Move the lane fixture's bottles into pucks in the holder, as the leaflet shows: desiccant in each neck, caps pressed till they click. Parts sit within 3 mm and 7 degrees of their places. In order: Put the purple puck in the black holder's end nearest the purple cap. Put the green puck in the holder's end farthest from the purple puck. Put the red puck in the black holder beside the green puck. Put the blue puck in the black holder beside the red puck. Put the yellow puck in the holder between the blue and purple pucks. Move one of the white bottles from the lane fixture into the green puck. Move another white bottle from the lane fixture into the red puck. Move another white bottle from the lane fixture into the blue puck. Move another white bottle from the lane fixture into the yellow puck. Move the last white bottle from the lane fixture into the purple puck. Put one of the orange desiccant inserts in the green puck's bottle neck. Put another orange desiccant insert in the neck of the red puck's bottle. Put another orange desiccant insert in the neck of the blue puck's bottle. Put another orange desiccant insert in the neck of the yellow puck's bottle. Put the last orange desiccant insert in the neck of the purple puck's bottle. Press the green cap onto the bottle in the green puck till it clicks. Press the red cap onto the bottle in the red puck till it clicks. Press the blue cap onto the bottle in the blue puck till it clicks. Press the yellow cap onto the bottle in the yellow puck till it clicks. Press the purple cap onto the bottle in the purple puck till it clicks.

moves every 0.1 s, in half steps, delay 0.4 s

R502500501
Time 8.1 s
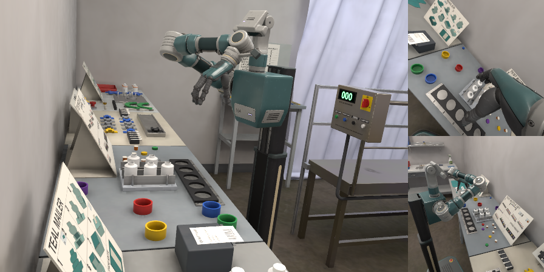C514 R512552568500600500417500444096t515488623i521606624m504606625r487607622l472604602e470512636

hold
Ri501500500r500489501l500498501
Ri502500500m501500500r500458494l502476507
Ri502500500m502500500r502437467l506446496
Rr503450448l507439468
Rl505462455
Rl501489465
Rl500500486
Rr500501495l501500495
Rl501501497 B500503500
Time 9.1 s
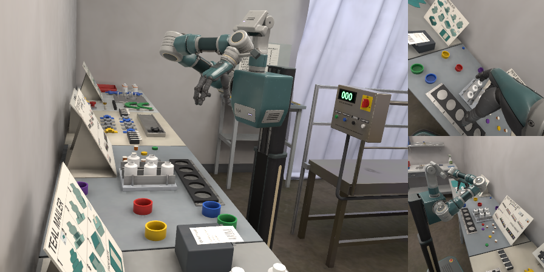C514 R512552568500600500417500444096t515488623i523606624m506606625r490540580l478541586e470512636

Rr500500498l501501499 B501509500
Rr500500499l500501499 B501519500
B502529500
B503539500
B504547500
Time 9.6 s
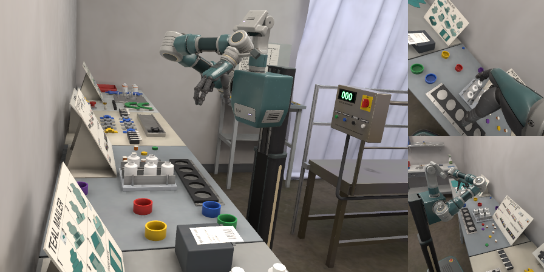C514 R512552568500600500417500444096t515488623i523606624m506606625r490540567l479538560e471512635

B504553500
B504558500
B505563500
B505566500
B505567500
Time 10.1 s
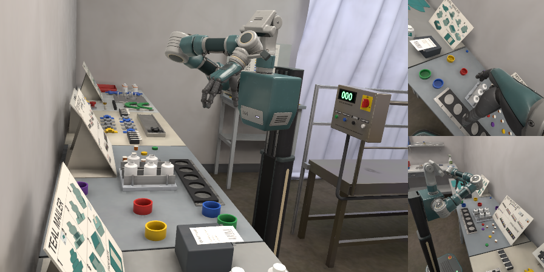C514 R521552552500600500417500444096t515488623i523606624m506606625r490540566l479539560e481512617

B504566500
B505565500
B504561500
B504557500
B503550500
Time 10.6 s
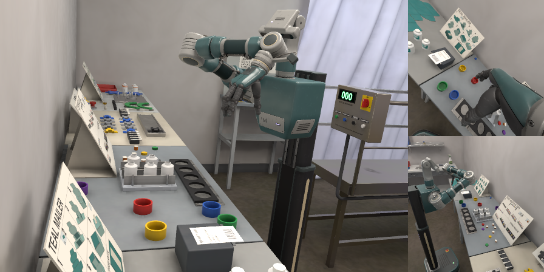C514 R537552524500600500417500444096t515488623i523606624m506606625r490540566l479539560e497512589

B504543500
B503534500
B502526500
B501516500
R502498505
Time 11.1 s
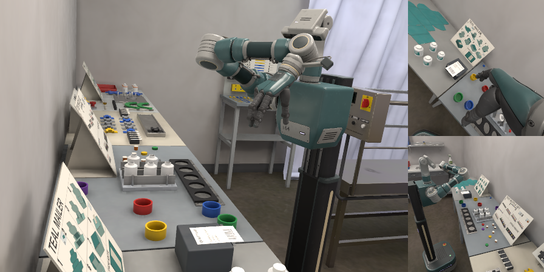C514 R552552498500600500417500444096t515488623i523606624m506606625r490540566l479539560e511512565

hold
hold
hold
hold
hold
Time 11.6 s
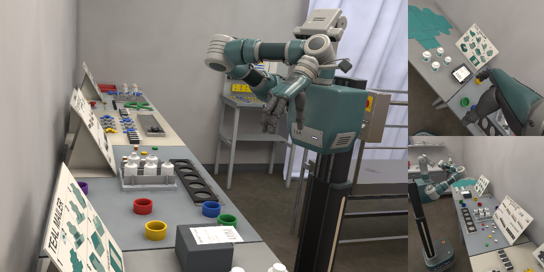C514 R557552490500600500417500444096t515488623i523606624m506606625r490540566l479539560e514512559

hold
R506502501500498496500
R512508503501498492500
R518514504503496484500e491510505
R527520503502494477500e488512508
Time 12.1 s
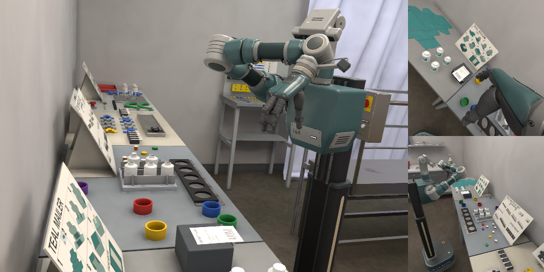C514 R556552491500600500417500444096t515488623i523606624m506606625r490540566l479539560e514512559

R535522505502492470500e483518510
R542524508503492464500e481524509
R551524509504492456500e477530512
R560520513503492449500e476534515
R567514517504494441500e472540518
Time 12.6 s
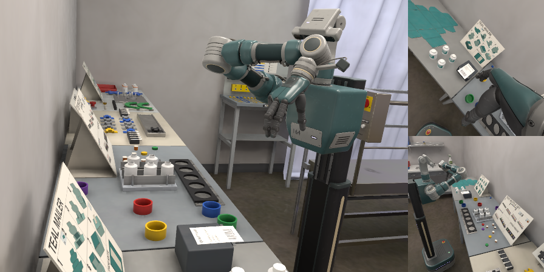C514 R561555491513599501420511441096t515488623i523606624m506606625r490540566l479539560e512515560

R573504519505496434500e471542520
R575490518506498428500e471546522
R576476521506500422500e468554527
R573458519507504416500e469556530
R563440517509510410500e470560533
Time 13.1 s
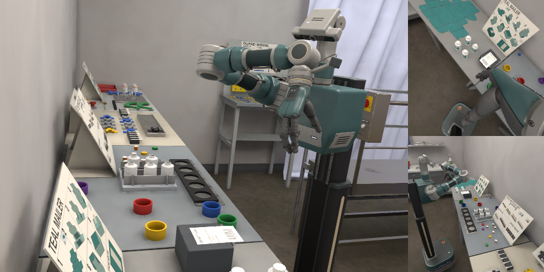C514 R576560494553585506436545437096t515488623i523606624m506606625r490540566l479539560e506523564

R548424510511516406500e471566535
R527412503513520403500e474566539
R503402493516526400500e477566542
R473398482519530397500e478568545
R442404472525536395500e484576545
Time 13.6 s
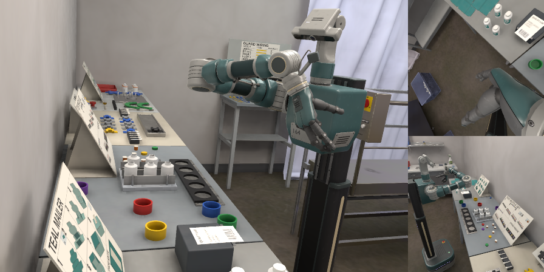C514 R595548499595529506479579442096t515488623i523606624m506606625r490540566l479539560e499536571

R410416462528540397500e486576551
R382440454533546396500e488576556
R357466452539548397500e495574557
R334492455546550396500e497568562
R317510469552548392500e497556571
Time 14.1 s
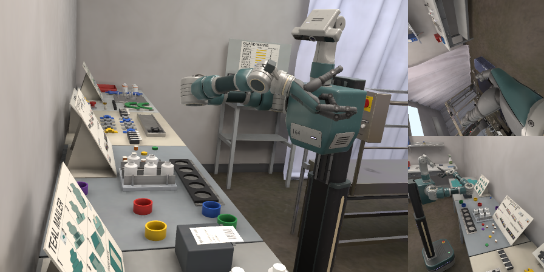C514 R589521494582447479539579453096t515488623i523606624m506606625r490540566l479539560e494552582

R312522491552544387500e500546574
R322524517551536385500e501534577
R339522542543528383500e503522578
R358530559539524384500e503514582
R367546572534526379500
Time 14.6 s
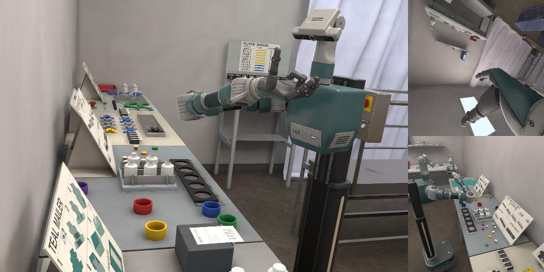C514 R545515483498425434576542451096t515488623i523606624m506606625r490540566l479539560e493566598

R376570583533532377500
R387592588529540380500
R403604590528546388500e519524561
R420610591524550397500e521528557
R438606595520552406500e522522554
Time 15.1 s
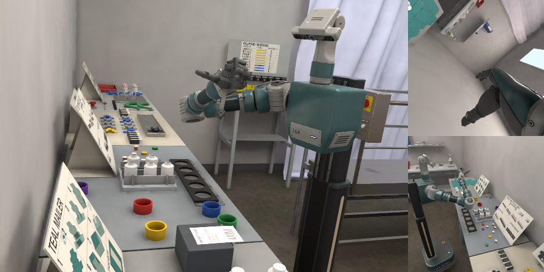C514 R504527496433493426574478436096t515488623i523606624m506606625r490540566l479539560e495570618

R453598597518554414500e521516551
R467588599517552422500e522514545
R478580595516552430500e521510542
R489570589513550440500e520508539
R497556582514548449500e516504533
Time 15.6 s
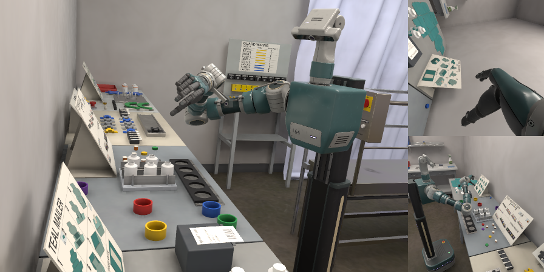C514 R482556521440569460506453412096t515488623i523606624m506606625r490540566l479539560e500575633

R502546575513542456500e515502531
R505538568513538462500e515500526
R506532560512534468500e512500523
R507524549509530475500e510500517
R507516538508524482500e507498514
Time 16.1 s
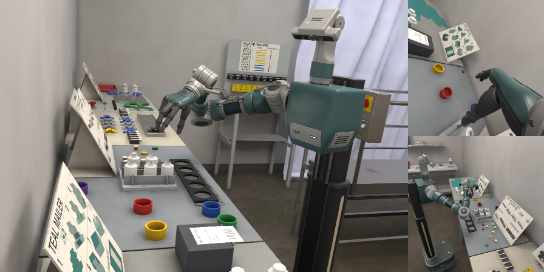C514 R480575545475596488448476418096t515488623i523606624m506606625r490540566l479539560e505577642

R508510527506516487500e507498510
R506506516504510491500
hold
hold
R503498499
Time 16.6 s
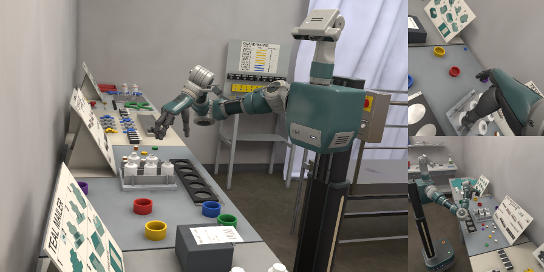C514 R481582559497600499426497433096t515488623i523606624m506606625r490540566l479539560e507577646

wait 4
R504498500
hold
R504498500
hold
hold
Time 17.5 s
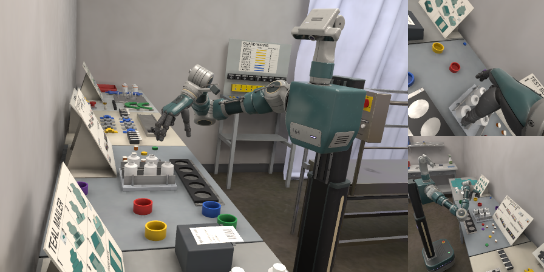C514 R482583560500600500424500435096t515488623i523606624m506606625r490540566l479539560e507577647

R485500494500504500500i500498501
R460502487500508500500t500505501i500496501m500497500r500500499l500500499
R429508477500510500500t500502501i500499501m500498500r499500500
R408518470502512501500t500505501i500499500m500497500r500500499
R401532467502514501500t500498500i500501500m501500500r500500501
R404544466499514502500
R411554469499514502500m500501500
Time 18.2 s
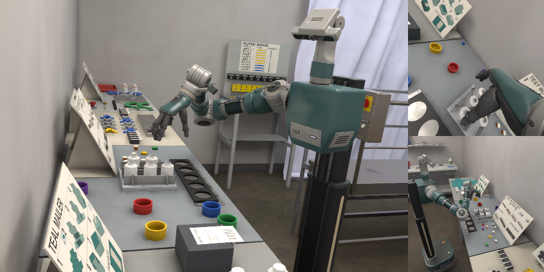C514 R477584559500600500421500438096t515490624i523602625m506605625r490540566l479539559e506578643

R416560473499516502500
R417562474501516503500
R415562475500516504500r500500499
R413560474498514504500
R411558474499514502500
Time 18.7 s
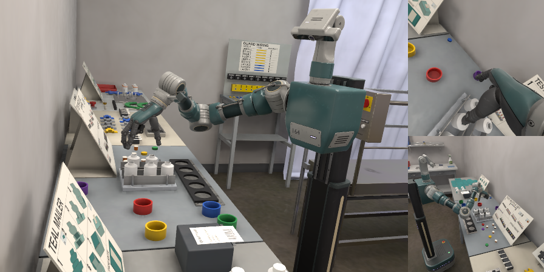C514 R452594551501600500415501448096t515489623i523603625m506604625r490540567l479539559e502583631

R409556473499514502500l500500501
R407552472501516503500
R411548474501516503500
R420542478501514503500
R441532485498512504500
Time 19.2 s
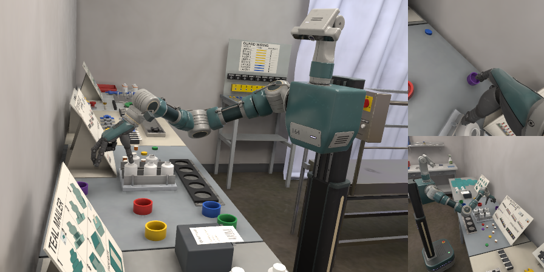C514 R430609545501600500409501459096t515489623i523603625m506604625r490540566l479539559e500585616

R463520490498510504500
R485508495
hold
R503498499
hold
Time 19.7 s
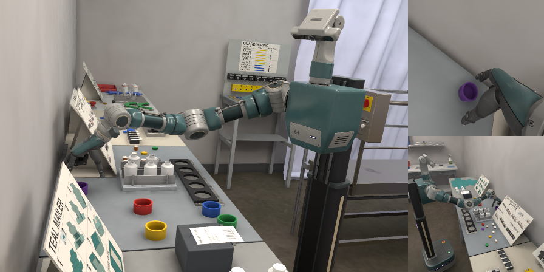C514 R410620540501600500405501470096t515489623i523603625m506604625r490540566l478539560e498580598

hold
R503512497t500509501i500496500m500494500
R503524493t500514501i500490500m500489500
R505532493t500514501i501491500m500488500
R505524493t500511500i501494499m500488500
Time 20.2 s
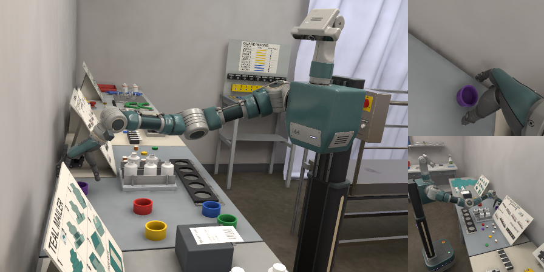C514 R408621539500600500404500471096t515489623i523603625m506604625r490540566l478539560e498580597

R505514498t500511500i500493499m500488500
Rt500511500i500490500m500488500
R504498502t500504500i500490500m500495500
Rt500503500i500495500m500495500
R505488504t500497500i500496500m500501500
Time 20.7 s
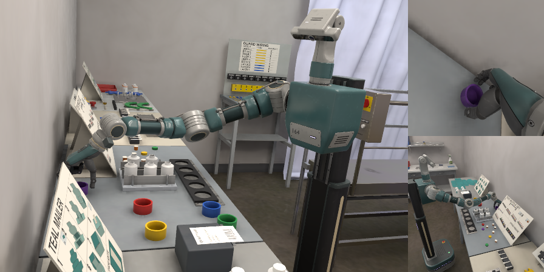C514 R408627538500600500404500471065t515508625i524590626m506587625r490540566l478539560e499582595

R507476505t500503499m500498499
R515456515t501518497i499491499m500492498r500500498l501501498
R523448523t502530494i499486498m500485497r500500497l501500497
R520460520t502532493i499484497m500483496r500500497l501500497
Ri499482497m500482496r500500497l501500497
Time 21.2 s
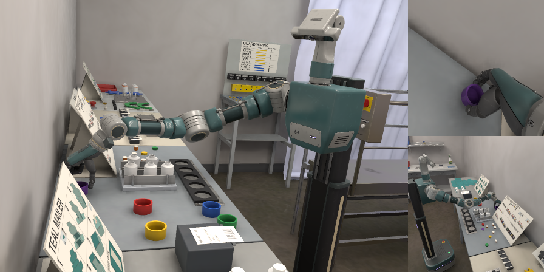C514 R409625539500600500404500471054t515511625i524580626m506582625r490540566l478539560e498582597

Rt501528494i498485497m500484496r500500497
Rt501525495i498488498m500486497r500500497l500500498
Rt501521497i499491499m500489498r500500497l500500498
R504494502t501515498i499493499m500492499l500500498e496488500
R504486502t501513499i499494500m500493499r500501497l500501498e496480500
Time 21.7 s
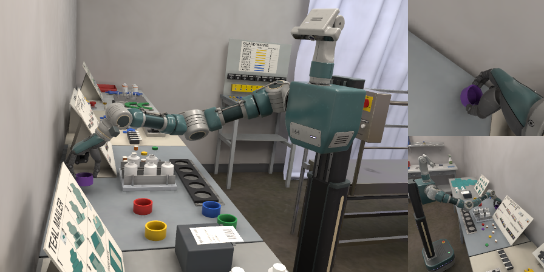C514 R411618542500600500404500471049t515514624i524577625m506579625r490540561l479539556e498582602

R502472501t501512499i499495500l500501498e497470497
R503460499t501511499e499462493
R503448499t501513499i499495499r499501499l500501499e498452495
R504440500i499494499e497448497
R504444502t500515498r500502499l500501499e497450497
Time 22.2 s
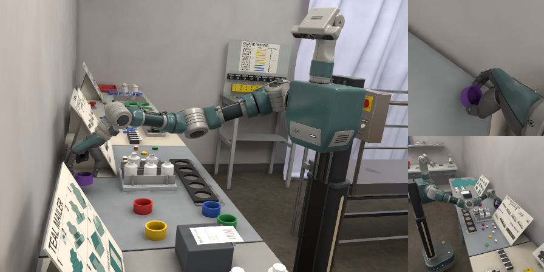C514 R411616542500600500404500471051t515513625i524578626m506580625r490541557l479540552e498579603

R504450502t501516498i500493499m500492498e500454496
R503456499m499491498e501454494
R503454497t501517498e501452494
R504452500i499493499r499501500e500450496
R504448500e499450497
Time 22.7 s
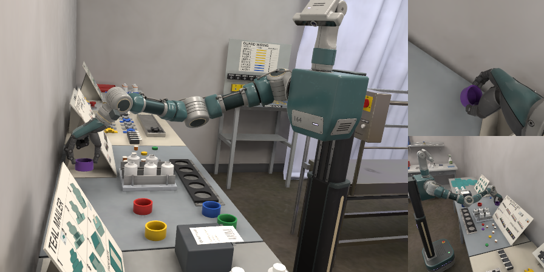C514 R411603542500600500404500471051t516513625i524578626m506580625r490542556l478542551e497567603

R504450502e498452495
R504454500e498452495
R504452500e500450496
R504450500e498450495
R503450499e499450493
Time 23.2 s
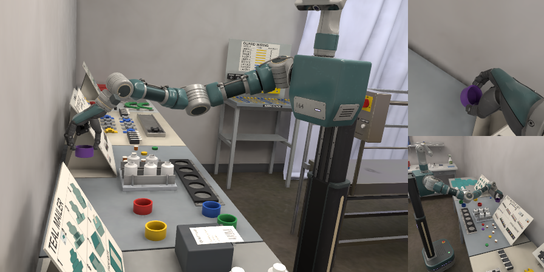C514 R411591542500600500404500471050t516513625i524578626m506579625r490543556l478542551e497556603

R503456499e501452494
R504462500e501454494
R504474500e502468496
hold
hold
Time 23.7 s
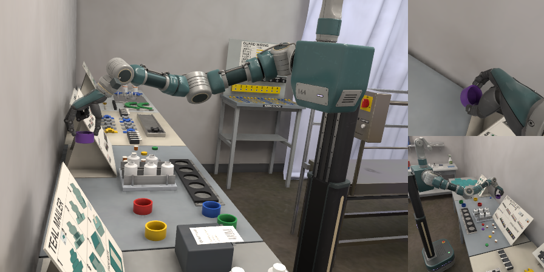C514 R411580542500600500404500471050t516513625i524578626m506579625r490543556l478542551e498544603

hold
hold
R507496503
R520496520502502501500
R536498538
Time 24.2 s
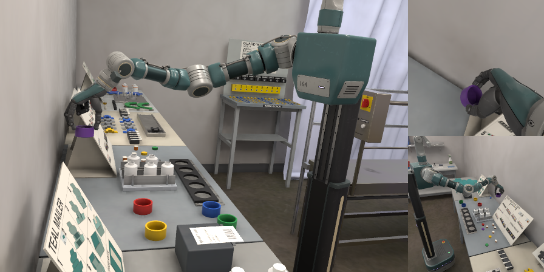C514 R411577542500600500404500471050t516513625i524578626m506579625r490543556l478542551e498540603

R556500562502504501500
R570504579504504502500
R577512587504506500500
R576518584504506500500
R575528582e538504602
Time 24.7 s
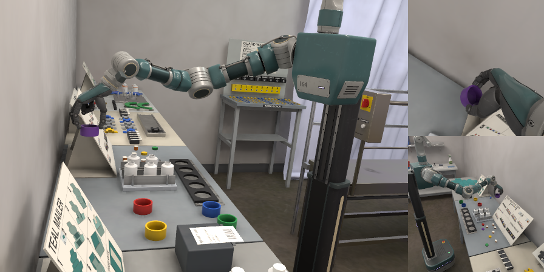C514 R417577548499600501404500473050t516513625i524578626m506579625r490543556l478542551e500544613

R574536581503504499500e541496604
R573544583504504500500
R571550582504504500500
R571550582504504500500
R570548579503506499500
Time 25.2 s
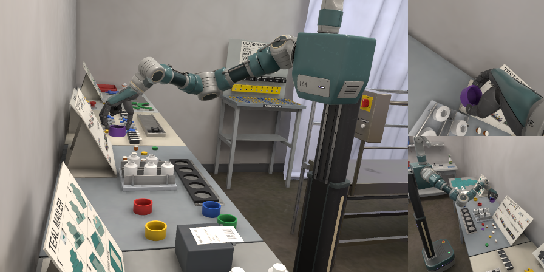C514 R435583570498600504403499477050t516513625i524578626m506579625r490543556l478542551e510547640

R571548577503506499500t500517498m501491498
R570548575504504500500
R569548577504504500500
R568546578504504500500
R569548581504504500500
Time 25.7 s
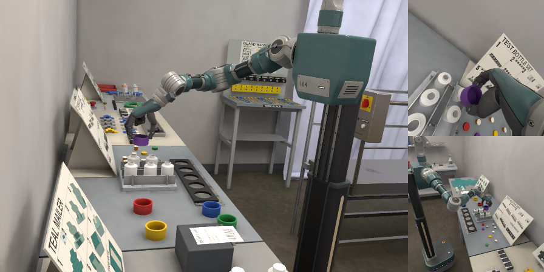C514 R453595590498600507402499481050t516513625i524578625m506579625r490543556l478542551e522540662

R572548580504504500500
R573548578504506500500
R569544577
R567542576503506499500t501516498
R563538574503506499500
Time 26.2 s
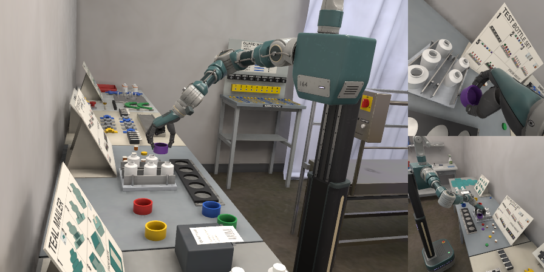C514 R470608610498599511401499484050t515513625i524578625m507579625r490543556l478542551e527519674

R548530554504504502500
R529522533504502502500
R513514515
hold
hold
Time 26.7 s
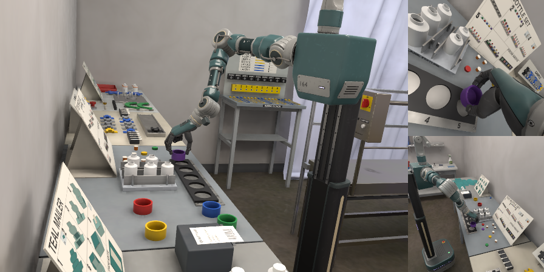C514 R485618628498599513401499488050t515513625i524578625m507579625r490543556l478542551e523503672

hold
R502498496500502500500
hold
R502506495504500500500
R504514491506500501500
R505514489504500500500
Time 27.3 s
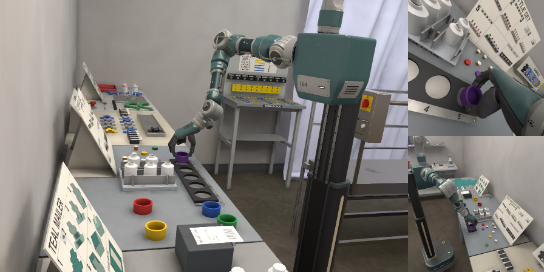C514 R487620630498599514401499489050t515513625i524578625m507579625r490543556l478542551e524505673

R504506491500500500500
R503504499491500500500
R502506505483500499500
R501508507486500498500
R501508503
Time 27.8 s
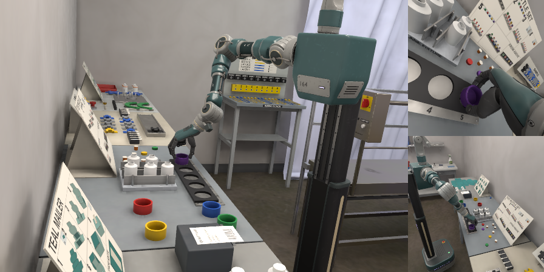C514 R487622629498599517401500490050t515513625i524578625m507579625r490543556l478542551e526511674

R502506501
hold
hold
R502500501t502512499i499495500m500493499
R502498501t501504500i500498500m500498500
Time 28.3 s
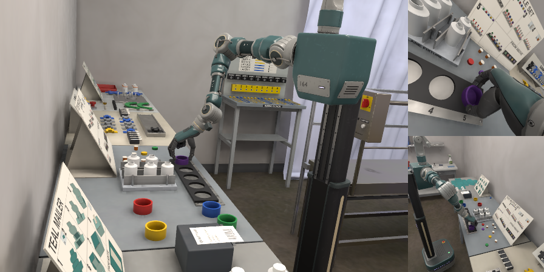C514 R487624629499600508401500490050t515513625i524577625m507579625r490543556l478542551e525508674

Rt500499500i500501500m500501500
Rt499499500i500501500m500501500
R503498499t499498500i500502500m500502500
R503492497t499498500i500502500m500502500
R507474490500498500500t500495500i500507500m500506500r500499501l500499501
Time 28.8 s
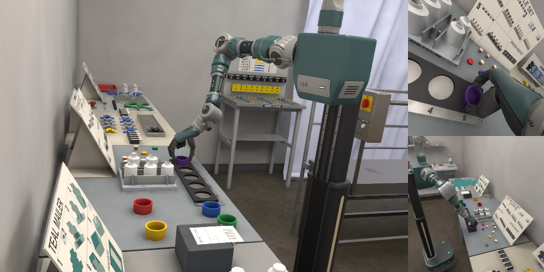C514 R487624629499600508401500490053t516511625i524579626m507580625r490543556l478542551e525508674

R511456476500496500500t500491500i500512500m500510500r500500503
R520448445498494499500t500487500i500515500m500514500r500499504l501498505
R530450417498494499500t500484499i499513500m500516500r501497505l501499504
R538462399498494499500i499510500m500513500r500498506
R540472391498494499500t500494499l501499503
R541484389497492501500i500504499
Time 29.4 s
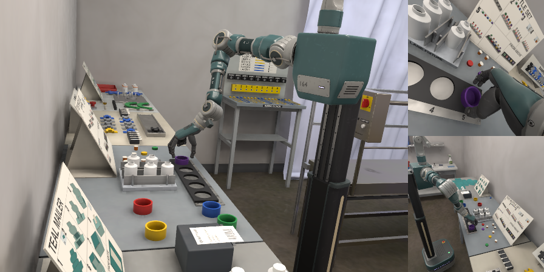C514 R488618626499600508401500488070t515504625i524589626m507589626r490543558l478541552e522502672

R541490389497492501500r500500502l500499502e550656500
R539496388498492499500l500500502e539656471
R536498385498492499500e525646448
R539504384498492499500e520636430
R542504385497494501500e515622417
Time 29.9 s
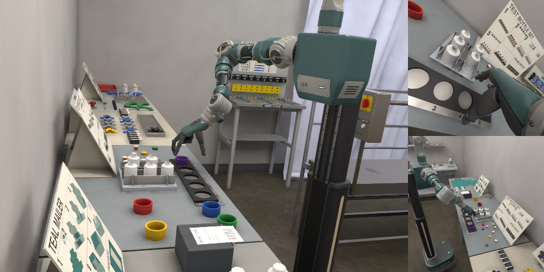C514 R497611601499600506402500482096t515490624i523603625m507605626r490540565l479539558e532528675

R544506386497494501500
R542506385498494499500
R542504385498492499500
R541504387498492499500
R541508389497492501500e506552398
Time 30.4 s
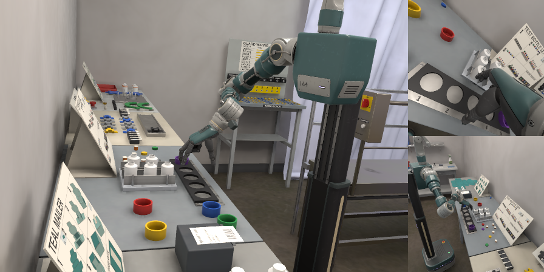C514 R506611572499600505403500476096t515490624i524604625m507605626r490540566l479539559e537563656

R540512391497494501500e506542398
R540512391497494501500e508534398
R541512389496492498500
R540512386496492498500
R541514387498492499500
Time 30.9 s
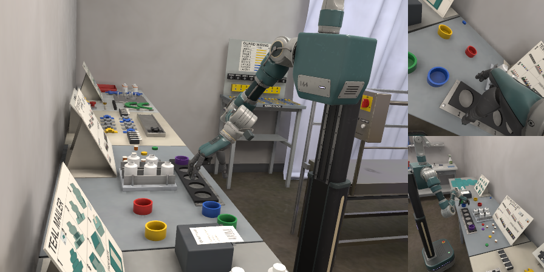C514 R515613543499600503405500470096t515490624i524604625m507605626r490540566l479539559e539579629

R539516393497494501500
R534518404497494501500e513502416
R525518430497494501500
R515516456498494499500
R508510482
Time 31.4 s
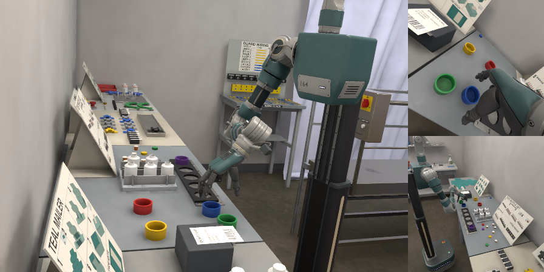C514 R525616515500600502407501464096t515490624i524604625m507605626r490540566l479539559e543585602

hold
hold
R502500501
hold
hold
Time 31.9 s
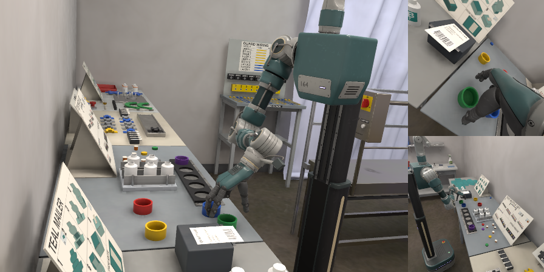C514 R529620502500600501408500460096t515490624i524604625m507605626r490540566l479539559e545585594

hold
R502500501
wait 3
R504514502t500507501i500493501m500495500
R504526502t500513501i500487501m500490500
R504532502t500513500i500487500m500489499
R502526501t500510500i500490500m500489500
R500518500t500510500i500490500m500488500
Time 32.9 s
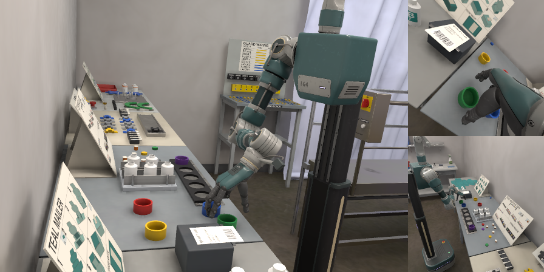C514 R528620502500600500408500460096t515490624i524604625m507604626r490540566l479539559e545585594

Rt500512500i500489500m500488500
Rt500501500i500496500m500492500
R503498499t500508499i500498499m500497499r500500499
R502488501t501521497i499492499m500493498r500500497l500501498
R500476504t502534493i499486498m499487497l501500497
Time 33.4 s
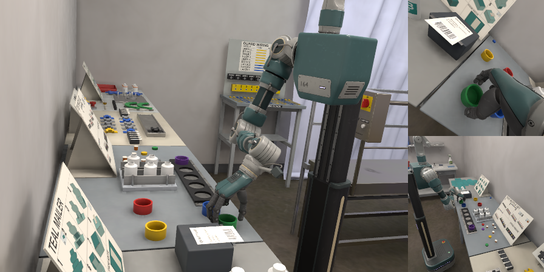C514 R528626502500600501408500460061t515509625i523584626m507586625r490540566l479539559e546585595

R495458517t502532493i499484498m499485497r500500497l501501497
R492448527t502533492i499480497m500481496r500500497l501501498
R494462524t502530492i498481497m500482496l501501498e484494517
R500484511t502527494i498484498m500485497r500500497l500500498e488496508
Rt502524495i498488499m500489498l500500498
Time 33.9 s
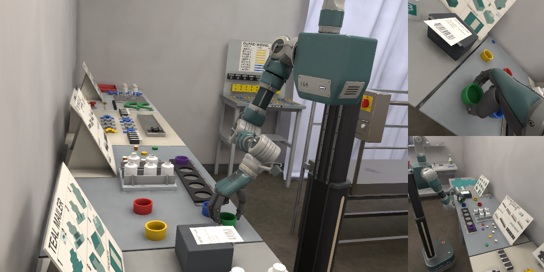C514 R528623503500600501408500460050t515516624i524581625m506582625r490540563l479539557e545585596

Rt502520496i499490499m500491498r500501497l500500498
Rt501517497i499491499m500492499r500501497l500501498
Rt501515498i499492499m500493499l500501498
R501498503m500492499r500501498
R495492517502502501500i499491499m500491498l500501499
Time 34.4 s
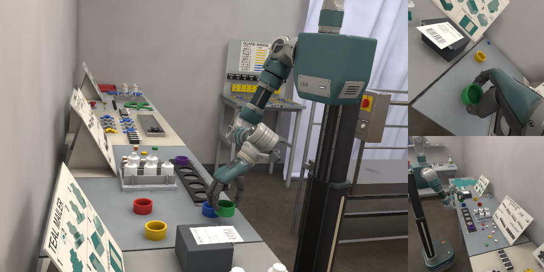C514 R527617507500600500408500460050t515515625i524580626m506581625r490540559l479540554e543585598

R487484538502504501500t501517497r500501499
R479480567504506502500t501518497i499491499r499501499
R472482588504506502500
R467490599505506502500t501520497i499489499m500490498e481486588
R469500600505506502500t501521497r500501500e481480592
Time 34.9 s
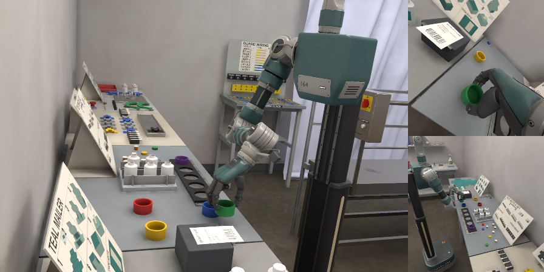C514 R526616509500600501408500461051t515514625i524580626m506580625r490542556l478542551e542584601

R470506598505506502500e485478592
R470510596505506502500e492476593
R471518590505508502500e494472587
R474524578505508502500t501519497i499490499m500491498
R482526555
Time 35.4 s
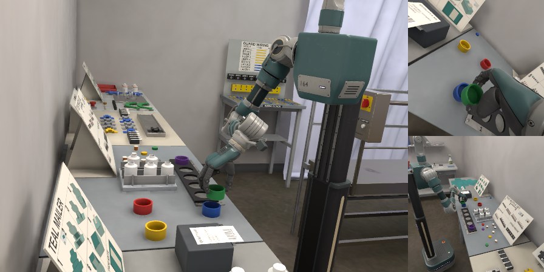C514 R518614532498600504406500466051t515514625i524580626m506580625r490543556l478542551e539581622

R489522530504504502500t501518497i499491499
R497514512
hold
R503500499
hold
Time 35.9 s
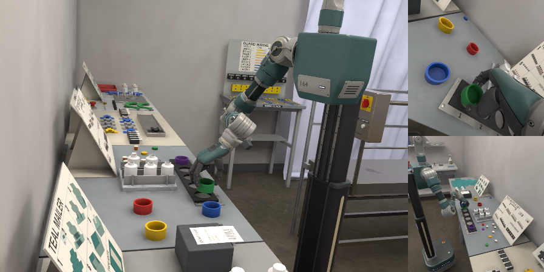C514 R511619551497600508404500471051t515514625i524580626m506580625r490543556l478542551e539576638

hold
R501510498
R501518498
R502518496
R505508493
R503504497492500499500
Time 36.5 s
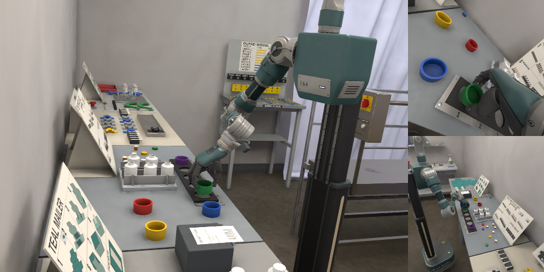C514 R511620552497600509404500472051t515514625i524580626m506580625r490543556l478542551e539576638

R503504503483500495500
R501508507485500495500
R500510504t501519497i498490498m501491498
hold
hold
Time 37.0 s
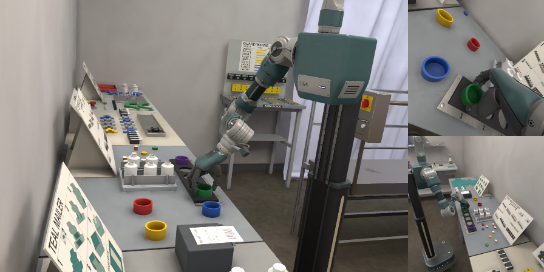C514 R511624551498600506404500472051t515514624i524580626m506580625r490543556l478542551e540576640

Rt501521497m500491498
hold
Rt501522496i499489499m500490498
Rt501511499i499495500m500495499
Rt500499500i499500500m501500500
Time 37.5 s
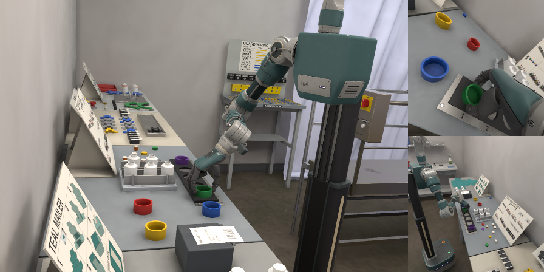C514 R511625552500600501404500472052t515513625i523580625m506581625r490543556l478542551e541575642

R503498499i500501500m500501500
Rt500499500i500502500m500502500
Rt500499500i500502500m500502500
R503496499t500498500i500503500m500503500
R499484497t500491500i500508500m500508500r500498504l501498502
R496464494500498500500t500487500i500513500m500513500r500499503l500499503
R478450481500496500500t500484500i500516500m500516500r500498507l501498506
R453444464500496500500t500486499i500514500m500514500r500500504l500499504e456492467
R428452446500496500500r500500504e448492449
R417468435500494500500r500500502l500500502e450494436
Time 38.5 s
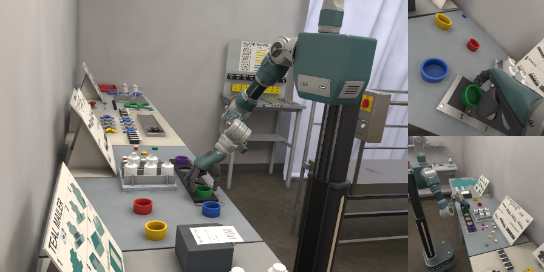C514 R510622551500600501404500471071t515504625i524590626m506590625r490542559l478540553e540575641

R413486429500494500500r500500502e458496431
R415496430499494502500e461496430
R414504431499494502500r500499501l501500501e465492430
R414510431r500499501l501500501e466490428
R414516431498496499500
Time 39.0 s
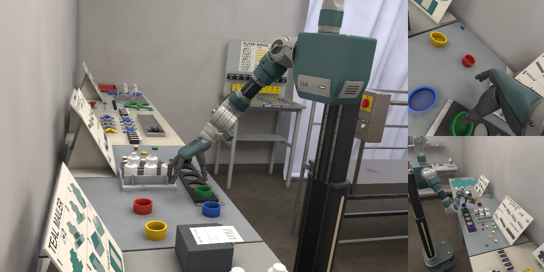C514 R493613538500600501406500467096t515490624i524602625m506604625r490541564l478539558e528573628

R420522434499494502500r500500501
R436524447499494502500
R460526467499496502500
R482520486
R495510496
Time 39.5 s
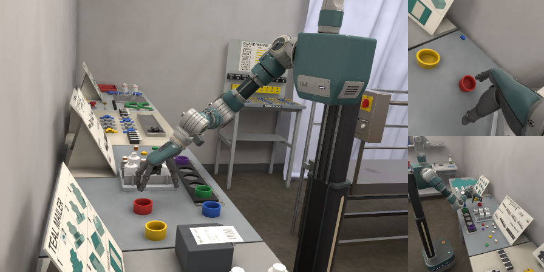C514 R470616521500600501407501463096t515490624i524602625m506604625r490540566l479539559e520571609

hold
hold
hold
R506516501t500507501i500496500m500494500
R508530501t500513501i500491500m500489500
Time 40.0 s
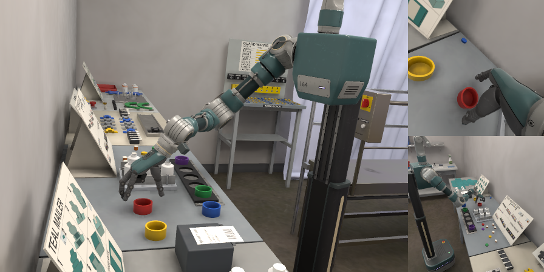C514 R464620516500600501408500461096t515490624i524602625m506604625r490540566l479539559e519570603

R507536503t500513500i500492499m500488500
R504526502t500510499i500495498m500488500
R502516501t500510500i500493499m500488500
Rt500507500i500489500m500488500
Rt500506500i500487500m500495500
R503496499t500504500i500495500m500495500
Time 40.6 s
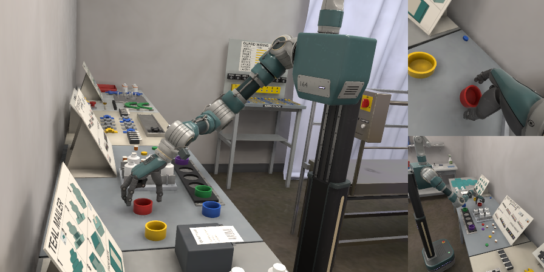C514 R465625517500600501408500461074t515503625i523592626m506593625r490540566l479539559e521571603

R504488502t500499500m500499500
R507476505t501512499i500495500m500494499r500500499l500500499
R513458515t502526496i499488499m500488497r500500497l500500497
R519448522t502535492i499484497m499484495
R516460518500498500500t502532493r500500497e490490526
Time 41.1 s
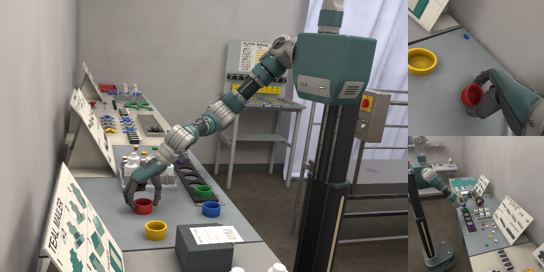C514 R465626517500600501408500461054t515511624i523581625m506581625r490540566l479539559e521572603

Ri499483497m500482496r500500497l501501498
Rt502528494i499485498m500484497l501501498
R503500497t502525495i499488498m500486497r500500497l501501498
Rt501521497i499490499m500489498l500500498
R511494509t501516498i499493499m500491498r500501497l500500498
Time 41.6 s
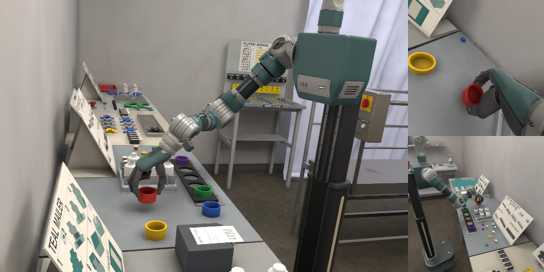C514 R468618520500600500408500460050t515514624i524579625m506579625r490540562l479539556e520570609

R519486526500498500500t501514498i499494499m500492498l500500498
R535478549502496501500t501513498m500493498r500501498
R552472569502492501500r500501498l500501499
R566480584504492502500t501518497i499492499m500491498l500501499
R565488590504492502500t501522497i499490499m500489498r499501499e518484602
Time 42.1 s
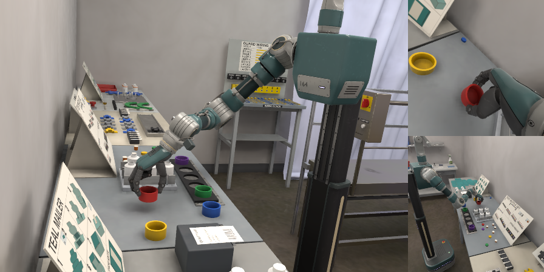C514 R469617521500600501408500460051t515513625i524579625m506579626r490541558l479540553e520570611

R566498588502492501500t502524497r499501499e520476603
R568504589502492501500e522470604
R570510590503492499500t502522497
R571514591504492500500t501520497
R568518587504490502500t501518497i499491499m499489498
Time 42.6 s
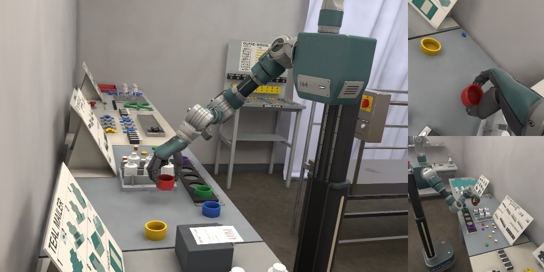C514 R482612540498600502411499455051t515513624i524578625m507579625r490542556l478541551e524568634

R567526585504490502500m499490498
R553528567503492499500t501517498
R536528542503494499500i499492499
R516520518
R507510505
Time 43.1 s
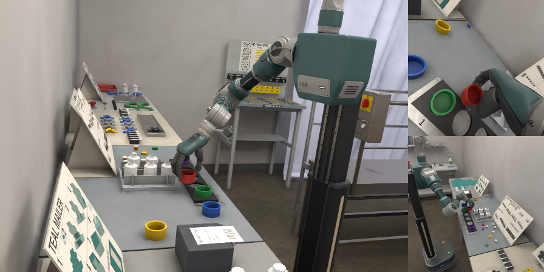C514 R499616563497600504415499448051t515513624i524579625m506579626r490543556l478542551e532558658

Rt501519497i499491499
hold
hold
R502508501501500503500
R504514502503500503500
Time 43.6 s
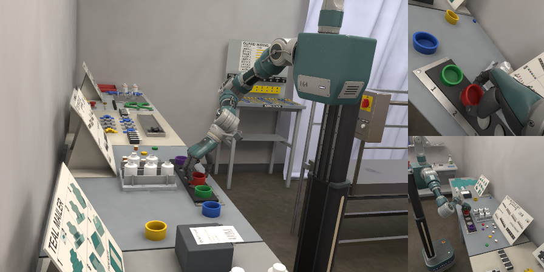C514 R505621571497600505416500445051t515513624i523579625m506579626r490543556l478542551e535554663

R505514498
R507506494500500500500
R503504497491500496500
R498504504484500491500
R498508505488500492500
R500510504
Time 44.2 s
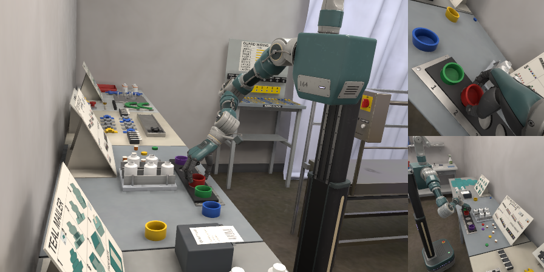C514 R505623571496600506416500445051t515513624i523579625m506579626r490543556l478542551e536556662

hold
R503502499
hold
hold
Rt501514498i500494499m500492498
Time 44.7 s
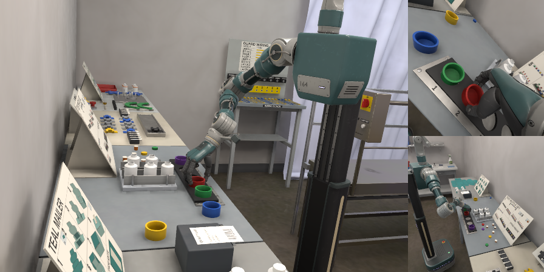C514 R505625571500600499416499445051t515513624i523579625m506579626r490543556l478542551e536554664

R503498499t500505500i500498500m500497500
Rt500499500i500501500m500501500
Rt500499500i500501500
R502496501t500499500i500502500m500502500
R503492499t500498500i500503500m500502500
R502478495500502500500t500495500i500506500m500506500r500499501l500499501
R506462487500504500500t500491500i500511500m500511500r501497503l501498503e488490497
R512450464500508500500t500487500i500514500m500515500r500498506l501498505e487512479
R519448438500510500500t500484499i500513500m500516499l500500504
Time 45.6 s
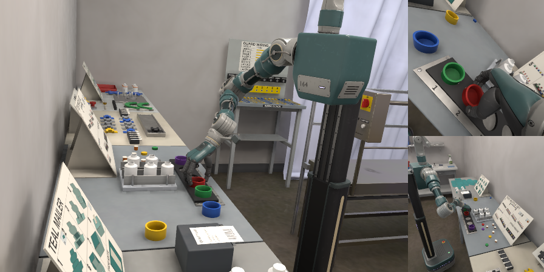C514 R505625571500600499416499445056t515510624i524581625m506581626r490543556l478542551e536553665

R527462416500512500500i500511500m500512499r500500503l500500503
R531478406502512501500r500500502
R531494400502510501500i500504500r500500502l500500502
R530500397502510501500r500500502l500500502
R530508397500510500500r500500502e512562385
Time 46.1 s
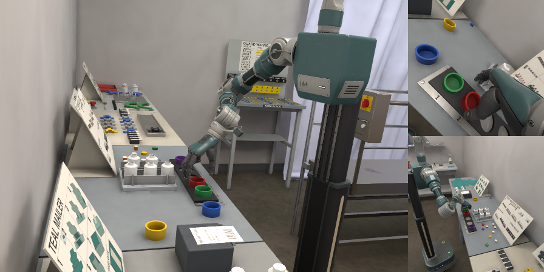C514 R507615563500600499413499450091t515493624i524599625m506600625r490540562l478540556e534561656

R530512397500510500500r500500502e514550386
R528516407502512501500l501500501e516538395
R524518421502512501500
R517520446500508500500
R509520471500506500500
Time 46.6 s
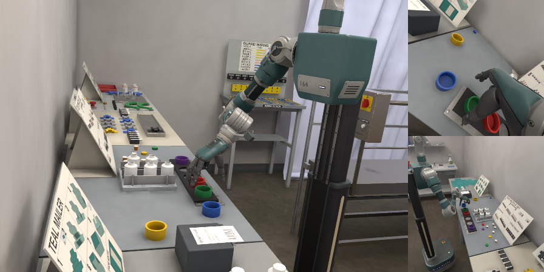C514 R514615537500600500409500458096t515490624i524603625m506604625r490540565l478540559e538579628

R504514491499504502500
hold
hold
hold
R503512499t500508501i500496500m500494500
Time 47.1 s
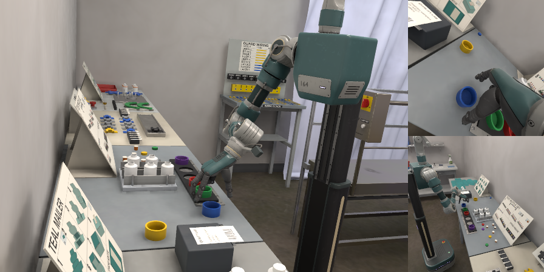C514 R517619523500600501406500466096t515490624i524603625m506604625r490540566l479540559e541584614

R503526497t500514501i500490500m500488500
R503534499t500513500m500487500
R504530500t500511500i500494499m500487501
R504518502t500511500i500493499m500488500
Rt500507500i500489500m500488500
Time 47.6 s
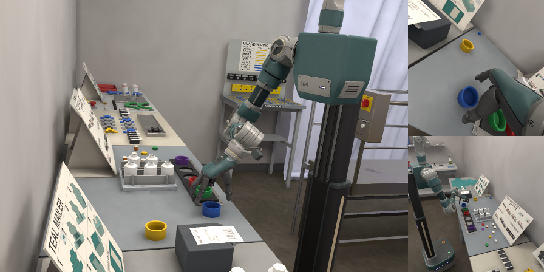C514 R517622522500600500406500466085t515497625i523597627m506598625r490540566l479540559e542584614

R501500498t500505500i500489500m501495500
R501498498t500503500i500496500m501495500
R502488501t500499500i500495500m500501500
R500476504t500506499i500497499m500496499
R496458518t501520498i499491499m499490498r500500498l500500498
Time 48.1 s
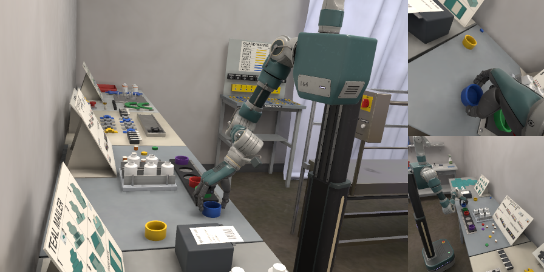C514 R517626523500600500406500466055t515511624i523582626m506581625r490540566l479540559e543584614

R494448528t502532494i499486498m499484496r500500497e480488522
R497462523t503533493i499485498m500484496l500500497
Rt502532492i499483497m500482495r500500497
R503498499t502528494i499485498m500484496r500500497l501501498
Rt501524495i499488498m500486497l501501498
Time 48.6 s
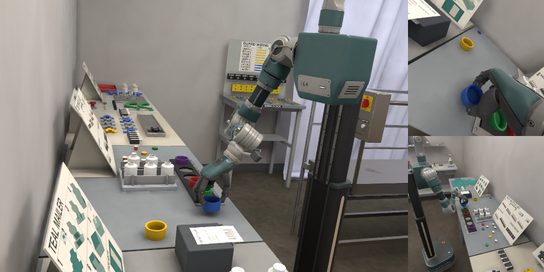C514 R517619526500600500406500466050t515514624i523579625m506580625r490540564l479540558e541583617

Rt501520497i499490499m500488498r500500497l500501498
R500494509500502500500t500515498i499493499m500491498l500500498
R496488524500508500500t500513498i499494499m500492498r500501497l500500498
R489478550502514501500t500511499i499495500m500493499l500501498
R482472575504518502500t500512499r500501498l500501498
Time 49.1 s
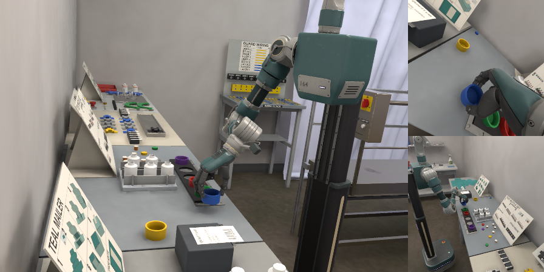C514 R516617527500600500406500466050t515513624i524578625m507579625r490540560l479541554e540583618

R478472593504520500500t500516498i499493499m500491498r500501499
R476480603504520500500t501518498i499492499m500490498e497474580
R475488605504522502500r499501499e498468584
R474496602504522502500t501517498r499501499e501462586
R475500601504522502500i499493499r500502499e505460583
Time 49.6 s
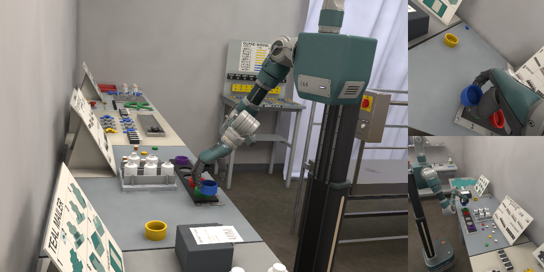C514 R512612541500600502403500477051t515512624i524578626m507579626r490541557l478542551e541581627

R473502600504522502500
R473506600504522500500
R472512597504522500500
R474522589504520502500
R476532579504520502500e510458552
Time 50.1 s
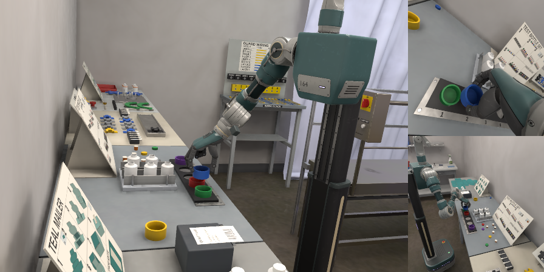C514 R506611567499600504400500496051t515512624i524578625m507579626r490543556l478542551e542571648

R482536560502520501500e508474532
R491532535502518501500
R498524514502512501500
hold
hold
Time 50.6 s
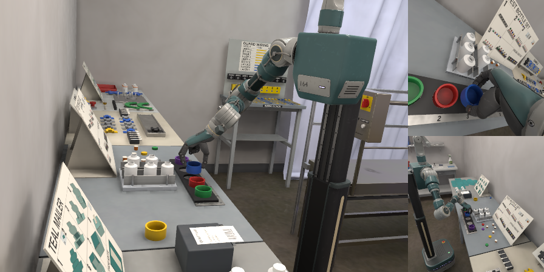C514 R499617589500600507401499514051t515512624i524578625m507579626r490543556l478542551e544562662

hold
R503508499504500502500
R503516499
R502514495504500502500
R501506494499500502500
R502504496490500502500
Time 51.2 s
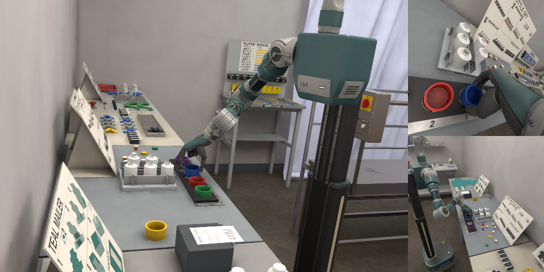C514 R498621591501600507402499519051t515512624i524578625m507579626r490543556l478542551e546563662

R505508504483500503500
R506508507486500502500
R505508504
R503506499
hold
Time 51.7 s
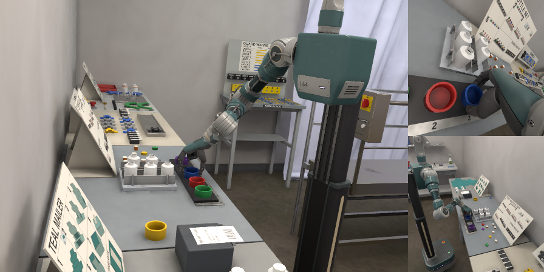C514 R498624590499600505402498520051t515512624i523578625m507579626r490543556l478542551e547563663

hold
Rt501512499i500495500m500493499
R503500499t500504500i500498500m500498500
R503498499t500499500i500501500m500501500
Rt500499500m500501500
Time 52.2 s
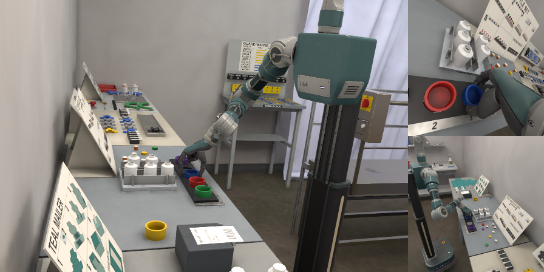C514 R499625591498600501402498520053t515511625i524579626m507580626r490543556l478542551e548562664

R503498499t500498500i500502500m500502500
R503492499t500498500i500502500m500502500
R503472499499498502500t500495500i500507500m500506500r500499501l500499501
R501448492499496502500t500490500i500511500m500510500r500499502l500499504
R499422478500494500500t500486500i500515500m500514500r500498506l500499503e471482500
R495406456501492498500t500484499i500513500m500516499r500499504l501499505e460496482
R491412432501492498500i500510500m500513499r500497504l501499504e457522450
R488434409500492500500r500498504l501499504e459548420
R483460394500492500500i500504499e460556399
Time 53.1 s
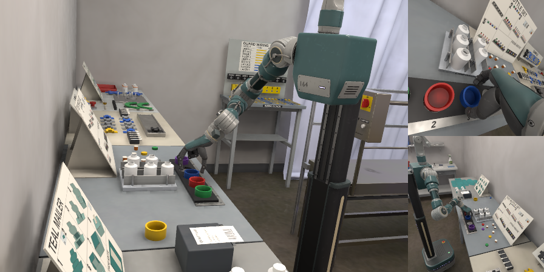C514 R499618590498600500402498518071t515503625i524589626m507589626r490542557l478541553e546560665

R480480386500492500500e462552389
R482494383501492498500r500501501l500500501
R485504382500492500500r500501501
R487510382500492500500r500501501
R488516385500492500500
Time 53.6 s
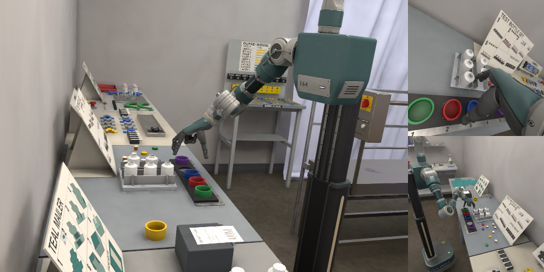C514 R495601570498600500401498511096t515490624i524603625m507605625r490539564l479539559e535570644

R486518384498492499500
R483522385497492501500e485502401
R482520387497494501500e486496404
R483520390499494502500
R484522388500492500500
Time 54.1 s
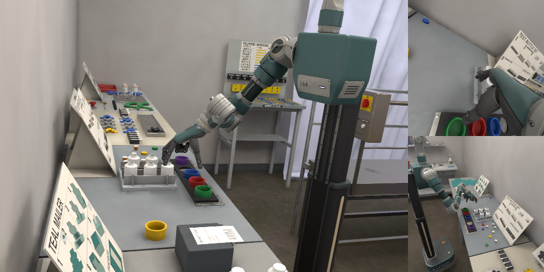C514 R490603540499600501400499504096t515489624i524604625m507605625r491540566l479539560e530577615

R482528387500492500500
R483530385497492501500
R485530386497492501500
R485530391497492501500
R485532401498492499500e505454404
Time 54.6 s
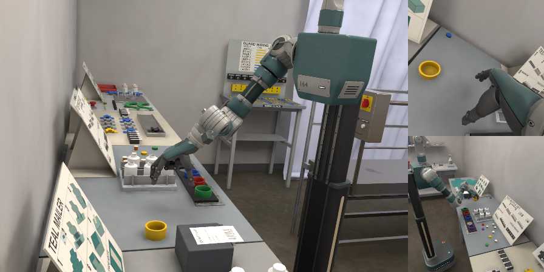C514 R485609512500600501400500498096t515489624i524604625m507605625r491540566l479539560e528575590

R488530429e498456431
R492524459497496501500e491466461
R497516488e493484486
hold
R504500502
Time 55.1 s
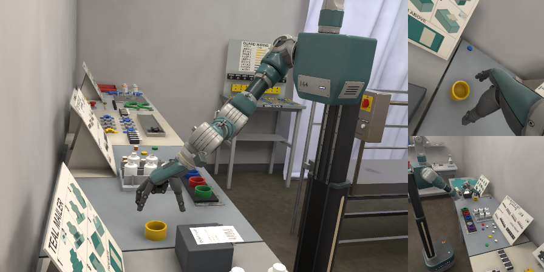C514 R480617485501600501400501491096t515489624i524604625m507605625r491540566l479539560e529565566

R503498499500500500500
hold
hold
R503514503t500508501i500492501m500494500e494496499
R502528505t500513501i500487501m500488500e492494499
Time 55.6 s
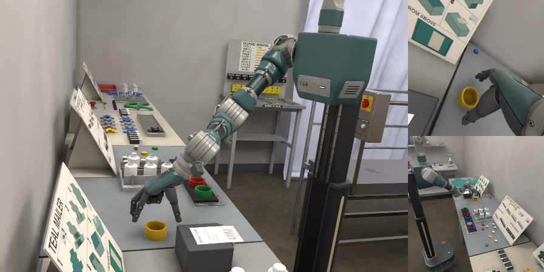C514 R479620482500600500401500490096t515489624i524604625m507605625r491540566l479539560e528563565

R500536504t500513500i500487500m500488500e493492495
R502530501t500510499i500490499m500488500e497492492
R502518501t500511500i500490500m500488500e497492492
Ri500489500m500488500e495492496
R503498499t500507500i500494500m500495500
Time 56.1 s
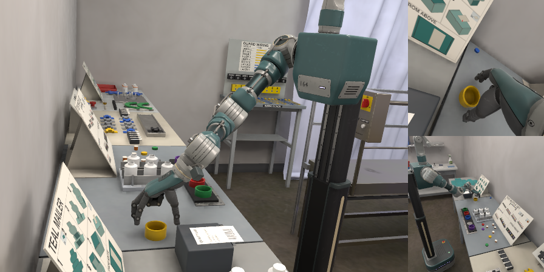C514 R479623482500600500401500490080t515500625i524593626m507596625r491540566l479539560e527562564

Ri500495500m500495500
R504488502t500505500m500497500
R504474506t501518498i499491499m499491498r500500498l500500498
R504456519t502531493i498485497m499486496r500500497
R506448531t503533492i498484497m499484496l501500497
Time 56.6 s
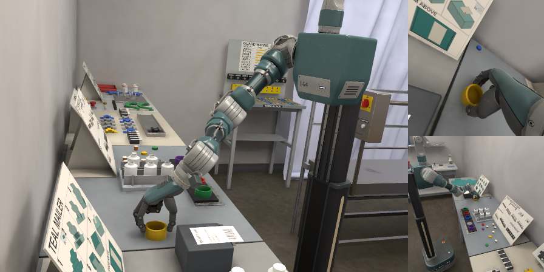C514 R479627482500600500401500490054t515512624i524580625m507581625r491540566l479539560e526561564

R506460527i499483497m500483496r500500497
Rt502528494i499484497m500485496r499500497l501501497
Rt502524495i499487498m500487497
Rt501519497i499489499m500490498r500500497l500500498
Rt501515498i499491499m500492499l500500498
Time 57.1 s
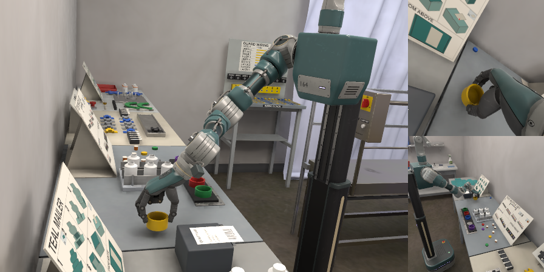C514 R480618486500600500401500490050t515514624i524578625m506580625r491540563l479539557e522563571

R504494511t501511499i499493499m500494499r500501497l500500498
R506486531t501510499i499494499l500501498
R507478558502502501500
R508468580t501516498i499492499m500492498r500501499l500501499e475510576
R512462597503504499500t501520497i499490499m500491498l500501499e473508591
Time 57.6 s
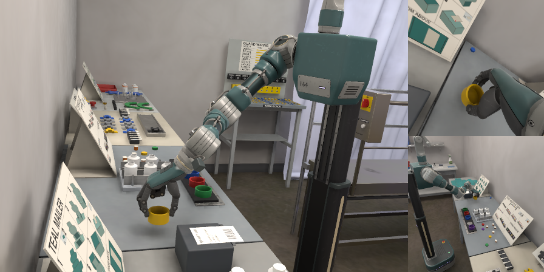C514 R480617486500600500401500490051t515513624i524578625m506580625r490540559l479540553e522563572

R513460604t501521497m500490498r500501499
R514464607504502500500r499501499
R512466606504502500500t501520497r499501499
R512472606
R514474607503504499500t501519497m500491498r500501500e491490599
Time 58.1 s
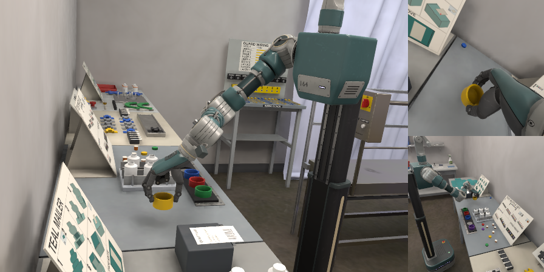C514 R482611504500600501400500492051t515513624i524578625m506579625r490542556l478541551e517566592

R515478609504504500500e495484601
R514482611t502518498i499491499e500478603
R513488613504502500500e507474608
R512496615503504499500e511466612
R512502615503504499500t501517498
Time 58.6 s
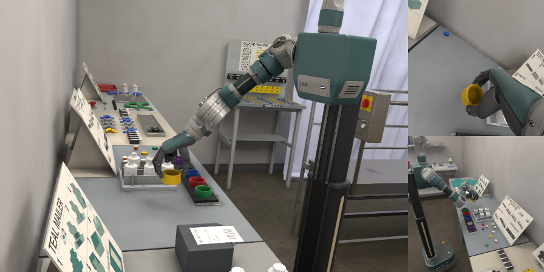C514 R485603531500600503400500494051t515513624i524578625m507579625r490543556l478542551e515565617

R512506615503504499500i499492499m500492499
R516510612504502500500
R516514608504502500500
R517520606504502500500
R514524607503504499500
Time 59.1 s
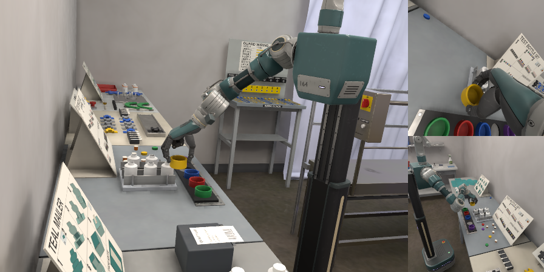C514 R487602560500600505400500496051t515513624i524578625m507579625r490543556l478542551e519556645

R513530604502504501500
R513536604502504501500
R512544595504502500500t501516498
R510552585504502500500
R507552562
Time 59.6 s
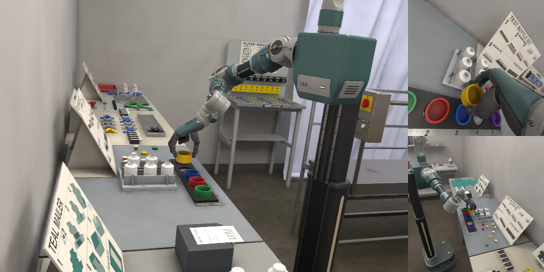C514 R491607588500600508400500499051t515513624i524578625m507579626r490543556l478542551e525537667

R505544537502502501500
R502528514
hold
hold
hold
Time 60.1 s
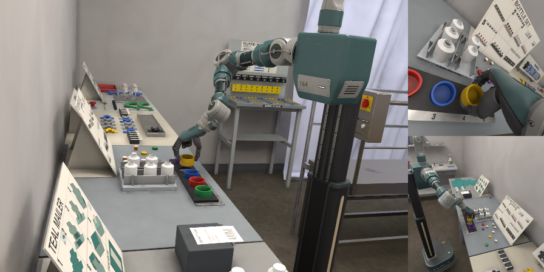C514 R493619609500599510400500501051t515513624i524578625m507579626r490543556l478542551e527525673

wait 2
R502508501
R502514501502500501500
R503514497
R503506493
R503504497491502500500
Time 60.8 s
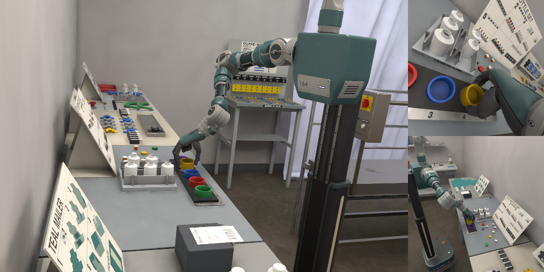C514 R493621610500599510400500501051t515513624i524578625m507579626r490543556l478542551e528527673

R505504504483500499500
R503508508485500500500
R502510505
R504508502t502515498i498492499m500492498
hold
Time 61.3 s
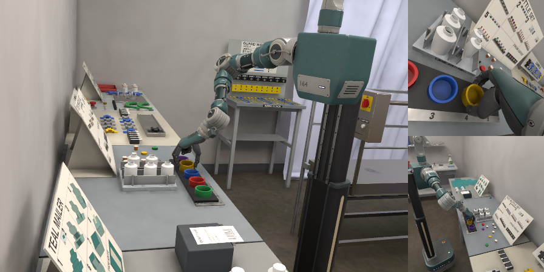C514 R493624610500600508400500502051t514513624i524578625m507579626r490543556l478542551e528527673

hold
Rt501508499i500496499m500496499
R503498499t500501500i501500500m500500501
Rt500499500i500501500m500501500
Rt500498500i500501500m500501500
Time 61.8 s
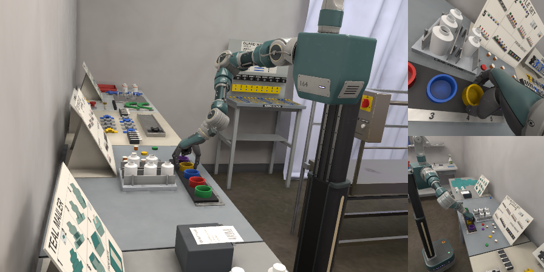C514 R493626610500600503400500501052t515512624i524578625m507580625r490543556l478542551e528526673

R503498499t500498500i500502500m500502500
R501492498t500497500i500503500m500503500
R500476496500506500500t500493500i500509500m500508500r500498503l501498502
R498456486500512500500t500488500i500513500m500512499r500497504l501498503
R489440465499520502500t500487500i499514500m500514500r500498506l500498505
R478434442499524502500t500492500e486526483
R469438423498526499500l500500502
R463444411498526499500r500500502l501500502
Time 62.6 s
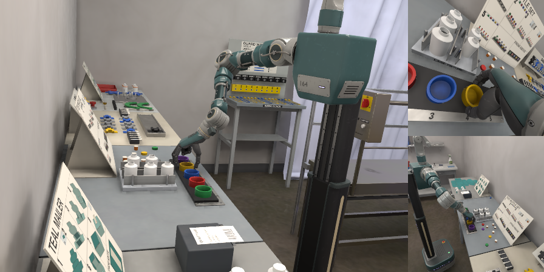C514 R493623610500600503400500504066t515506624i524586626m507587626r490542558l478540552e528525673

R463454407500526500500r500500502
R463462405500526500500r500500502
R466476404500526500500r500500502l500500502
R470490410499526502500r500500502
R478504436499522502500
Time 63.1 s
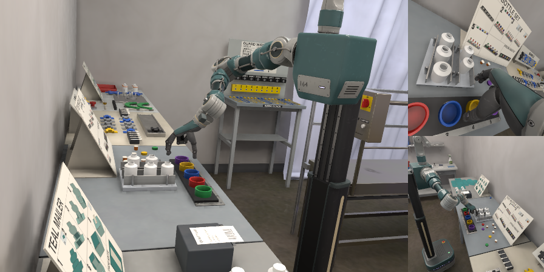C514 R485608593500600501403500525088t515495624i523598625m507598626r490540563l478539557e524541663

R489512465499518502500
R498512490
R501506498499504502500
hold
hold
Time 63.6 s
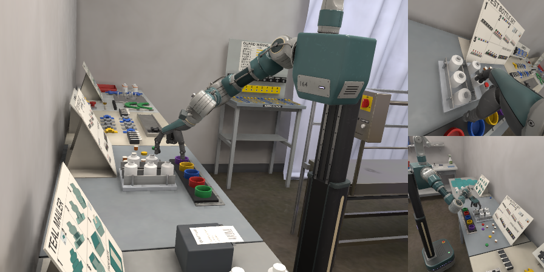C514 R477604573501600501411500545088t515495624i523598625m507599626r490540566l478539560e519558642

R503498497
R504508500t500506500i500495500m500495500e498494504
R505528504t500511500i500489500m500490500
R504542506t500512500i500489500m500489500
R505544502t500511500i500489500m500489500
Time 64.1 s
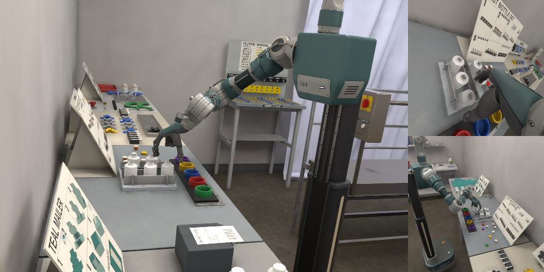C514 R477606572500600500412500548088t515495624i523598625m507599626r490540566l478539560e519559641

R504530500t500511500i500489500m500488500
R503516499t500511500i500489500m500488500
Rt500510500i500488500m500487500
Rt500509500i500495500m500494500
R503490499t500498500
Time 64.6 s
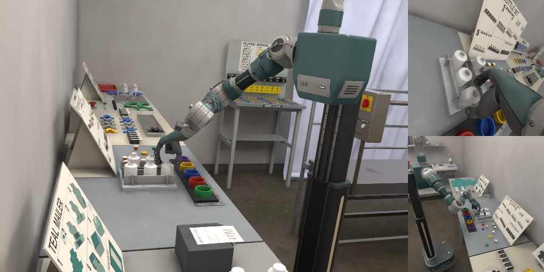C514 R477614573500600500412500548055t515512625i523581626m507583626r490540566l478539560e521561641

R503478499t501511498i500495499m499494498r500500499l501500499
R503456499t502524494i499488497m499488495r500500497l501500497
R503434499t503534489i499484495m499484493
R502436501r500500497l501500497
R502462501t503534489i498483496m500483495r500500497l501500497
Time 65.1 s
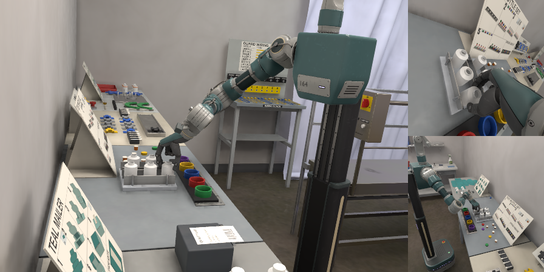C514 R477613573500600500412500548040t515518625i523573626m506573626r490540566l479539559e521560641

Rm500482494
R503498499t502532490m500483495r500500497l500500498
Rt502529491i498484496m500484495l500500498
Rt502525493i498486497m500486496r500501497
Rt502522494i498488497m500488496l500501498
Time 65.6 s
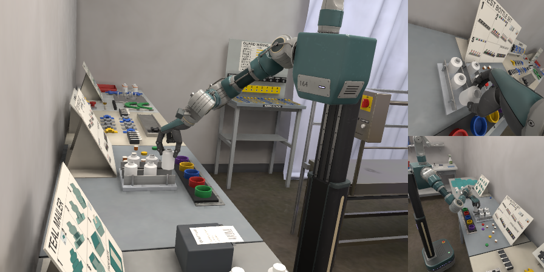C514 R477603573500600500412500548036t515521624i524571625m506572625r490540561l479539555e519558642

Rt501520496i498489498m500489497r500501498
Rt501518496i498490498m500490497r500501498l500501499
R505498498t501517496i498491498l500501499
Rm500491497r499501499
Rt502520496i498490498m500490497r499502499l500501500
Rt502524494i498488497m500488496l500501500
R503498497500498500500t502527493i498487497m500487496
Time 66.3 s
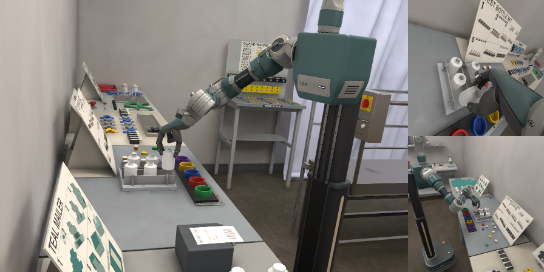C514 R477603573500600500412500548037t515519624i524571626m506572626r490541557l479540552e519558642

R514498493500490500500
R531498483500482500500e498492510
R553500469500472500500
R570502457498464499500
R581504451498460499500t502525494
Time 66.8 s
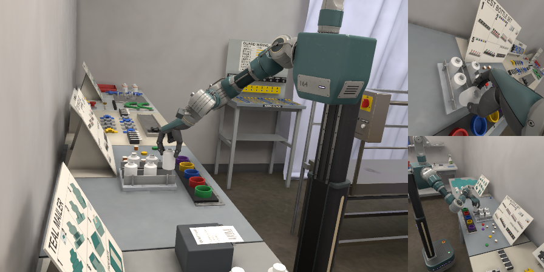C514 R477603573500600500412500547037t515519624i523571626m506572626r490543556l478542551e519558642

R583504451500460500500
R582508453500462500500
R578512453498460499500t502524494i499488497m500488496
R571516459498460499500e504506495
R561516466498462499500t502523494i499489497m500489496
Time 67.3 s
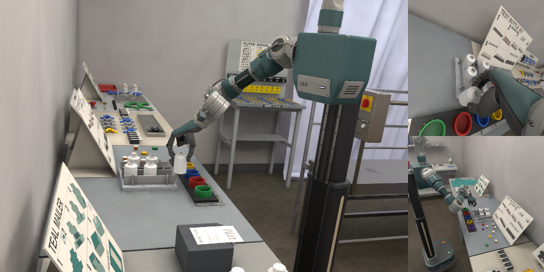C514 R492603563500600500402500521037t515519624i523571625m506572626r490543556l478542551e520560641

R541516477498468499500t502523495
R526514485500474500500t502522495m500489497
R511508494500484500500t502524494
hold
hold
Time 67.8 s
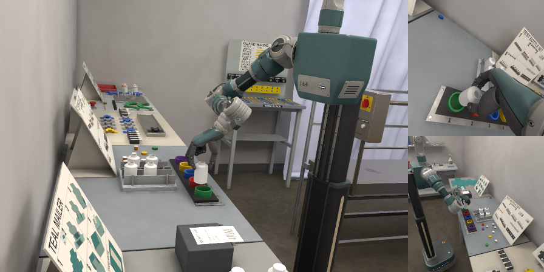C514 R509606553500600499401500487037t515519624i524570625m506572625r490543556l478542551e521562639

hold
R499504497
R495508498
R496510498
R501510498
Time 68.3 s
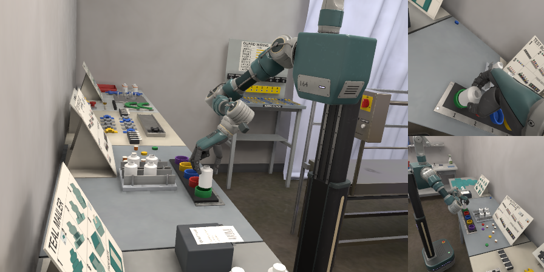C514 R511608552501600499403501477037t515519624i524571625m506572626r490543556l478542551e521562640

R503518497
R503526497
R503530499502500501500t502525494i498488497m500488496
R504528500
R502518501
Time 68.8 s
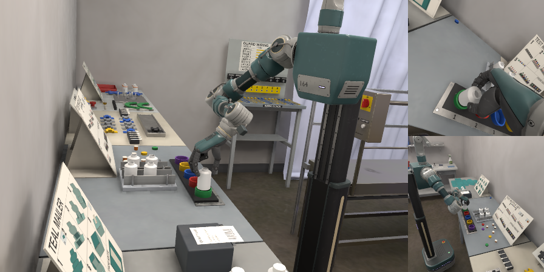C514 R510611551501600499403501478037t515519624i524571625m506572626r490543556l478542551e522562640

hold
hold
hold
hold
Rt502520496i498490498m500490497
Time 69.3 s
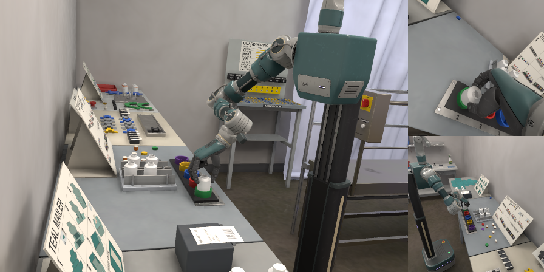C514 R510616551500600500403500478037t515519624i524571625m506572625r490543556l478542551e523564640

R504498500t501508499i499496499m500496499
Rt500499500i500501500m500501500
Rt500499500
Rt500499500i500502500m500502500
R502492501500502500500t500499500i500502500m500502500
R501476503500508500500t500496500i500506500m500506500r500499501l500500501
R496458505500516500500t500491500i500511500m500510500r500498504l500498504e489494495
R478442514500524500500t500487500i500515500m500514500r500499503l500499503e484486497
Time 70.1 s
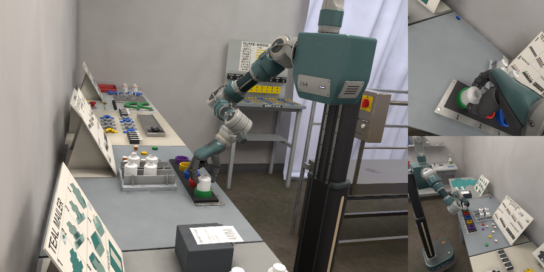C514 R510616552501600500403501478041t515517624i524572625m506573626r490543556l478542551e523564640

R458436530500530500500t500484500i500517500m500516500r500499506l501498505e481476509
R438446547502534501500t500487500i500514500m500514500l501500503e483470523
R425462556502534501500r500500504l500501503e485464533
R417480564502534501500r500500502l500500502e489462539
R415490563500532500500r500500502e494462539
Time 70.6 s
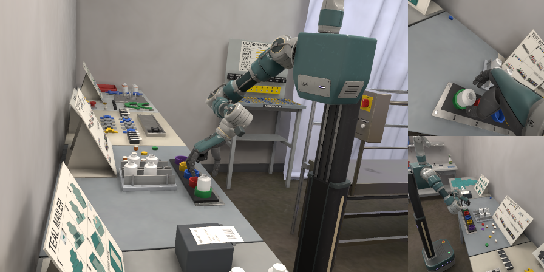C514 R507607554501600500401501490066t515506625i524587626m506587626r490542559l478540554e521561640

R416496566502532501500e495466535
R414496567501534503500r500499501l501500501e497468531
R414500565501534503500r500499501l501500501e496472524
R415502563500534500500
R419510560500532500500l500499501
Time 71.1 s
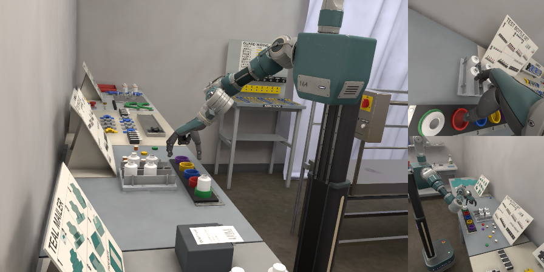C514 R487601569501600500402501519087t515495625i524598626m506598626r490541565l478540558e518553648

R425516556502532501500
R450522539501528503500
R474520519501522503500
R495514507501512503500
hold
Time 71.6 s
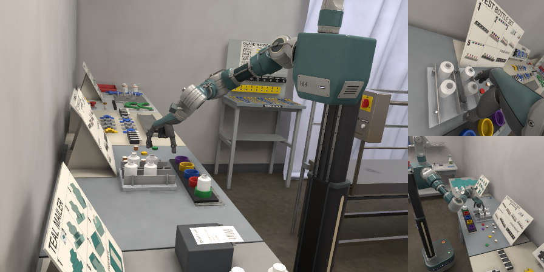C514 R465602585501600500411501546087t515495625i524598626m506598626r490540566l479539560e517548651

R504500500500502500500
hold
R503498499500500500500
R503508497t500505500i499495500m500495500
R505528498t500511500i499489500m500490500
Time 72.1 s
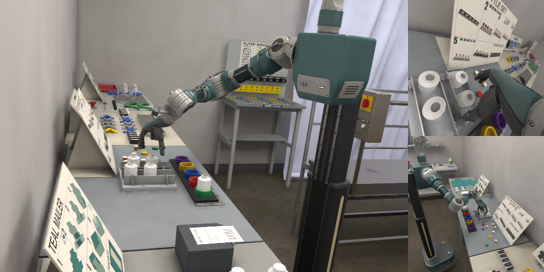C514 R460606589500600501418500558087t515495625i524598626m506598626r490540566l478539560e517550649

R507542499t500511500i500489500m500489500
R506542501t500510500i500489500m500489500
R504528500t500510500i500489500m500488500
R503514499t500510500i500489500m500488500
Rt500509500i500488500m500487500
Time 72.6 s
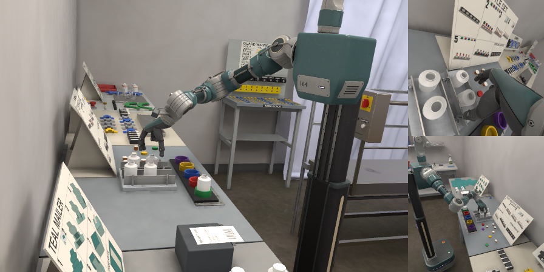C514 R460609589500600500418500558072t515503625i523590626m506591626r490540566l478539560e518552648

Rt500509500i500494500m500494500
R503492497t500504500m500498500
R504478495t501510498i499494498m500494497r500500499l501500499
R502454496t502522494i499488497m500487495r500500497l501500497
R501430498t503531490i498483495m500483493e486470511
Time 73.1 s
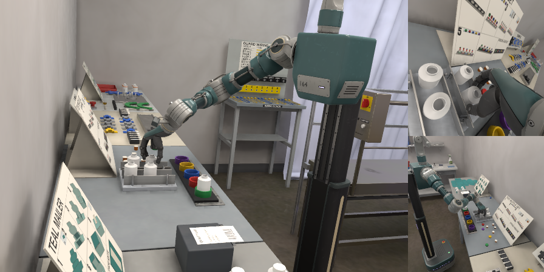C514 R460615589500600501418500558041t515517625i524573626m506573626r490540566l478539560e519554648

R500432500t503531490i498485496r500500497l501500497
R500460500t503533489i498482495m499481494r500500497l501501497
hold
Rt502532490m499482494r500500497l500500498
Rt502530491i498484496m500483494r500501497l500500498
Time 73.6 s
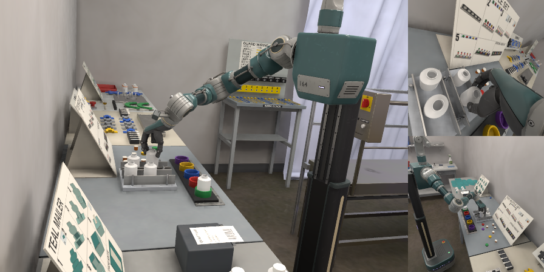C514 R460605589500600500418500558036t515520624i524571625m506572625r490540563l479539557e517549649

R507500499500498500500t501525493i498486497m500486495l500500498
R522498495500492500500t501523494i498488497m501487496r500501498l500501498
R541498486497484501500t501521496i498489498m500488497r500501498
R568498475497476501500t501519496i498490498m500489497l500501499
R589500467496470500500t501519496m500490497r500501499l500501499
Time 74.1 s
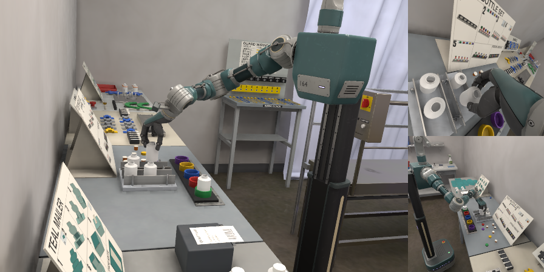C514 R460602589500600500418500558036t515520624i524570625m506571625r490540559l479540553e517549649

R600504461496468500500t501518496i499491498m500491497r500501499
R601508460496468498500t501519496l500501499
R602512458498468499500t501522495i499490497m500489496r499501499e512508508
R600514461498466499500t501524494i498489497m500488496e512508508
R594516465496466500500e514508508
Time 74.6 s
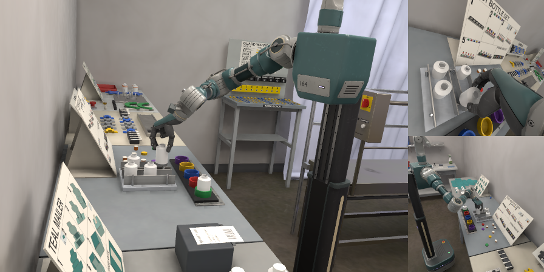C514 R474602583500600498409501542037t515518624i524570625m506571626r490542557l478541551e520548654

R585518470496468500500t501525494i498488497
R560518478496472498500t501526493
R536516488498478499500m500487495
R513510495498488499500
R507504499
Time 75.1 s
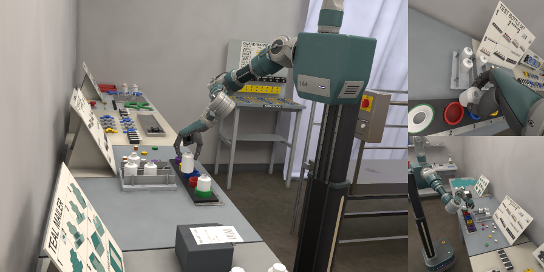C514 R498606574501600496401501514037t515519624i524570625m506571625r490543556l478542551e524552655

R503500499
Rt502525494m500487496
hold
R502502501
R499508502t502524494m500488496
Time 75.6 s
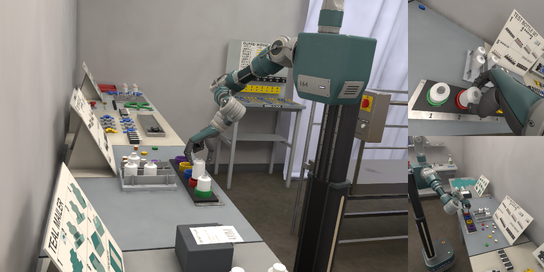C514 R504608571502600494400502501037t514519624i524570625m506571625r490543556l478542551e525552657

R499518502
R502526501t502523495i499489498
R503530499499500502500
R503530499
R505522498t502522495m500489496
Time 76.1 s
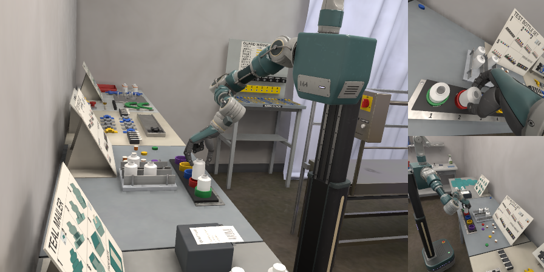C514 R504610572502600494400502502037t515519624i524570625m506571625r490543556l478542551e525552657

R504512500t502521496i498490498m500489497
Rt501520496m500490497
hold
hold
R503500499t501511499i499495499m500495499
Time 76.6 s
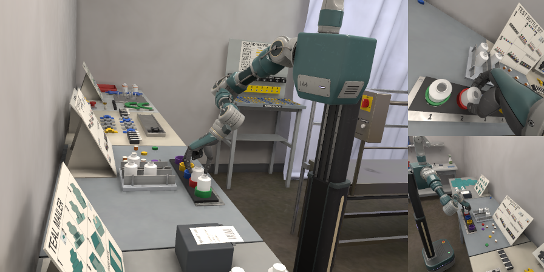C514 R504616572501600494400501502037t515518624i524570626m506571625r490543556l478542551e527554656

Rt501500500i501500500m500499500
Rt500499500i500501500m500501500
Rt500499500i500502500m500502500
Rt500499500i499502500m500502500
R503494499t500498500i500503500m500503500
R501474498502506501500t500493500i500510500m500509500r500500503l500499503
R492454499502514501500t500489500i500514500m500514500r500499503
R470436493503522499500t500486500i499517500m500516500r500498507l501498506e477496479
R443430490504528500500t500484500i499517500m500517500r500499504l501499503e467494470
R415442489504530500500t500490499l500500503
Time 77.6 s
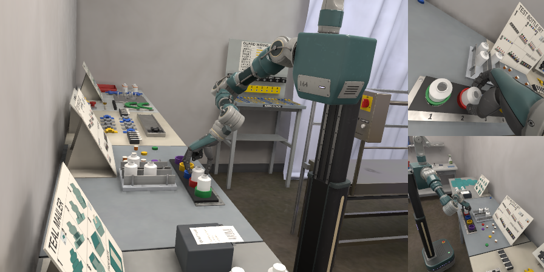C514 R504616572501600494400501502045t515514625i524574626m506574626r490543556l478542551e527554656

R399464490504530500500t500496499m500506499r500500502l500500502
R392486492504530500500
R392498492504528502500r500500502
R400508488504528502500r500500502l501500501
R413516488504528502500
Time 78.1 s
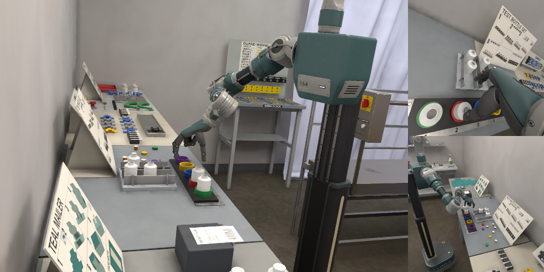C514 R491602570501600497403502523087t515495624i523598626m506597626r490541562l478540557e520554648

R441520489504526502500e483512451
R466522494504520502500r500499501l500499501
R487514499501512503500
hold
hold
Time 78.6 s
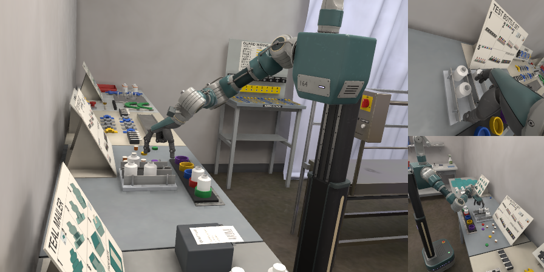C514 R465603568501600500411501547088t515495624i523598626m506598625r490541565l479540559e515558634

hold
hold
R500518500t500508500i500496499m500494500
R499538502t500513500i500491499m500488500
R501548503t500514500i500490499m500488500
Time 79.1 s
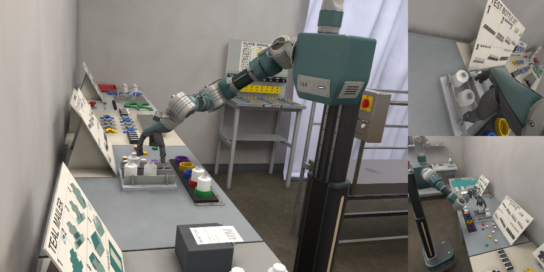C514 R462605568500600500415500553088t515495624i523598626m506598625r490540566l478539560e514559632

R503540499t500513500i500488500m500488500
R503522497t500513500i500487500m500488500
R503508497t500511500i500487500m500488500
Rt500510500i500488500m500489500
R504498500t500502500i500499500m500499500
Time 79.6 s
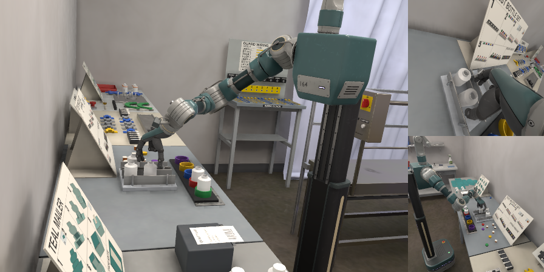C514 R462613568500600500415500553063t515509624i523588625m506586625r490540566l478539560e516561631

R504484500t501514497i500496499m500495498r500501498l501501498
R504468502t503527493i499490498m500489496r500500497
R500442500t503530490i499486497m500485495l501501497
R500428500t503531490i498483496m499481494r500500497
R501446498t502523494i499486498m499484496r500500497l501500498e486480502
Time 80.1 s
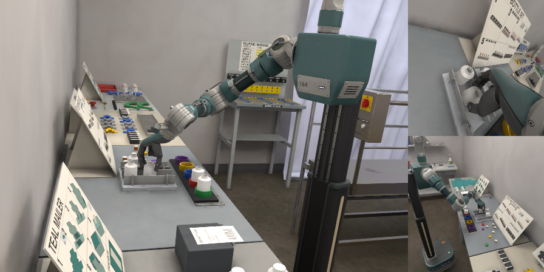C514 R462615568500600500415500553040t515519624i523575625m506575626r490540566l478539560e516562631

R504478500t501521495i499488498m500485496r500500497l500500498
Rt501522494m500487496r500500497l500500498
Rt501521495i499490498l500500498
R503498499t501520495i499491498m500489497r500501497l500501498
R513498506500496500500t501519495l500501498
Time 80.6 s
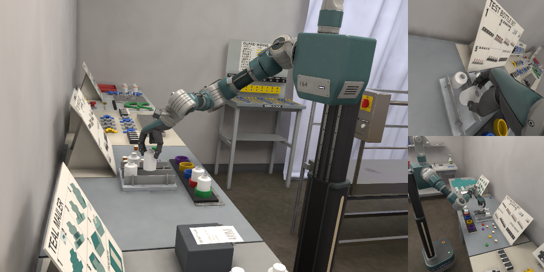C514 R462602568500600500415500553036t515522624i524573625m506574625r490540561l479540556e513558632

R533498519500492500500i499492498r500501498l500501498
R560500538500486500500r500501499
R584502553500480500500t502521495i498491498r500501499l500501499
R598504561501476498500t502523494i498490498m499487496r500501499e531462597
R602504561499474497500r500501499e531448597
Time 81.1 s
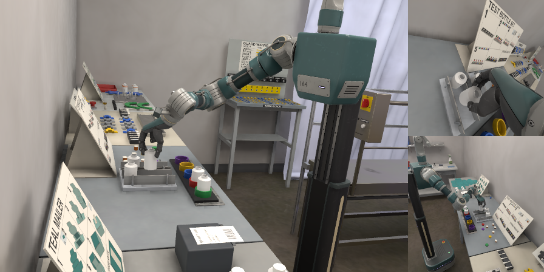C514 R463602568500600500414500551037t515521624i524573625m507574625r490541557l478541552e514557635

R599510559499476497500t502526492i499488497m500486495r500501499e529440592
R595518557499476497500t503530491i499486497m500484495e529434583
R579522548501478498500t503533489i498484496m500483494
R554522531500480500500t502525493i498488498m499486496
R530518516500488500500t502522494i499490498m499488496
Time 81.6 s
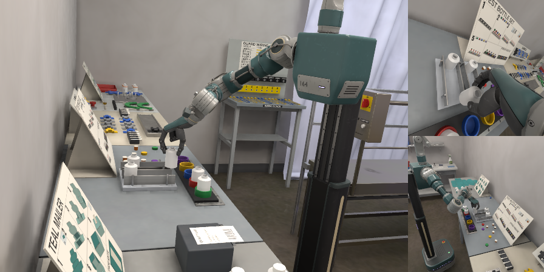C514 R484603582501600500406501535037t515521624i523573625m506574625r490542556l478542551e522548657

hold
R504500500501498498500t502521495i499491498
Rt502520495m500489497
R501498498500500500500
hold
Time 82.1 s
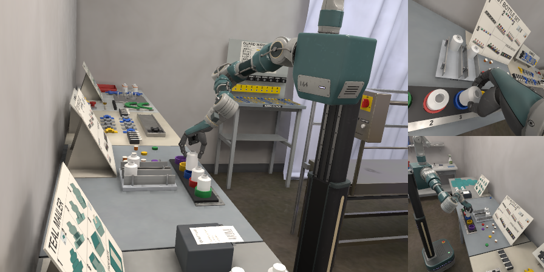C514 R499608591501600500402501520037t515521624i524572625m506574625r490543556l478542551e526540666

R503500499
R503502499t501521495i499490498m500488497
R504508500499500502500
R505518498498500504500
R505528498
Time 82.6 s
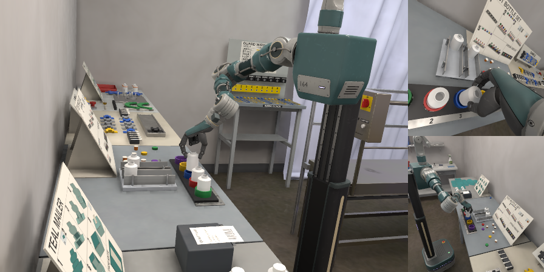C514 R499608591501600500402501520037t515521624i524573625m506574625r490543556l478542551e526540666

R504532500
R503530499
R503522499
R503512499
hold
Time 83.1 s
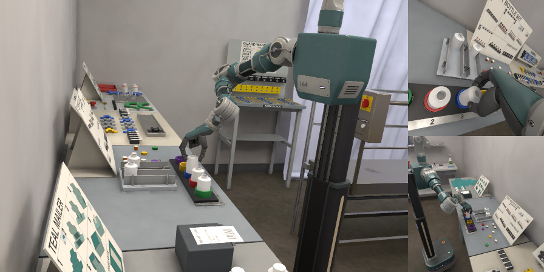C514 R499612591500600499402500520037t515521624i524573625m506574626r490543556l478542551e528542666

R504502500t502524494i499489498m500487496
Rt502527492i498488497m500486495
Rt502522495i499490498m500489497
R504500500t500507499i500497499m500496499
Rt500499500i500501500m500501500
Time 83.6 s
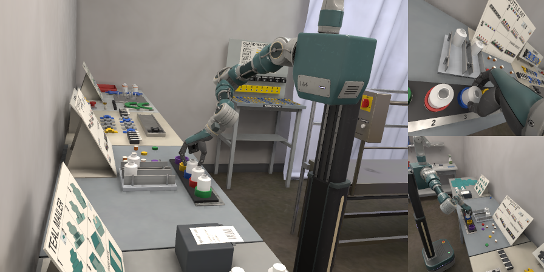C514 R499616590500600499402500520036t515521624i524572625m506574625r490543556l478542551e528544665

R503500499t500499500i500502500m500501500
Rt500498500i500502500m500502500
R500496500t500498500i500502500m500502500
R500492500t500494500i500505500m500506500r500499502l500499501
R498472499t500490500i500511500m500510500r500497503l500500503
R493454497500502500500t500486500i500515500m500514500r500498506l500499504
R469436495502504501500t500484500i500516500m500516500r500499504l501498506
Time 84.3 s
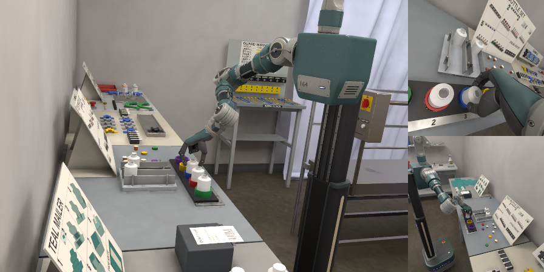C514 R499616590500600499402500520042t515518624i524575625m506576625r490543556l478542551e528544665

R443434495502506501500t500486500i500512500m500512500
R416448491500506500500i500507500r500500502l500500502
R399468490500506500500r500500502l500500502
R389484488500506500500r500500502e476504474
R386490486500506500500r500500502
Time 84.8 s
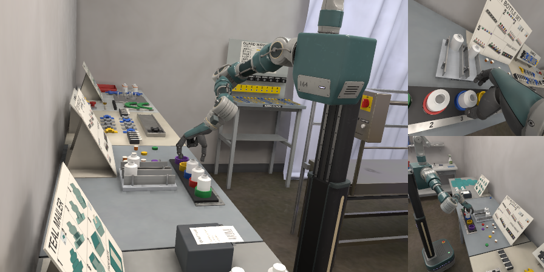C514 R495606590500600500402500521078t515501625i524593625m506594626r490540561l478540557e525539666

R387496487r500500502
R392502487499504502500r500500502
R397510490501506503500
R407516492501506503500
R435522493501504503500
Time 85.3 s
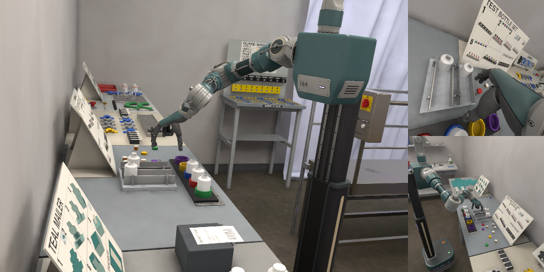C514 R468600588501600500404501526088t515495624i524598625m506598626r490540564l478540559e519542658

R465524495501504503500
R490518498
hold
hold
hold
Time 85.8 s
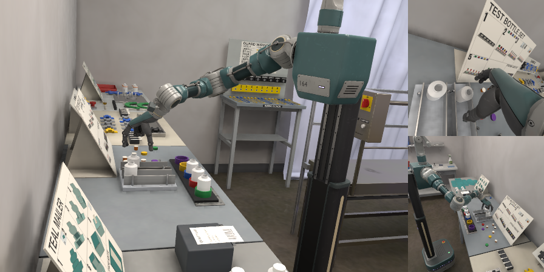C514 R445604586501600500405501530088t515495624i524598625m506598626r490540566l478540559e515548648

R503500499500500500500
R500510500t500505500i500494500m500495500
R500528500t500511500i500489500m500489500
R500540500t500511500i500488500m500489500
R502540501t500510500i500488500m500488500
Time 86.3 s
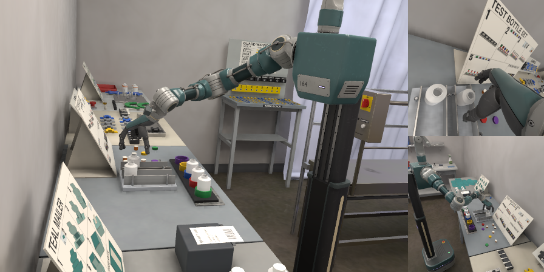C514 R444606586500600501405500531088t515495624i524598625m506598626r490540566l478540559e515549647

R502528501t500510500i500488500m500488500
R504516502t500510500i500488500m500488500
Rt500510500i500489500m500488500
R503500499t500509500i500495500m500494500
R503490499t500499500m500499500
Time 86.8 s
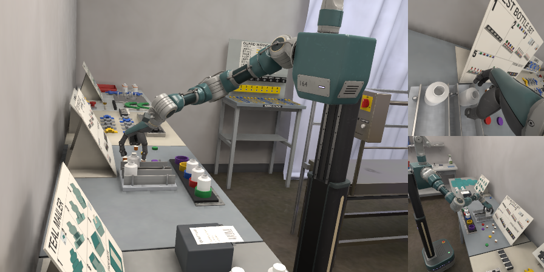C514 R444614586500600501405500531060t515508625i524582625m506583626r490540566l478540559e516552645

R503476499t501511498i499494499m500494498r500500499l501500499e493486506
R501454498t502524494i498488497m500488495r500500497l501500497e489478510
R501432498t503533490i498484495m500484493
R501436498r500500497
R503462499t503533490i498482495m499482494r500500497l500500498
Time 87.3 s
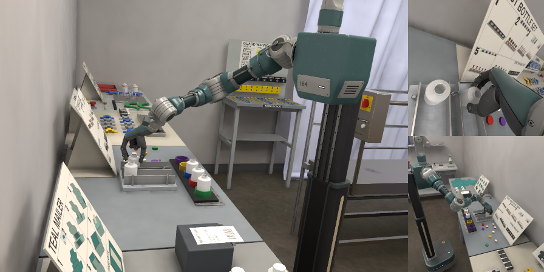C514 R444614586500600501405500531041t515516625i524572626m506573626r490540566l478540559e516551646

Rl500500498
Rt502531491i498484496m499483495r500500497l500501498
Rt502528492i498486496m500485495r500500497l501501498
R506498501t501522494i498489497m500488496l500501498
R524498511500502500500t501519496i498490498m500489497r500501498l500501498
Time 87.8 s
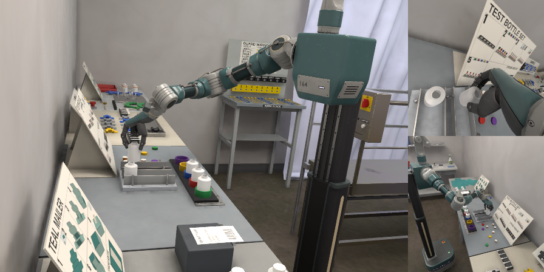C514 R443603586500600501405500531036t515519624i524569625m506571625r490540561l479540556e514547647

R547498523500504500500t501518496i499491498m500491497l500501498
R575498538498504499500
R595498547498506499500t501517497r499501499
R608498552498506499500t501520496m500489497l500500499
R609500551498506499500t502523495i498489497m499488496r499501499e528434565
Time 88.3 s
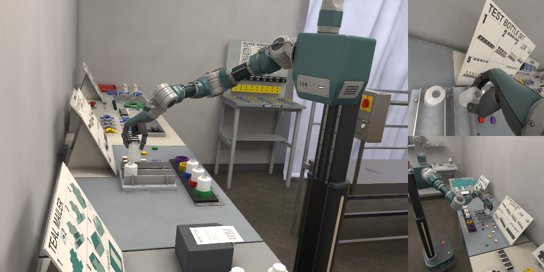C514 R446603587500600500405500532037t515518624i524569625m506571625r491540558l479541552e515546651

R609504551498506499500t502524494r500502499e523424556
R606510552501508498500
R604518553501508498500m500488496
R596524549499506497500t502525494i499488497m500487496
R572524536498506499500
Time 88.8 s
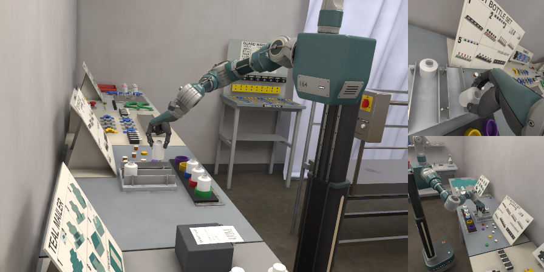C514 R470602599500600499407500536037t515518624i524569625m506570625r490542556l478542551e523532667

R544520519
R519512506
R508506501501500498500t502523495m500488496
hold
Rt502522495i498489497
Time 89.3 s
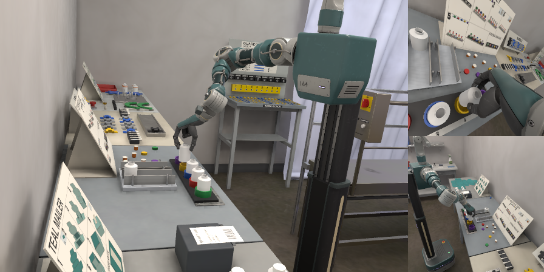C514 R492607610500600498409501542036t515518624i524569625m506570626r490543556l478542551e526521673

hold
R500500500502500501500
R497504501504500502500
R498506499504500502500
R500504500
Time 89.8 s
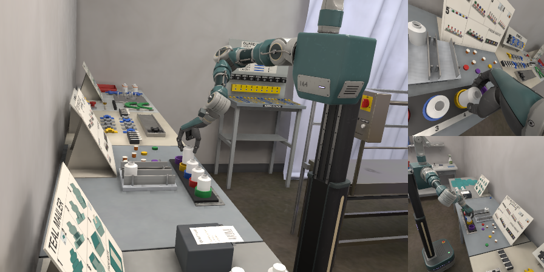C514 R493609610501600498409502542036t515518624i524569625m506570626r490543556l478542551e526521673

R503510499
R503522499
R503532497
R503532499
R504524500
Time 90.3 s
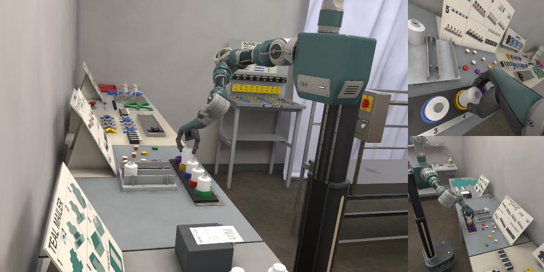C514 R492610611500600500409500542036t515518624i524569625m506570626r490543556l478542551e527524673

hold
hold
hold
hold
Rt501512498i499495499m500494498
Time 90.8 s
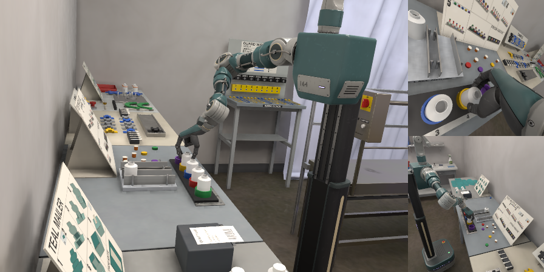C514 R492616611500600500409500542036t515518624i524569625m506570625r490543556l478542551e528529672

R503498499t499500500i500499500m500499500
Rt500499500i500501500m500501500
Rt500499500i500502500m500502500
R503496499t500499500i500502500m500502500
R501492498t500498500i500503500m500503500
R499474497t500493500i500510500m500509500r500499504l500499503
R493454490502498501500t500489500i500515500m500514500
R476436474502496501500t501486500i500518500m500517500r500498507l501498506
R458430453500496500500t501484500i500518500m500517500r500500504l500499503
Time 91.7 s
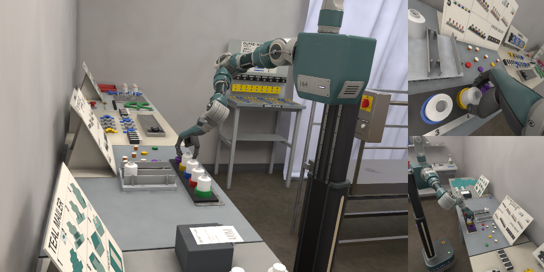C514 R492616611500600500409500542042t514515624i524572625m506573626r490543556l478542551e528528672

R441440436500496500500t500490500r500501503
R432458426500496500500t500496500r500500502l500500502
R427478422500494500500e475576443
R426488421500494500500e471572432
R424496420r500499501l500500502e468566424
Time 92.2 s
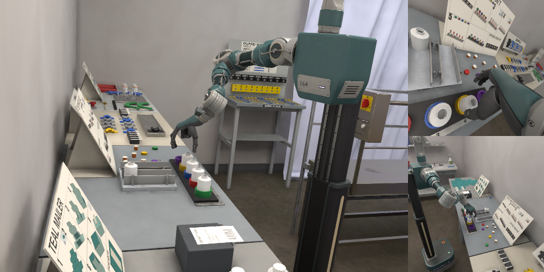C514 R486603605500600500408500540084t515497625i524596626m506595626r490541563l478540556e525529670

R425500418499496502500
R425506418499494502500r500499501l501500501
R424510420
R427516424499496502500r500500501
R435522430499496502500
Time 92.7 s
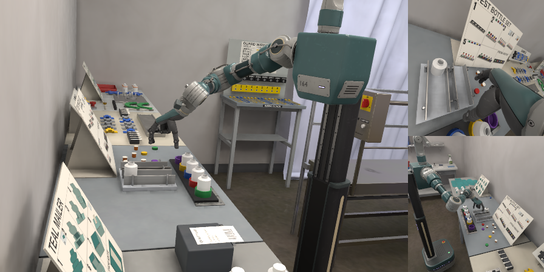C514 R466599585501600500407501536088t515495625i524598626m506598626r490541565l478539559e517547652

R457524450501496503500
R475522472501496503500
R491514491
hold
hold
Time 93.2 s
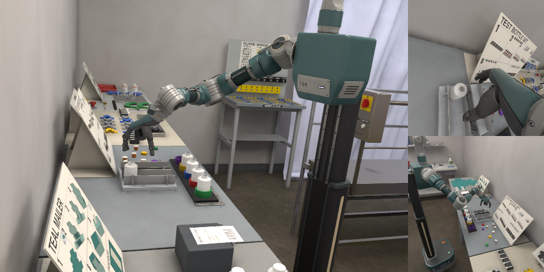C514 R448603566501600500405501532088t515495625i524598626m506598626r490540566l479540559e511555631

hold
hold
R504520500t500505500i500495500m500495500e500500500
R504540500t500510500i500489500m500490500
R504548500t500511500i500489500m500489500
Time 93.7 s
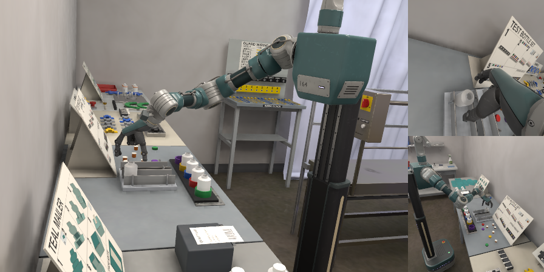C514 R445605564500600501405500531088t515495625i524598626m506598626r490540566l479540559e511556629

R505540498t500510500i500489500m500489500
R504524500t500510500i500489500m500488500
Rt500510500i500489500m500488500
Rt500509500i500488500m500487500
R500496500t500509500i500494500m500494500
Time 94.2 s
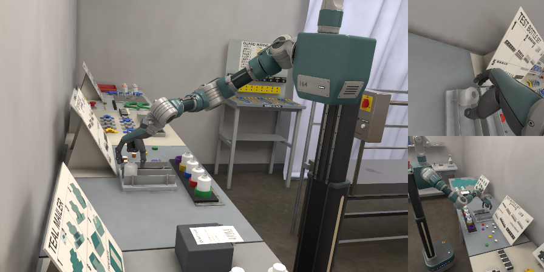C514 R446614564500600501405500531064t515507625i524586626m506586626r490540566l479540559e512558628

R501484498t500508500i500495500m500495500
R501466498t500510498i499495499m500494498r500500499l500500499
R502440501t502521494i498488497m500488495r500500497l500500497
R502428501t503529491i498485496m500484493
R502446501t502525494i499488497m500487495r500500497
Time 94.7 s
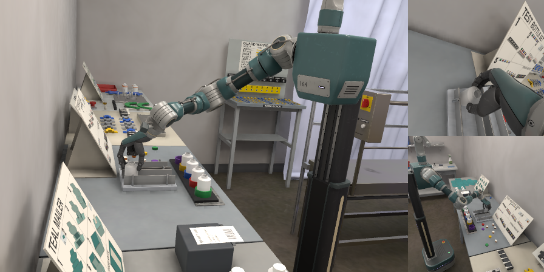C514 R445614564500600501405500531039t515518625i524572626m506573626r490540566l479540559e512558628

Rt501523495i499488497m500487496r500500497l501501498
Rl501501498
Rt501522495i498489498r500500497l500500498
Rt501521496m499488497r500500497l500500498
R511496509t501519496i499490498m499489497l500500498
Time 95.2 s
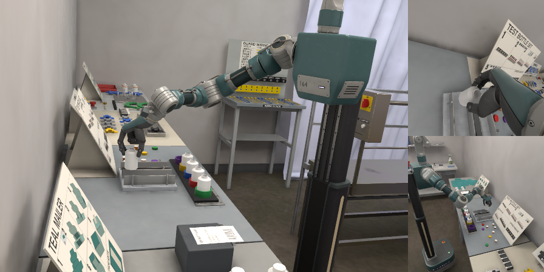C514 R445602564500600501405500531037t516519624i524570625m506571625r490540562l479540556e510555630

R522496529500502500500i499491498r500501498l500501498
R536496557498506499500t500518496i499492498m500491497l500501498e516484562
R549500581498506499500t500517496r499501498e524474585
R559500594500508500500t500516497r499501499l500501499e531464599
R565502599500508500500t501520496m500490497
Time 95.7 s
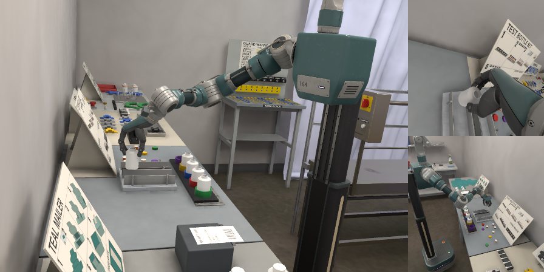C514 R447602567500600501405500531037t516518624i524570625m506570626r491540558l479541553e511554632

R566500597500508500500t502524494i499489497m500488496r500502499
R566498597500506500500t502527493i498488497m500486495
R564500598501506498500
R561502599499506497500i498488497
R561504599498508499500t502526494
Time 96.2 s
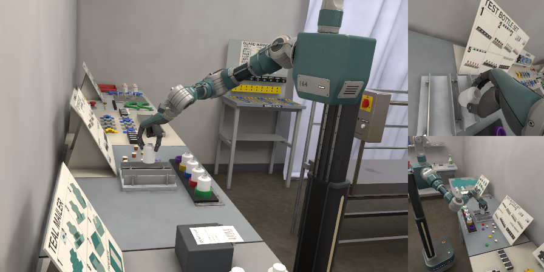C514 R461603589500600500407500538037t515518624i524569625m506570626r490542556l478542551e519545656

R564506598500508500500t501518497i499492498m499490497
R563508594501508498500t501517497i499493498m499491497
R558512591501506498500t501516497
R547516576499506497500i499494499m500492498
R534518552500506500500t501517497i499493499
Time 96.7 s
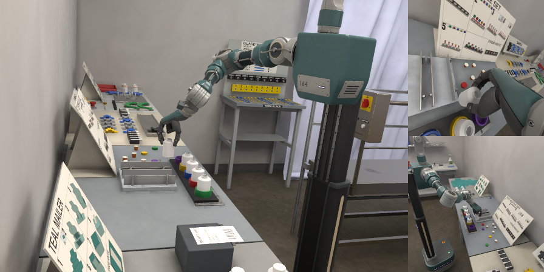C514 R476604614500600499410500543037t515518624i524569625m506570626r490543556l478542551e525517673

R519514526500504500500t502520496i499491498m500490497
R509508510t501518497i499491498
Ri499492498
hold
Rt501517497
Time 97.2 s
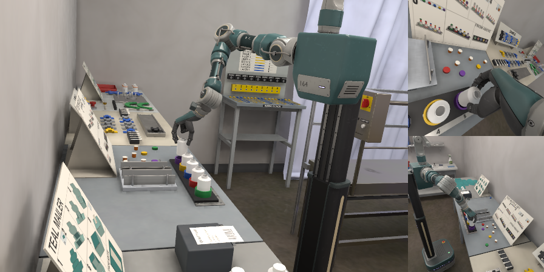C514 R487607630500600498412501547037t515518624i524570625m506571626r490543556l478542551e524498673

R503500499
R502508496503500499500m500491497
R501516494506500501500
R500526496
R501530498
R503532499
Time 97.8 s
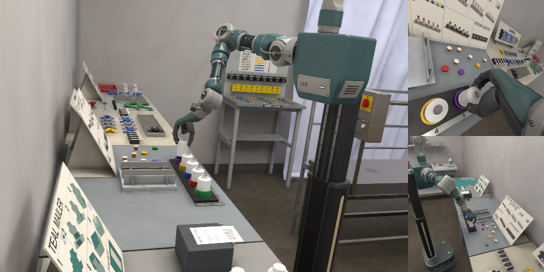C514 R487608631501600499412501547037t515518624i524570625m506571626r490543556l478542551e524499673

R503530499
R503518499
R503506499
Rt502519496m500490497
Rt502522495i499491498m500489496
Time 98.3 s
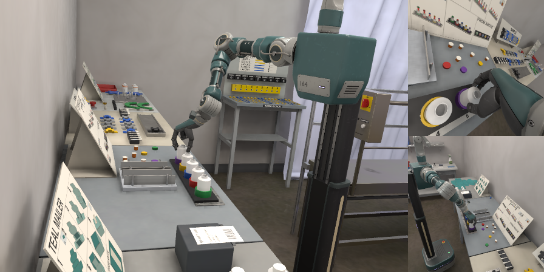C514 R486616630500600501412500547037t515518624i524570625m506571626r490543556l478542551e526510674

Rt502525494i499489497m500487495
R503500499t501513498i499495499m500494498
R503498499t500499500i499500500m499500500
Rt500499500i500501500m500501500
Rt500498500i500502500m500502500
R504498500t500499500i500502500m500502500
R503494499t500498500i500503500m500503500
R501484498t500493500i500510500m500509500r500498503l501498502
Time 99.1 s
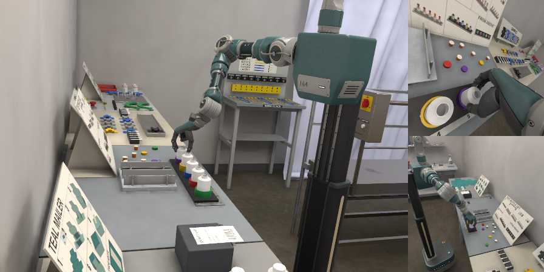C514 R486616630500600501412500547040t515516624i524571625m506572626r490543556l478542551e526510674

R499468497i500511500m500510500r500497504l500499503
R489454495t500497500r500500505l501498506
R474446490r500499503l500499504
R447456485r500500502
R422476479501500503500r500500502l500500502
R407500474r500500502
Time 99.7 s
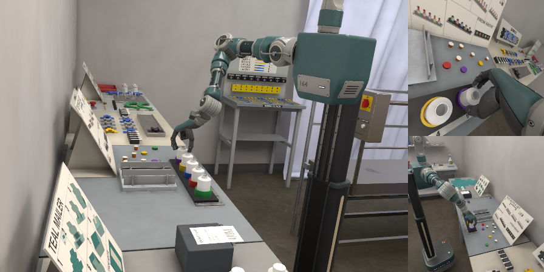C514 R486612630500600501412500547057t515509624i524582625m506582626r490541559l478541553e525505674

R401516471r500500502
R400524469r500500502l500500501
R401528467r500500502e491614465
R401532467500500504500e483606449
R403534468l501499501
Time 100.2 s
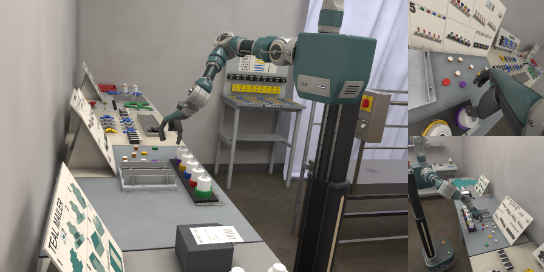C514 R468606626500600502412499547058t515510624i524583625m506583626r490541563l478540558e525515673

R409538468
R414540471
R435540478
R464534488
R488522497
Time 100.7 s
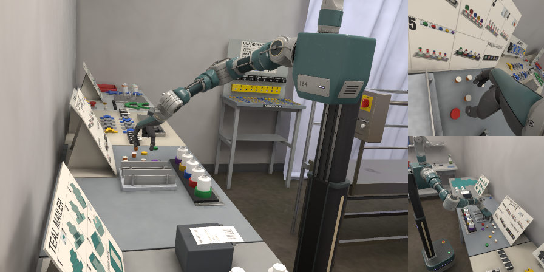C514 R443614618499600501412499547058t515510624i524583625m506583626r490541566l479539559e521541660

R499510502
hold
R503498499501500503500
hold
hold
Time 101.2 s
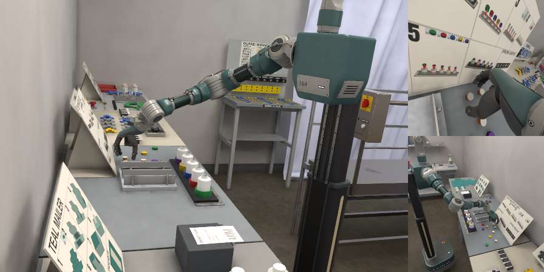C514 R431623615499600502412498547058t515510624i524583625m506583626r490541566l479539560e518549651

R502510501t500503500i500497500m500497500
R504520502t500508500i500491500m500491500
R504526502t500512500i500488500m500488500
R504522502t500511500i500488500m500487500
R503514499t500510500i500488500m500487500
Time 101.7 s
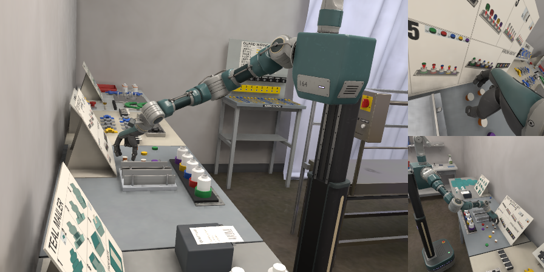C514 R431623615498600502412497547058t515510624i524583625m506583626r490541566l479539560e518550650

R504506500t500510500i500488500m500487500
Rt500510500i499489500m500494500
R504496500t500510500i499494500m500494500
R503482497t500504500i500496500
R508466492t500502499i500497499m500497499
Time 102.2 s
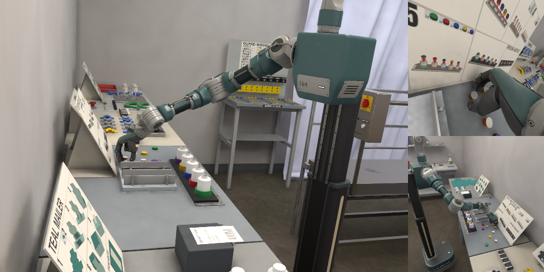C514 R431628615498600502412497547026t515525625i524566626m506565626r490541566l479539560e519552649

R521440483t500507497i499495498m500496497r500500499l500501498
R533428475t501513495i498494497m500494496r500500497l500500497
R528444482t501515495i499494498l501500497
Ri499493498m500494498r500500497l501500497
Rr500500497
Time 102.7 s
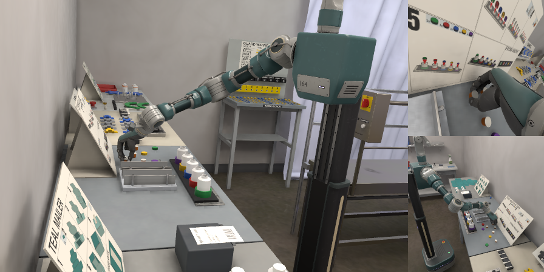C514 R432624614497600502412497547012t515531625i524558626m506559626r490541566l479539560e519550651

R501500498m499493497l500500498
Rr500500497l500500498
R515496491500498500500e498492505
R530492481500494500500r500501497l500501498
R551490464500488500500
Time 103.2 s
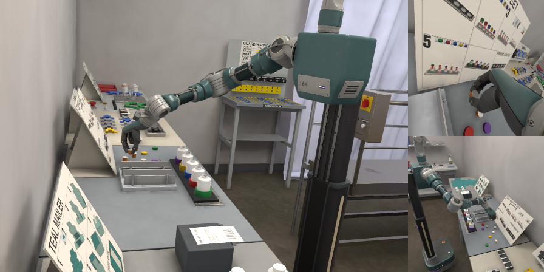C514 R435616611498600502412497547010t515533624i524557625m507559625r490541561l479539555e519547654

R572486447500482500500
R586484435502480501500r499501498l500501499
R590480435502480501500
R588480434502480501500
R587480432500480500500
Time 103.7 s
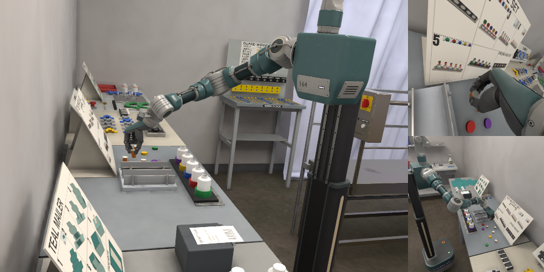C514 R442614606497600502410497542009t515533624i524557625m506558625r490541557l479540552e520546657

R586482429501478498500e501510492
R585480433501478498500e499510488
R586478433501480498500e500516485
R593482434500480500500e503526479
R593484434502480501500
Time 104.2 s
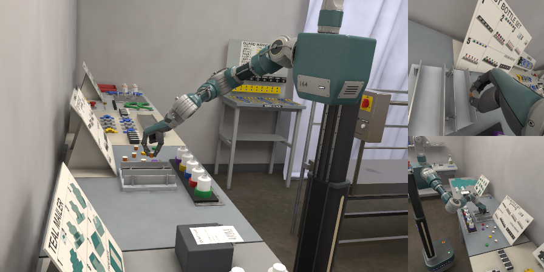C514 R464610589496600502403496526009t515533624i524557625m506558625r490542556l478541551e522548657

R592488431502480501500
R588490430501480498500
R590496430501478498500
R588500434502478501500e506540452
R585502437502480501500e507538450
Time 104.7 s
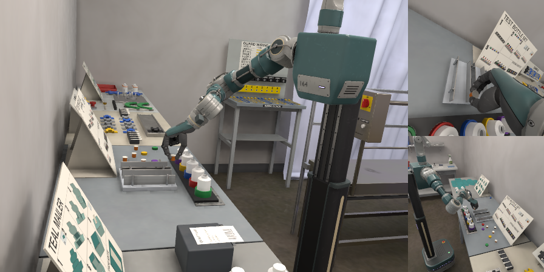C514 R485605572496600503400495508009t515533624i524557625m506558625r490542556l478541551e522555651

R569504448500482500500
R547510464500484500500
R526510481500488500500
R512506492
hold
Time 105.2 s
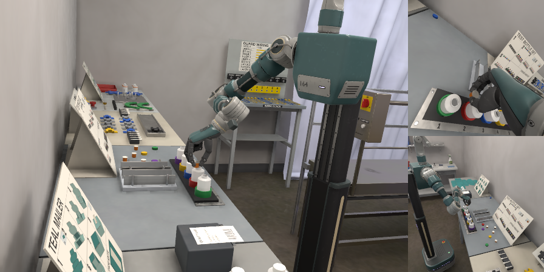C514 R506605555495600503401495490009t515533624i524557625m506558625r490542556l478541551e524566638

hold
hold
R502506496
R500514496502500501500
R502518496
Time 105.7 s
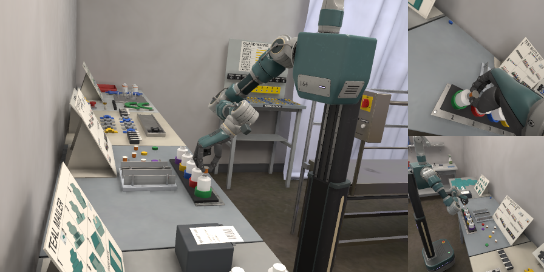C514 R511606552495600502402495483009t515533624i524557625m506558625r490542556l478541551e525567637

R503516497
R504510500
hold
hold
hold
R503502499500498500500t501506499i499496499m500497499
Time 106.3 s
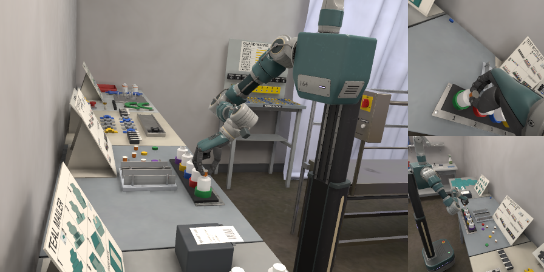C514 R510610551495600503402495483009t515533624i524557625m506558625r490542556l478541551e526568636

R503504499500496500500t499500500i500499500m500499500
Rt500499500i500501500m500501500
R503504499t500499499i500502499m500502500
R503502499t500499499i500503499m500504500
R502496501t500498500i500503500m500504501
R500480504500502500500t500492500i500511500m500512501r500500503l500499502
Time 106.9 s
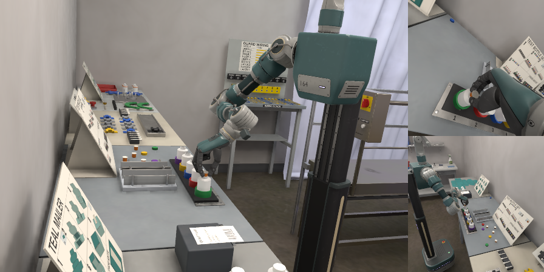C514 R510610551494600503402495482011t515531624i524557626m506558625r490542556l478541551e526568637

R493462510500506500500t500487501i500516501m500518501r500499504l500498505
R474456528500512500500t500483500i500519500m500518500r500498507
R455460548500514500500t500486500i500515500m500513500e480460541
R441476570500516500500t500492500r500500504l501500502e482444564
R434490580498516499500t500497500r500500502l501500502e490434577
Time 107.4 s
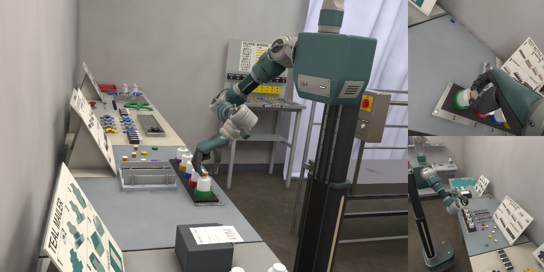C514 R510608552495600503402495482025t515526624i524565625m506567625r490542558l478540553e525567637

R432504584498516499500r500500502e499432576
R431508581500516500500l500500502e501432571
R432512579500516500500r500500501e504434561
R432516579499516502500m501500500e504436554
R432520579499516502500e504440545
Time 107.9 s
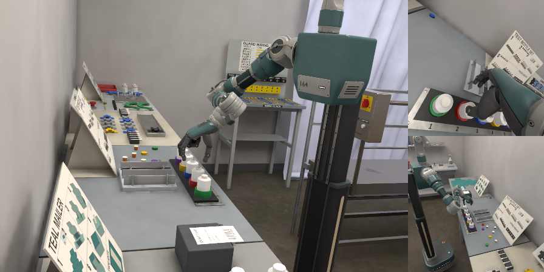C514 R497602567496600503400496495058t515510624i524583625m506583625r490540565l479539558e523554652

R433524577497516501500
R435524578498516499500
R435526578500516500500
R435528578500516500500
R433530577499516502500
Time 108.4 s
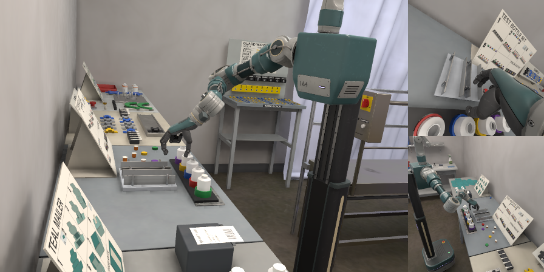C514 R479606587496600503400496509058t515510624i524583625m507583625r490540566l478539559e524539664

R433530577499516502500
R435530576499516502500
R439532574498516499500
R444532567500516500500
R459528548499514502500
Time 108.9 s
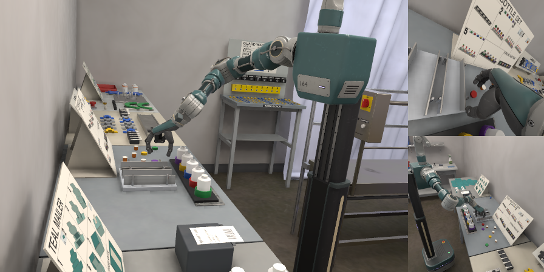C514 R462614607497600502403497523058t515510624i524583625m507583625r490540566l478539559e524533668

R479522528499510502500
hold
R501502503
hold
hold
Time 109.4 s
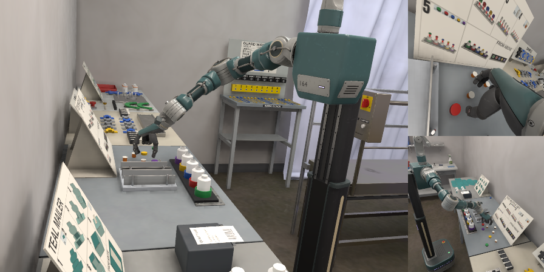C514 R448622623498600501406497535058t515510624i524583625m507583625r490540566l478539559e525535667

hold
R503510499t500506500i500494500m500495500
R503522499t500512500i500488500m500489500
R504528500t500512500i500488500m500488500e498516490
R503522499t500511500i500488500m500488500
R503510499t500509500i500489500m500488500
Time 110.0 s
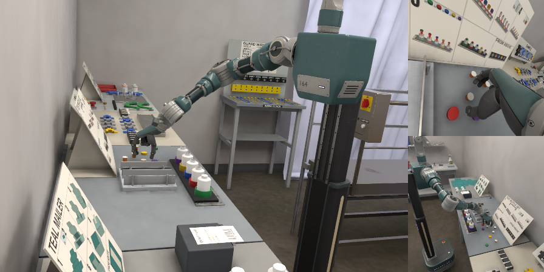C514 R447623624497600501407497536056t515511624i524582625m507582625r490540566l478539559e525536667

R503504499t500509500i500488500m500488500
Rt500510500i500495500m500495500
R503496499t500509500i499495500m500495500
R505484498t500501499i499499499m499498499
R509466495t501504497i499495498m499494497r500501498l501500498
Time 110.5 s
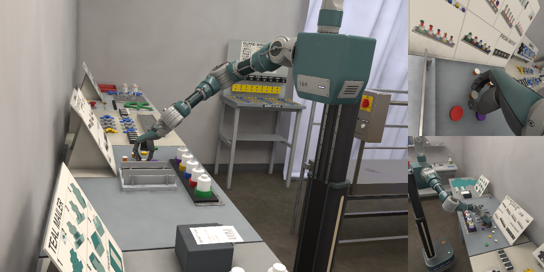C514 R447628624497600501407497536019t515528624i524562625m507562625r490540566l478539559e524539665

R521442483t501509496i499494498m499493497r500500497
R532428473t501511497m500495498r500500497l501501497
R528446477t501511497i499495499m500495498r500500497
R513476490i499494498r500500497l501501498
Rt500511497m500494498r500500497l500500498
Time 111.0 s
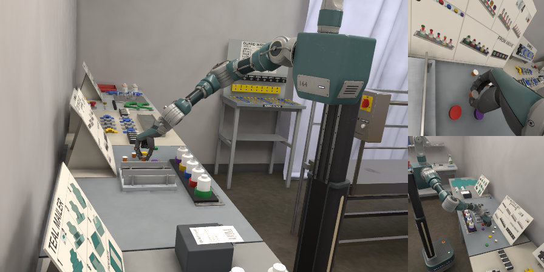C514 R449622623497600501407497536011t515532623i523558624m506558624r490541564l479539558e524535667

Rt500509498i499495499m500495499r500500497l500500498
Rt500507498i499496499m500496499l500500498
R512496492r500501497l500501498
R527496479500496500500l500501498
R546492459500492500500l500501498
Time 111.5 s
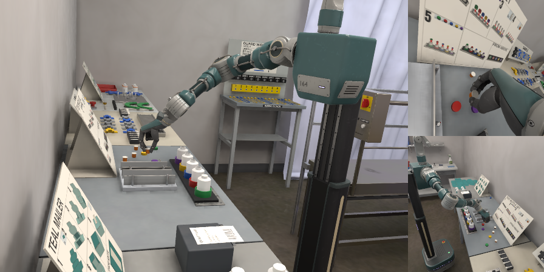C514 R452616620497600501407497536010t515533624i523558625m506558625r490540560l479540554e524531669

R565488441502488501500
R578482432502486501500r500501499l500501499
R584478428500486500500
R583474425500486500500t500510497m500495497r500501499
R583474425501486498500t500512496i499495498r499501499
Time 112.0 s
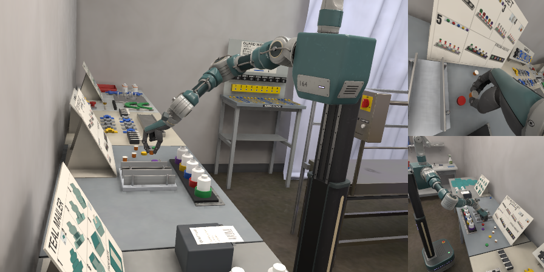C514 R459614613497600501405497532010t515532624i523558625m506558625r490541557l478541551e525531669

R583474427501484498500m499494497e496524485
R584476430500484500500m499494498
R582478429500486500500i499494498
R582482429500486500500t501511497
R577488429500486500500
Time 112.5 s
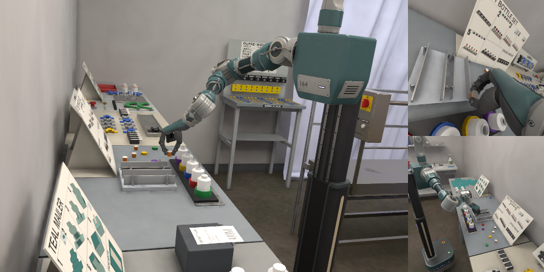C514 R480608595497600502402497520010t515533623i523558625m506558625r490543556l478542551e525537666

R575496430502486501500
R563504442503486499500
R546508461501488498500
R526508481500492500500
hold
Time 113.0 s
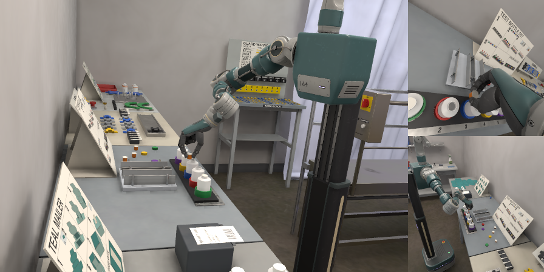C514 R499605577496600502400496507010t514533624i523557625m506558625r489543556l478542551e526552657

hold
R503500499
hold
hold
R503506499502500501500
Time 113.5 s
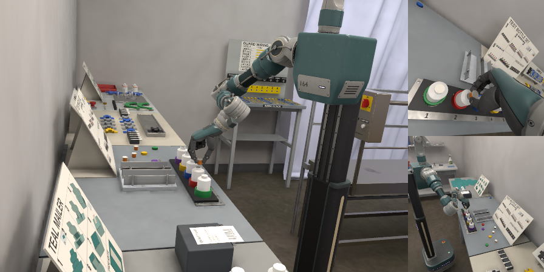C514 R505606572496600502400496501010t514533624i523557625m506558625r489543556l478542551e527557653

R503514499503500503500
R503518497
R503516497e498500499
R503510499
hold
hold
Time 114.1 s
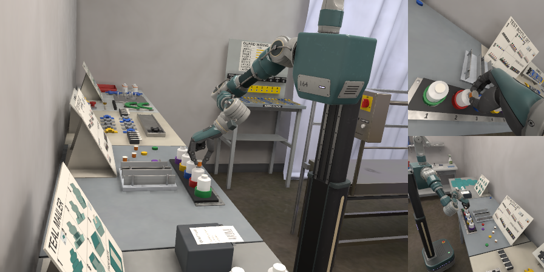C514 R505608571495600503400495501010t514533624i523557625m506558625r489543556l478542551e528559652

hold
R503502499500498500500t500508498i500496499m500495498
R503504499500496500500t500503499i500499499m500498499
R503506499500496500500t500499500i500501500m500501500
Rt500499500m500502500
R504502500t500499500i500502500m500503501
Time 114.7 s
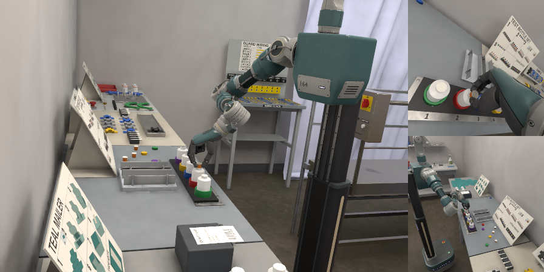C514 R505610571495600503400495501010t514533624i523557625m506558625r489543556l478542551e527558652

R503494499t500498500i500503500m500504501
R498476504500506500500t500495500i500508500m500509501r500499501l500499501
R489458510500512500500t500489500i500513500m500516500r501497503
R464450528500518500500t501485500i500517500m500517500r500498506l500499504
R437454544500522500500t501484500i500517500m500516500r500499504l501497505
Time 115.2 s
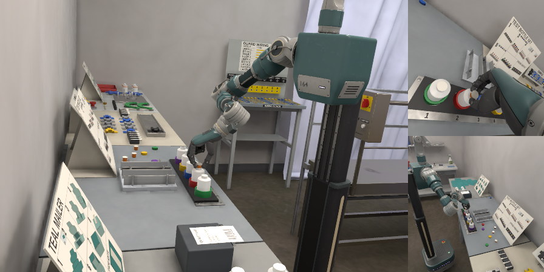C514 R505610571495600503400495499014t514530624i524559625m506558624r489543556l478542551e527558653

R415474559498524499500t500490500r500500503l501498506
R408494564497526501500r500501504e489438539
R406508568499526502500r500500504
R408512569499526502500r500501503l501500502
R411520568500524500500r500500502
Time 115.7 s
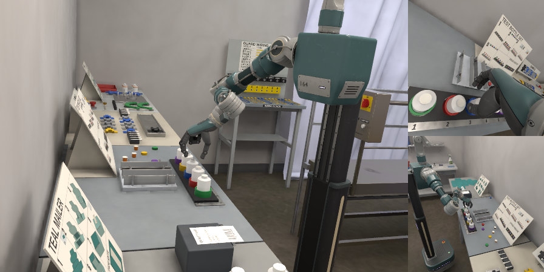C514 R495601578496600503401495512053t515512624i524580625m506581625r490540561l478539555e524550657

R409526567500524500500
R408530564500524500500
R408530564499526502500
R410532565499526502500
R408534569499524502500e490512483
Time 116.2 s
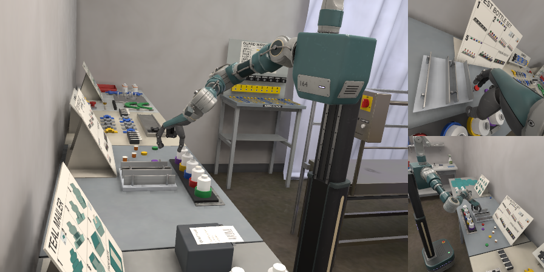C514 R472604595497600503406496534058t515510624i524583625m506583625r490541566l479539560e523541663

R407536571499524502500e486516476
R408536569499524502500e484522467
R414534565499526502500
R422532557499524502500
R444530538499520502500
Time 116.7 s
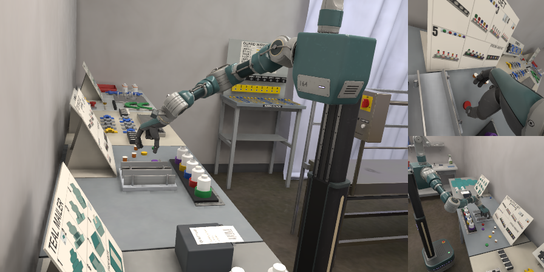C514 R448613613498600503415497553058t515510624i524583625m506583625r490540566l479539560e521543659

R467524520500516500500
R489514506502510501500
R499504502
hold
hold
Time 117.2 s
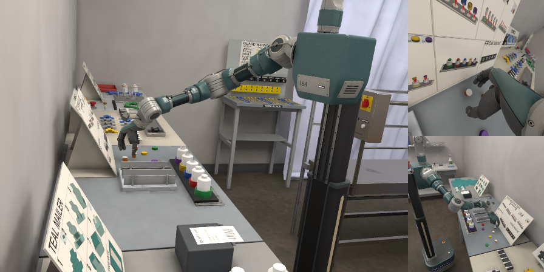C514 R429622627499600502428498569058t515510624i524583625m506583625r490540566l479539560e517550649

hold
R502510496t500504500i500496500m500498500
R502520496t500509500i500491500m500492500
R502526496t500513500i500488500m500488500
R503520499t500511500i500489500m500488500
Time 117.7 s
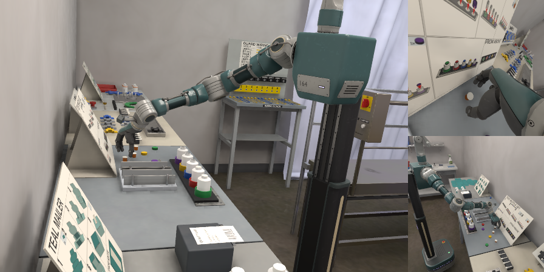C514 R428623627498600503430497571058t515510624i524583625m506583625r490540566l479539560e517551647

R504512500t500510500i500489500m500488500
Rt500509500i500490500m500489500
Rt500509500i500490500m500488500
R503496497t500510500i500496500m500495500
R506484496t500503500i500496500m500496500
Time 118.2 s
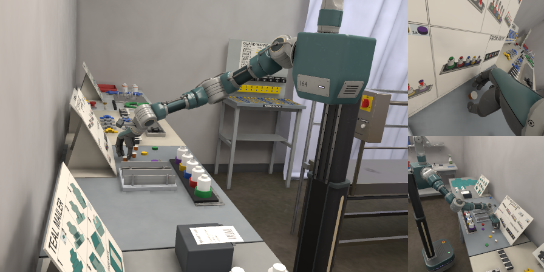C514 R427628627499600503430497571032t515523624i524570625m506570625r490540566l479539560e517553645

R511466494t501501499i500499500m500498499
R526442490t501505498i499496499m500495498r500500498l500501498
R539430482t501511496i499495498m500494497r500500497l500500497
R532446486t501512496i499495498l501500497
Rt501511497i499494498m500494498r500500497l501500497
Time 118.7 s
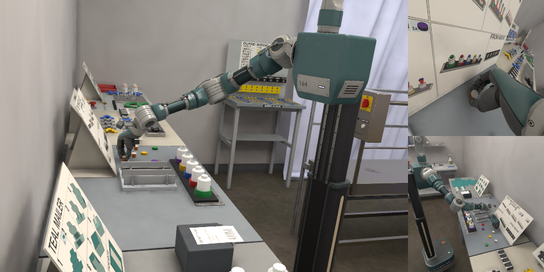C514 R428627626498600503430497571013t515532625i524560625m506559626r490540566l479539560e517552646

Rt500510497r500500497
R501500498l500500498
Rr500500497l500500498
R516496494500498500500l500501498
R534496487500494500500e506488520
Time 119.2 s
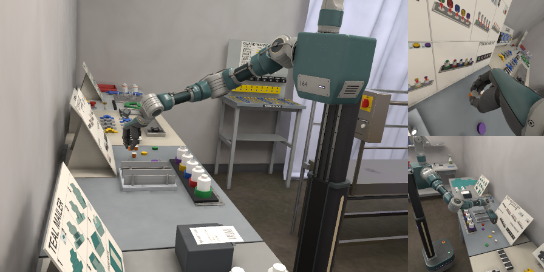C514 R433616624498600503430497571007t516535623i523558624m506556624r490540562l479539556e518548652

R558494473500488500500m500494497r500501498l500501498
R579488461500484500500
R594480452502482501500
R599472450502482501500r500501499l500501499
R601470451501480498500
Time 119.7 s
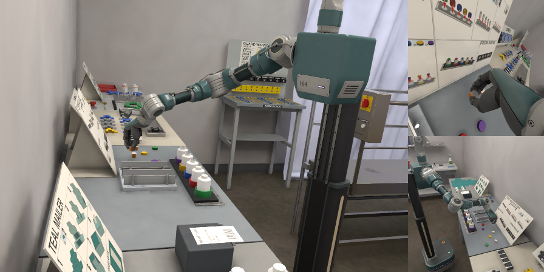C514 R437616622498600503428497569007t515535623i523557624m506556625r490540559l479540553e520546656

R601470451501480498500
R603470451501482498500r499501499
R601472451501482498500e505484513
R600476452501480498500
R601482451501480498500
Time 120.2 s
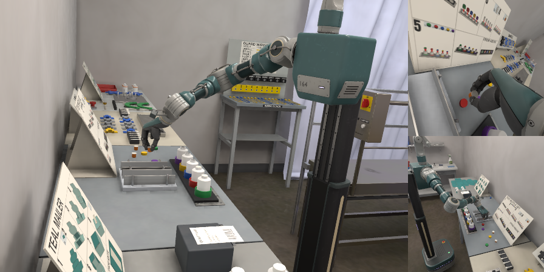C514 R460610610497600504418496557007t515535623i523557624m507556624r490542557l478541551e524541664

R601490451503480499500
R596496451502482501500
R579504461500484500500
R554510472501486498500
R531512485501490498500
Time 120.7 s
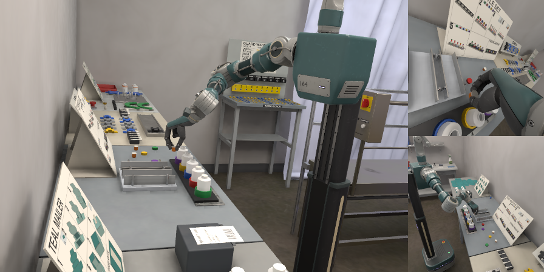C514 R485604598497600504410496542007t515535623i523557624m507556624r490542556l478542551e526542665

hold
R505502498500498500500
hold
hold
R502506501502500501500
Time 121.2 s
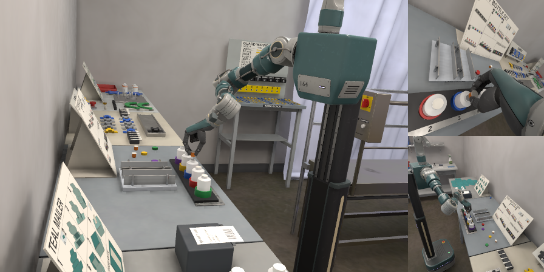C514 R499606591497600505405496531007t515535623i523557624m507556624r490542556l478542551e528548663

R502514501
R504520502502500501500
R502516501
R503510499
hold
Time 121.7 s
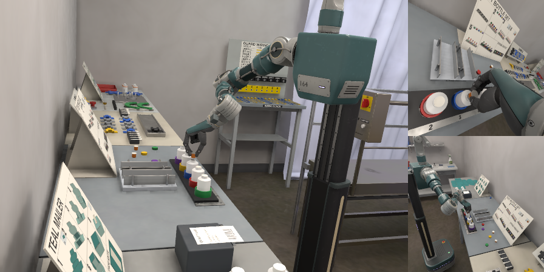C514 R499607591497600505405495531007t515535623i523557624m507556624r490542556l478542551e528548662

hold
hold
R503502499500498500500t500505499i500498500m499497499
R503504499500496500500t501500500i500499500m500499500
Rt500499500i500501500m500501500
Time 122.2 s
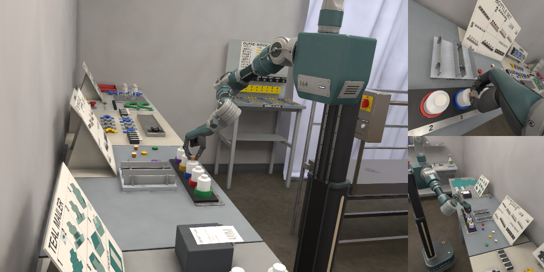C514 R499610591496600506405495531007t515535623i523557624m507556624r490542556l478542551e529550662

R504502502500498500500t500499500i500502500m501502500
R504500500t499499499i500503499m500503500
R504494500t500498500i500503500m500504501
R502478501500502500500t500491500i500509500m500514501r500500503l500500502
R493462506499506502500t500485501i500514501m500519501r500499504l500499503e486474507
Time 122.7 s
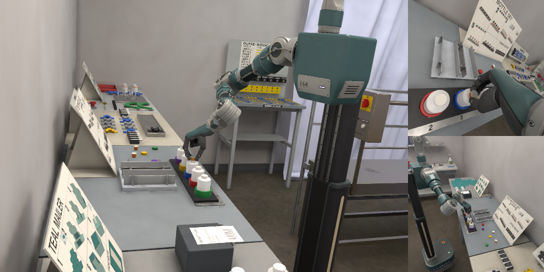C514 R499610591496600506404495529010t515532624i524559625m507556624r490542556l478542551e529549663

R473456521499510502500t500482500i500518500m500520500r501497504l501498506
R453462538500514500500t500486500i500515500m500514500r500499505
R434478556498514499500i500509500m500507500l500500503
R423496564498514499500r500500504l500500502
R420508567497514501500r500500502l500500502
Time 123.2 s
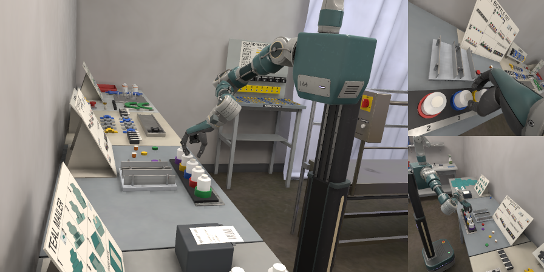C514 R497605593496600505405494532042t515518624i524574625m507576625r490541560l478540554e527545664

R419514565499514502500r500500502
R420520563499514502500
R420524561500514500500l501499501
R422526562500514500500
R421526564497514501500
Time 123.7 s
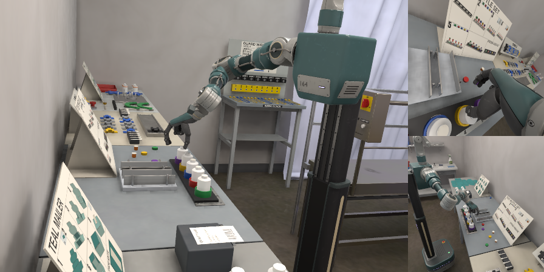C514 R478604608497600504410495544058t515510624i524583625m507583625r490540565l478540559e526530670

R423528564497514501500
R423528564499514502500
R421530564499512502500e492528483
R421532564499512502500e490534478
R425534561499514502500e489542471
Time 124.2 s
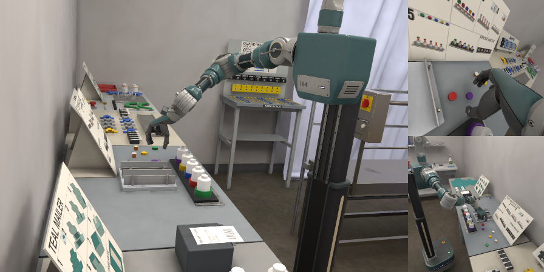C514 R457611625498600503416497554058t515510624i524583625m507583625r490541566l479539560e525529670

R433534551499514502500
R454530534499512502500
R477524518499510502500
hold
R503502499
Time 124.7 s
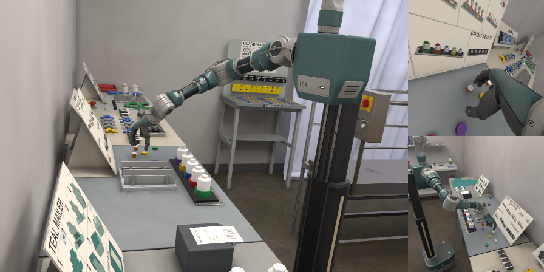C514 R437619640498600502423497564058t515510624i524583625m507583625r490541566l479539560e523538664

R504498500502500501500
hold
hold
R503510497t500507500i500494500m500494500
R503522497t500512500i500488500m500489500
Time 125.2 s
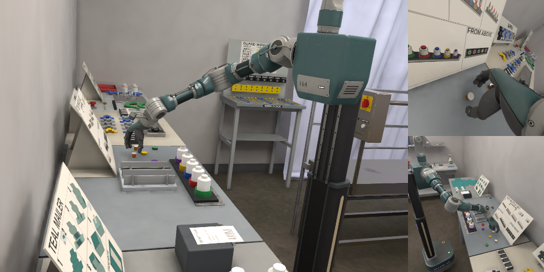C514 R434623643498600502426497567058t515510624i524583625m507583625r490541566l479539560e522542661

R503528499t500512500i500488500m500488500
R503522499t500510500i500488500m500488500
R504512502t500509500i500488500m500488500
Rt500509500i500488500m500488500
Rt500509500i500495500m500495500
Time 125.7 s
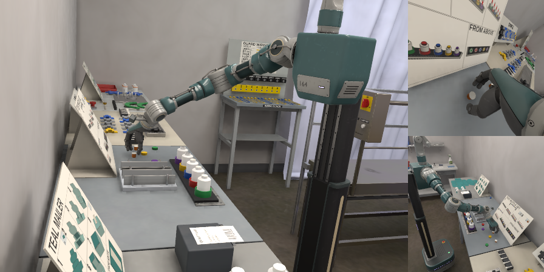C514 R434627643498600502426497567038t515520624i524573625m507573625r490541566l479539560e522544660

R503496499t500509500i500495500m500495500
R503484497t500502499i499498499m499497499l500500499
R509466495t500505498i499494498m499494497r500500497l500500498
R525440487t501509496i499493497m499493496l501500497
R541428481t501511496i499495498m500495497r500500497
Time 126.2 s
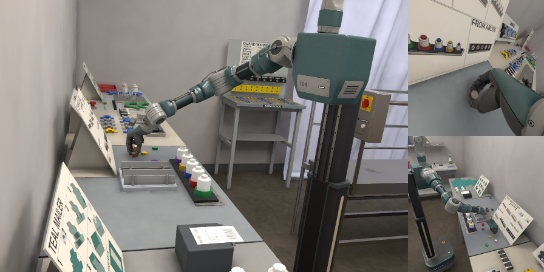C514 R434628643498600502426497567013t515532625i524560626m507561626r490541566l479539560e522545659

R534446482t501512496i499494498m500494498r500500497l501501497
R519476491t501511497
Rr500500497l500500498
Rr500500497l500500498
hold
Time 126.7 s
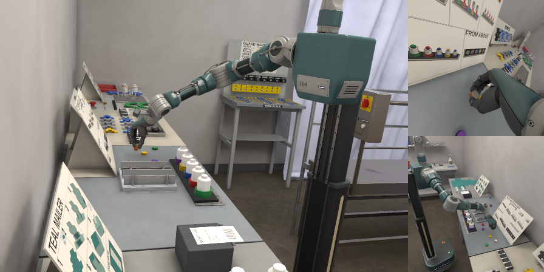C514 R439616640497600503426496567010t515533623i524557624m506558624r490540562l479539556e523536666

R511498494500498500500t500511497i499495499r500501497l500501498
R529496484
R554490472502494501500
R575482459503492499500r500501499l500501499
R590476450501492498500
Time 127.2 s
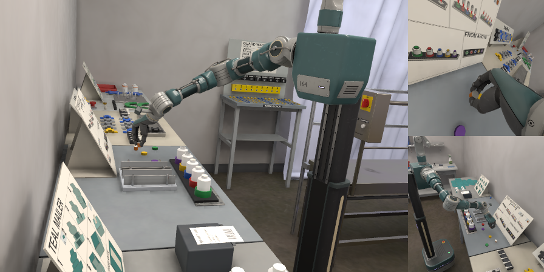C514 R440616639498600502426497567010t516533623i524557625m506558625r490541558l479540553e524536666

R595470448501492498500
R597466449501492498500r499501499l500501499
R597464449501492498500
R595468448501492498500
R596474446503492499500
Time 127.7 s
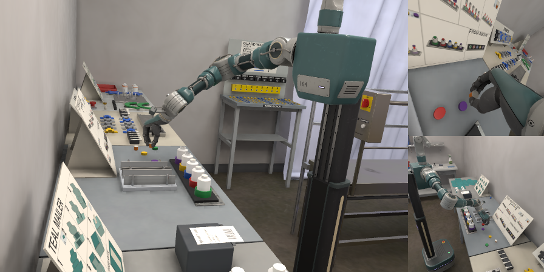C514 R458611629498600503422496562009t515533624i524557625m506558625r490542556l478541551e526528671

R595484448503492499500e500506500
R592494451502492496500
R574502461501492498500
R551510474501494498500
R528510486501496498500
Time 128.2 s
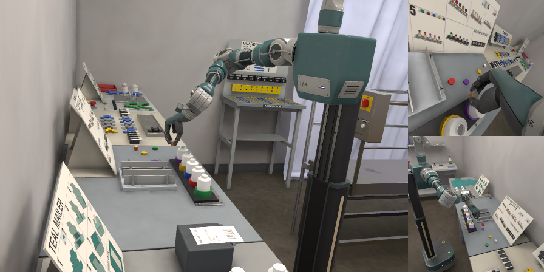C514 R481604616498600505418496557009t515533624i524557625m506558625r490543556l478542551e526524672

R513506495
hold
hold
hold
R503508497499500502500
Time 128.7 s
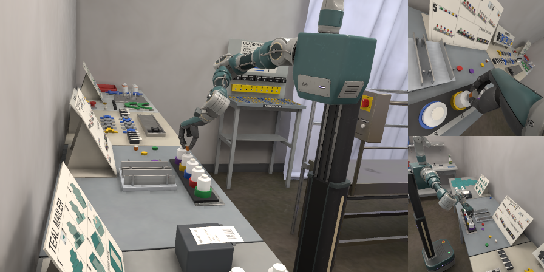C514 R493606610499600505415496553009t515533624i524557625m506558625r490543556l478542551e527530671

R505518498
R505522498501500503500i498494498r500501500
R503518499
R503510499
hold
hold
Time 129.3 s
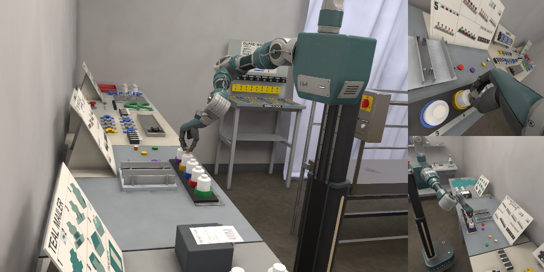C514 R493609610498600505415496553009t515533624i524557625m506558625r490543556l478542551e528532671

R502502501500496500500t500508497i499495498m500496498
R502504501500494500500t500503499i500498499m500499499
Rt500499500i500501500m500501500
R504504500i500502500m500502501
R505502498t500499500i500503500m500503501
R503496499t500499500i500503500m500504501
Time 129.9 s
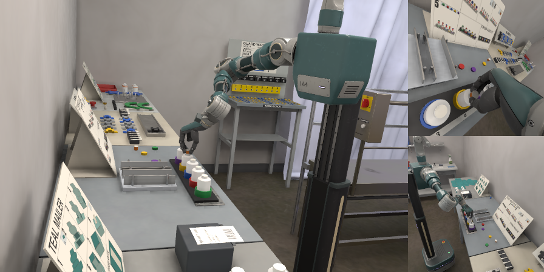C514 R493610611498600506414495551010t515532624i523556625m506557624r490543556l478542551e528533671

R501478503498502499500t500495500i500507500m500510501r500499501l500499501
R493458510498504499500t500489500i500513500m500517501r500499502
R474444528500508500500t500484500i500517500m500517500r500498506l501498505
R452442544499510502500t500483500i500517500m500515500r500499504l501499503
R433460562499510502500t500490500r500497504l501499506
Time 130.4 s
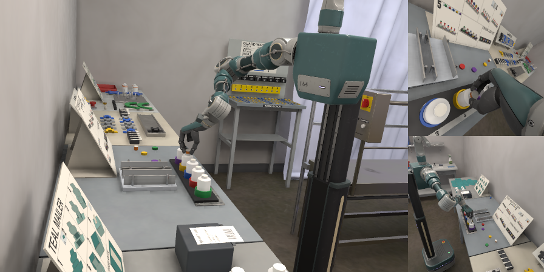C514 R493610611498600506414495551016t515529624i523560625m506560624r490543556l478542551e528531671

R425484572500510500500t500496500r500499505
R423506575500510500500l500499504
R425516576498510499500r500501503
R427524575497510501500
R430528574499510502500
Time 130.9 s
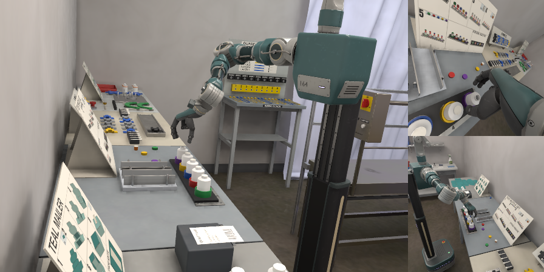C514 R482599621498600505418496556057t515510624i523582625m506582625r490540562l479540557e525510674

R430536574499510502500
R428540573499510502500l501500500
R427540571499510502500
R425538570501510503500
R425538570501510503500
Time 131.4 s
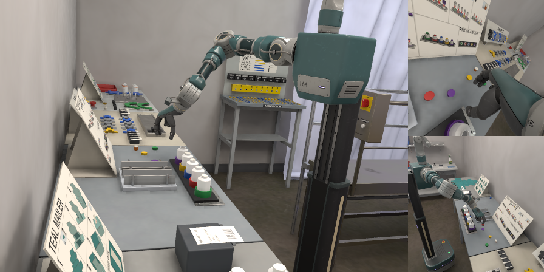C514 R463605640499600504423497564058t515510624i523583625m506583625r490540566l478539559e525507674

R425540570499510502500
R431538568499510502500
R438534560499510502500
R458528540501510503500
R476522520
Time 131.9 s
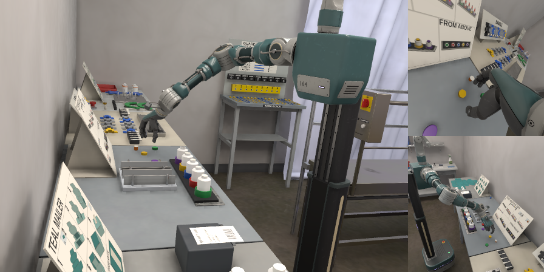C514 R444615659499600503429497570058t515510624i523583625m506583625r490540566l479539559e525525672

R493512506502504501500
R500502500
hold
hold
hold
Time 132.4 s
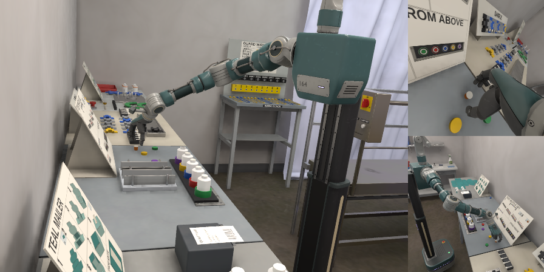C514 R431623670498600502434497575058t515510624i523583625m506583625r490540566l479539559e523538664

R502508496t500507500i500494500m500495500
R502518496t500512500i500488500m500489500
R502524496t500512500i500488500m500488500
R503522499t500511500i500489500m500489500
Rt500509500i500489500m500489500
R505504498t500509500i500489500m500489500
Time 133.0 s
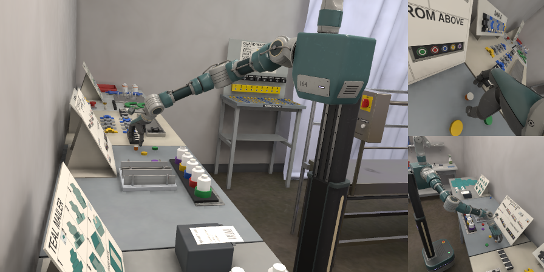C514 R431624670499600503435497576051t515513624i523579625m506580625r490540566l479539559e523540663

Rt500509500i500493500m500490500
R504496500t500508500i500495500m500495500
R505482498t500500499i500500499m500500499
R509466495t501504498i500498499m500498498r500500498l500500499
R524440486t501510496i499495498m500495497r500500497l500500497
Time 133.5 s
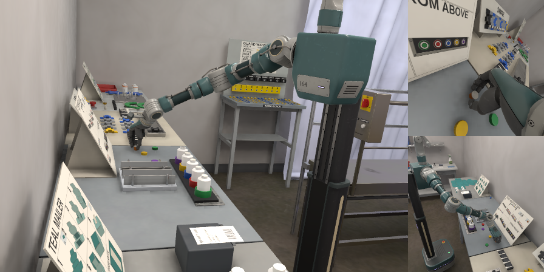C514 R431628670499600503435497576017t515529624i523561625m506562625r490540566l479539559e522542661

R538428478t501506498i499497499m500497499l501500497
R532442482t500506498m500497499r500500497
R517476490t500507498i499497499r500500497l501501498
Rt500508498i500496499m500496498l500500498
R501500498t500504499i500497499m500497499r500500497l500500498
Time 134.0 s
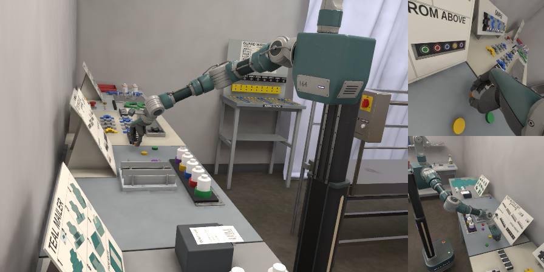C514 R433620668498600503435497576011t515533623i523558625m506559624r490540564l479539557e524533668

Rt500506499i500496499m500496499l500500498
R515496491500498500500r500501497l500501498
R531494479l500501498
R554490463500494500500t501508498i499496499m500495498
R577484451500492500500r500501499l500501499
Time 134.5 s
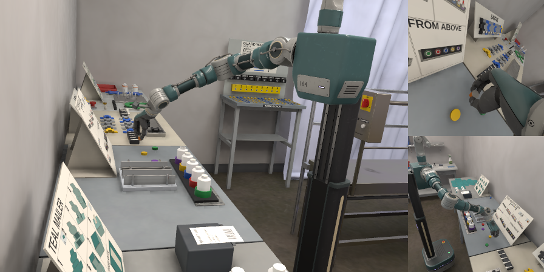C514 R436616666499600503435497576011t515533623i524558625m506559624r490540560l479539554e525530670

R590476441500492500500
R592468436500492500500t501510497i499495499m499495498r499501499l500501499
R590466435500492500500t501512497m499494498r499501499
R591466438501492498500t501512496i499494498
R591470438501492498500i499493498m500493498r500501499
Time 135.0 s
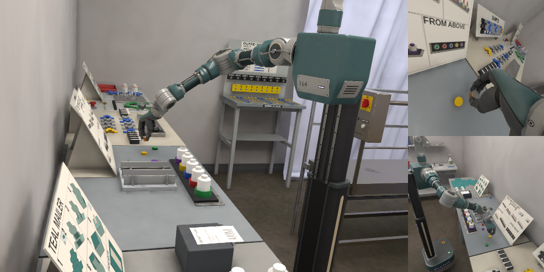C514 R447614658498600503431497573010t515533624i524558625m507559625r490541557l478541552e526517674

R592474436501492498500t501512496m500493497
R589484437501492498500
R589494439501492498500
R575504450500492500500
R552510466500494500500
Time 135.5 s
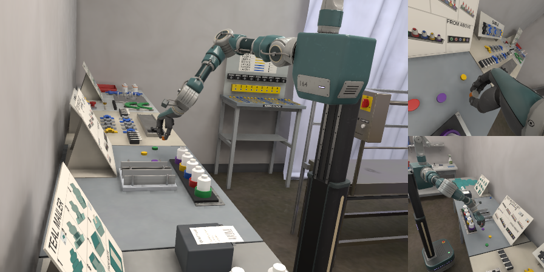C514 R469606642497600504427496568009t515533624i524557625m506558625r490543556l478542551e524501673

R527510484500496500500
R510506491t500508498i499496498m500496498
hold
hold
Ri499496499
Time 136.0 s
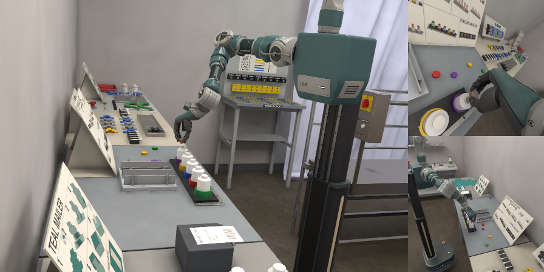C514 R486606630497600504423495563009t515533624i524557625m506558625r490543556l478542551e525507674

R503500499
R502508501503500497500
R503516503504500495500
R503518503
R502514501
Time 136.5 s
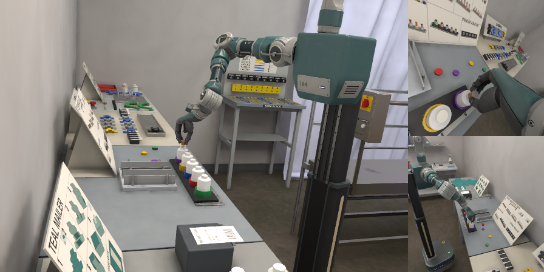C514 R487606629498600504422496563010t515533624i524557625m506558625r490543556l478542551e525507674

R503508499
hold
R503500499
hold
hold
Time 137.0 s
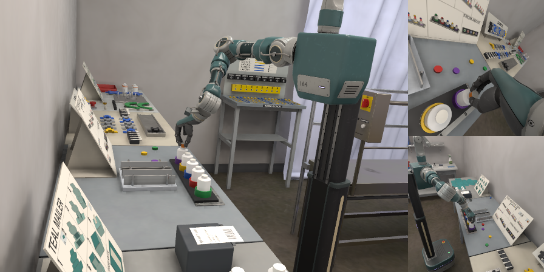C514 R487610630500600506422496563010t515533624i524557625m506558625r490543556l478542551e526512674

R503502499502496501500t500504499i499498499m500498499
R503504499502494501500t500501500i500499500m500499500
R505506498500496500500t500499500i500501500m500501500
Rt500499500i500502500m500502500
R503502499t500498500i500503500m500503501
R503496499t500498500i500503500m500504501
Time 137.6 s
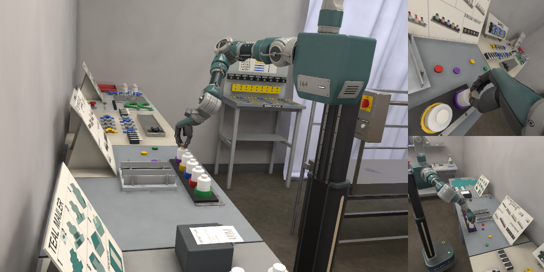C514 R487610630499600507421495561011t515532624i524557625m506558625r490543556l478542551e526513674

R501478503500502500500t500492500i500510500m500512501r500499504l500499503
R497460507500504500500t500487500i500515500m500519500
R482452525499506502500t500483500i500518500m500519500r500498507l501498506
R466460546497508501500t500482500i500518500m500517500
R451482570497508501500i500514500m500511500r500500503l500500503
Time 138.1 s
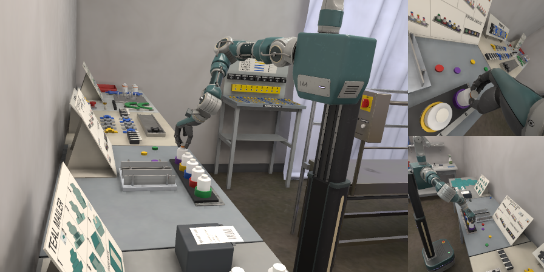C514 R487609630500600506421496561021t515527624i524563625m506564625r490542557l478541552e525511674

R441506583497508501500t500494500m500506500r500500502l500500502
R441528588500508500500r500500502
R441538583500508500500
R445544580499508502500r500500502l501500501
R445544580499508502500
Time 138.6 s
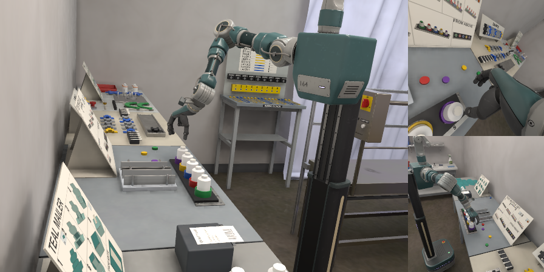C514 R477603643499600504425496566067t515506624i524588625m506588625r490541564l478540558e524493671

R445544580499508502500
R445544579499508502500
R449546576499508502500
R454544569499508502500
R467538549499508502500
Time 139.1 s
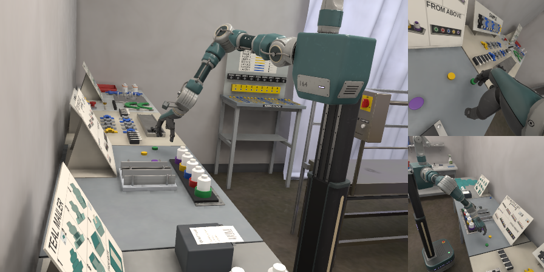C514 R462614664499600504429497571068t515506625i524588625m506588625r490541566l479539559e524501673

R486528527501506503500
R497516507
R502504501
hold
hold
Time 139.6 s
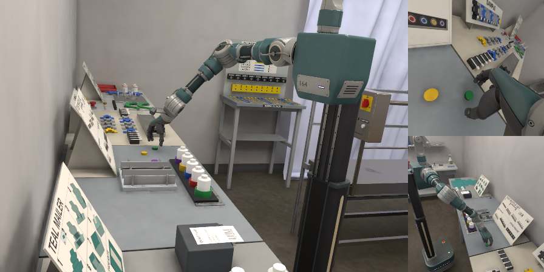C514 R452624679499600502434498575068t515506625i524588625m506588625r490541566l479539559e527517674

R503510499t500505500i500494500m500494500
R503520497t500511500i500489500m500489500
R503522497t500511500i500488500m500488500
R501516498t500511500i500488500m500488500
R503510499t500510500i500488500m500488500
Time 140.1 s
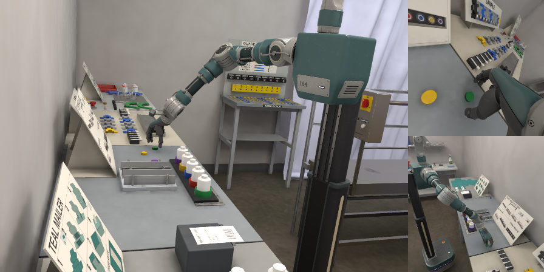C514 R452626680498600503434497575065t515506625i524587625m506587625r490541566l479539559e527519674

Rt500509500i500488500m500488500
Rt500510500m500490500
R503498499t500510500i500494500m500495500
Rt500500499i500499500m500499500
R503498499t501511496i499494498m500493497r500500498l500500499
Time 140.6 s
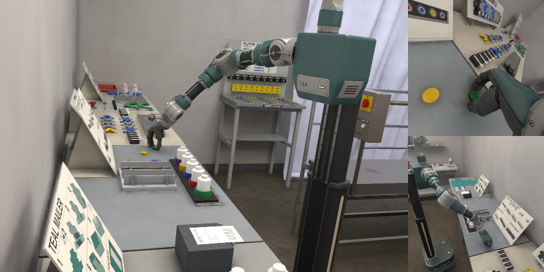C514 R452630679498600503434497575029t515523625i524567626m506567625r490541566l479539559e528524674

R505486498t502523492i498489496m499487494r500500497l500500497
R507468494t502526491i498488496m499487494
R514440478t502521493i498491497m499489495r500500497l501500497
R520426465t501522493i498490497m500487495r500500497
R517444471t501523492m500486494l501501498
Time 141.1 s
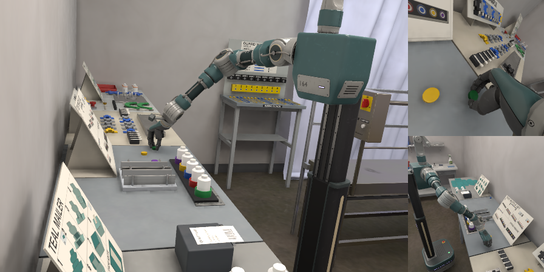C514 R452629679498600503434497575020t515528624i524562625m506563625r490541565l479539558e527523674

R510476487t502526490i498488496m500484493r500500497l500500498
R505498498498500499500t502528489i498487495l500500498
Rt501521493i499491497m500487494r500501497l500500498
Rt500518494i499492497m500488495r500501497l500501498
R508494488500498500500t500517495i499493498
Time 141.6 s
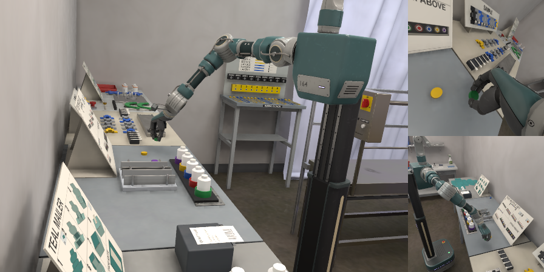C514 R455617674498600503434496575018t516529624i523560625m506563625r490540561l479540554e525509674

R516492468500492500500m499489495r500501498l500501499
R529486440500486500500i499494498l500501499
R541484418500480500500t501517495r499501499
R548480401500476500500m500490496r499501499
R553482395500476500500t501521493i498493497m500488495
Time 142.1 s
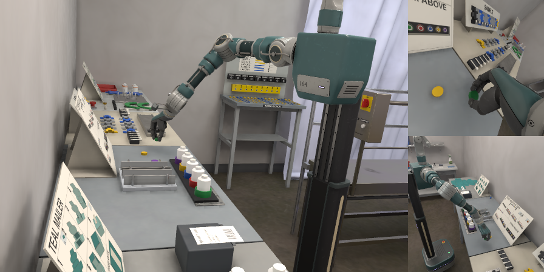C514 R455617672498600503433497574019t515528624i524560625m506563625r490541557l479541552e525507674

R552482394500476500500t501525492i498491497m500486494
R550482397500476500500t502528490i498489496m500484493
R550482397500476500500t502529489i498489496
R548480397500476500500t502528489
R550482393498476499500t501524491i498492497m499485493
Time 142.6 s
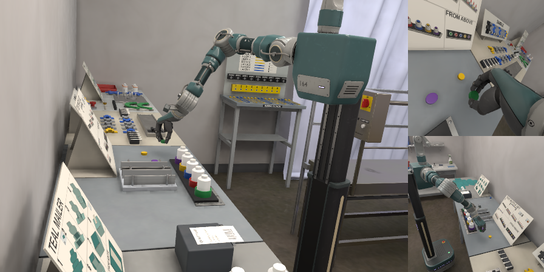C514 R466613648498600503420496560018t515528624i524560625m506563625r490543556l478542551e524503673

R549482395498476499500t502525491i498491497
R550484393500476500500t502524491
R551486396500476500500t501521493i498493498m498486494
R553488395500476500500t501523492i498492497m498485493
R551490396500476500500t501520493i498493497m499486494
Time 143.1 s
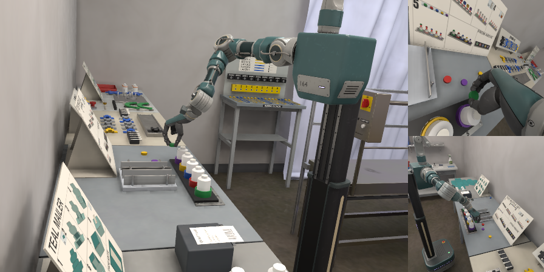C514 R478608622497600502409497542018t515529624i524559625m507563625r490543556l478542551e525512674

R550492393500476500500t501518495i499494498m500488495r500501500
R550494393499476502500t500516495i499495498m500489495
R552494394499476502500m500488495e499590443
R552494394500476500500t501517495e494582434
R550496393500476500500e495578428
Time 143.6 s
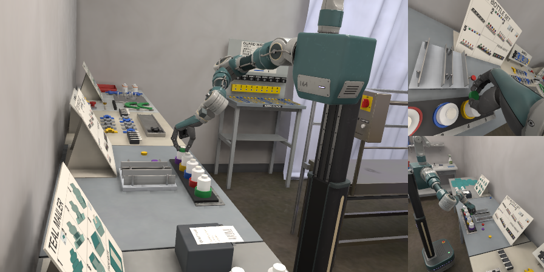C514 R490605595497600502403497522018t515529624i523560625m506563625r490543556l478542551e528537669

R550500393500476500500t501519494i499494498m500487494e497574422
R550504397500476500500t501520494e498564420
R547506403500476500500e498552425
R539508421500478500500
R529510445500482500500
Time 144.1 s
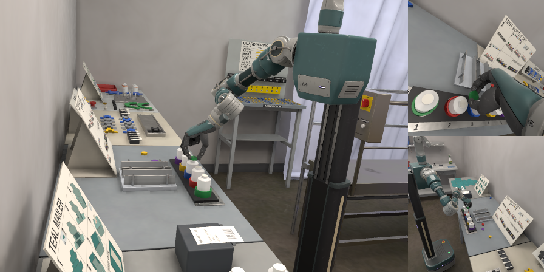C514 R501604568496600501400496501018t515528624i523560624m506563625r490543556l478542551e527560651

R519510471498488499500
R509504489
hold
hold
R503500499
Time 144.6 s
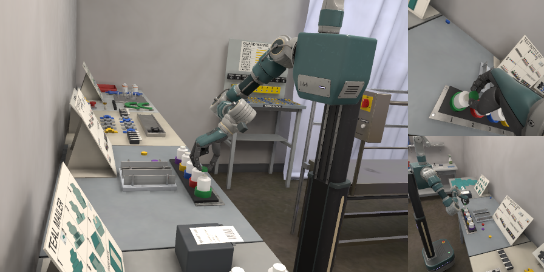C514 R510606551496600501401496484018t515528624i524560624m506563625r490543556l478542551e527569637

R503502499
R505510498504500502500
R507520499506500501500
R505522498
R503520499
R503516499
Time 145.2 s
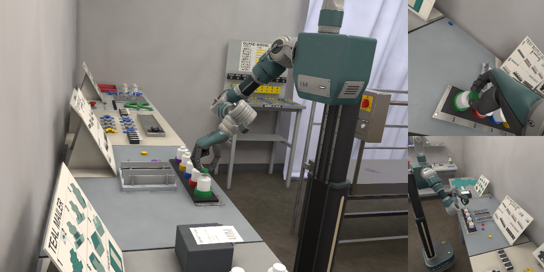C514 R510607551496600500401496484018t515528624i524560624m506563625r490543556l478542551e527569637

R503512499
R503508499t500522493i499493498m499486494
Rt501525491i499492498m499484493
R503498499t501528489i498491497m499483492
R503492499
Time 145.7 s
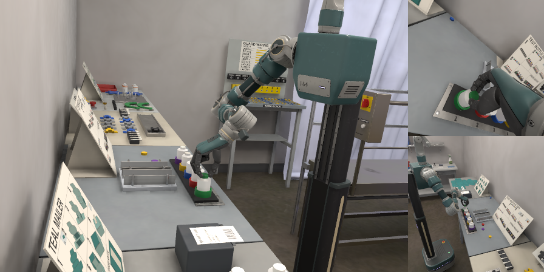C514 R510611550496600503401497484018t515528624i523560624m506563625r490543556l478542551e529570636

R503490499t502527490
Rt500520494i499495499m501486494
Rt500518495i500496499m501487494
Rt500517495
Rt499514496i500497499m500489495
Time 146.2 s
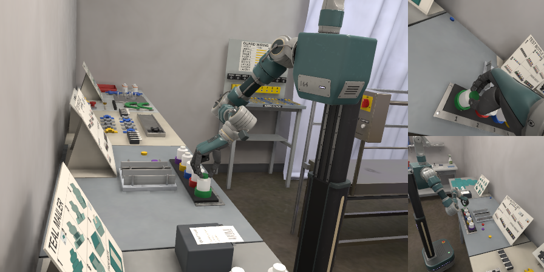C514 R510611550496600503401497484017t515529624i523559625m505563625r490543556l478542551e528570636

Ri499498499
R503502499t500507499i500499500m500494498
R503504499t501500500i500499500m499500500
R503506499t501500500i500501500m499501500
Rt500499500i500502500m500502500
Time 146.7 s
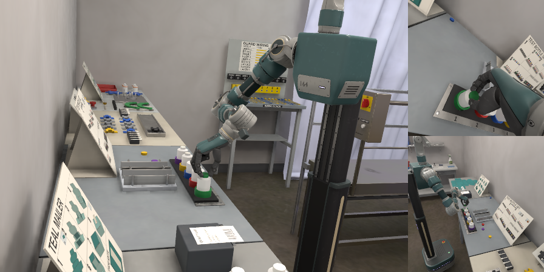C514 R510610550496600503401497484018t514528624i524559625m507563625r490543556l478542551e528570636

R502498501t500499500i500503500m500502500
Rt500498500i500503500m500502500
R499488502500502500500t500493500i500511500m500508500r500498503l500499503
R498472505500504500500t500488500i500516500m500513500r500499503e488490501
R484462521500508500500t500485500i500519500m500517500r500498506l501498506e482478516
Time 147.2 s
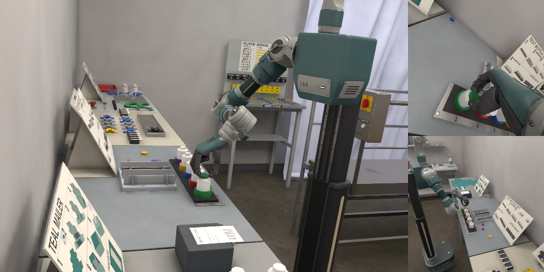C514 R510611550496600503401497484023t515526625i524561625m506565625r490543556l478542551e529570636

R464464546500510500500t500485500i500516500m500515500
R446476568500512500500t500491500i500510500l500500503
R436488581500514500500r500500502l500500502
R432498584497514501500r500500502l500500502
R434506585497512501500r500500502e496426577
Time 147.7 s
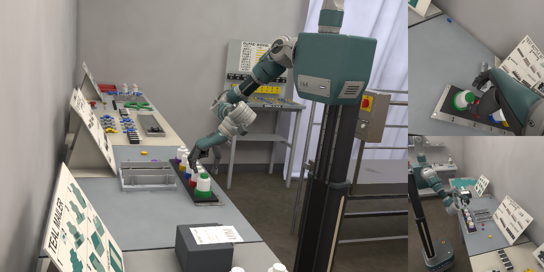C514 R507606553496600503401497487054t515512625i524581625m506582625r490541561l478540556e526567639

R434510585499512502500r500500502e497424571
R432512584500514500500e498424563
R432512584500514500500
R432514584500514500500
R433518582499512502500
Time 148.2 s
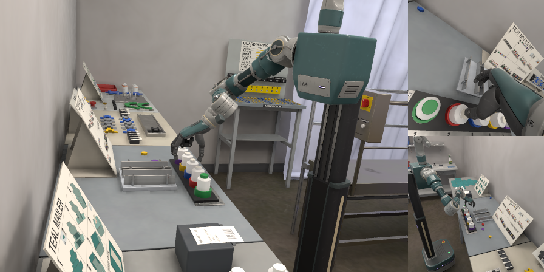C514 R491605574497600502400497498068t515505625i524588625m506588625r490541565l478539559e525551658

R434522580499512502500
R436528579499514502500
R437532577499514502500
R444542572498514499500
R454554560500512500500
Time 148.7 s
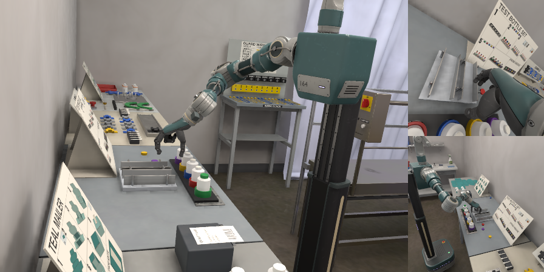C514 R473609595497600502401497510068t515505625i524588625m506588625r490541566l478539559e526535668

R469556541499512502500
R487548518499510502500
R498528504499508502500
R503512499
hold
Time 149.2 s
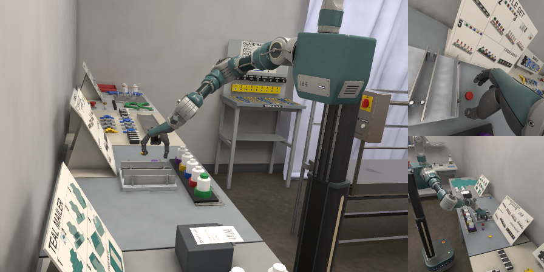C514 R459620613498600501402498521068t515505625i524588625m506588625r490541566l478539559e527536669

hold
hold
R503510499t500504500i500494500m500494500
R502520496t500510500i500488500m500489500
R502524496t500511500i500488500m500488500e498514490
R501518498t500510500i500488500m500488500
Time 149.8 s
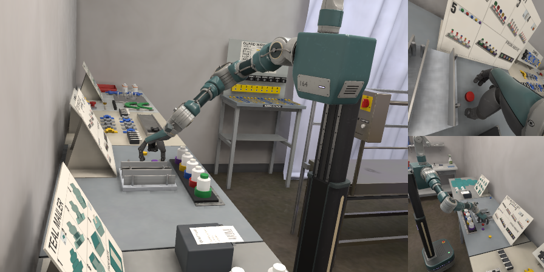C514 R458625614497600501403497526068t515505625i524588625m506588625r490541566l478539559e527539667

R500510500t500510500i500488500m500488500
Rt500510500i500488500m500488500
Rt500510500i500495500m500494500
Rt500512500i499495500m500494500
R504500500t501505499i499497499m500497499
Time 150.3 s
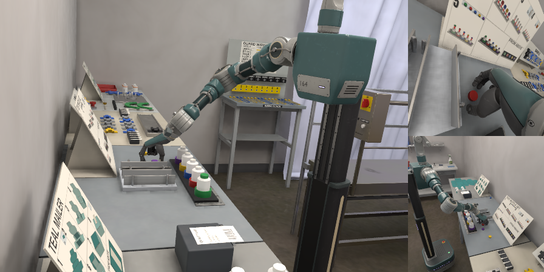C514 R457630614497600501403497526040t515517625i524572625m506573626r490541566l478539559e527542666

R504498500t502515495i499490497m500490496r500500498l501500499
R505486498t503526490i498486495m499485493r500500497l501500497
R507468494t503529488i498486495m499485493
R519442482t503530488i497486495m499484493r500500497l501500497
R531428474i497485495r500500497
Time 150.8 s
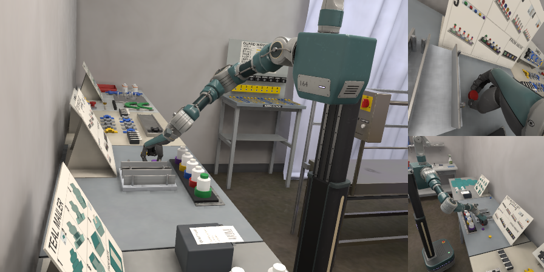C514 R457630614497600501403497526021t515527625i524562625m506564626r490541566l478539559e527542666

R528446477l500500498
Rt502527489m501485493r500500497l500500498
Rt501525491i498486495m501486494l500500498
R500498500t501523491i498487495m500487494r500501497l500501498
R503498499t501522492i498488495l500501498
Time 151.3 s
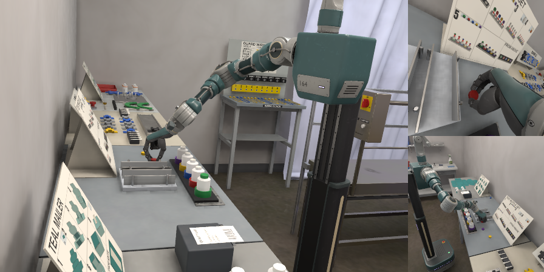C514 R461619610497600501403496526018t516529624i524562625m505562625r490541561l479540555e526535668

R510492493500498500500t501520493i498490496m499488495
R523484482500496500500t501521493m500489495r500501499l500501499
R541470466500492500500t501523493i498490497m500488495
R561460446500490500500t502523492r500501499
R573456434500490500500
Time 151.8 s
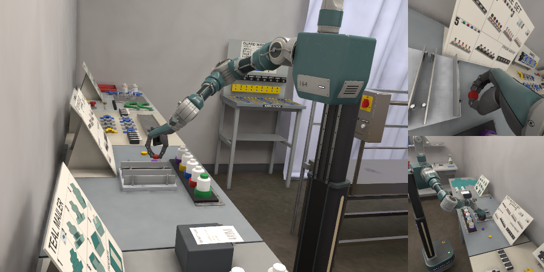C514 R462618610497600501403497526018t515528624i524560625m505562625r490541557l478541552e526535668

R578458432500490500500
R578464432500488500500
R578472432500488500500
R579480430498488499500e500546471
R582486429498490499500t501522493i498489496r499501500e500554465
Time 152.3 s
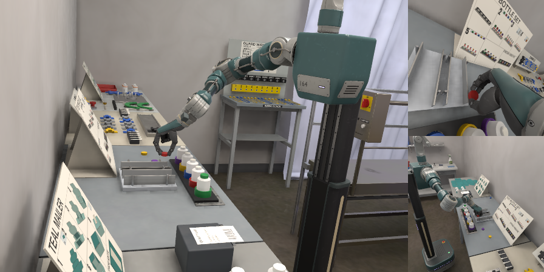C514 R474609598497600501402497519018t515528624i524561625m505562625r490542556l478541551e526536668

R581496431500490500500
R577506436500488500500
R563512447500488500500
R544514465500492500500
R523512482500494500500
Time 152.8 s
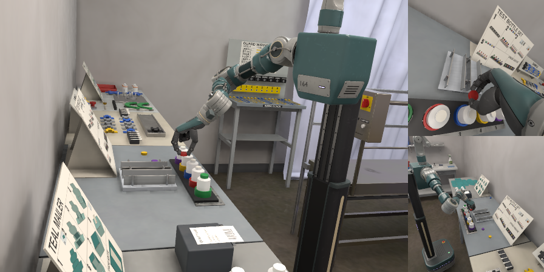C514 R494604581497600500400497509018t515528624i524561625m505562625r490543556l478541551e527550660

R510508493
hold
hold
hold
R503508499
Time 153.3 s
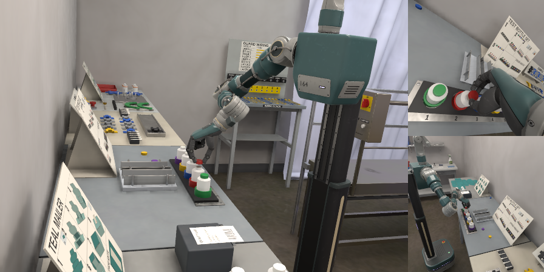C514 R505606571496600500400497501018t514528624i524561625m505562625r490543556l478541551e529558654

R503518499501500503500
R502522501
R501520503
R501518503
R504518502
R504514500
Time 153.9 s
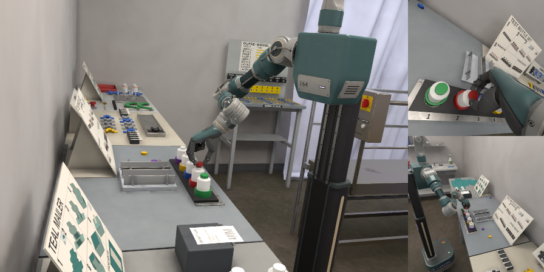C514 R505609571496600500400496501018t514528624i524561625m505562625r490543556l478541551e530559654

hold
R503500499
R505490498t503524492i498489496m500487494
R505490498
hold
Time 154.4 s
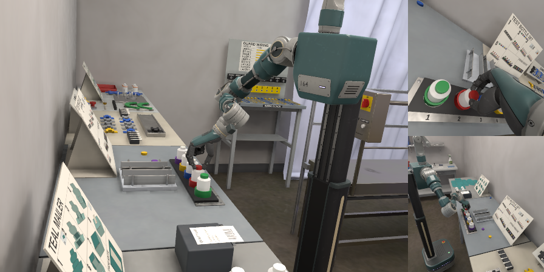C514 R504612571495600500400495501018t514528624i524560625m505562625r490543556l478541551e531560654

hold
R503498499
hold
hold
R503502499t501512497i499494498m500494497
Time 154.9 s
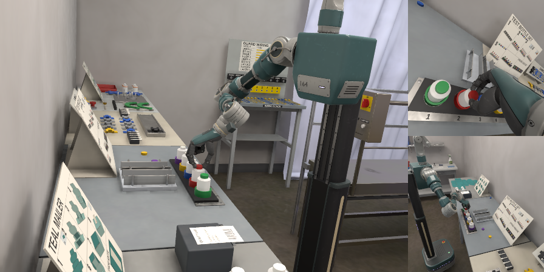C514 R505610571496600500400496501018t514528624i524560625m506562625r490543556l478541551e531560654

R501504498t500501500i500499500m500499500
Rt500499500i500501500m500501500
Rt500499500i500502500m500502500
R503496499t500499500i500503500m500502500
R502492501t500498500i500503500m500502500
R497474503t501493500i500510500m500509500r500498503l500499501e486482507
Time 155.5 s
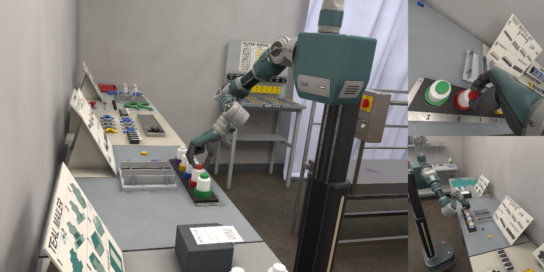C514 R504611571496600500400496501021t514526624i524561625m506563625r490543556l478541551e531560654

R485460509t501488500i500515500m500514500r500499503l501498505
R459456528t501485500i499518500m500517500r500498507l500499504
R434466550t500486500i499516500m501515500l500499503
R420482563r500500503l500500502
R419496565t500496500r500500502
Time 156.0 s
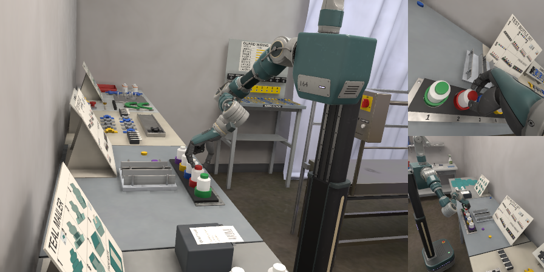C514 R504608571496600500400496501033t514521624i524569625m506570625r490542558l478541552e529557655

R436500550r500500502l501500502
R459498532
R483498514r500500502l501500502
hold
hold
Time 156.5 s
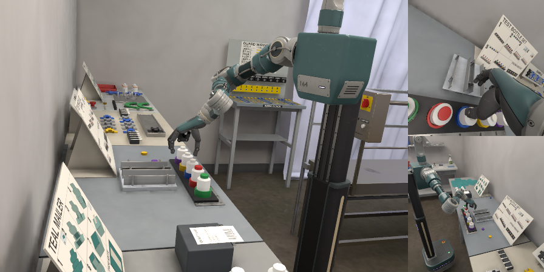C514 R486603585496600500400496501067t515505624i523588625m507588625r490541564l478540557e526539666

Rl500500501
hold
B500499502
B501499510
B501499522
B502499534
B503499545
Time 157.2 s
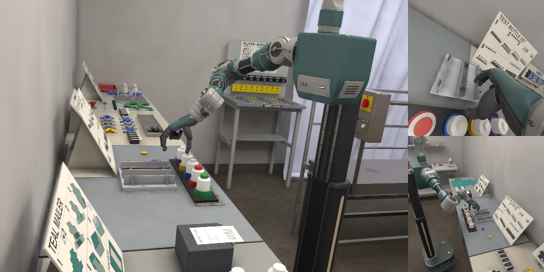C514 R482603588496600500400496501067t515505624i523588625m507588625r490541566l478539560e525537667

B504499555
B504499564
B504498572
R503498499 B505498578
B505498582
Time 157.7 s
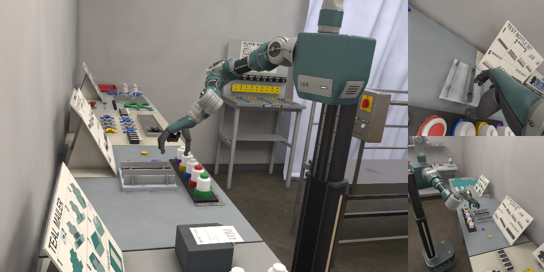C514 R481603574496600499401496491067t515505624i523588625m507588625r490541567l478539560e514537656

B506498584
B505498585
B506498584
B505498582
B505498577
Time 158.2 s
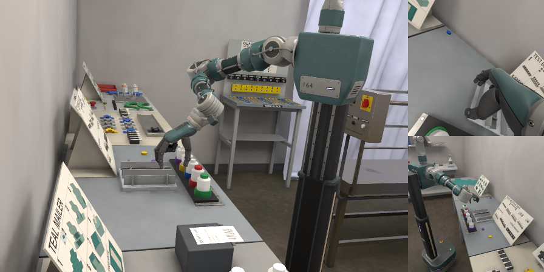C514 R485603540496600498406496465067t515505624i523588625m507588625r490541567l478539560e495537626

B504498571
B504499563
B503499555
B503499545
B502499533
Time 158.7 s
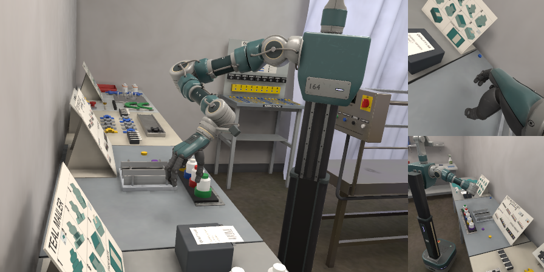C514 R499603505497600497420496440067t515505624i523588625m507588625r490541567l478539560e484537591

B502499521
B501500510
hold
hold
hold
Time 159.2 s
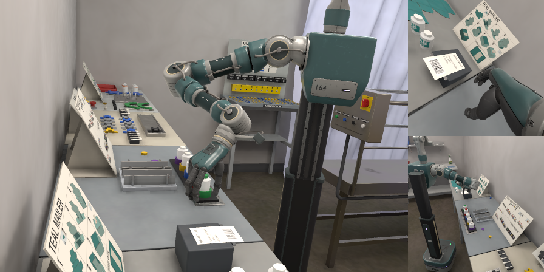C514 R511603487497600497431496428067t515505624i523588625m507588625r490541567l478539560e483537572

hold
hold
hold
hold
Re496500500
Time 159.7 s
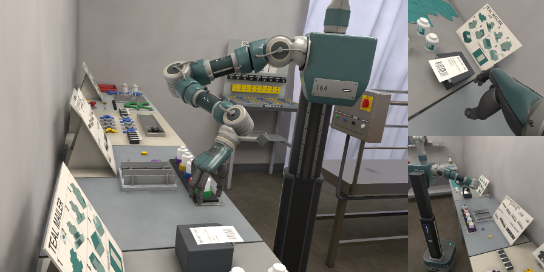C514 R512603486497600497431496427067t515505624i523588625m507588625r490541567l478539560e483537571

R504496502e493502501
Re493506501
Re493506501
Re493510501
Re491510500
Re491512500
Re491514500
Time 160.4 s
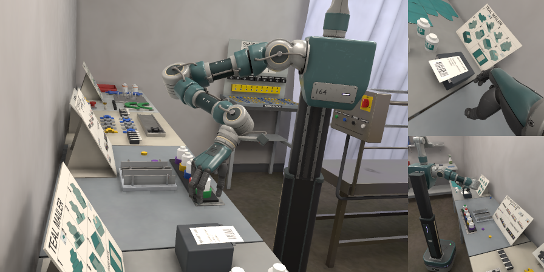C514 R512603486497600497432496427067t515505624i523588625m507588625r490541567l478539560e482539571

Re491514500
Re493514501
Re493514501
Re493514501
Re495518502
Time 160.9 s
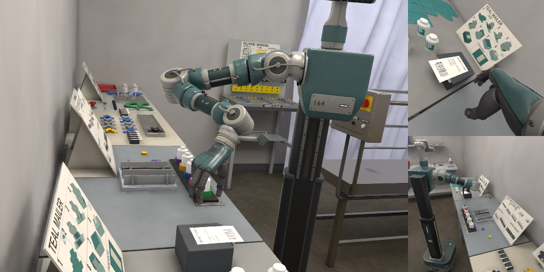C514 R512603486497600497431496427067t515505624i523588625m507588625r490541567l478539560e480543571

R502498501e495516502
Re495516502
Re495518502
R504500502e497518503
Re497512503
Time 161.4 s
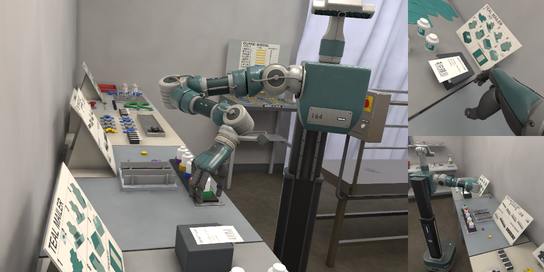C514 R512602486497600497432496427067t515505624i523588625m507588625r490541567l478539560e479548571

Re497506503
hold
hold
hold
hold
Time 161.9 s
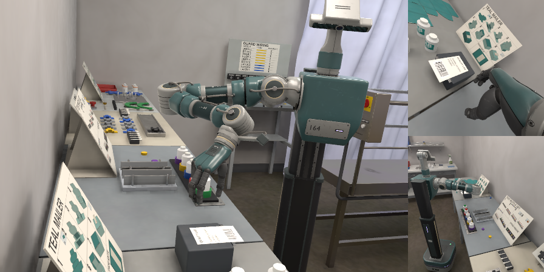C514 R512603486497600497432496427067t515505624i523588625m507588625r490541567l478539560e478554570

hold
R480500496500498500500t500503500i500496500m500497500
R456500491500496500500t500509500i500491500m500492500
R423502490500492500500t500512500i500488500m500488500
R405506493500490500500t500504500i500498500m500498500r500500499
R391508495500490500500t501514498i500493499m500494498r500500497l500500498
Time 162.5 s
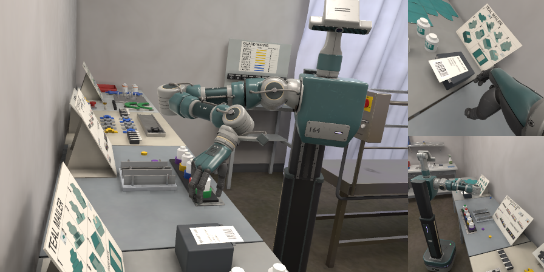C514 R511603485497600497432496427066t515506624i523587625m507587625r490541567l478539560e478552571

R387510498500492500500t500502500i500497500m500497500r500499500l501500500
R385516502500490500500t500501500i500498500m500498500r500500501
R389522503500490500500t501511498i500493499m499493499r500500499l500500499
R392526502497490501500t500499500i500501500m499500500r501500500l500500501
R396526498497492501500i500501501m500501501r500500501l500500501
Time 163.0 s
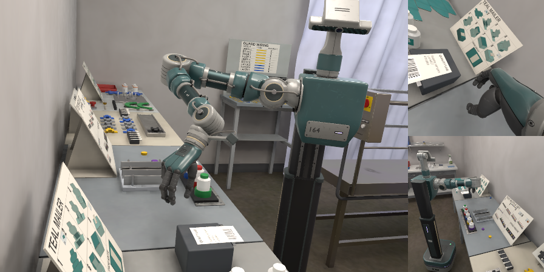C514 R487605484498600497437497422039t515521624i523575625m507576624r490540565l478539559e479526578

R397530491499492502500r500500501
R397530485500490500500
R397530476500490500500
R394524468499490502500
R400526460499492502500
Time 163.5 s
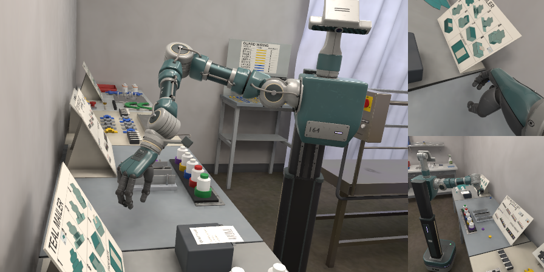C514 R459611483498600497444497417041t515519624i524575626m506576625r490540566l479539560e479523577

R407528452499492502500
R422534444500490500500
R439532436501488503500
R463526446501490503500
R482518466501492503500
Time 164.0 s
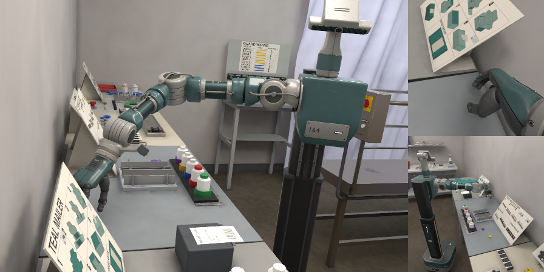C514 R432619475499600497451497413042t515518624i524575626m506576626r490540566l479539560e478555572

R495508487
hold
hold
hold
hold
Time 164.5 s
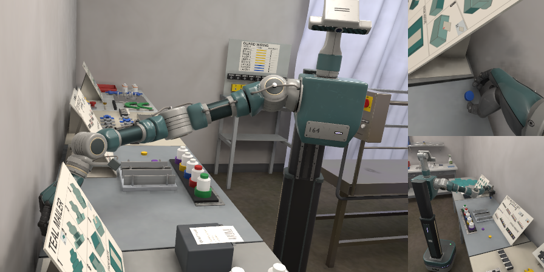C514 R422626464500600497458498410042t515518624i524575626m506576626r490540566l479539560e484570551

hold
hold
R505496502
hold
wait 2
R505508502
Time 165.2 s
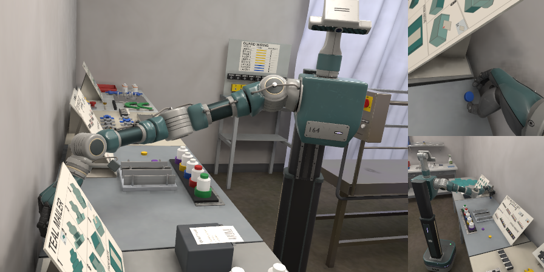C514 R422625464499600497457497410042t515518624i524575626m506576626r490540566l479539560e484571551

R507518503
R507522503
R505518502
hold
R503502503
hold
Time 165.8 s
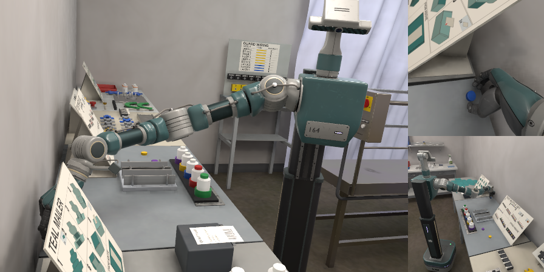C514 R423628464499600497457497410042t515518624i524575626m506576626r490540566l479539560e484572551

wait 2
R504500502t500506501i500493500m500494500
Rt500511501i500487500m500488500
R504500502t500512500i500487500m500487500
Rt500506499i500493499m500494499
Rm500498499
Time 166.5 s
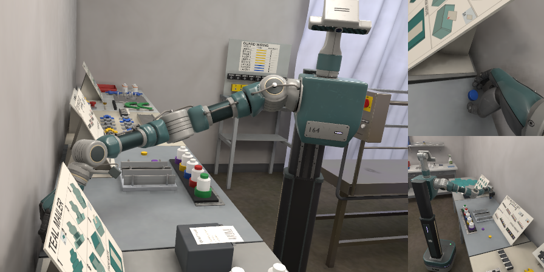C514 R423630464499600497457497410042t515518624i524575626m506576626r490540566l479539560e485572550

R505498502t501513496i499493497m500495497r500500499l500500499
R507486503t502526492i498488496m499489496r500500497l500500497
R508468508t504535486i497483494m499485493l501500497
R515440524m499485493r500500497
R525424537t504532487i497482494m500484493r500500497l501501498
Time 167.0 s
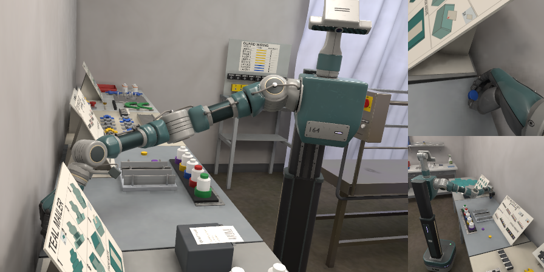C514 R423630464499600497457497410022t515526624i524563625m506564625r490540566l479539560e485572550

R521442531t504530487l501500498
R513474515t503529489i498483494m500485494r500500497l500500498
R505498502t503527490i498485495m500487495r500500497l500500498
Rt503524491i497486495m500488495l500500498
Rt502521493i497488496m500490496r500501497l500501498
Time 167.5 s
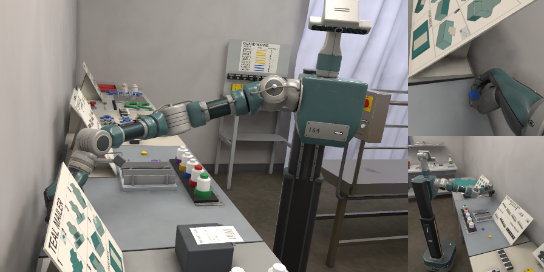C514 R426619468498600497457497410018t515530624i524562626m506563625r490540562l479540556e481565562

Rt502519494i497489496m499491496l500501498
Rt502518494i498490496
R502498505t502517495r499501499l500501499
Rt502519494l500501499
Rt503524492i498487496m500489496r500502499
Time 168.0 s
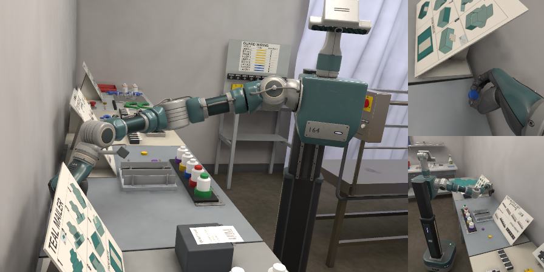C514 R426618469499600497457497410019t515529624i524562626m507564625r490541558l479540553e481565562

Rt503527490i498486495m500488495
Rt503528490
Rt503527490
R513490506t503526491
R530478511
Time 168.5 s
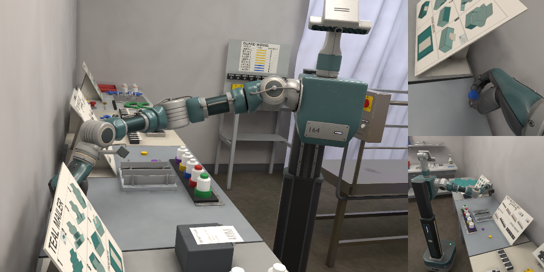C514 R426618469499600497457497410019t515529624i524562625m506563625r490542556l478542551e481565562

R553462519t503524491i497487495m499489495
R574446526e482406560
R588440528t503523492i497488496m500489496
R595444527e496338533
R586460523t503524492i498487496e507366514
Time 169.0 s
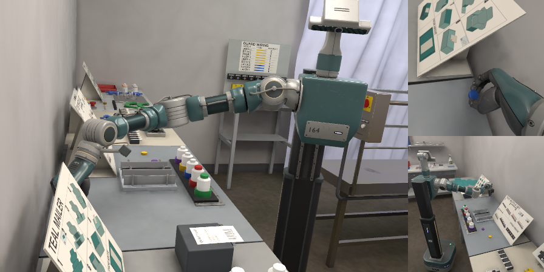C514 R430615470499600497457497410018t515529624i525561625m506563625r490543556l478542551e479560568

R562478519e510414507
R536492514
R515498506t503522492i497488495
Rt503521493m499490495
Rt503520494i497489496m499490496
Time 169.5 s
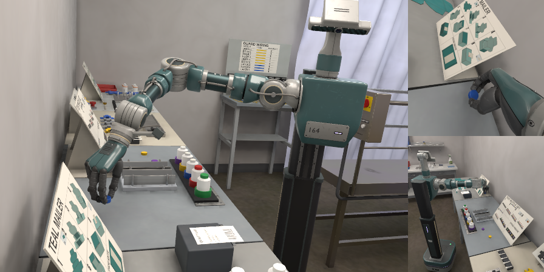C514 R450603476498600497457497410018t515529624i524562626m507564625r490543556l478542551e478527576

Rt503522493i498488496
Rt503525491i498487495m500489495
hold
Ri497486495
R503500499t503526490m500488495
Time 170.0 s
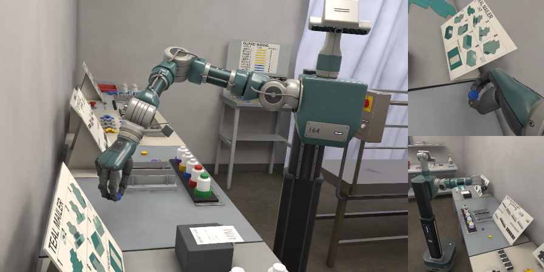C514 R453603477499600497457497410019t515529624i524562625m506563625r490543556l478542551e479525576

hold
hold
hold
hold
B499500497
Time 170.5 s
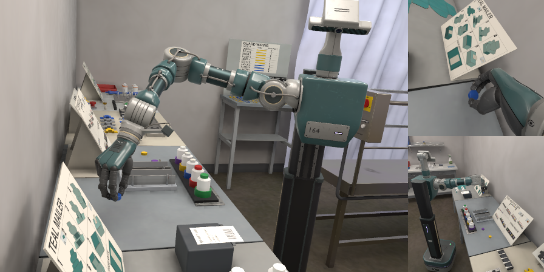C514 R453603476499600497457497410018t516529624i524562625m506563625r490543556l478542551e479526576

Rt503525491 B496501488
B492503475
B487505461
B483506448
B480508438
Rt502524492m499489496 B478509429
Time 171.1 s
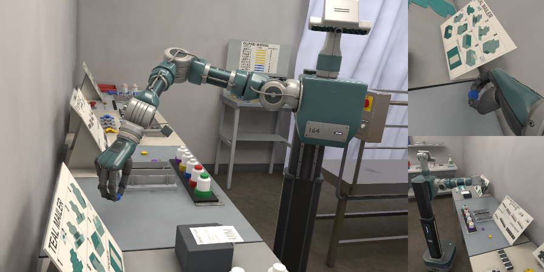C514 R451604480499600498456497410018t516529624i524562625m507563625r490543556l478542551e479525581

B476510423
R504498500 B475510419
B474511418
B474511419
Rt502523492i498487495 B475510422
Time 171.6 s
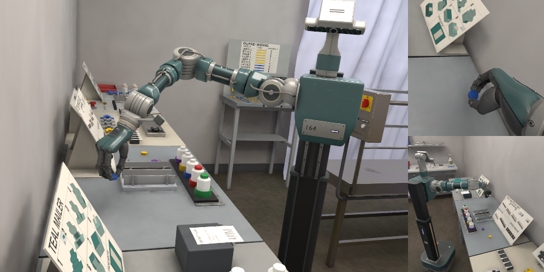C514 R440603521498600498439497421018t516529624i524562625m506563625r490543556l478542551e489525617

Ri498488496 B477509428
Rm500490496 B480508436
B483507446
B487505458
B491503471
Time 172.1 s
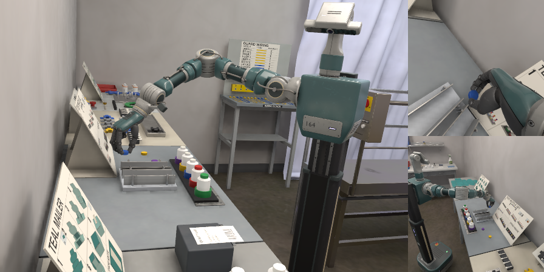C514 R440603581498600498419497441018t515529624i524561625m506563625r490543556l478542551e513525659

B495501485
hold
hold
hold
hold
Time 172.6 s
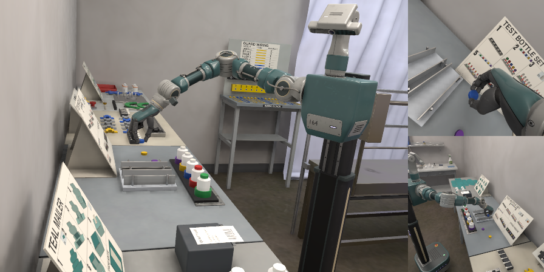C514 R446603613497600498411497455018t515529624i524561625m506563625r490543556l478542551e528526676

hold
hold
hold
R507498499
R521498492500506500500
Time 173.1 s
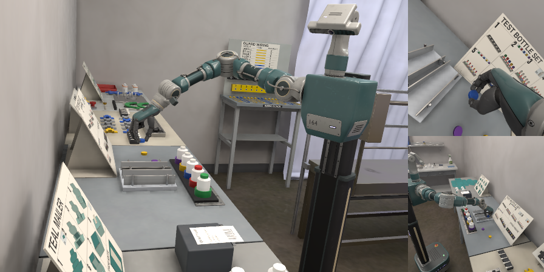C514 R446603614497600499411497455018t515529624i524561625m506563625r490543556l478542551e528525676

R540498483500514500500
R568498471500522500500
R586496464500528500500
R597496460497530501500
R596500462498532499500
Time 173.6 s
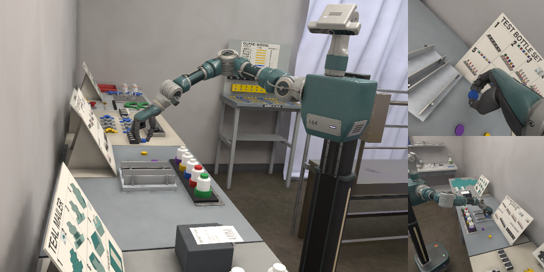C514 R450603612498600499409497459018t515529624i524561625m506563625r490543556l478542551e529523676

R597502460498532499500
R596502457498530499500
R598504456498530499500
R598506456499530497500
R593510458501530498500i497487495m500489495
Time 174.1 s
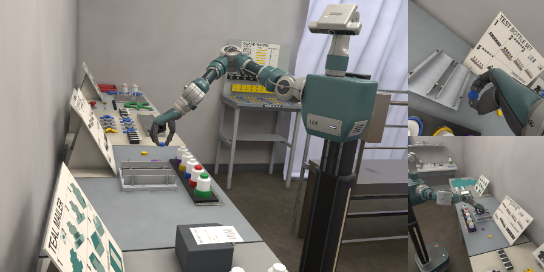C514 R472603603497600499401497483018t515529624i524562625m506563625r490543556l478542551e530522677

R582514464501530498500
R562516475501526498500
R538516484501520498500
R518510493501512498500
R508506497t503524492i497486495
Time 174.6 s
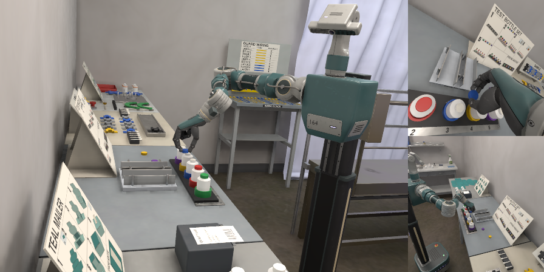C514 R494605593496600498401496510018t515529624i524561625m506563625r490543556l478542551e525552674

hold
hold
hold
hold
hold
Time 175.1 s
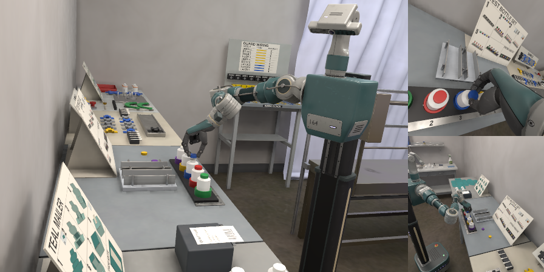C514 R499607591497600498402497519019t515529624i523561625m506563625r490543556l478542551e525564669

hold
R503500497
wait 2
R503498499
hold
R503502499
R502510501
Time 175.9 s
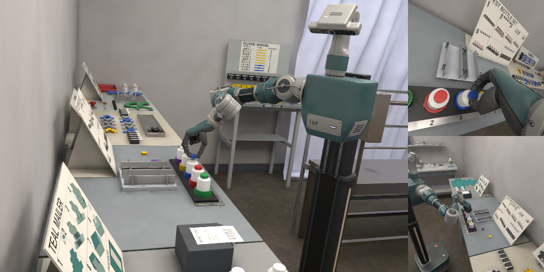C514 R499607590497600498402497519019t515529624i523561625m506563625r490543556l478542551e525565669

R502518501502500501500
R503518499
R503518497
R504518500
R504516500499500502500
R504514500
R504506500t502525491m500489495
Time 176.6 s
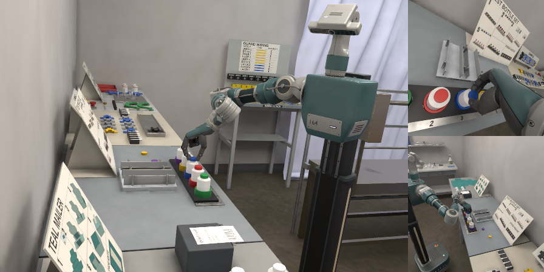C514 R499611590497600499402497519019t515529624i523561625m506563625r490543556l478542551e525566669

R503494499t503526491m500488495
R503488499t503527490i498485495
Rt503528490
Rt502526491i498486495
hold
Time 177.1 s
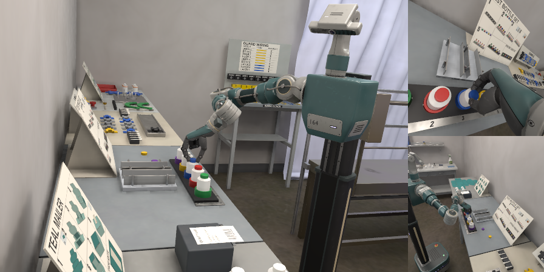C514 R499611591496600499402496519019t515529624i523562625m507563625r490543556l478542551e525566669

Rt502524492m499489496
Rt502518495i498490497m499492497
R504502500t501506499i499497499m500497499
R504506500t500499500i500501500m501500500
Rt500499500i500501500m501501500
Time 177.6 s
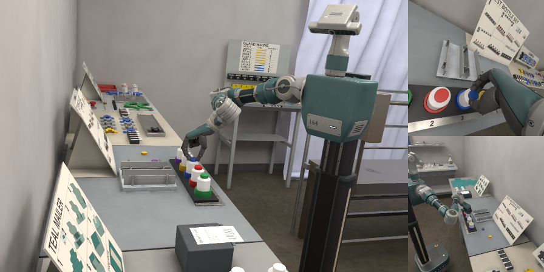C514 R499610590496600499402497519019t515529624i524561625m507563625r490543556l478542551e525566669

Rt500499500i500502500m500502500
R503498499t500499500i500502500m500502500
R501492498t500495500i500507500m500506500r500499501l500499501
R498476504500506500500t500490500i500513500m500512500r500497503
R492462512500512500500t500486500i500516500m499515500r500498506l501498505
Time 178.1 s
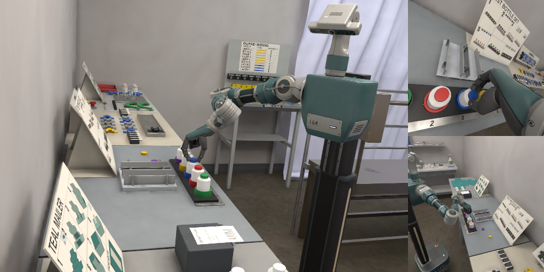C514 R499611591496600499402496519023t515526625i524563626m507565625r490543556l478542551e525566669

R475456531500520500500t500484500i500517500m499517500r500499504l500499503
R456462550500524500500i500512500r500500503l501499506
R439476569500526500500r500500502
R433494577501526498500
R432508579503526499500r500500502l500500502
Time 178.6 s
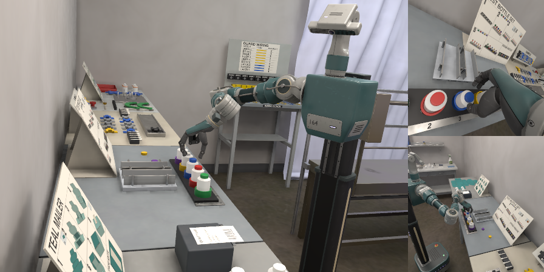C514 R497605593496600499404497526055t514512625i524581626m507582625r490540561l478540555e525563670

R432518579502526501500r500500502
R433526582500526500500r500500502
R432530584500526500500r500500502
R435532583502526501500
R436532581502526501500
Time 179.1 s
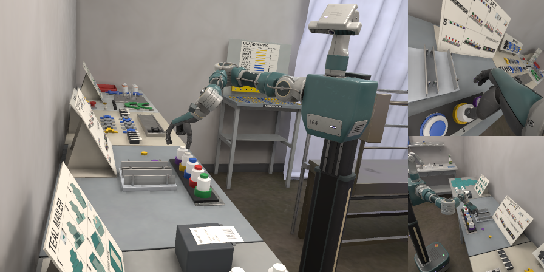C514 R480605612497600501412497547068t514505625i524588626m506588625r490540564l479539559e527532676

R436534579502526501500
R436534579500526500500
R435534576502526501500
R434530576501526503500
R436532570501526503500
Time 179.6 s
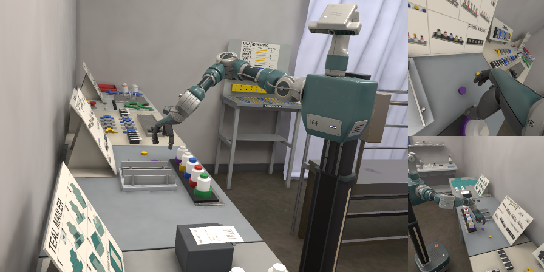C514 R463613633498600502425498566068t514505625i524588626m506588625r490540566l479539560e528528676

R443532564502526501500
R463532545502522501500
R482526527502518501500
R495512511
hold
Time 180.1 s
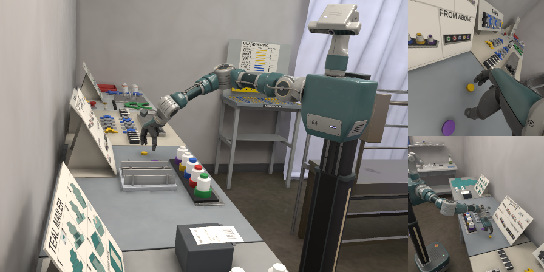C514 R446622652499600502442497581068t514505625i524588626m506588625r490540566l479539560e526545676

hold
hold
hold
R502510501t501504500i500496500m500494500
R501518503t501510500i500490500m500489500
R503524503t500511500i500489500m500488500
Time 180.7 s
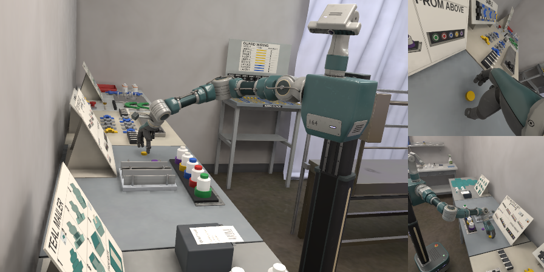C514 R443625656499600503448497586068t514505625i524588626m506588625r490540566l479539560e526553674

R504518502t500510500i500489500m500488500
R504512500t500510500i500488500m500488500
Rt500510500i500487500m500488500
Rt500510500i500488500m500490500
Rt500512500m500495500
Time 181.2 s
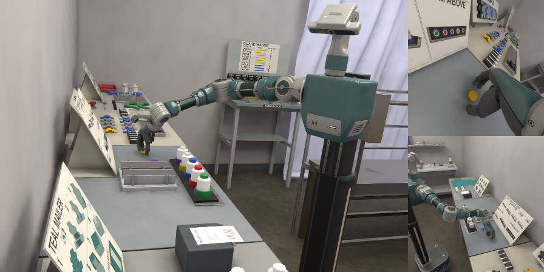C514 R443629656499600503448497586044t515516625i524576626m506575625r490540566l479539560e526556674

Rt500504499i499496499m500498499
R504498502t501516495i498492497m500492497r500500498l500500498
R504486500t503526490i498487495m499487494r500500497
R509468495t503527490i498487495m499487494l501500497
R523440484t503529489i498484494m499485493r500500497
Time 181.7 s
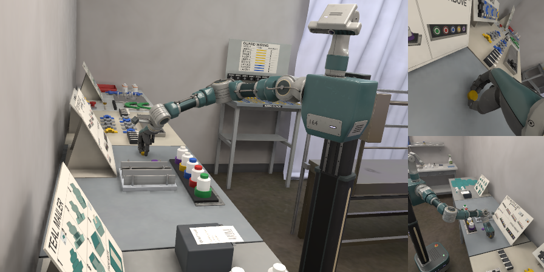C514 R443630656499600503448497586022t515526625i524562626m506563626r490540566l479539560e526556674

R534426473t503528490r500500497l501501497
R528442477t503527490m500485494
Rt502525491i496486495m500486494r500500497l500500498
Rt502524492i496488496m500488495l500500498
Rt502522493i497489496m499489495r499501497l500500498
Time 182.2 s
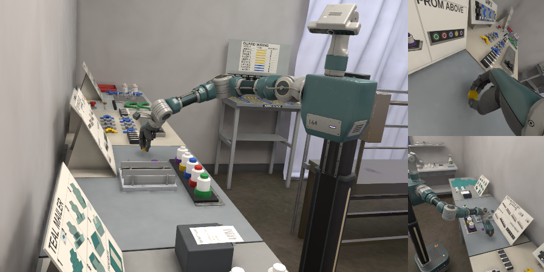C514 R446620653498600503448496586018t515528624i525561625m506562625r491540562l479540556e526547676

Rt502520494m499489496l500501498
R504496500t502519494i498489496m500490496l500501498
R507496499t501518495i498490497r500501499
R519494487500496500500m500491496l500501499
R537490471500490500500r500501499
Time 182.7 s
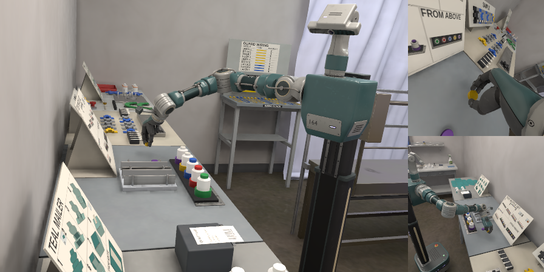C514 R447618652499600503448497586018t515528624i524561625m506562625r490541558l479540553e526544676

R561484451500482500500i498491497r500501499
R580478437498480499500t502518495r500501499
R586470429498478499500
R583464425498478499500
R581462426500478500500
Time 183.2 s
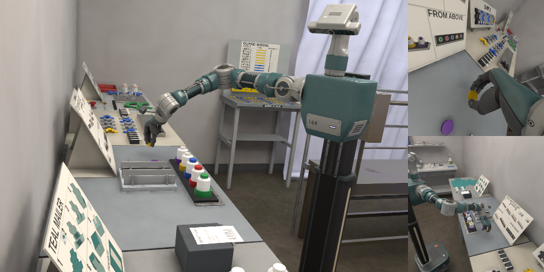C514 R454616647498600503443496582019t515527624i524561625m506561625r490542556l478542551e527536676

R580462428501478498500
R580466428499478497500
R581474426498478499500
R578486427498478499500
R572498436501478498500
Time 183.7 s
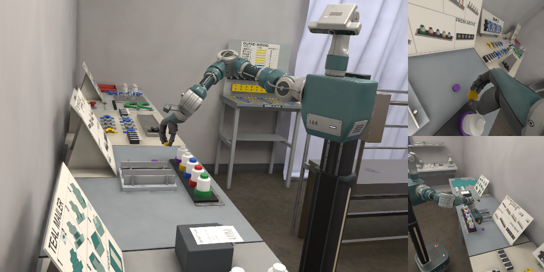C514 R474608629498600503428496570019t515527624i524561625m506561625r490543556l478542551e528524676

R553508454501480498500
R535512472498486499500
R517508486498492499500
hold
hold
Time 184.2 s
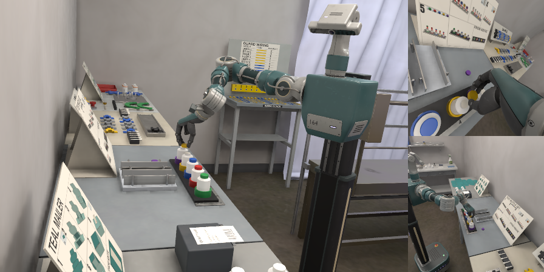C514 R491605613498600502417497555019t515527624i524561625m506561625r490543556l478542551e527535676

hold
R501512498501500503500
R501524498503500503500
R503528499503500503500
R502520501
R503518499
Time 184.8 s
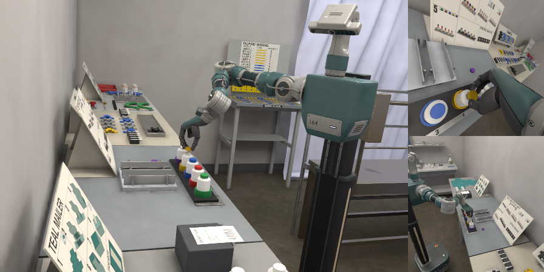C514 R493607611498600502415497552019t515527624i524561625m506561625r490543556l478542551e526537676

R503518497
hold
Rt502519494i498490497
R503502499t502521493m500490496
R503492499t502522493i498489496
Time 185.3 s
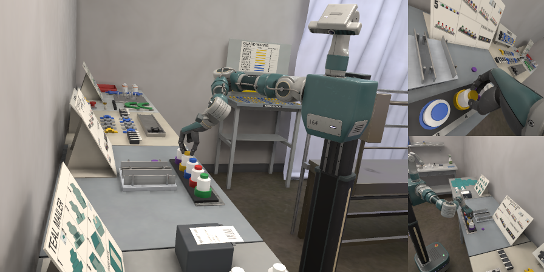C514 R493612611496600503415495552019t515527624i524561625m506561625r490543556l478542551e526545676

R503490499t502523493i498488496m499489496
hold
Ri498489496
Rt502521493m500490495
Rt502520494i498490497m500491496
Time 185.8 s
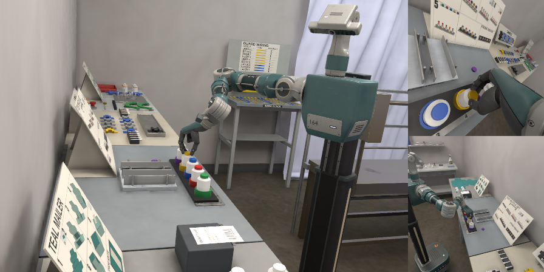C514 R493611611496600503415495552019t515527624i524560625m506561625r490543556l478542551e526543676

R503500497t501510497i499495498m500495498
R503502497t500501500i499500500m499500500
R503504499t500499500i500501500m500501500
Rt500499500i500502500m500502500
R503498499t500499500i500502500m500502500
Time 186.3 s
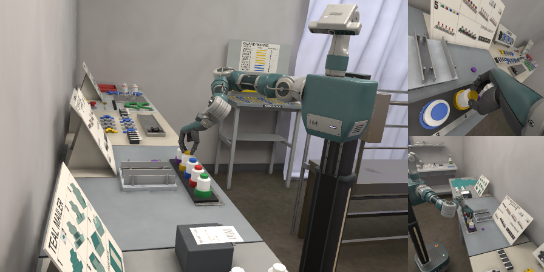C514 R493611611496600503415495552019t515527624i525560626m506561625r490543556l478542551e526543676

R503494499t500498500i500503500m500503500
R500484500500502500500t500493500i500510500m500509500r500500503l501498502
R496466505500506500500t500489500i500515500m501514500r500499504l501498503
R478458514500512500500t500485500i499518500m501517500r500497504l500498506
R454462530500516500500t500485500i499516500m501517500r500499505
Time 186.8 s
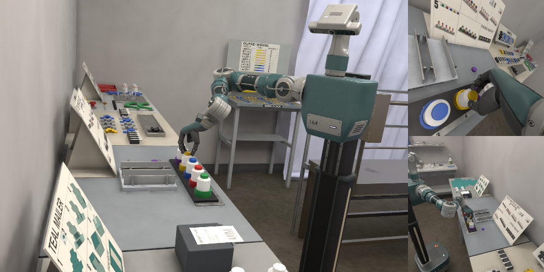C514 R493611611496600503415495552025t515524624i524564626m505564625r490543556l478542551e526544676

R431486542500520500500t500491500m500511500l500499503
R417514549500520500500r500500504l501500502
R415544550498520499500l501500502
R416562546498520499500r500500502
R424568543499520502500l500500501
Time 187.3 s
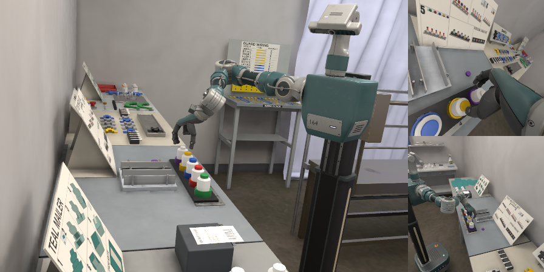C514 R484604616497600503421496561066t515505625i524587626m506587625r490541563l478539557e527533676

R434568541499520502500r500500501
R449560532501518503500t500501500
R467548520502514501500
R485530509502510501500
R497512503
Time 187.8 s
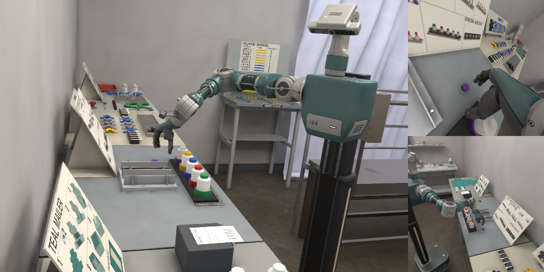C514 R464618628498600502433497574068t515505625i524588626m506588625r490540566l479539559e526548676

hold
hold
R501510498t500502500i500499500m500497500
R499520497t500507500i500493500m500492500
R499526497t500511500i500489500m500488500
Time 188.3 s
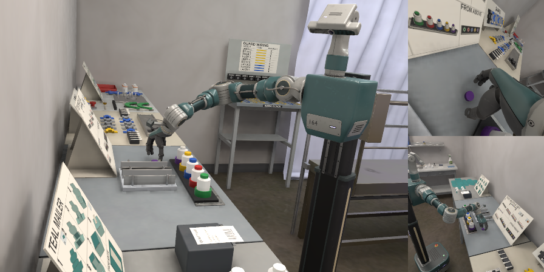C514 R459625631499600503439497579068t515505625i524588626m506588625r490540566l479539559e526559673

R500520500t500511500i500489500m500488500
R504512500t500510500i500489500m500488500
R504504502t500510500i500487500m500488500
Rt500510500i500487500m500488500
Rt500511500i500493500m500494500
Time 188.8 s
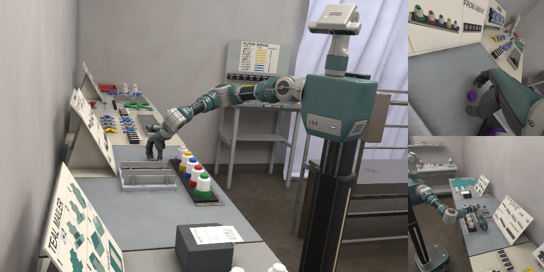C514 R458629631499600503439497579047t515515625i524578626m506577626r490540566l479539559e526562672

Rt500502499i500497499m500499499
R504498500t501510497i499494498m500494497r500500499l500500499
R506488501t502522493i498488496m500487495r500500497l500500498
R512468499t504532487i498483494m499483493l501500497
R528442497r500500497
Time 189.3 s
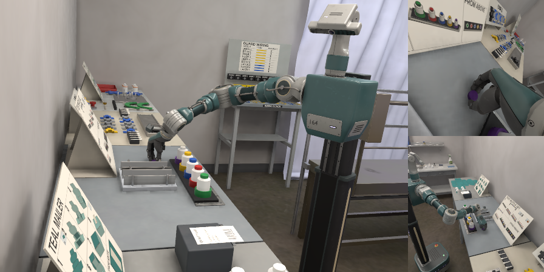C514 R458630631498600503439497579023t515526625i524563626m506564626r490540566l479539559e526563672

R544428495t503532487i497484494m499484493r500500497l501501497
R537448497t503531488
Rt503529489r500500497l500500498
R504498500t502527490i497485495m500486494r500500497l500500498
R500498500t502525491i498486495m500487494l500500498
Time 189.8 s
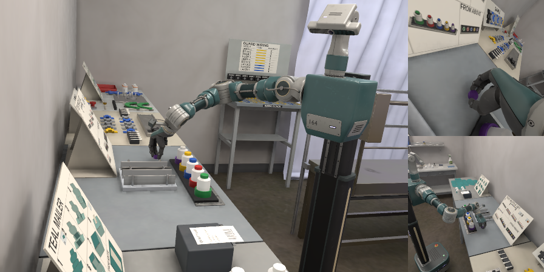C514 R463621631498600503439496579017t515529624i525561625m505562625r490540562l479539556e526553675

Rt502523492i498487496m500488495r499501498l500501498
Rt501521493i498488496m501489495
Rt501520493i498489496r500501498l500501499
R502496501t501519494m500490495r500501499l500501499
Ri498490497m499490496
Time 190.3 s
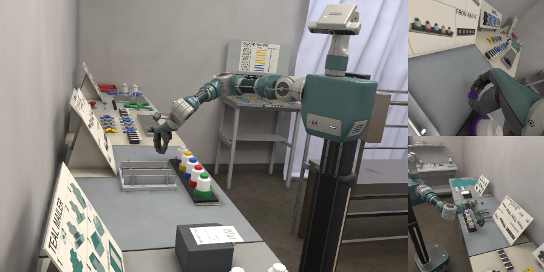C514 R464618630498600503439497579018t515528624i524561625m505561625r490540558l479540553e526549676

Rr500501499
Rr500501499
hold
hold
R510488502499492502500t501521494i498489496m500489495r499501500
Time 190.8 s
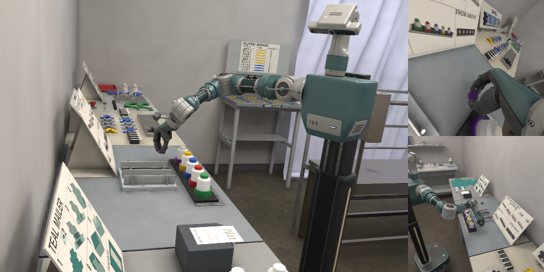C514 R464618630498600503439497579019t515527624i524561625m506561625r490542556l478541551e526549676

R520478500499484502500
R538460497497474501500
R554452496498470499500
R566448499498468499500
R571456499498468499500
R569472502498468499500
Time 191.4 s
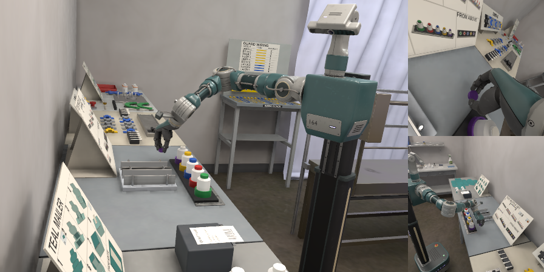C514 R466615631497600503433496574019t515527624i524561625m506561625r490543556l478541551e526532675

R561490501498470499500
R544502500498474499500
R528506501501478498500
R513504501501486498500
hold
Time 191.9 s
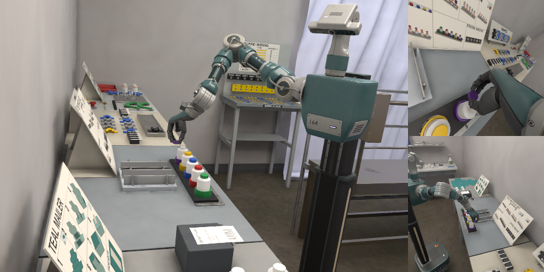C514 R482606630497600500415497553019t514527624i524561625m506561625r489543556l478541551e536504674

R503498499
hold
hold
R503508499499500502500
R500518500
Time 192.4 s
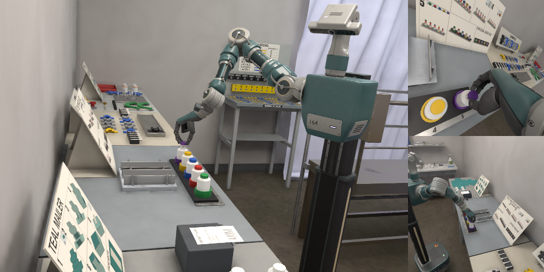C514 R487606630498600500409498541019t514527624i524561625m506561625r489543556l478541551e538501674

R502522501501500503500
R502518501
R503516499e490510498
R502512501
R503508499
hold
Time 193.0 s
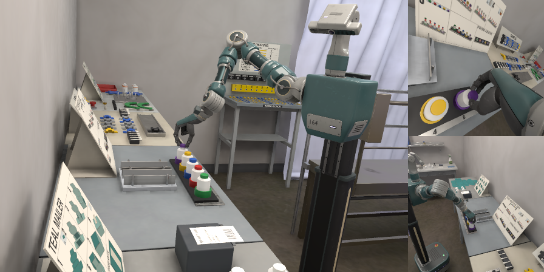C514 R487610631496600500409497541019t514527624i524561625m506561625r489543556l478541551e536505674

R503498499
R503490499
R503488499t502522493m500490496
hold
hold
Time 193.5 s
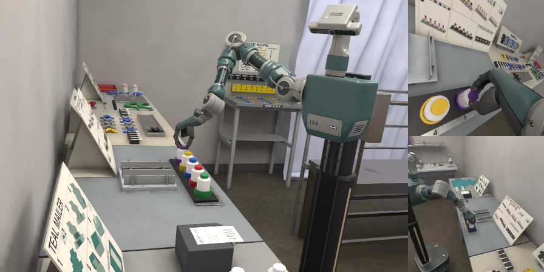C514 R487611631496600500409496541019t514527624i524560625m506561625r489543556l478541551e535506674

hold
R503502499t502517495i499492497m500492497
R503506499t501506499i500497499m500497499
Rt500499500i500501500m500501500
Rt500499500i499501500m500501500
R503498499t500499500i499502500m500502500
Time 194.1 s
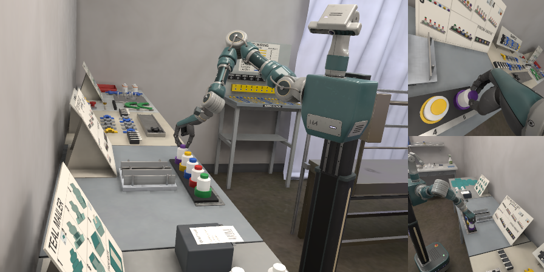C514 R487610631496600500409497541019t514527624i524560625m506561625r489543556l478541551e536504674

R504494500t500498500i500502500m500502500
R506478501t500495500i500507500m500507500r500499501l500499501
R512460503t500490500i500513500m500512500r500500503l501498503
R517432505t501487500i500517500m500516500r500498506l501498505
R524414511t501485500i500517500m500517500r500499503l500500504
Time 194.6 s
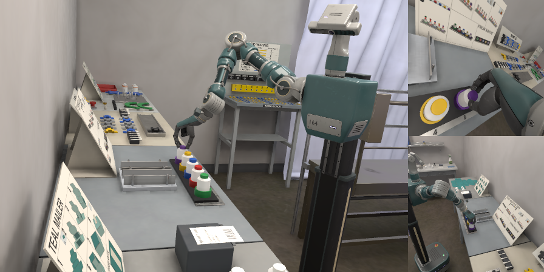C514 R487611630496600500409497541024t514525624i524563625m507564626r489543556l478541551e536505674

R524408511t500483500i500517500m500517500r501497504l500500502e575414485
R522418510t500483500i500516500m500517500r501498503l500500502e572436495
R516442507t500486499i500513500m500516499r500499503e558468508
R515468506e539492515
R511488505i500505500m500505500r500500502l501500502e519500511
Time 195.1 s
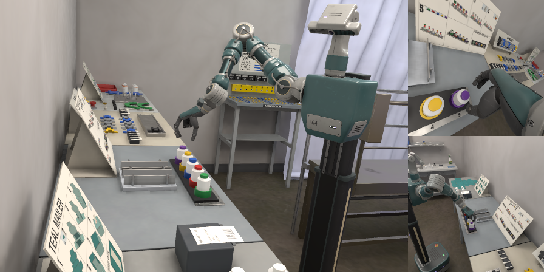C514 R490597632496600500409496541061t515508625i524584626m507584626r490541561l478540556e548489672

Rt500499500r500501502
hold
hold
hold
hold
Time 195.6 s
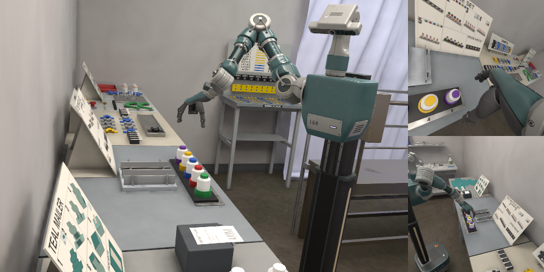C514 R493586634496600500409497541095t515492624i524602626m507603625r490539565l479539559e557485673

hold
R501500498
hold
hold
hold
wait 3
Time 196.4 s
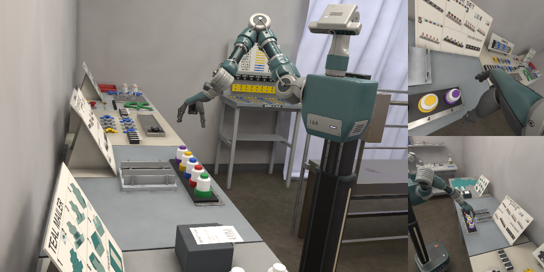C514 R493586634496600500409497541096t515492624i524602626m507603626r490540566l479539559e557485673

hold
hold
hold
hold
hold
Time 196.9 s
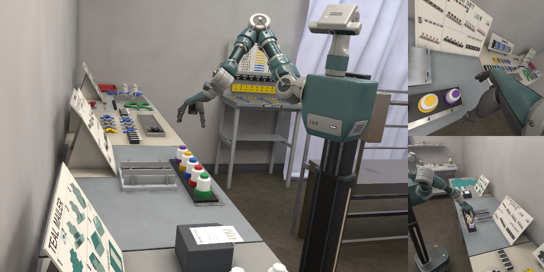C514 R493586634496600500409497541096t515492624i524602626m507603626r490540566l479539559e557485673

hold
hold
hold
hold
hold
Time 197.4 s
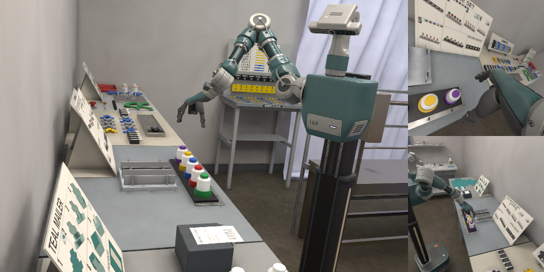C514 R493586634496600500409497541096t515492624i524602626m507603626r490540566l479539559e557485673

done
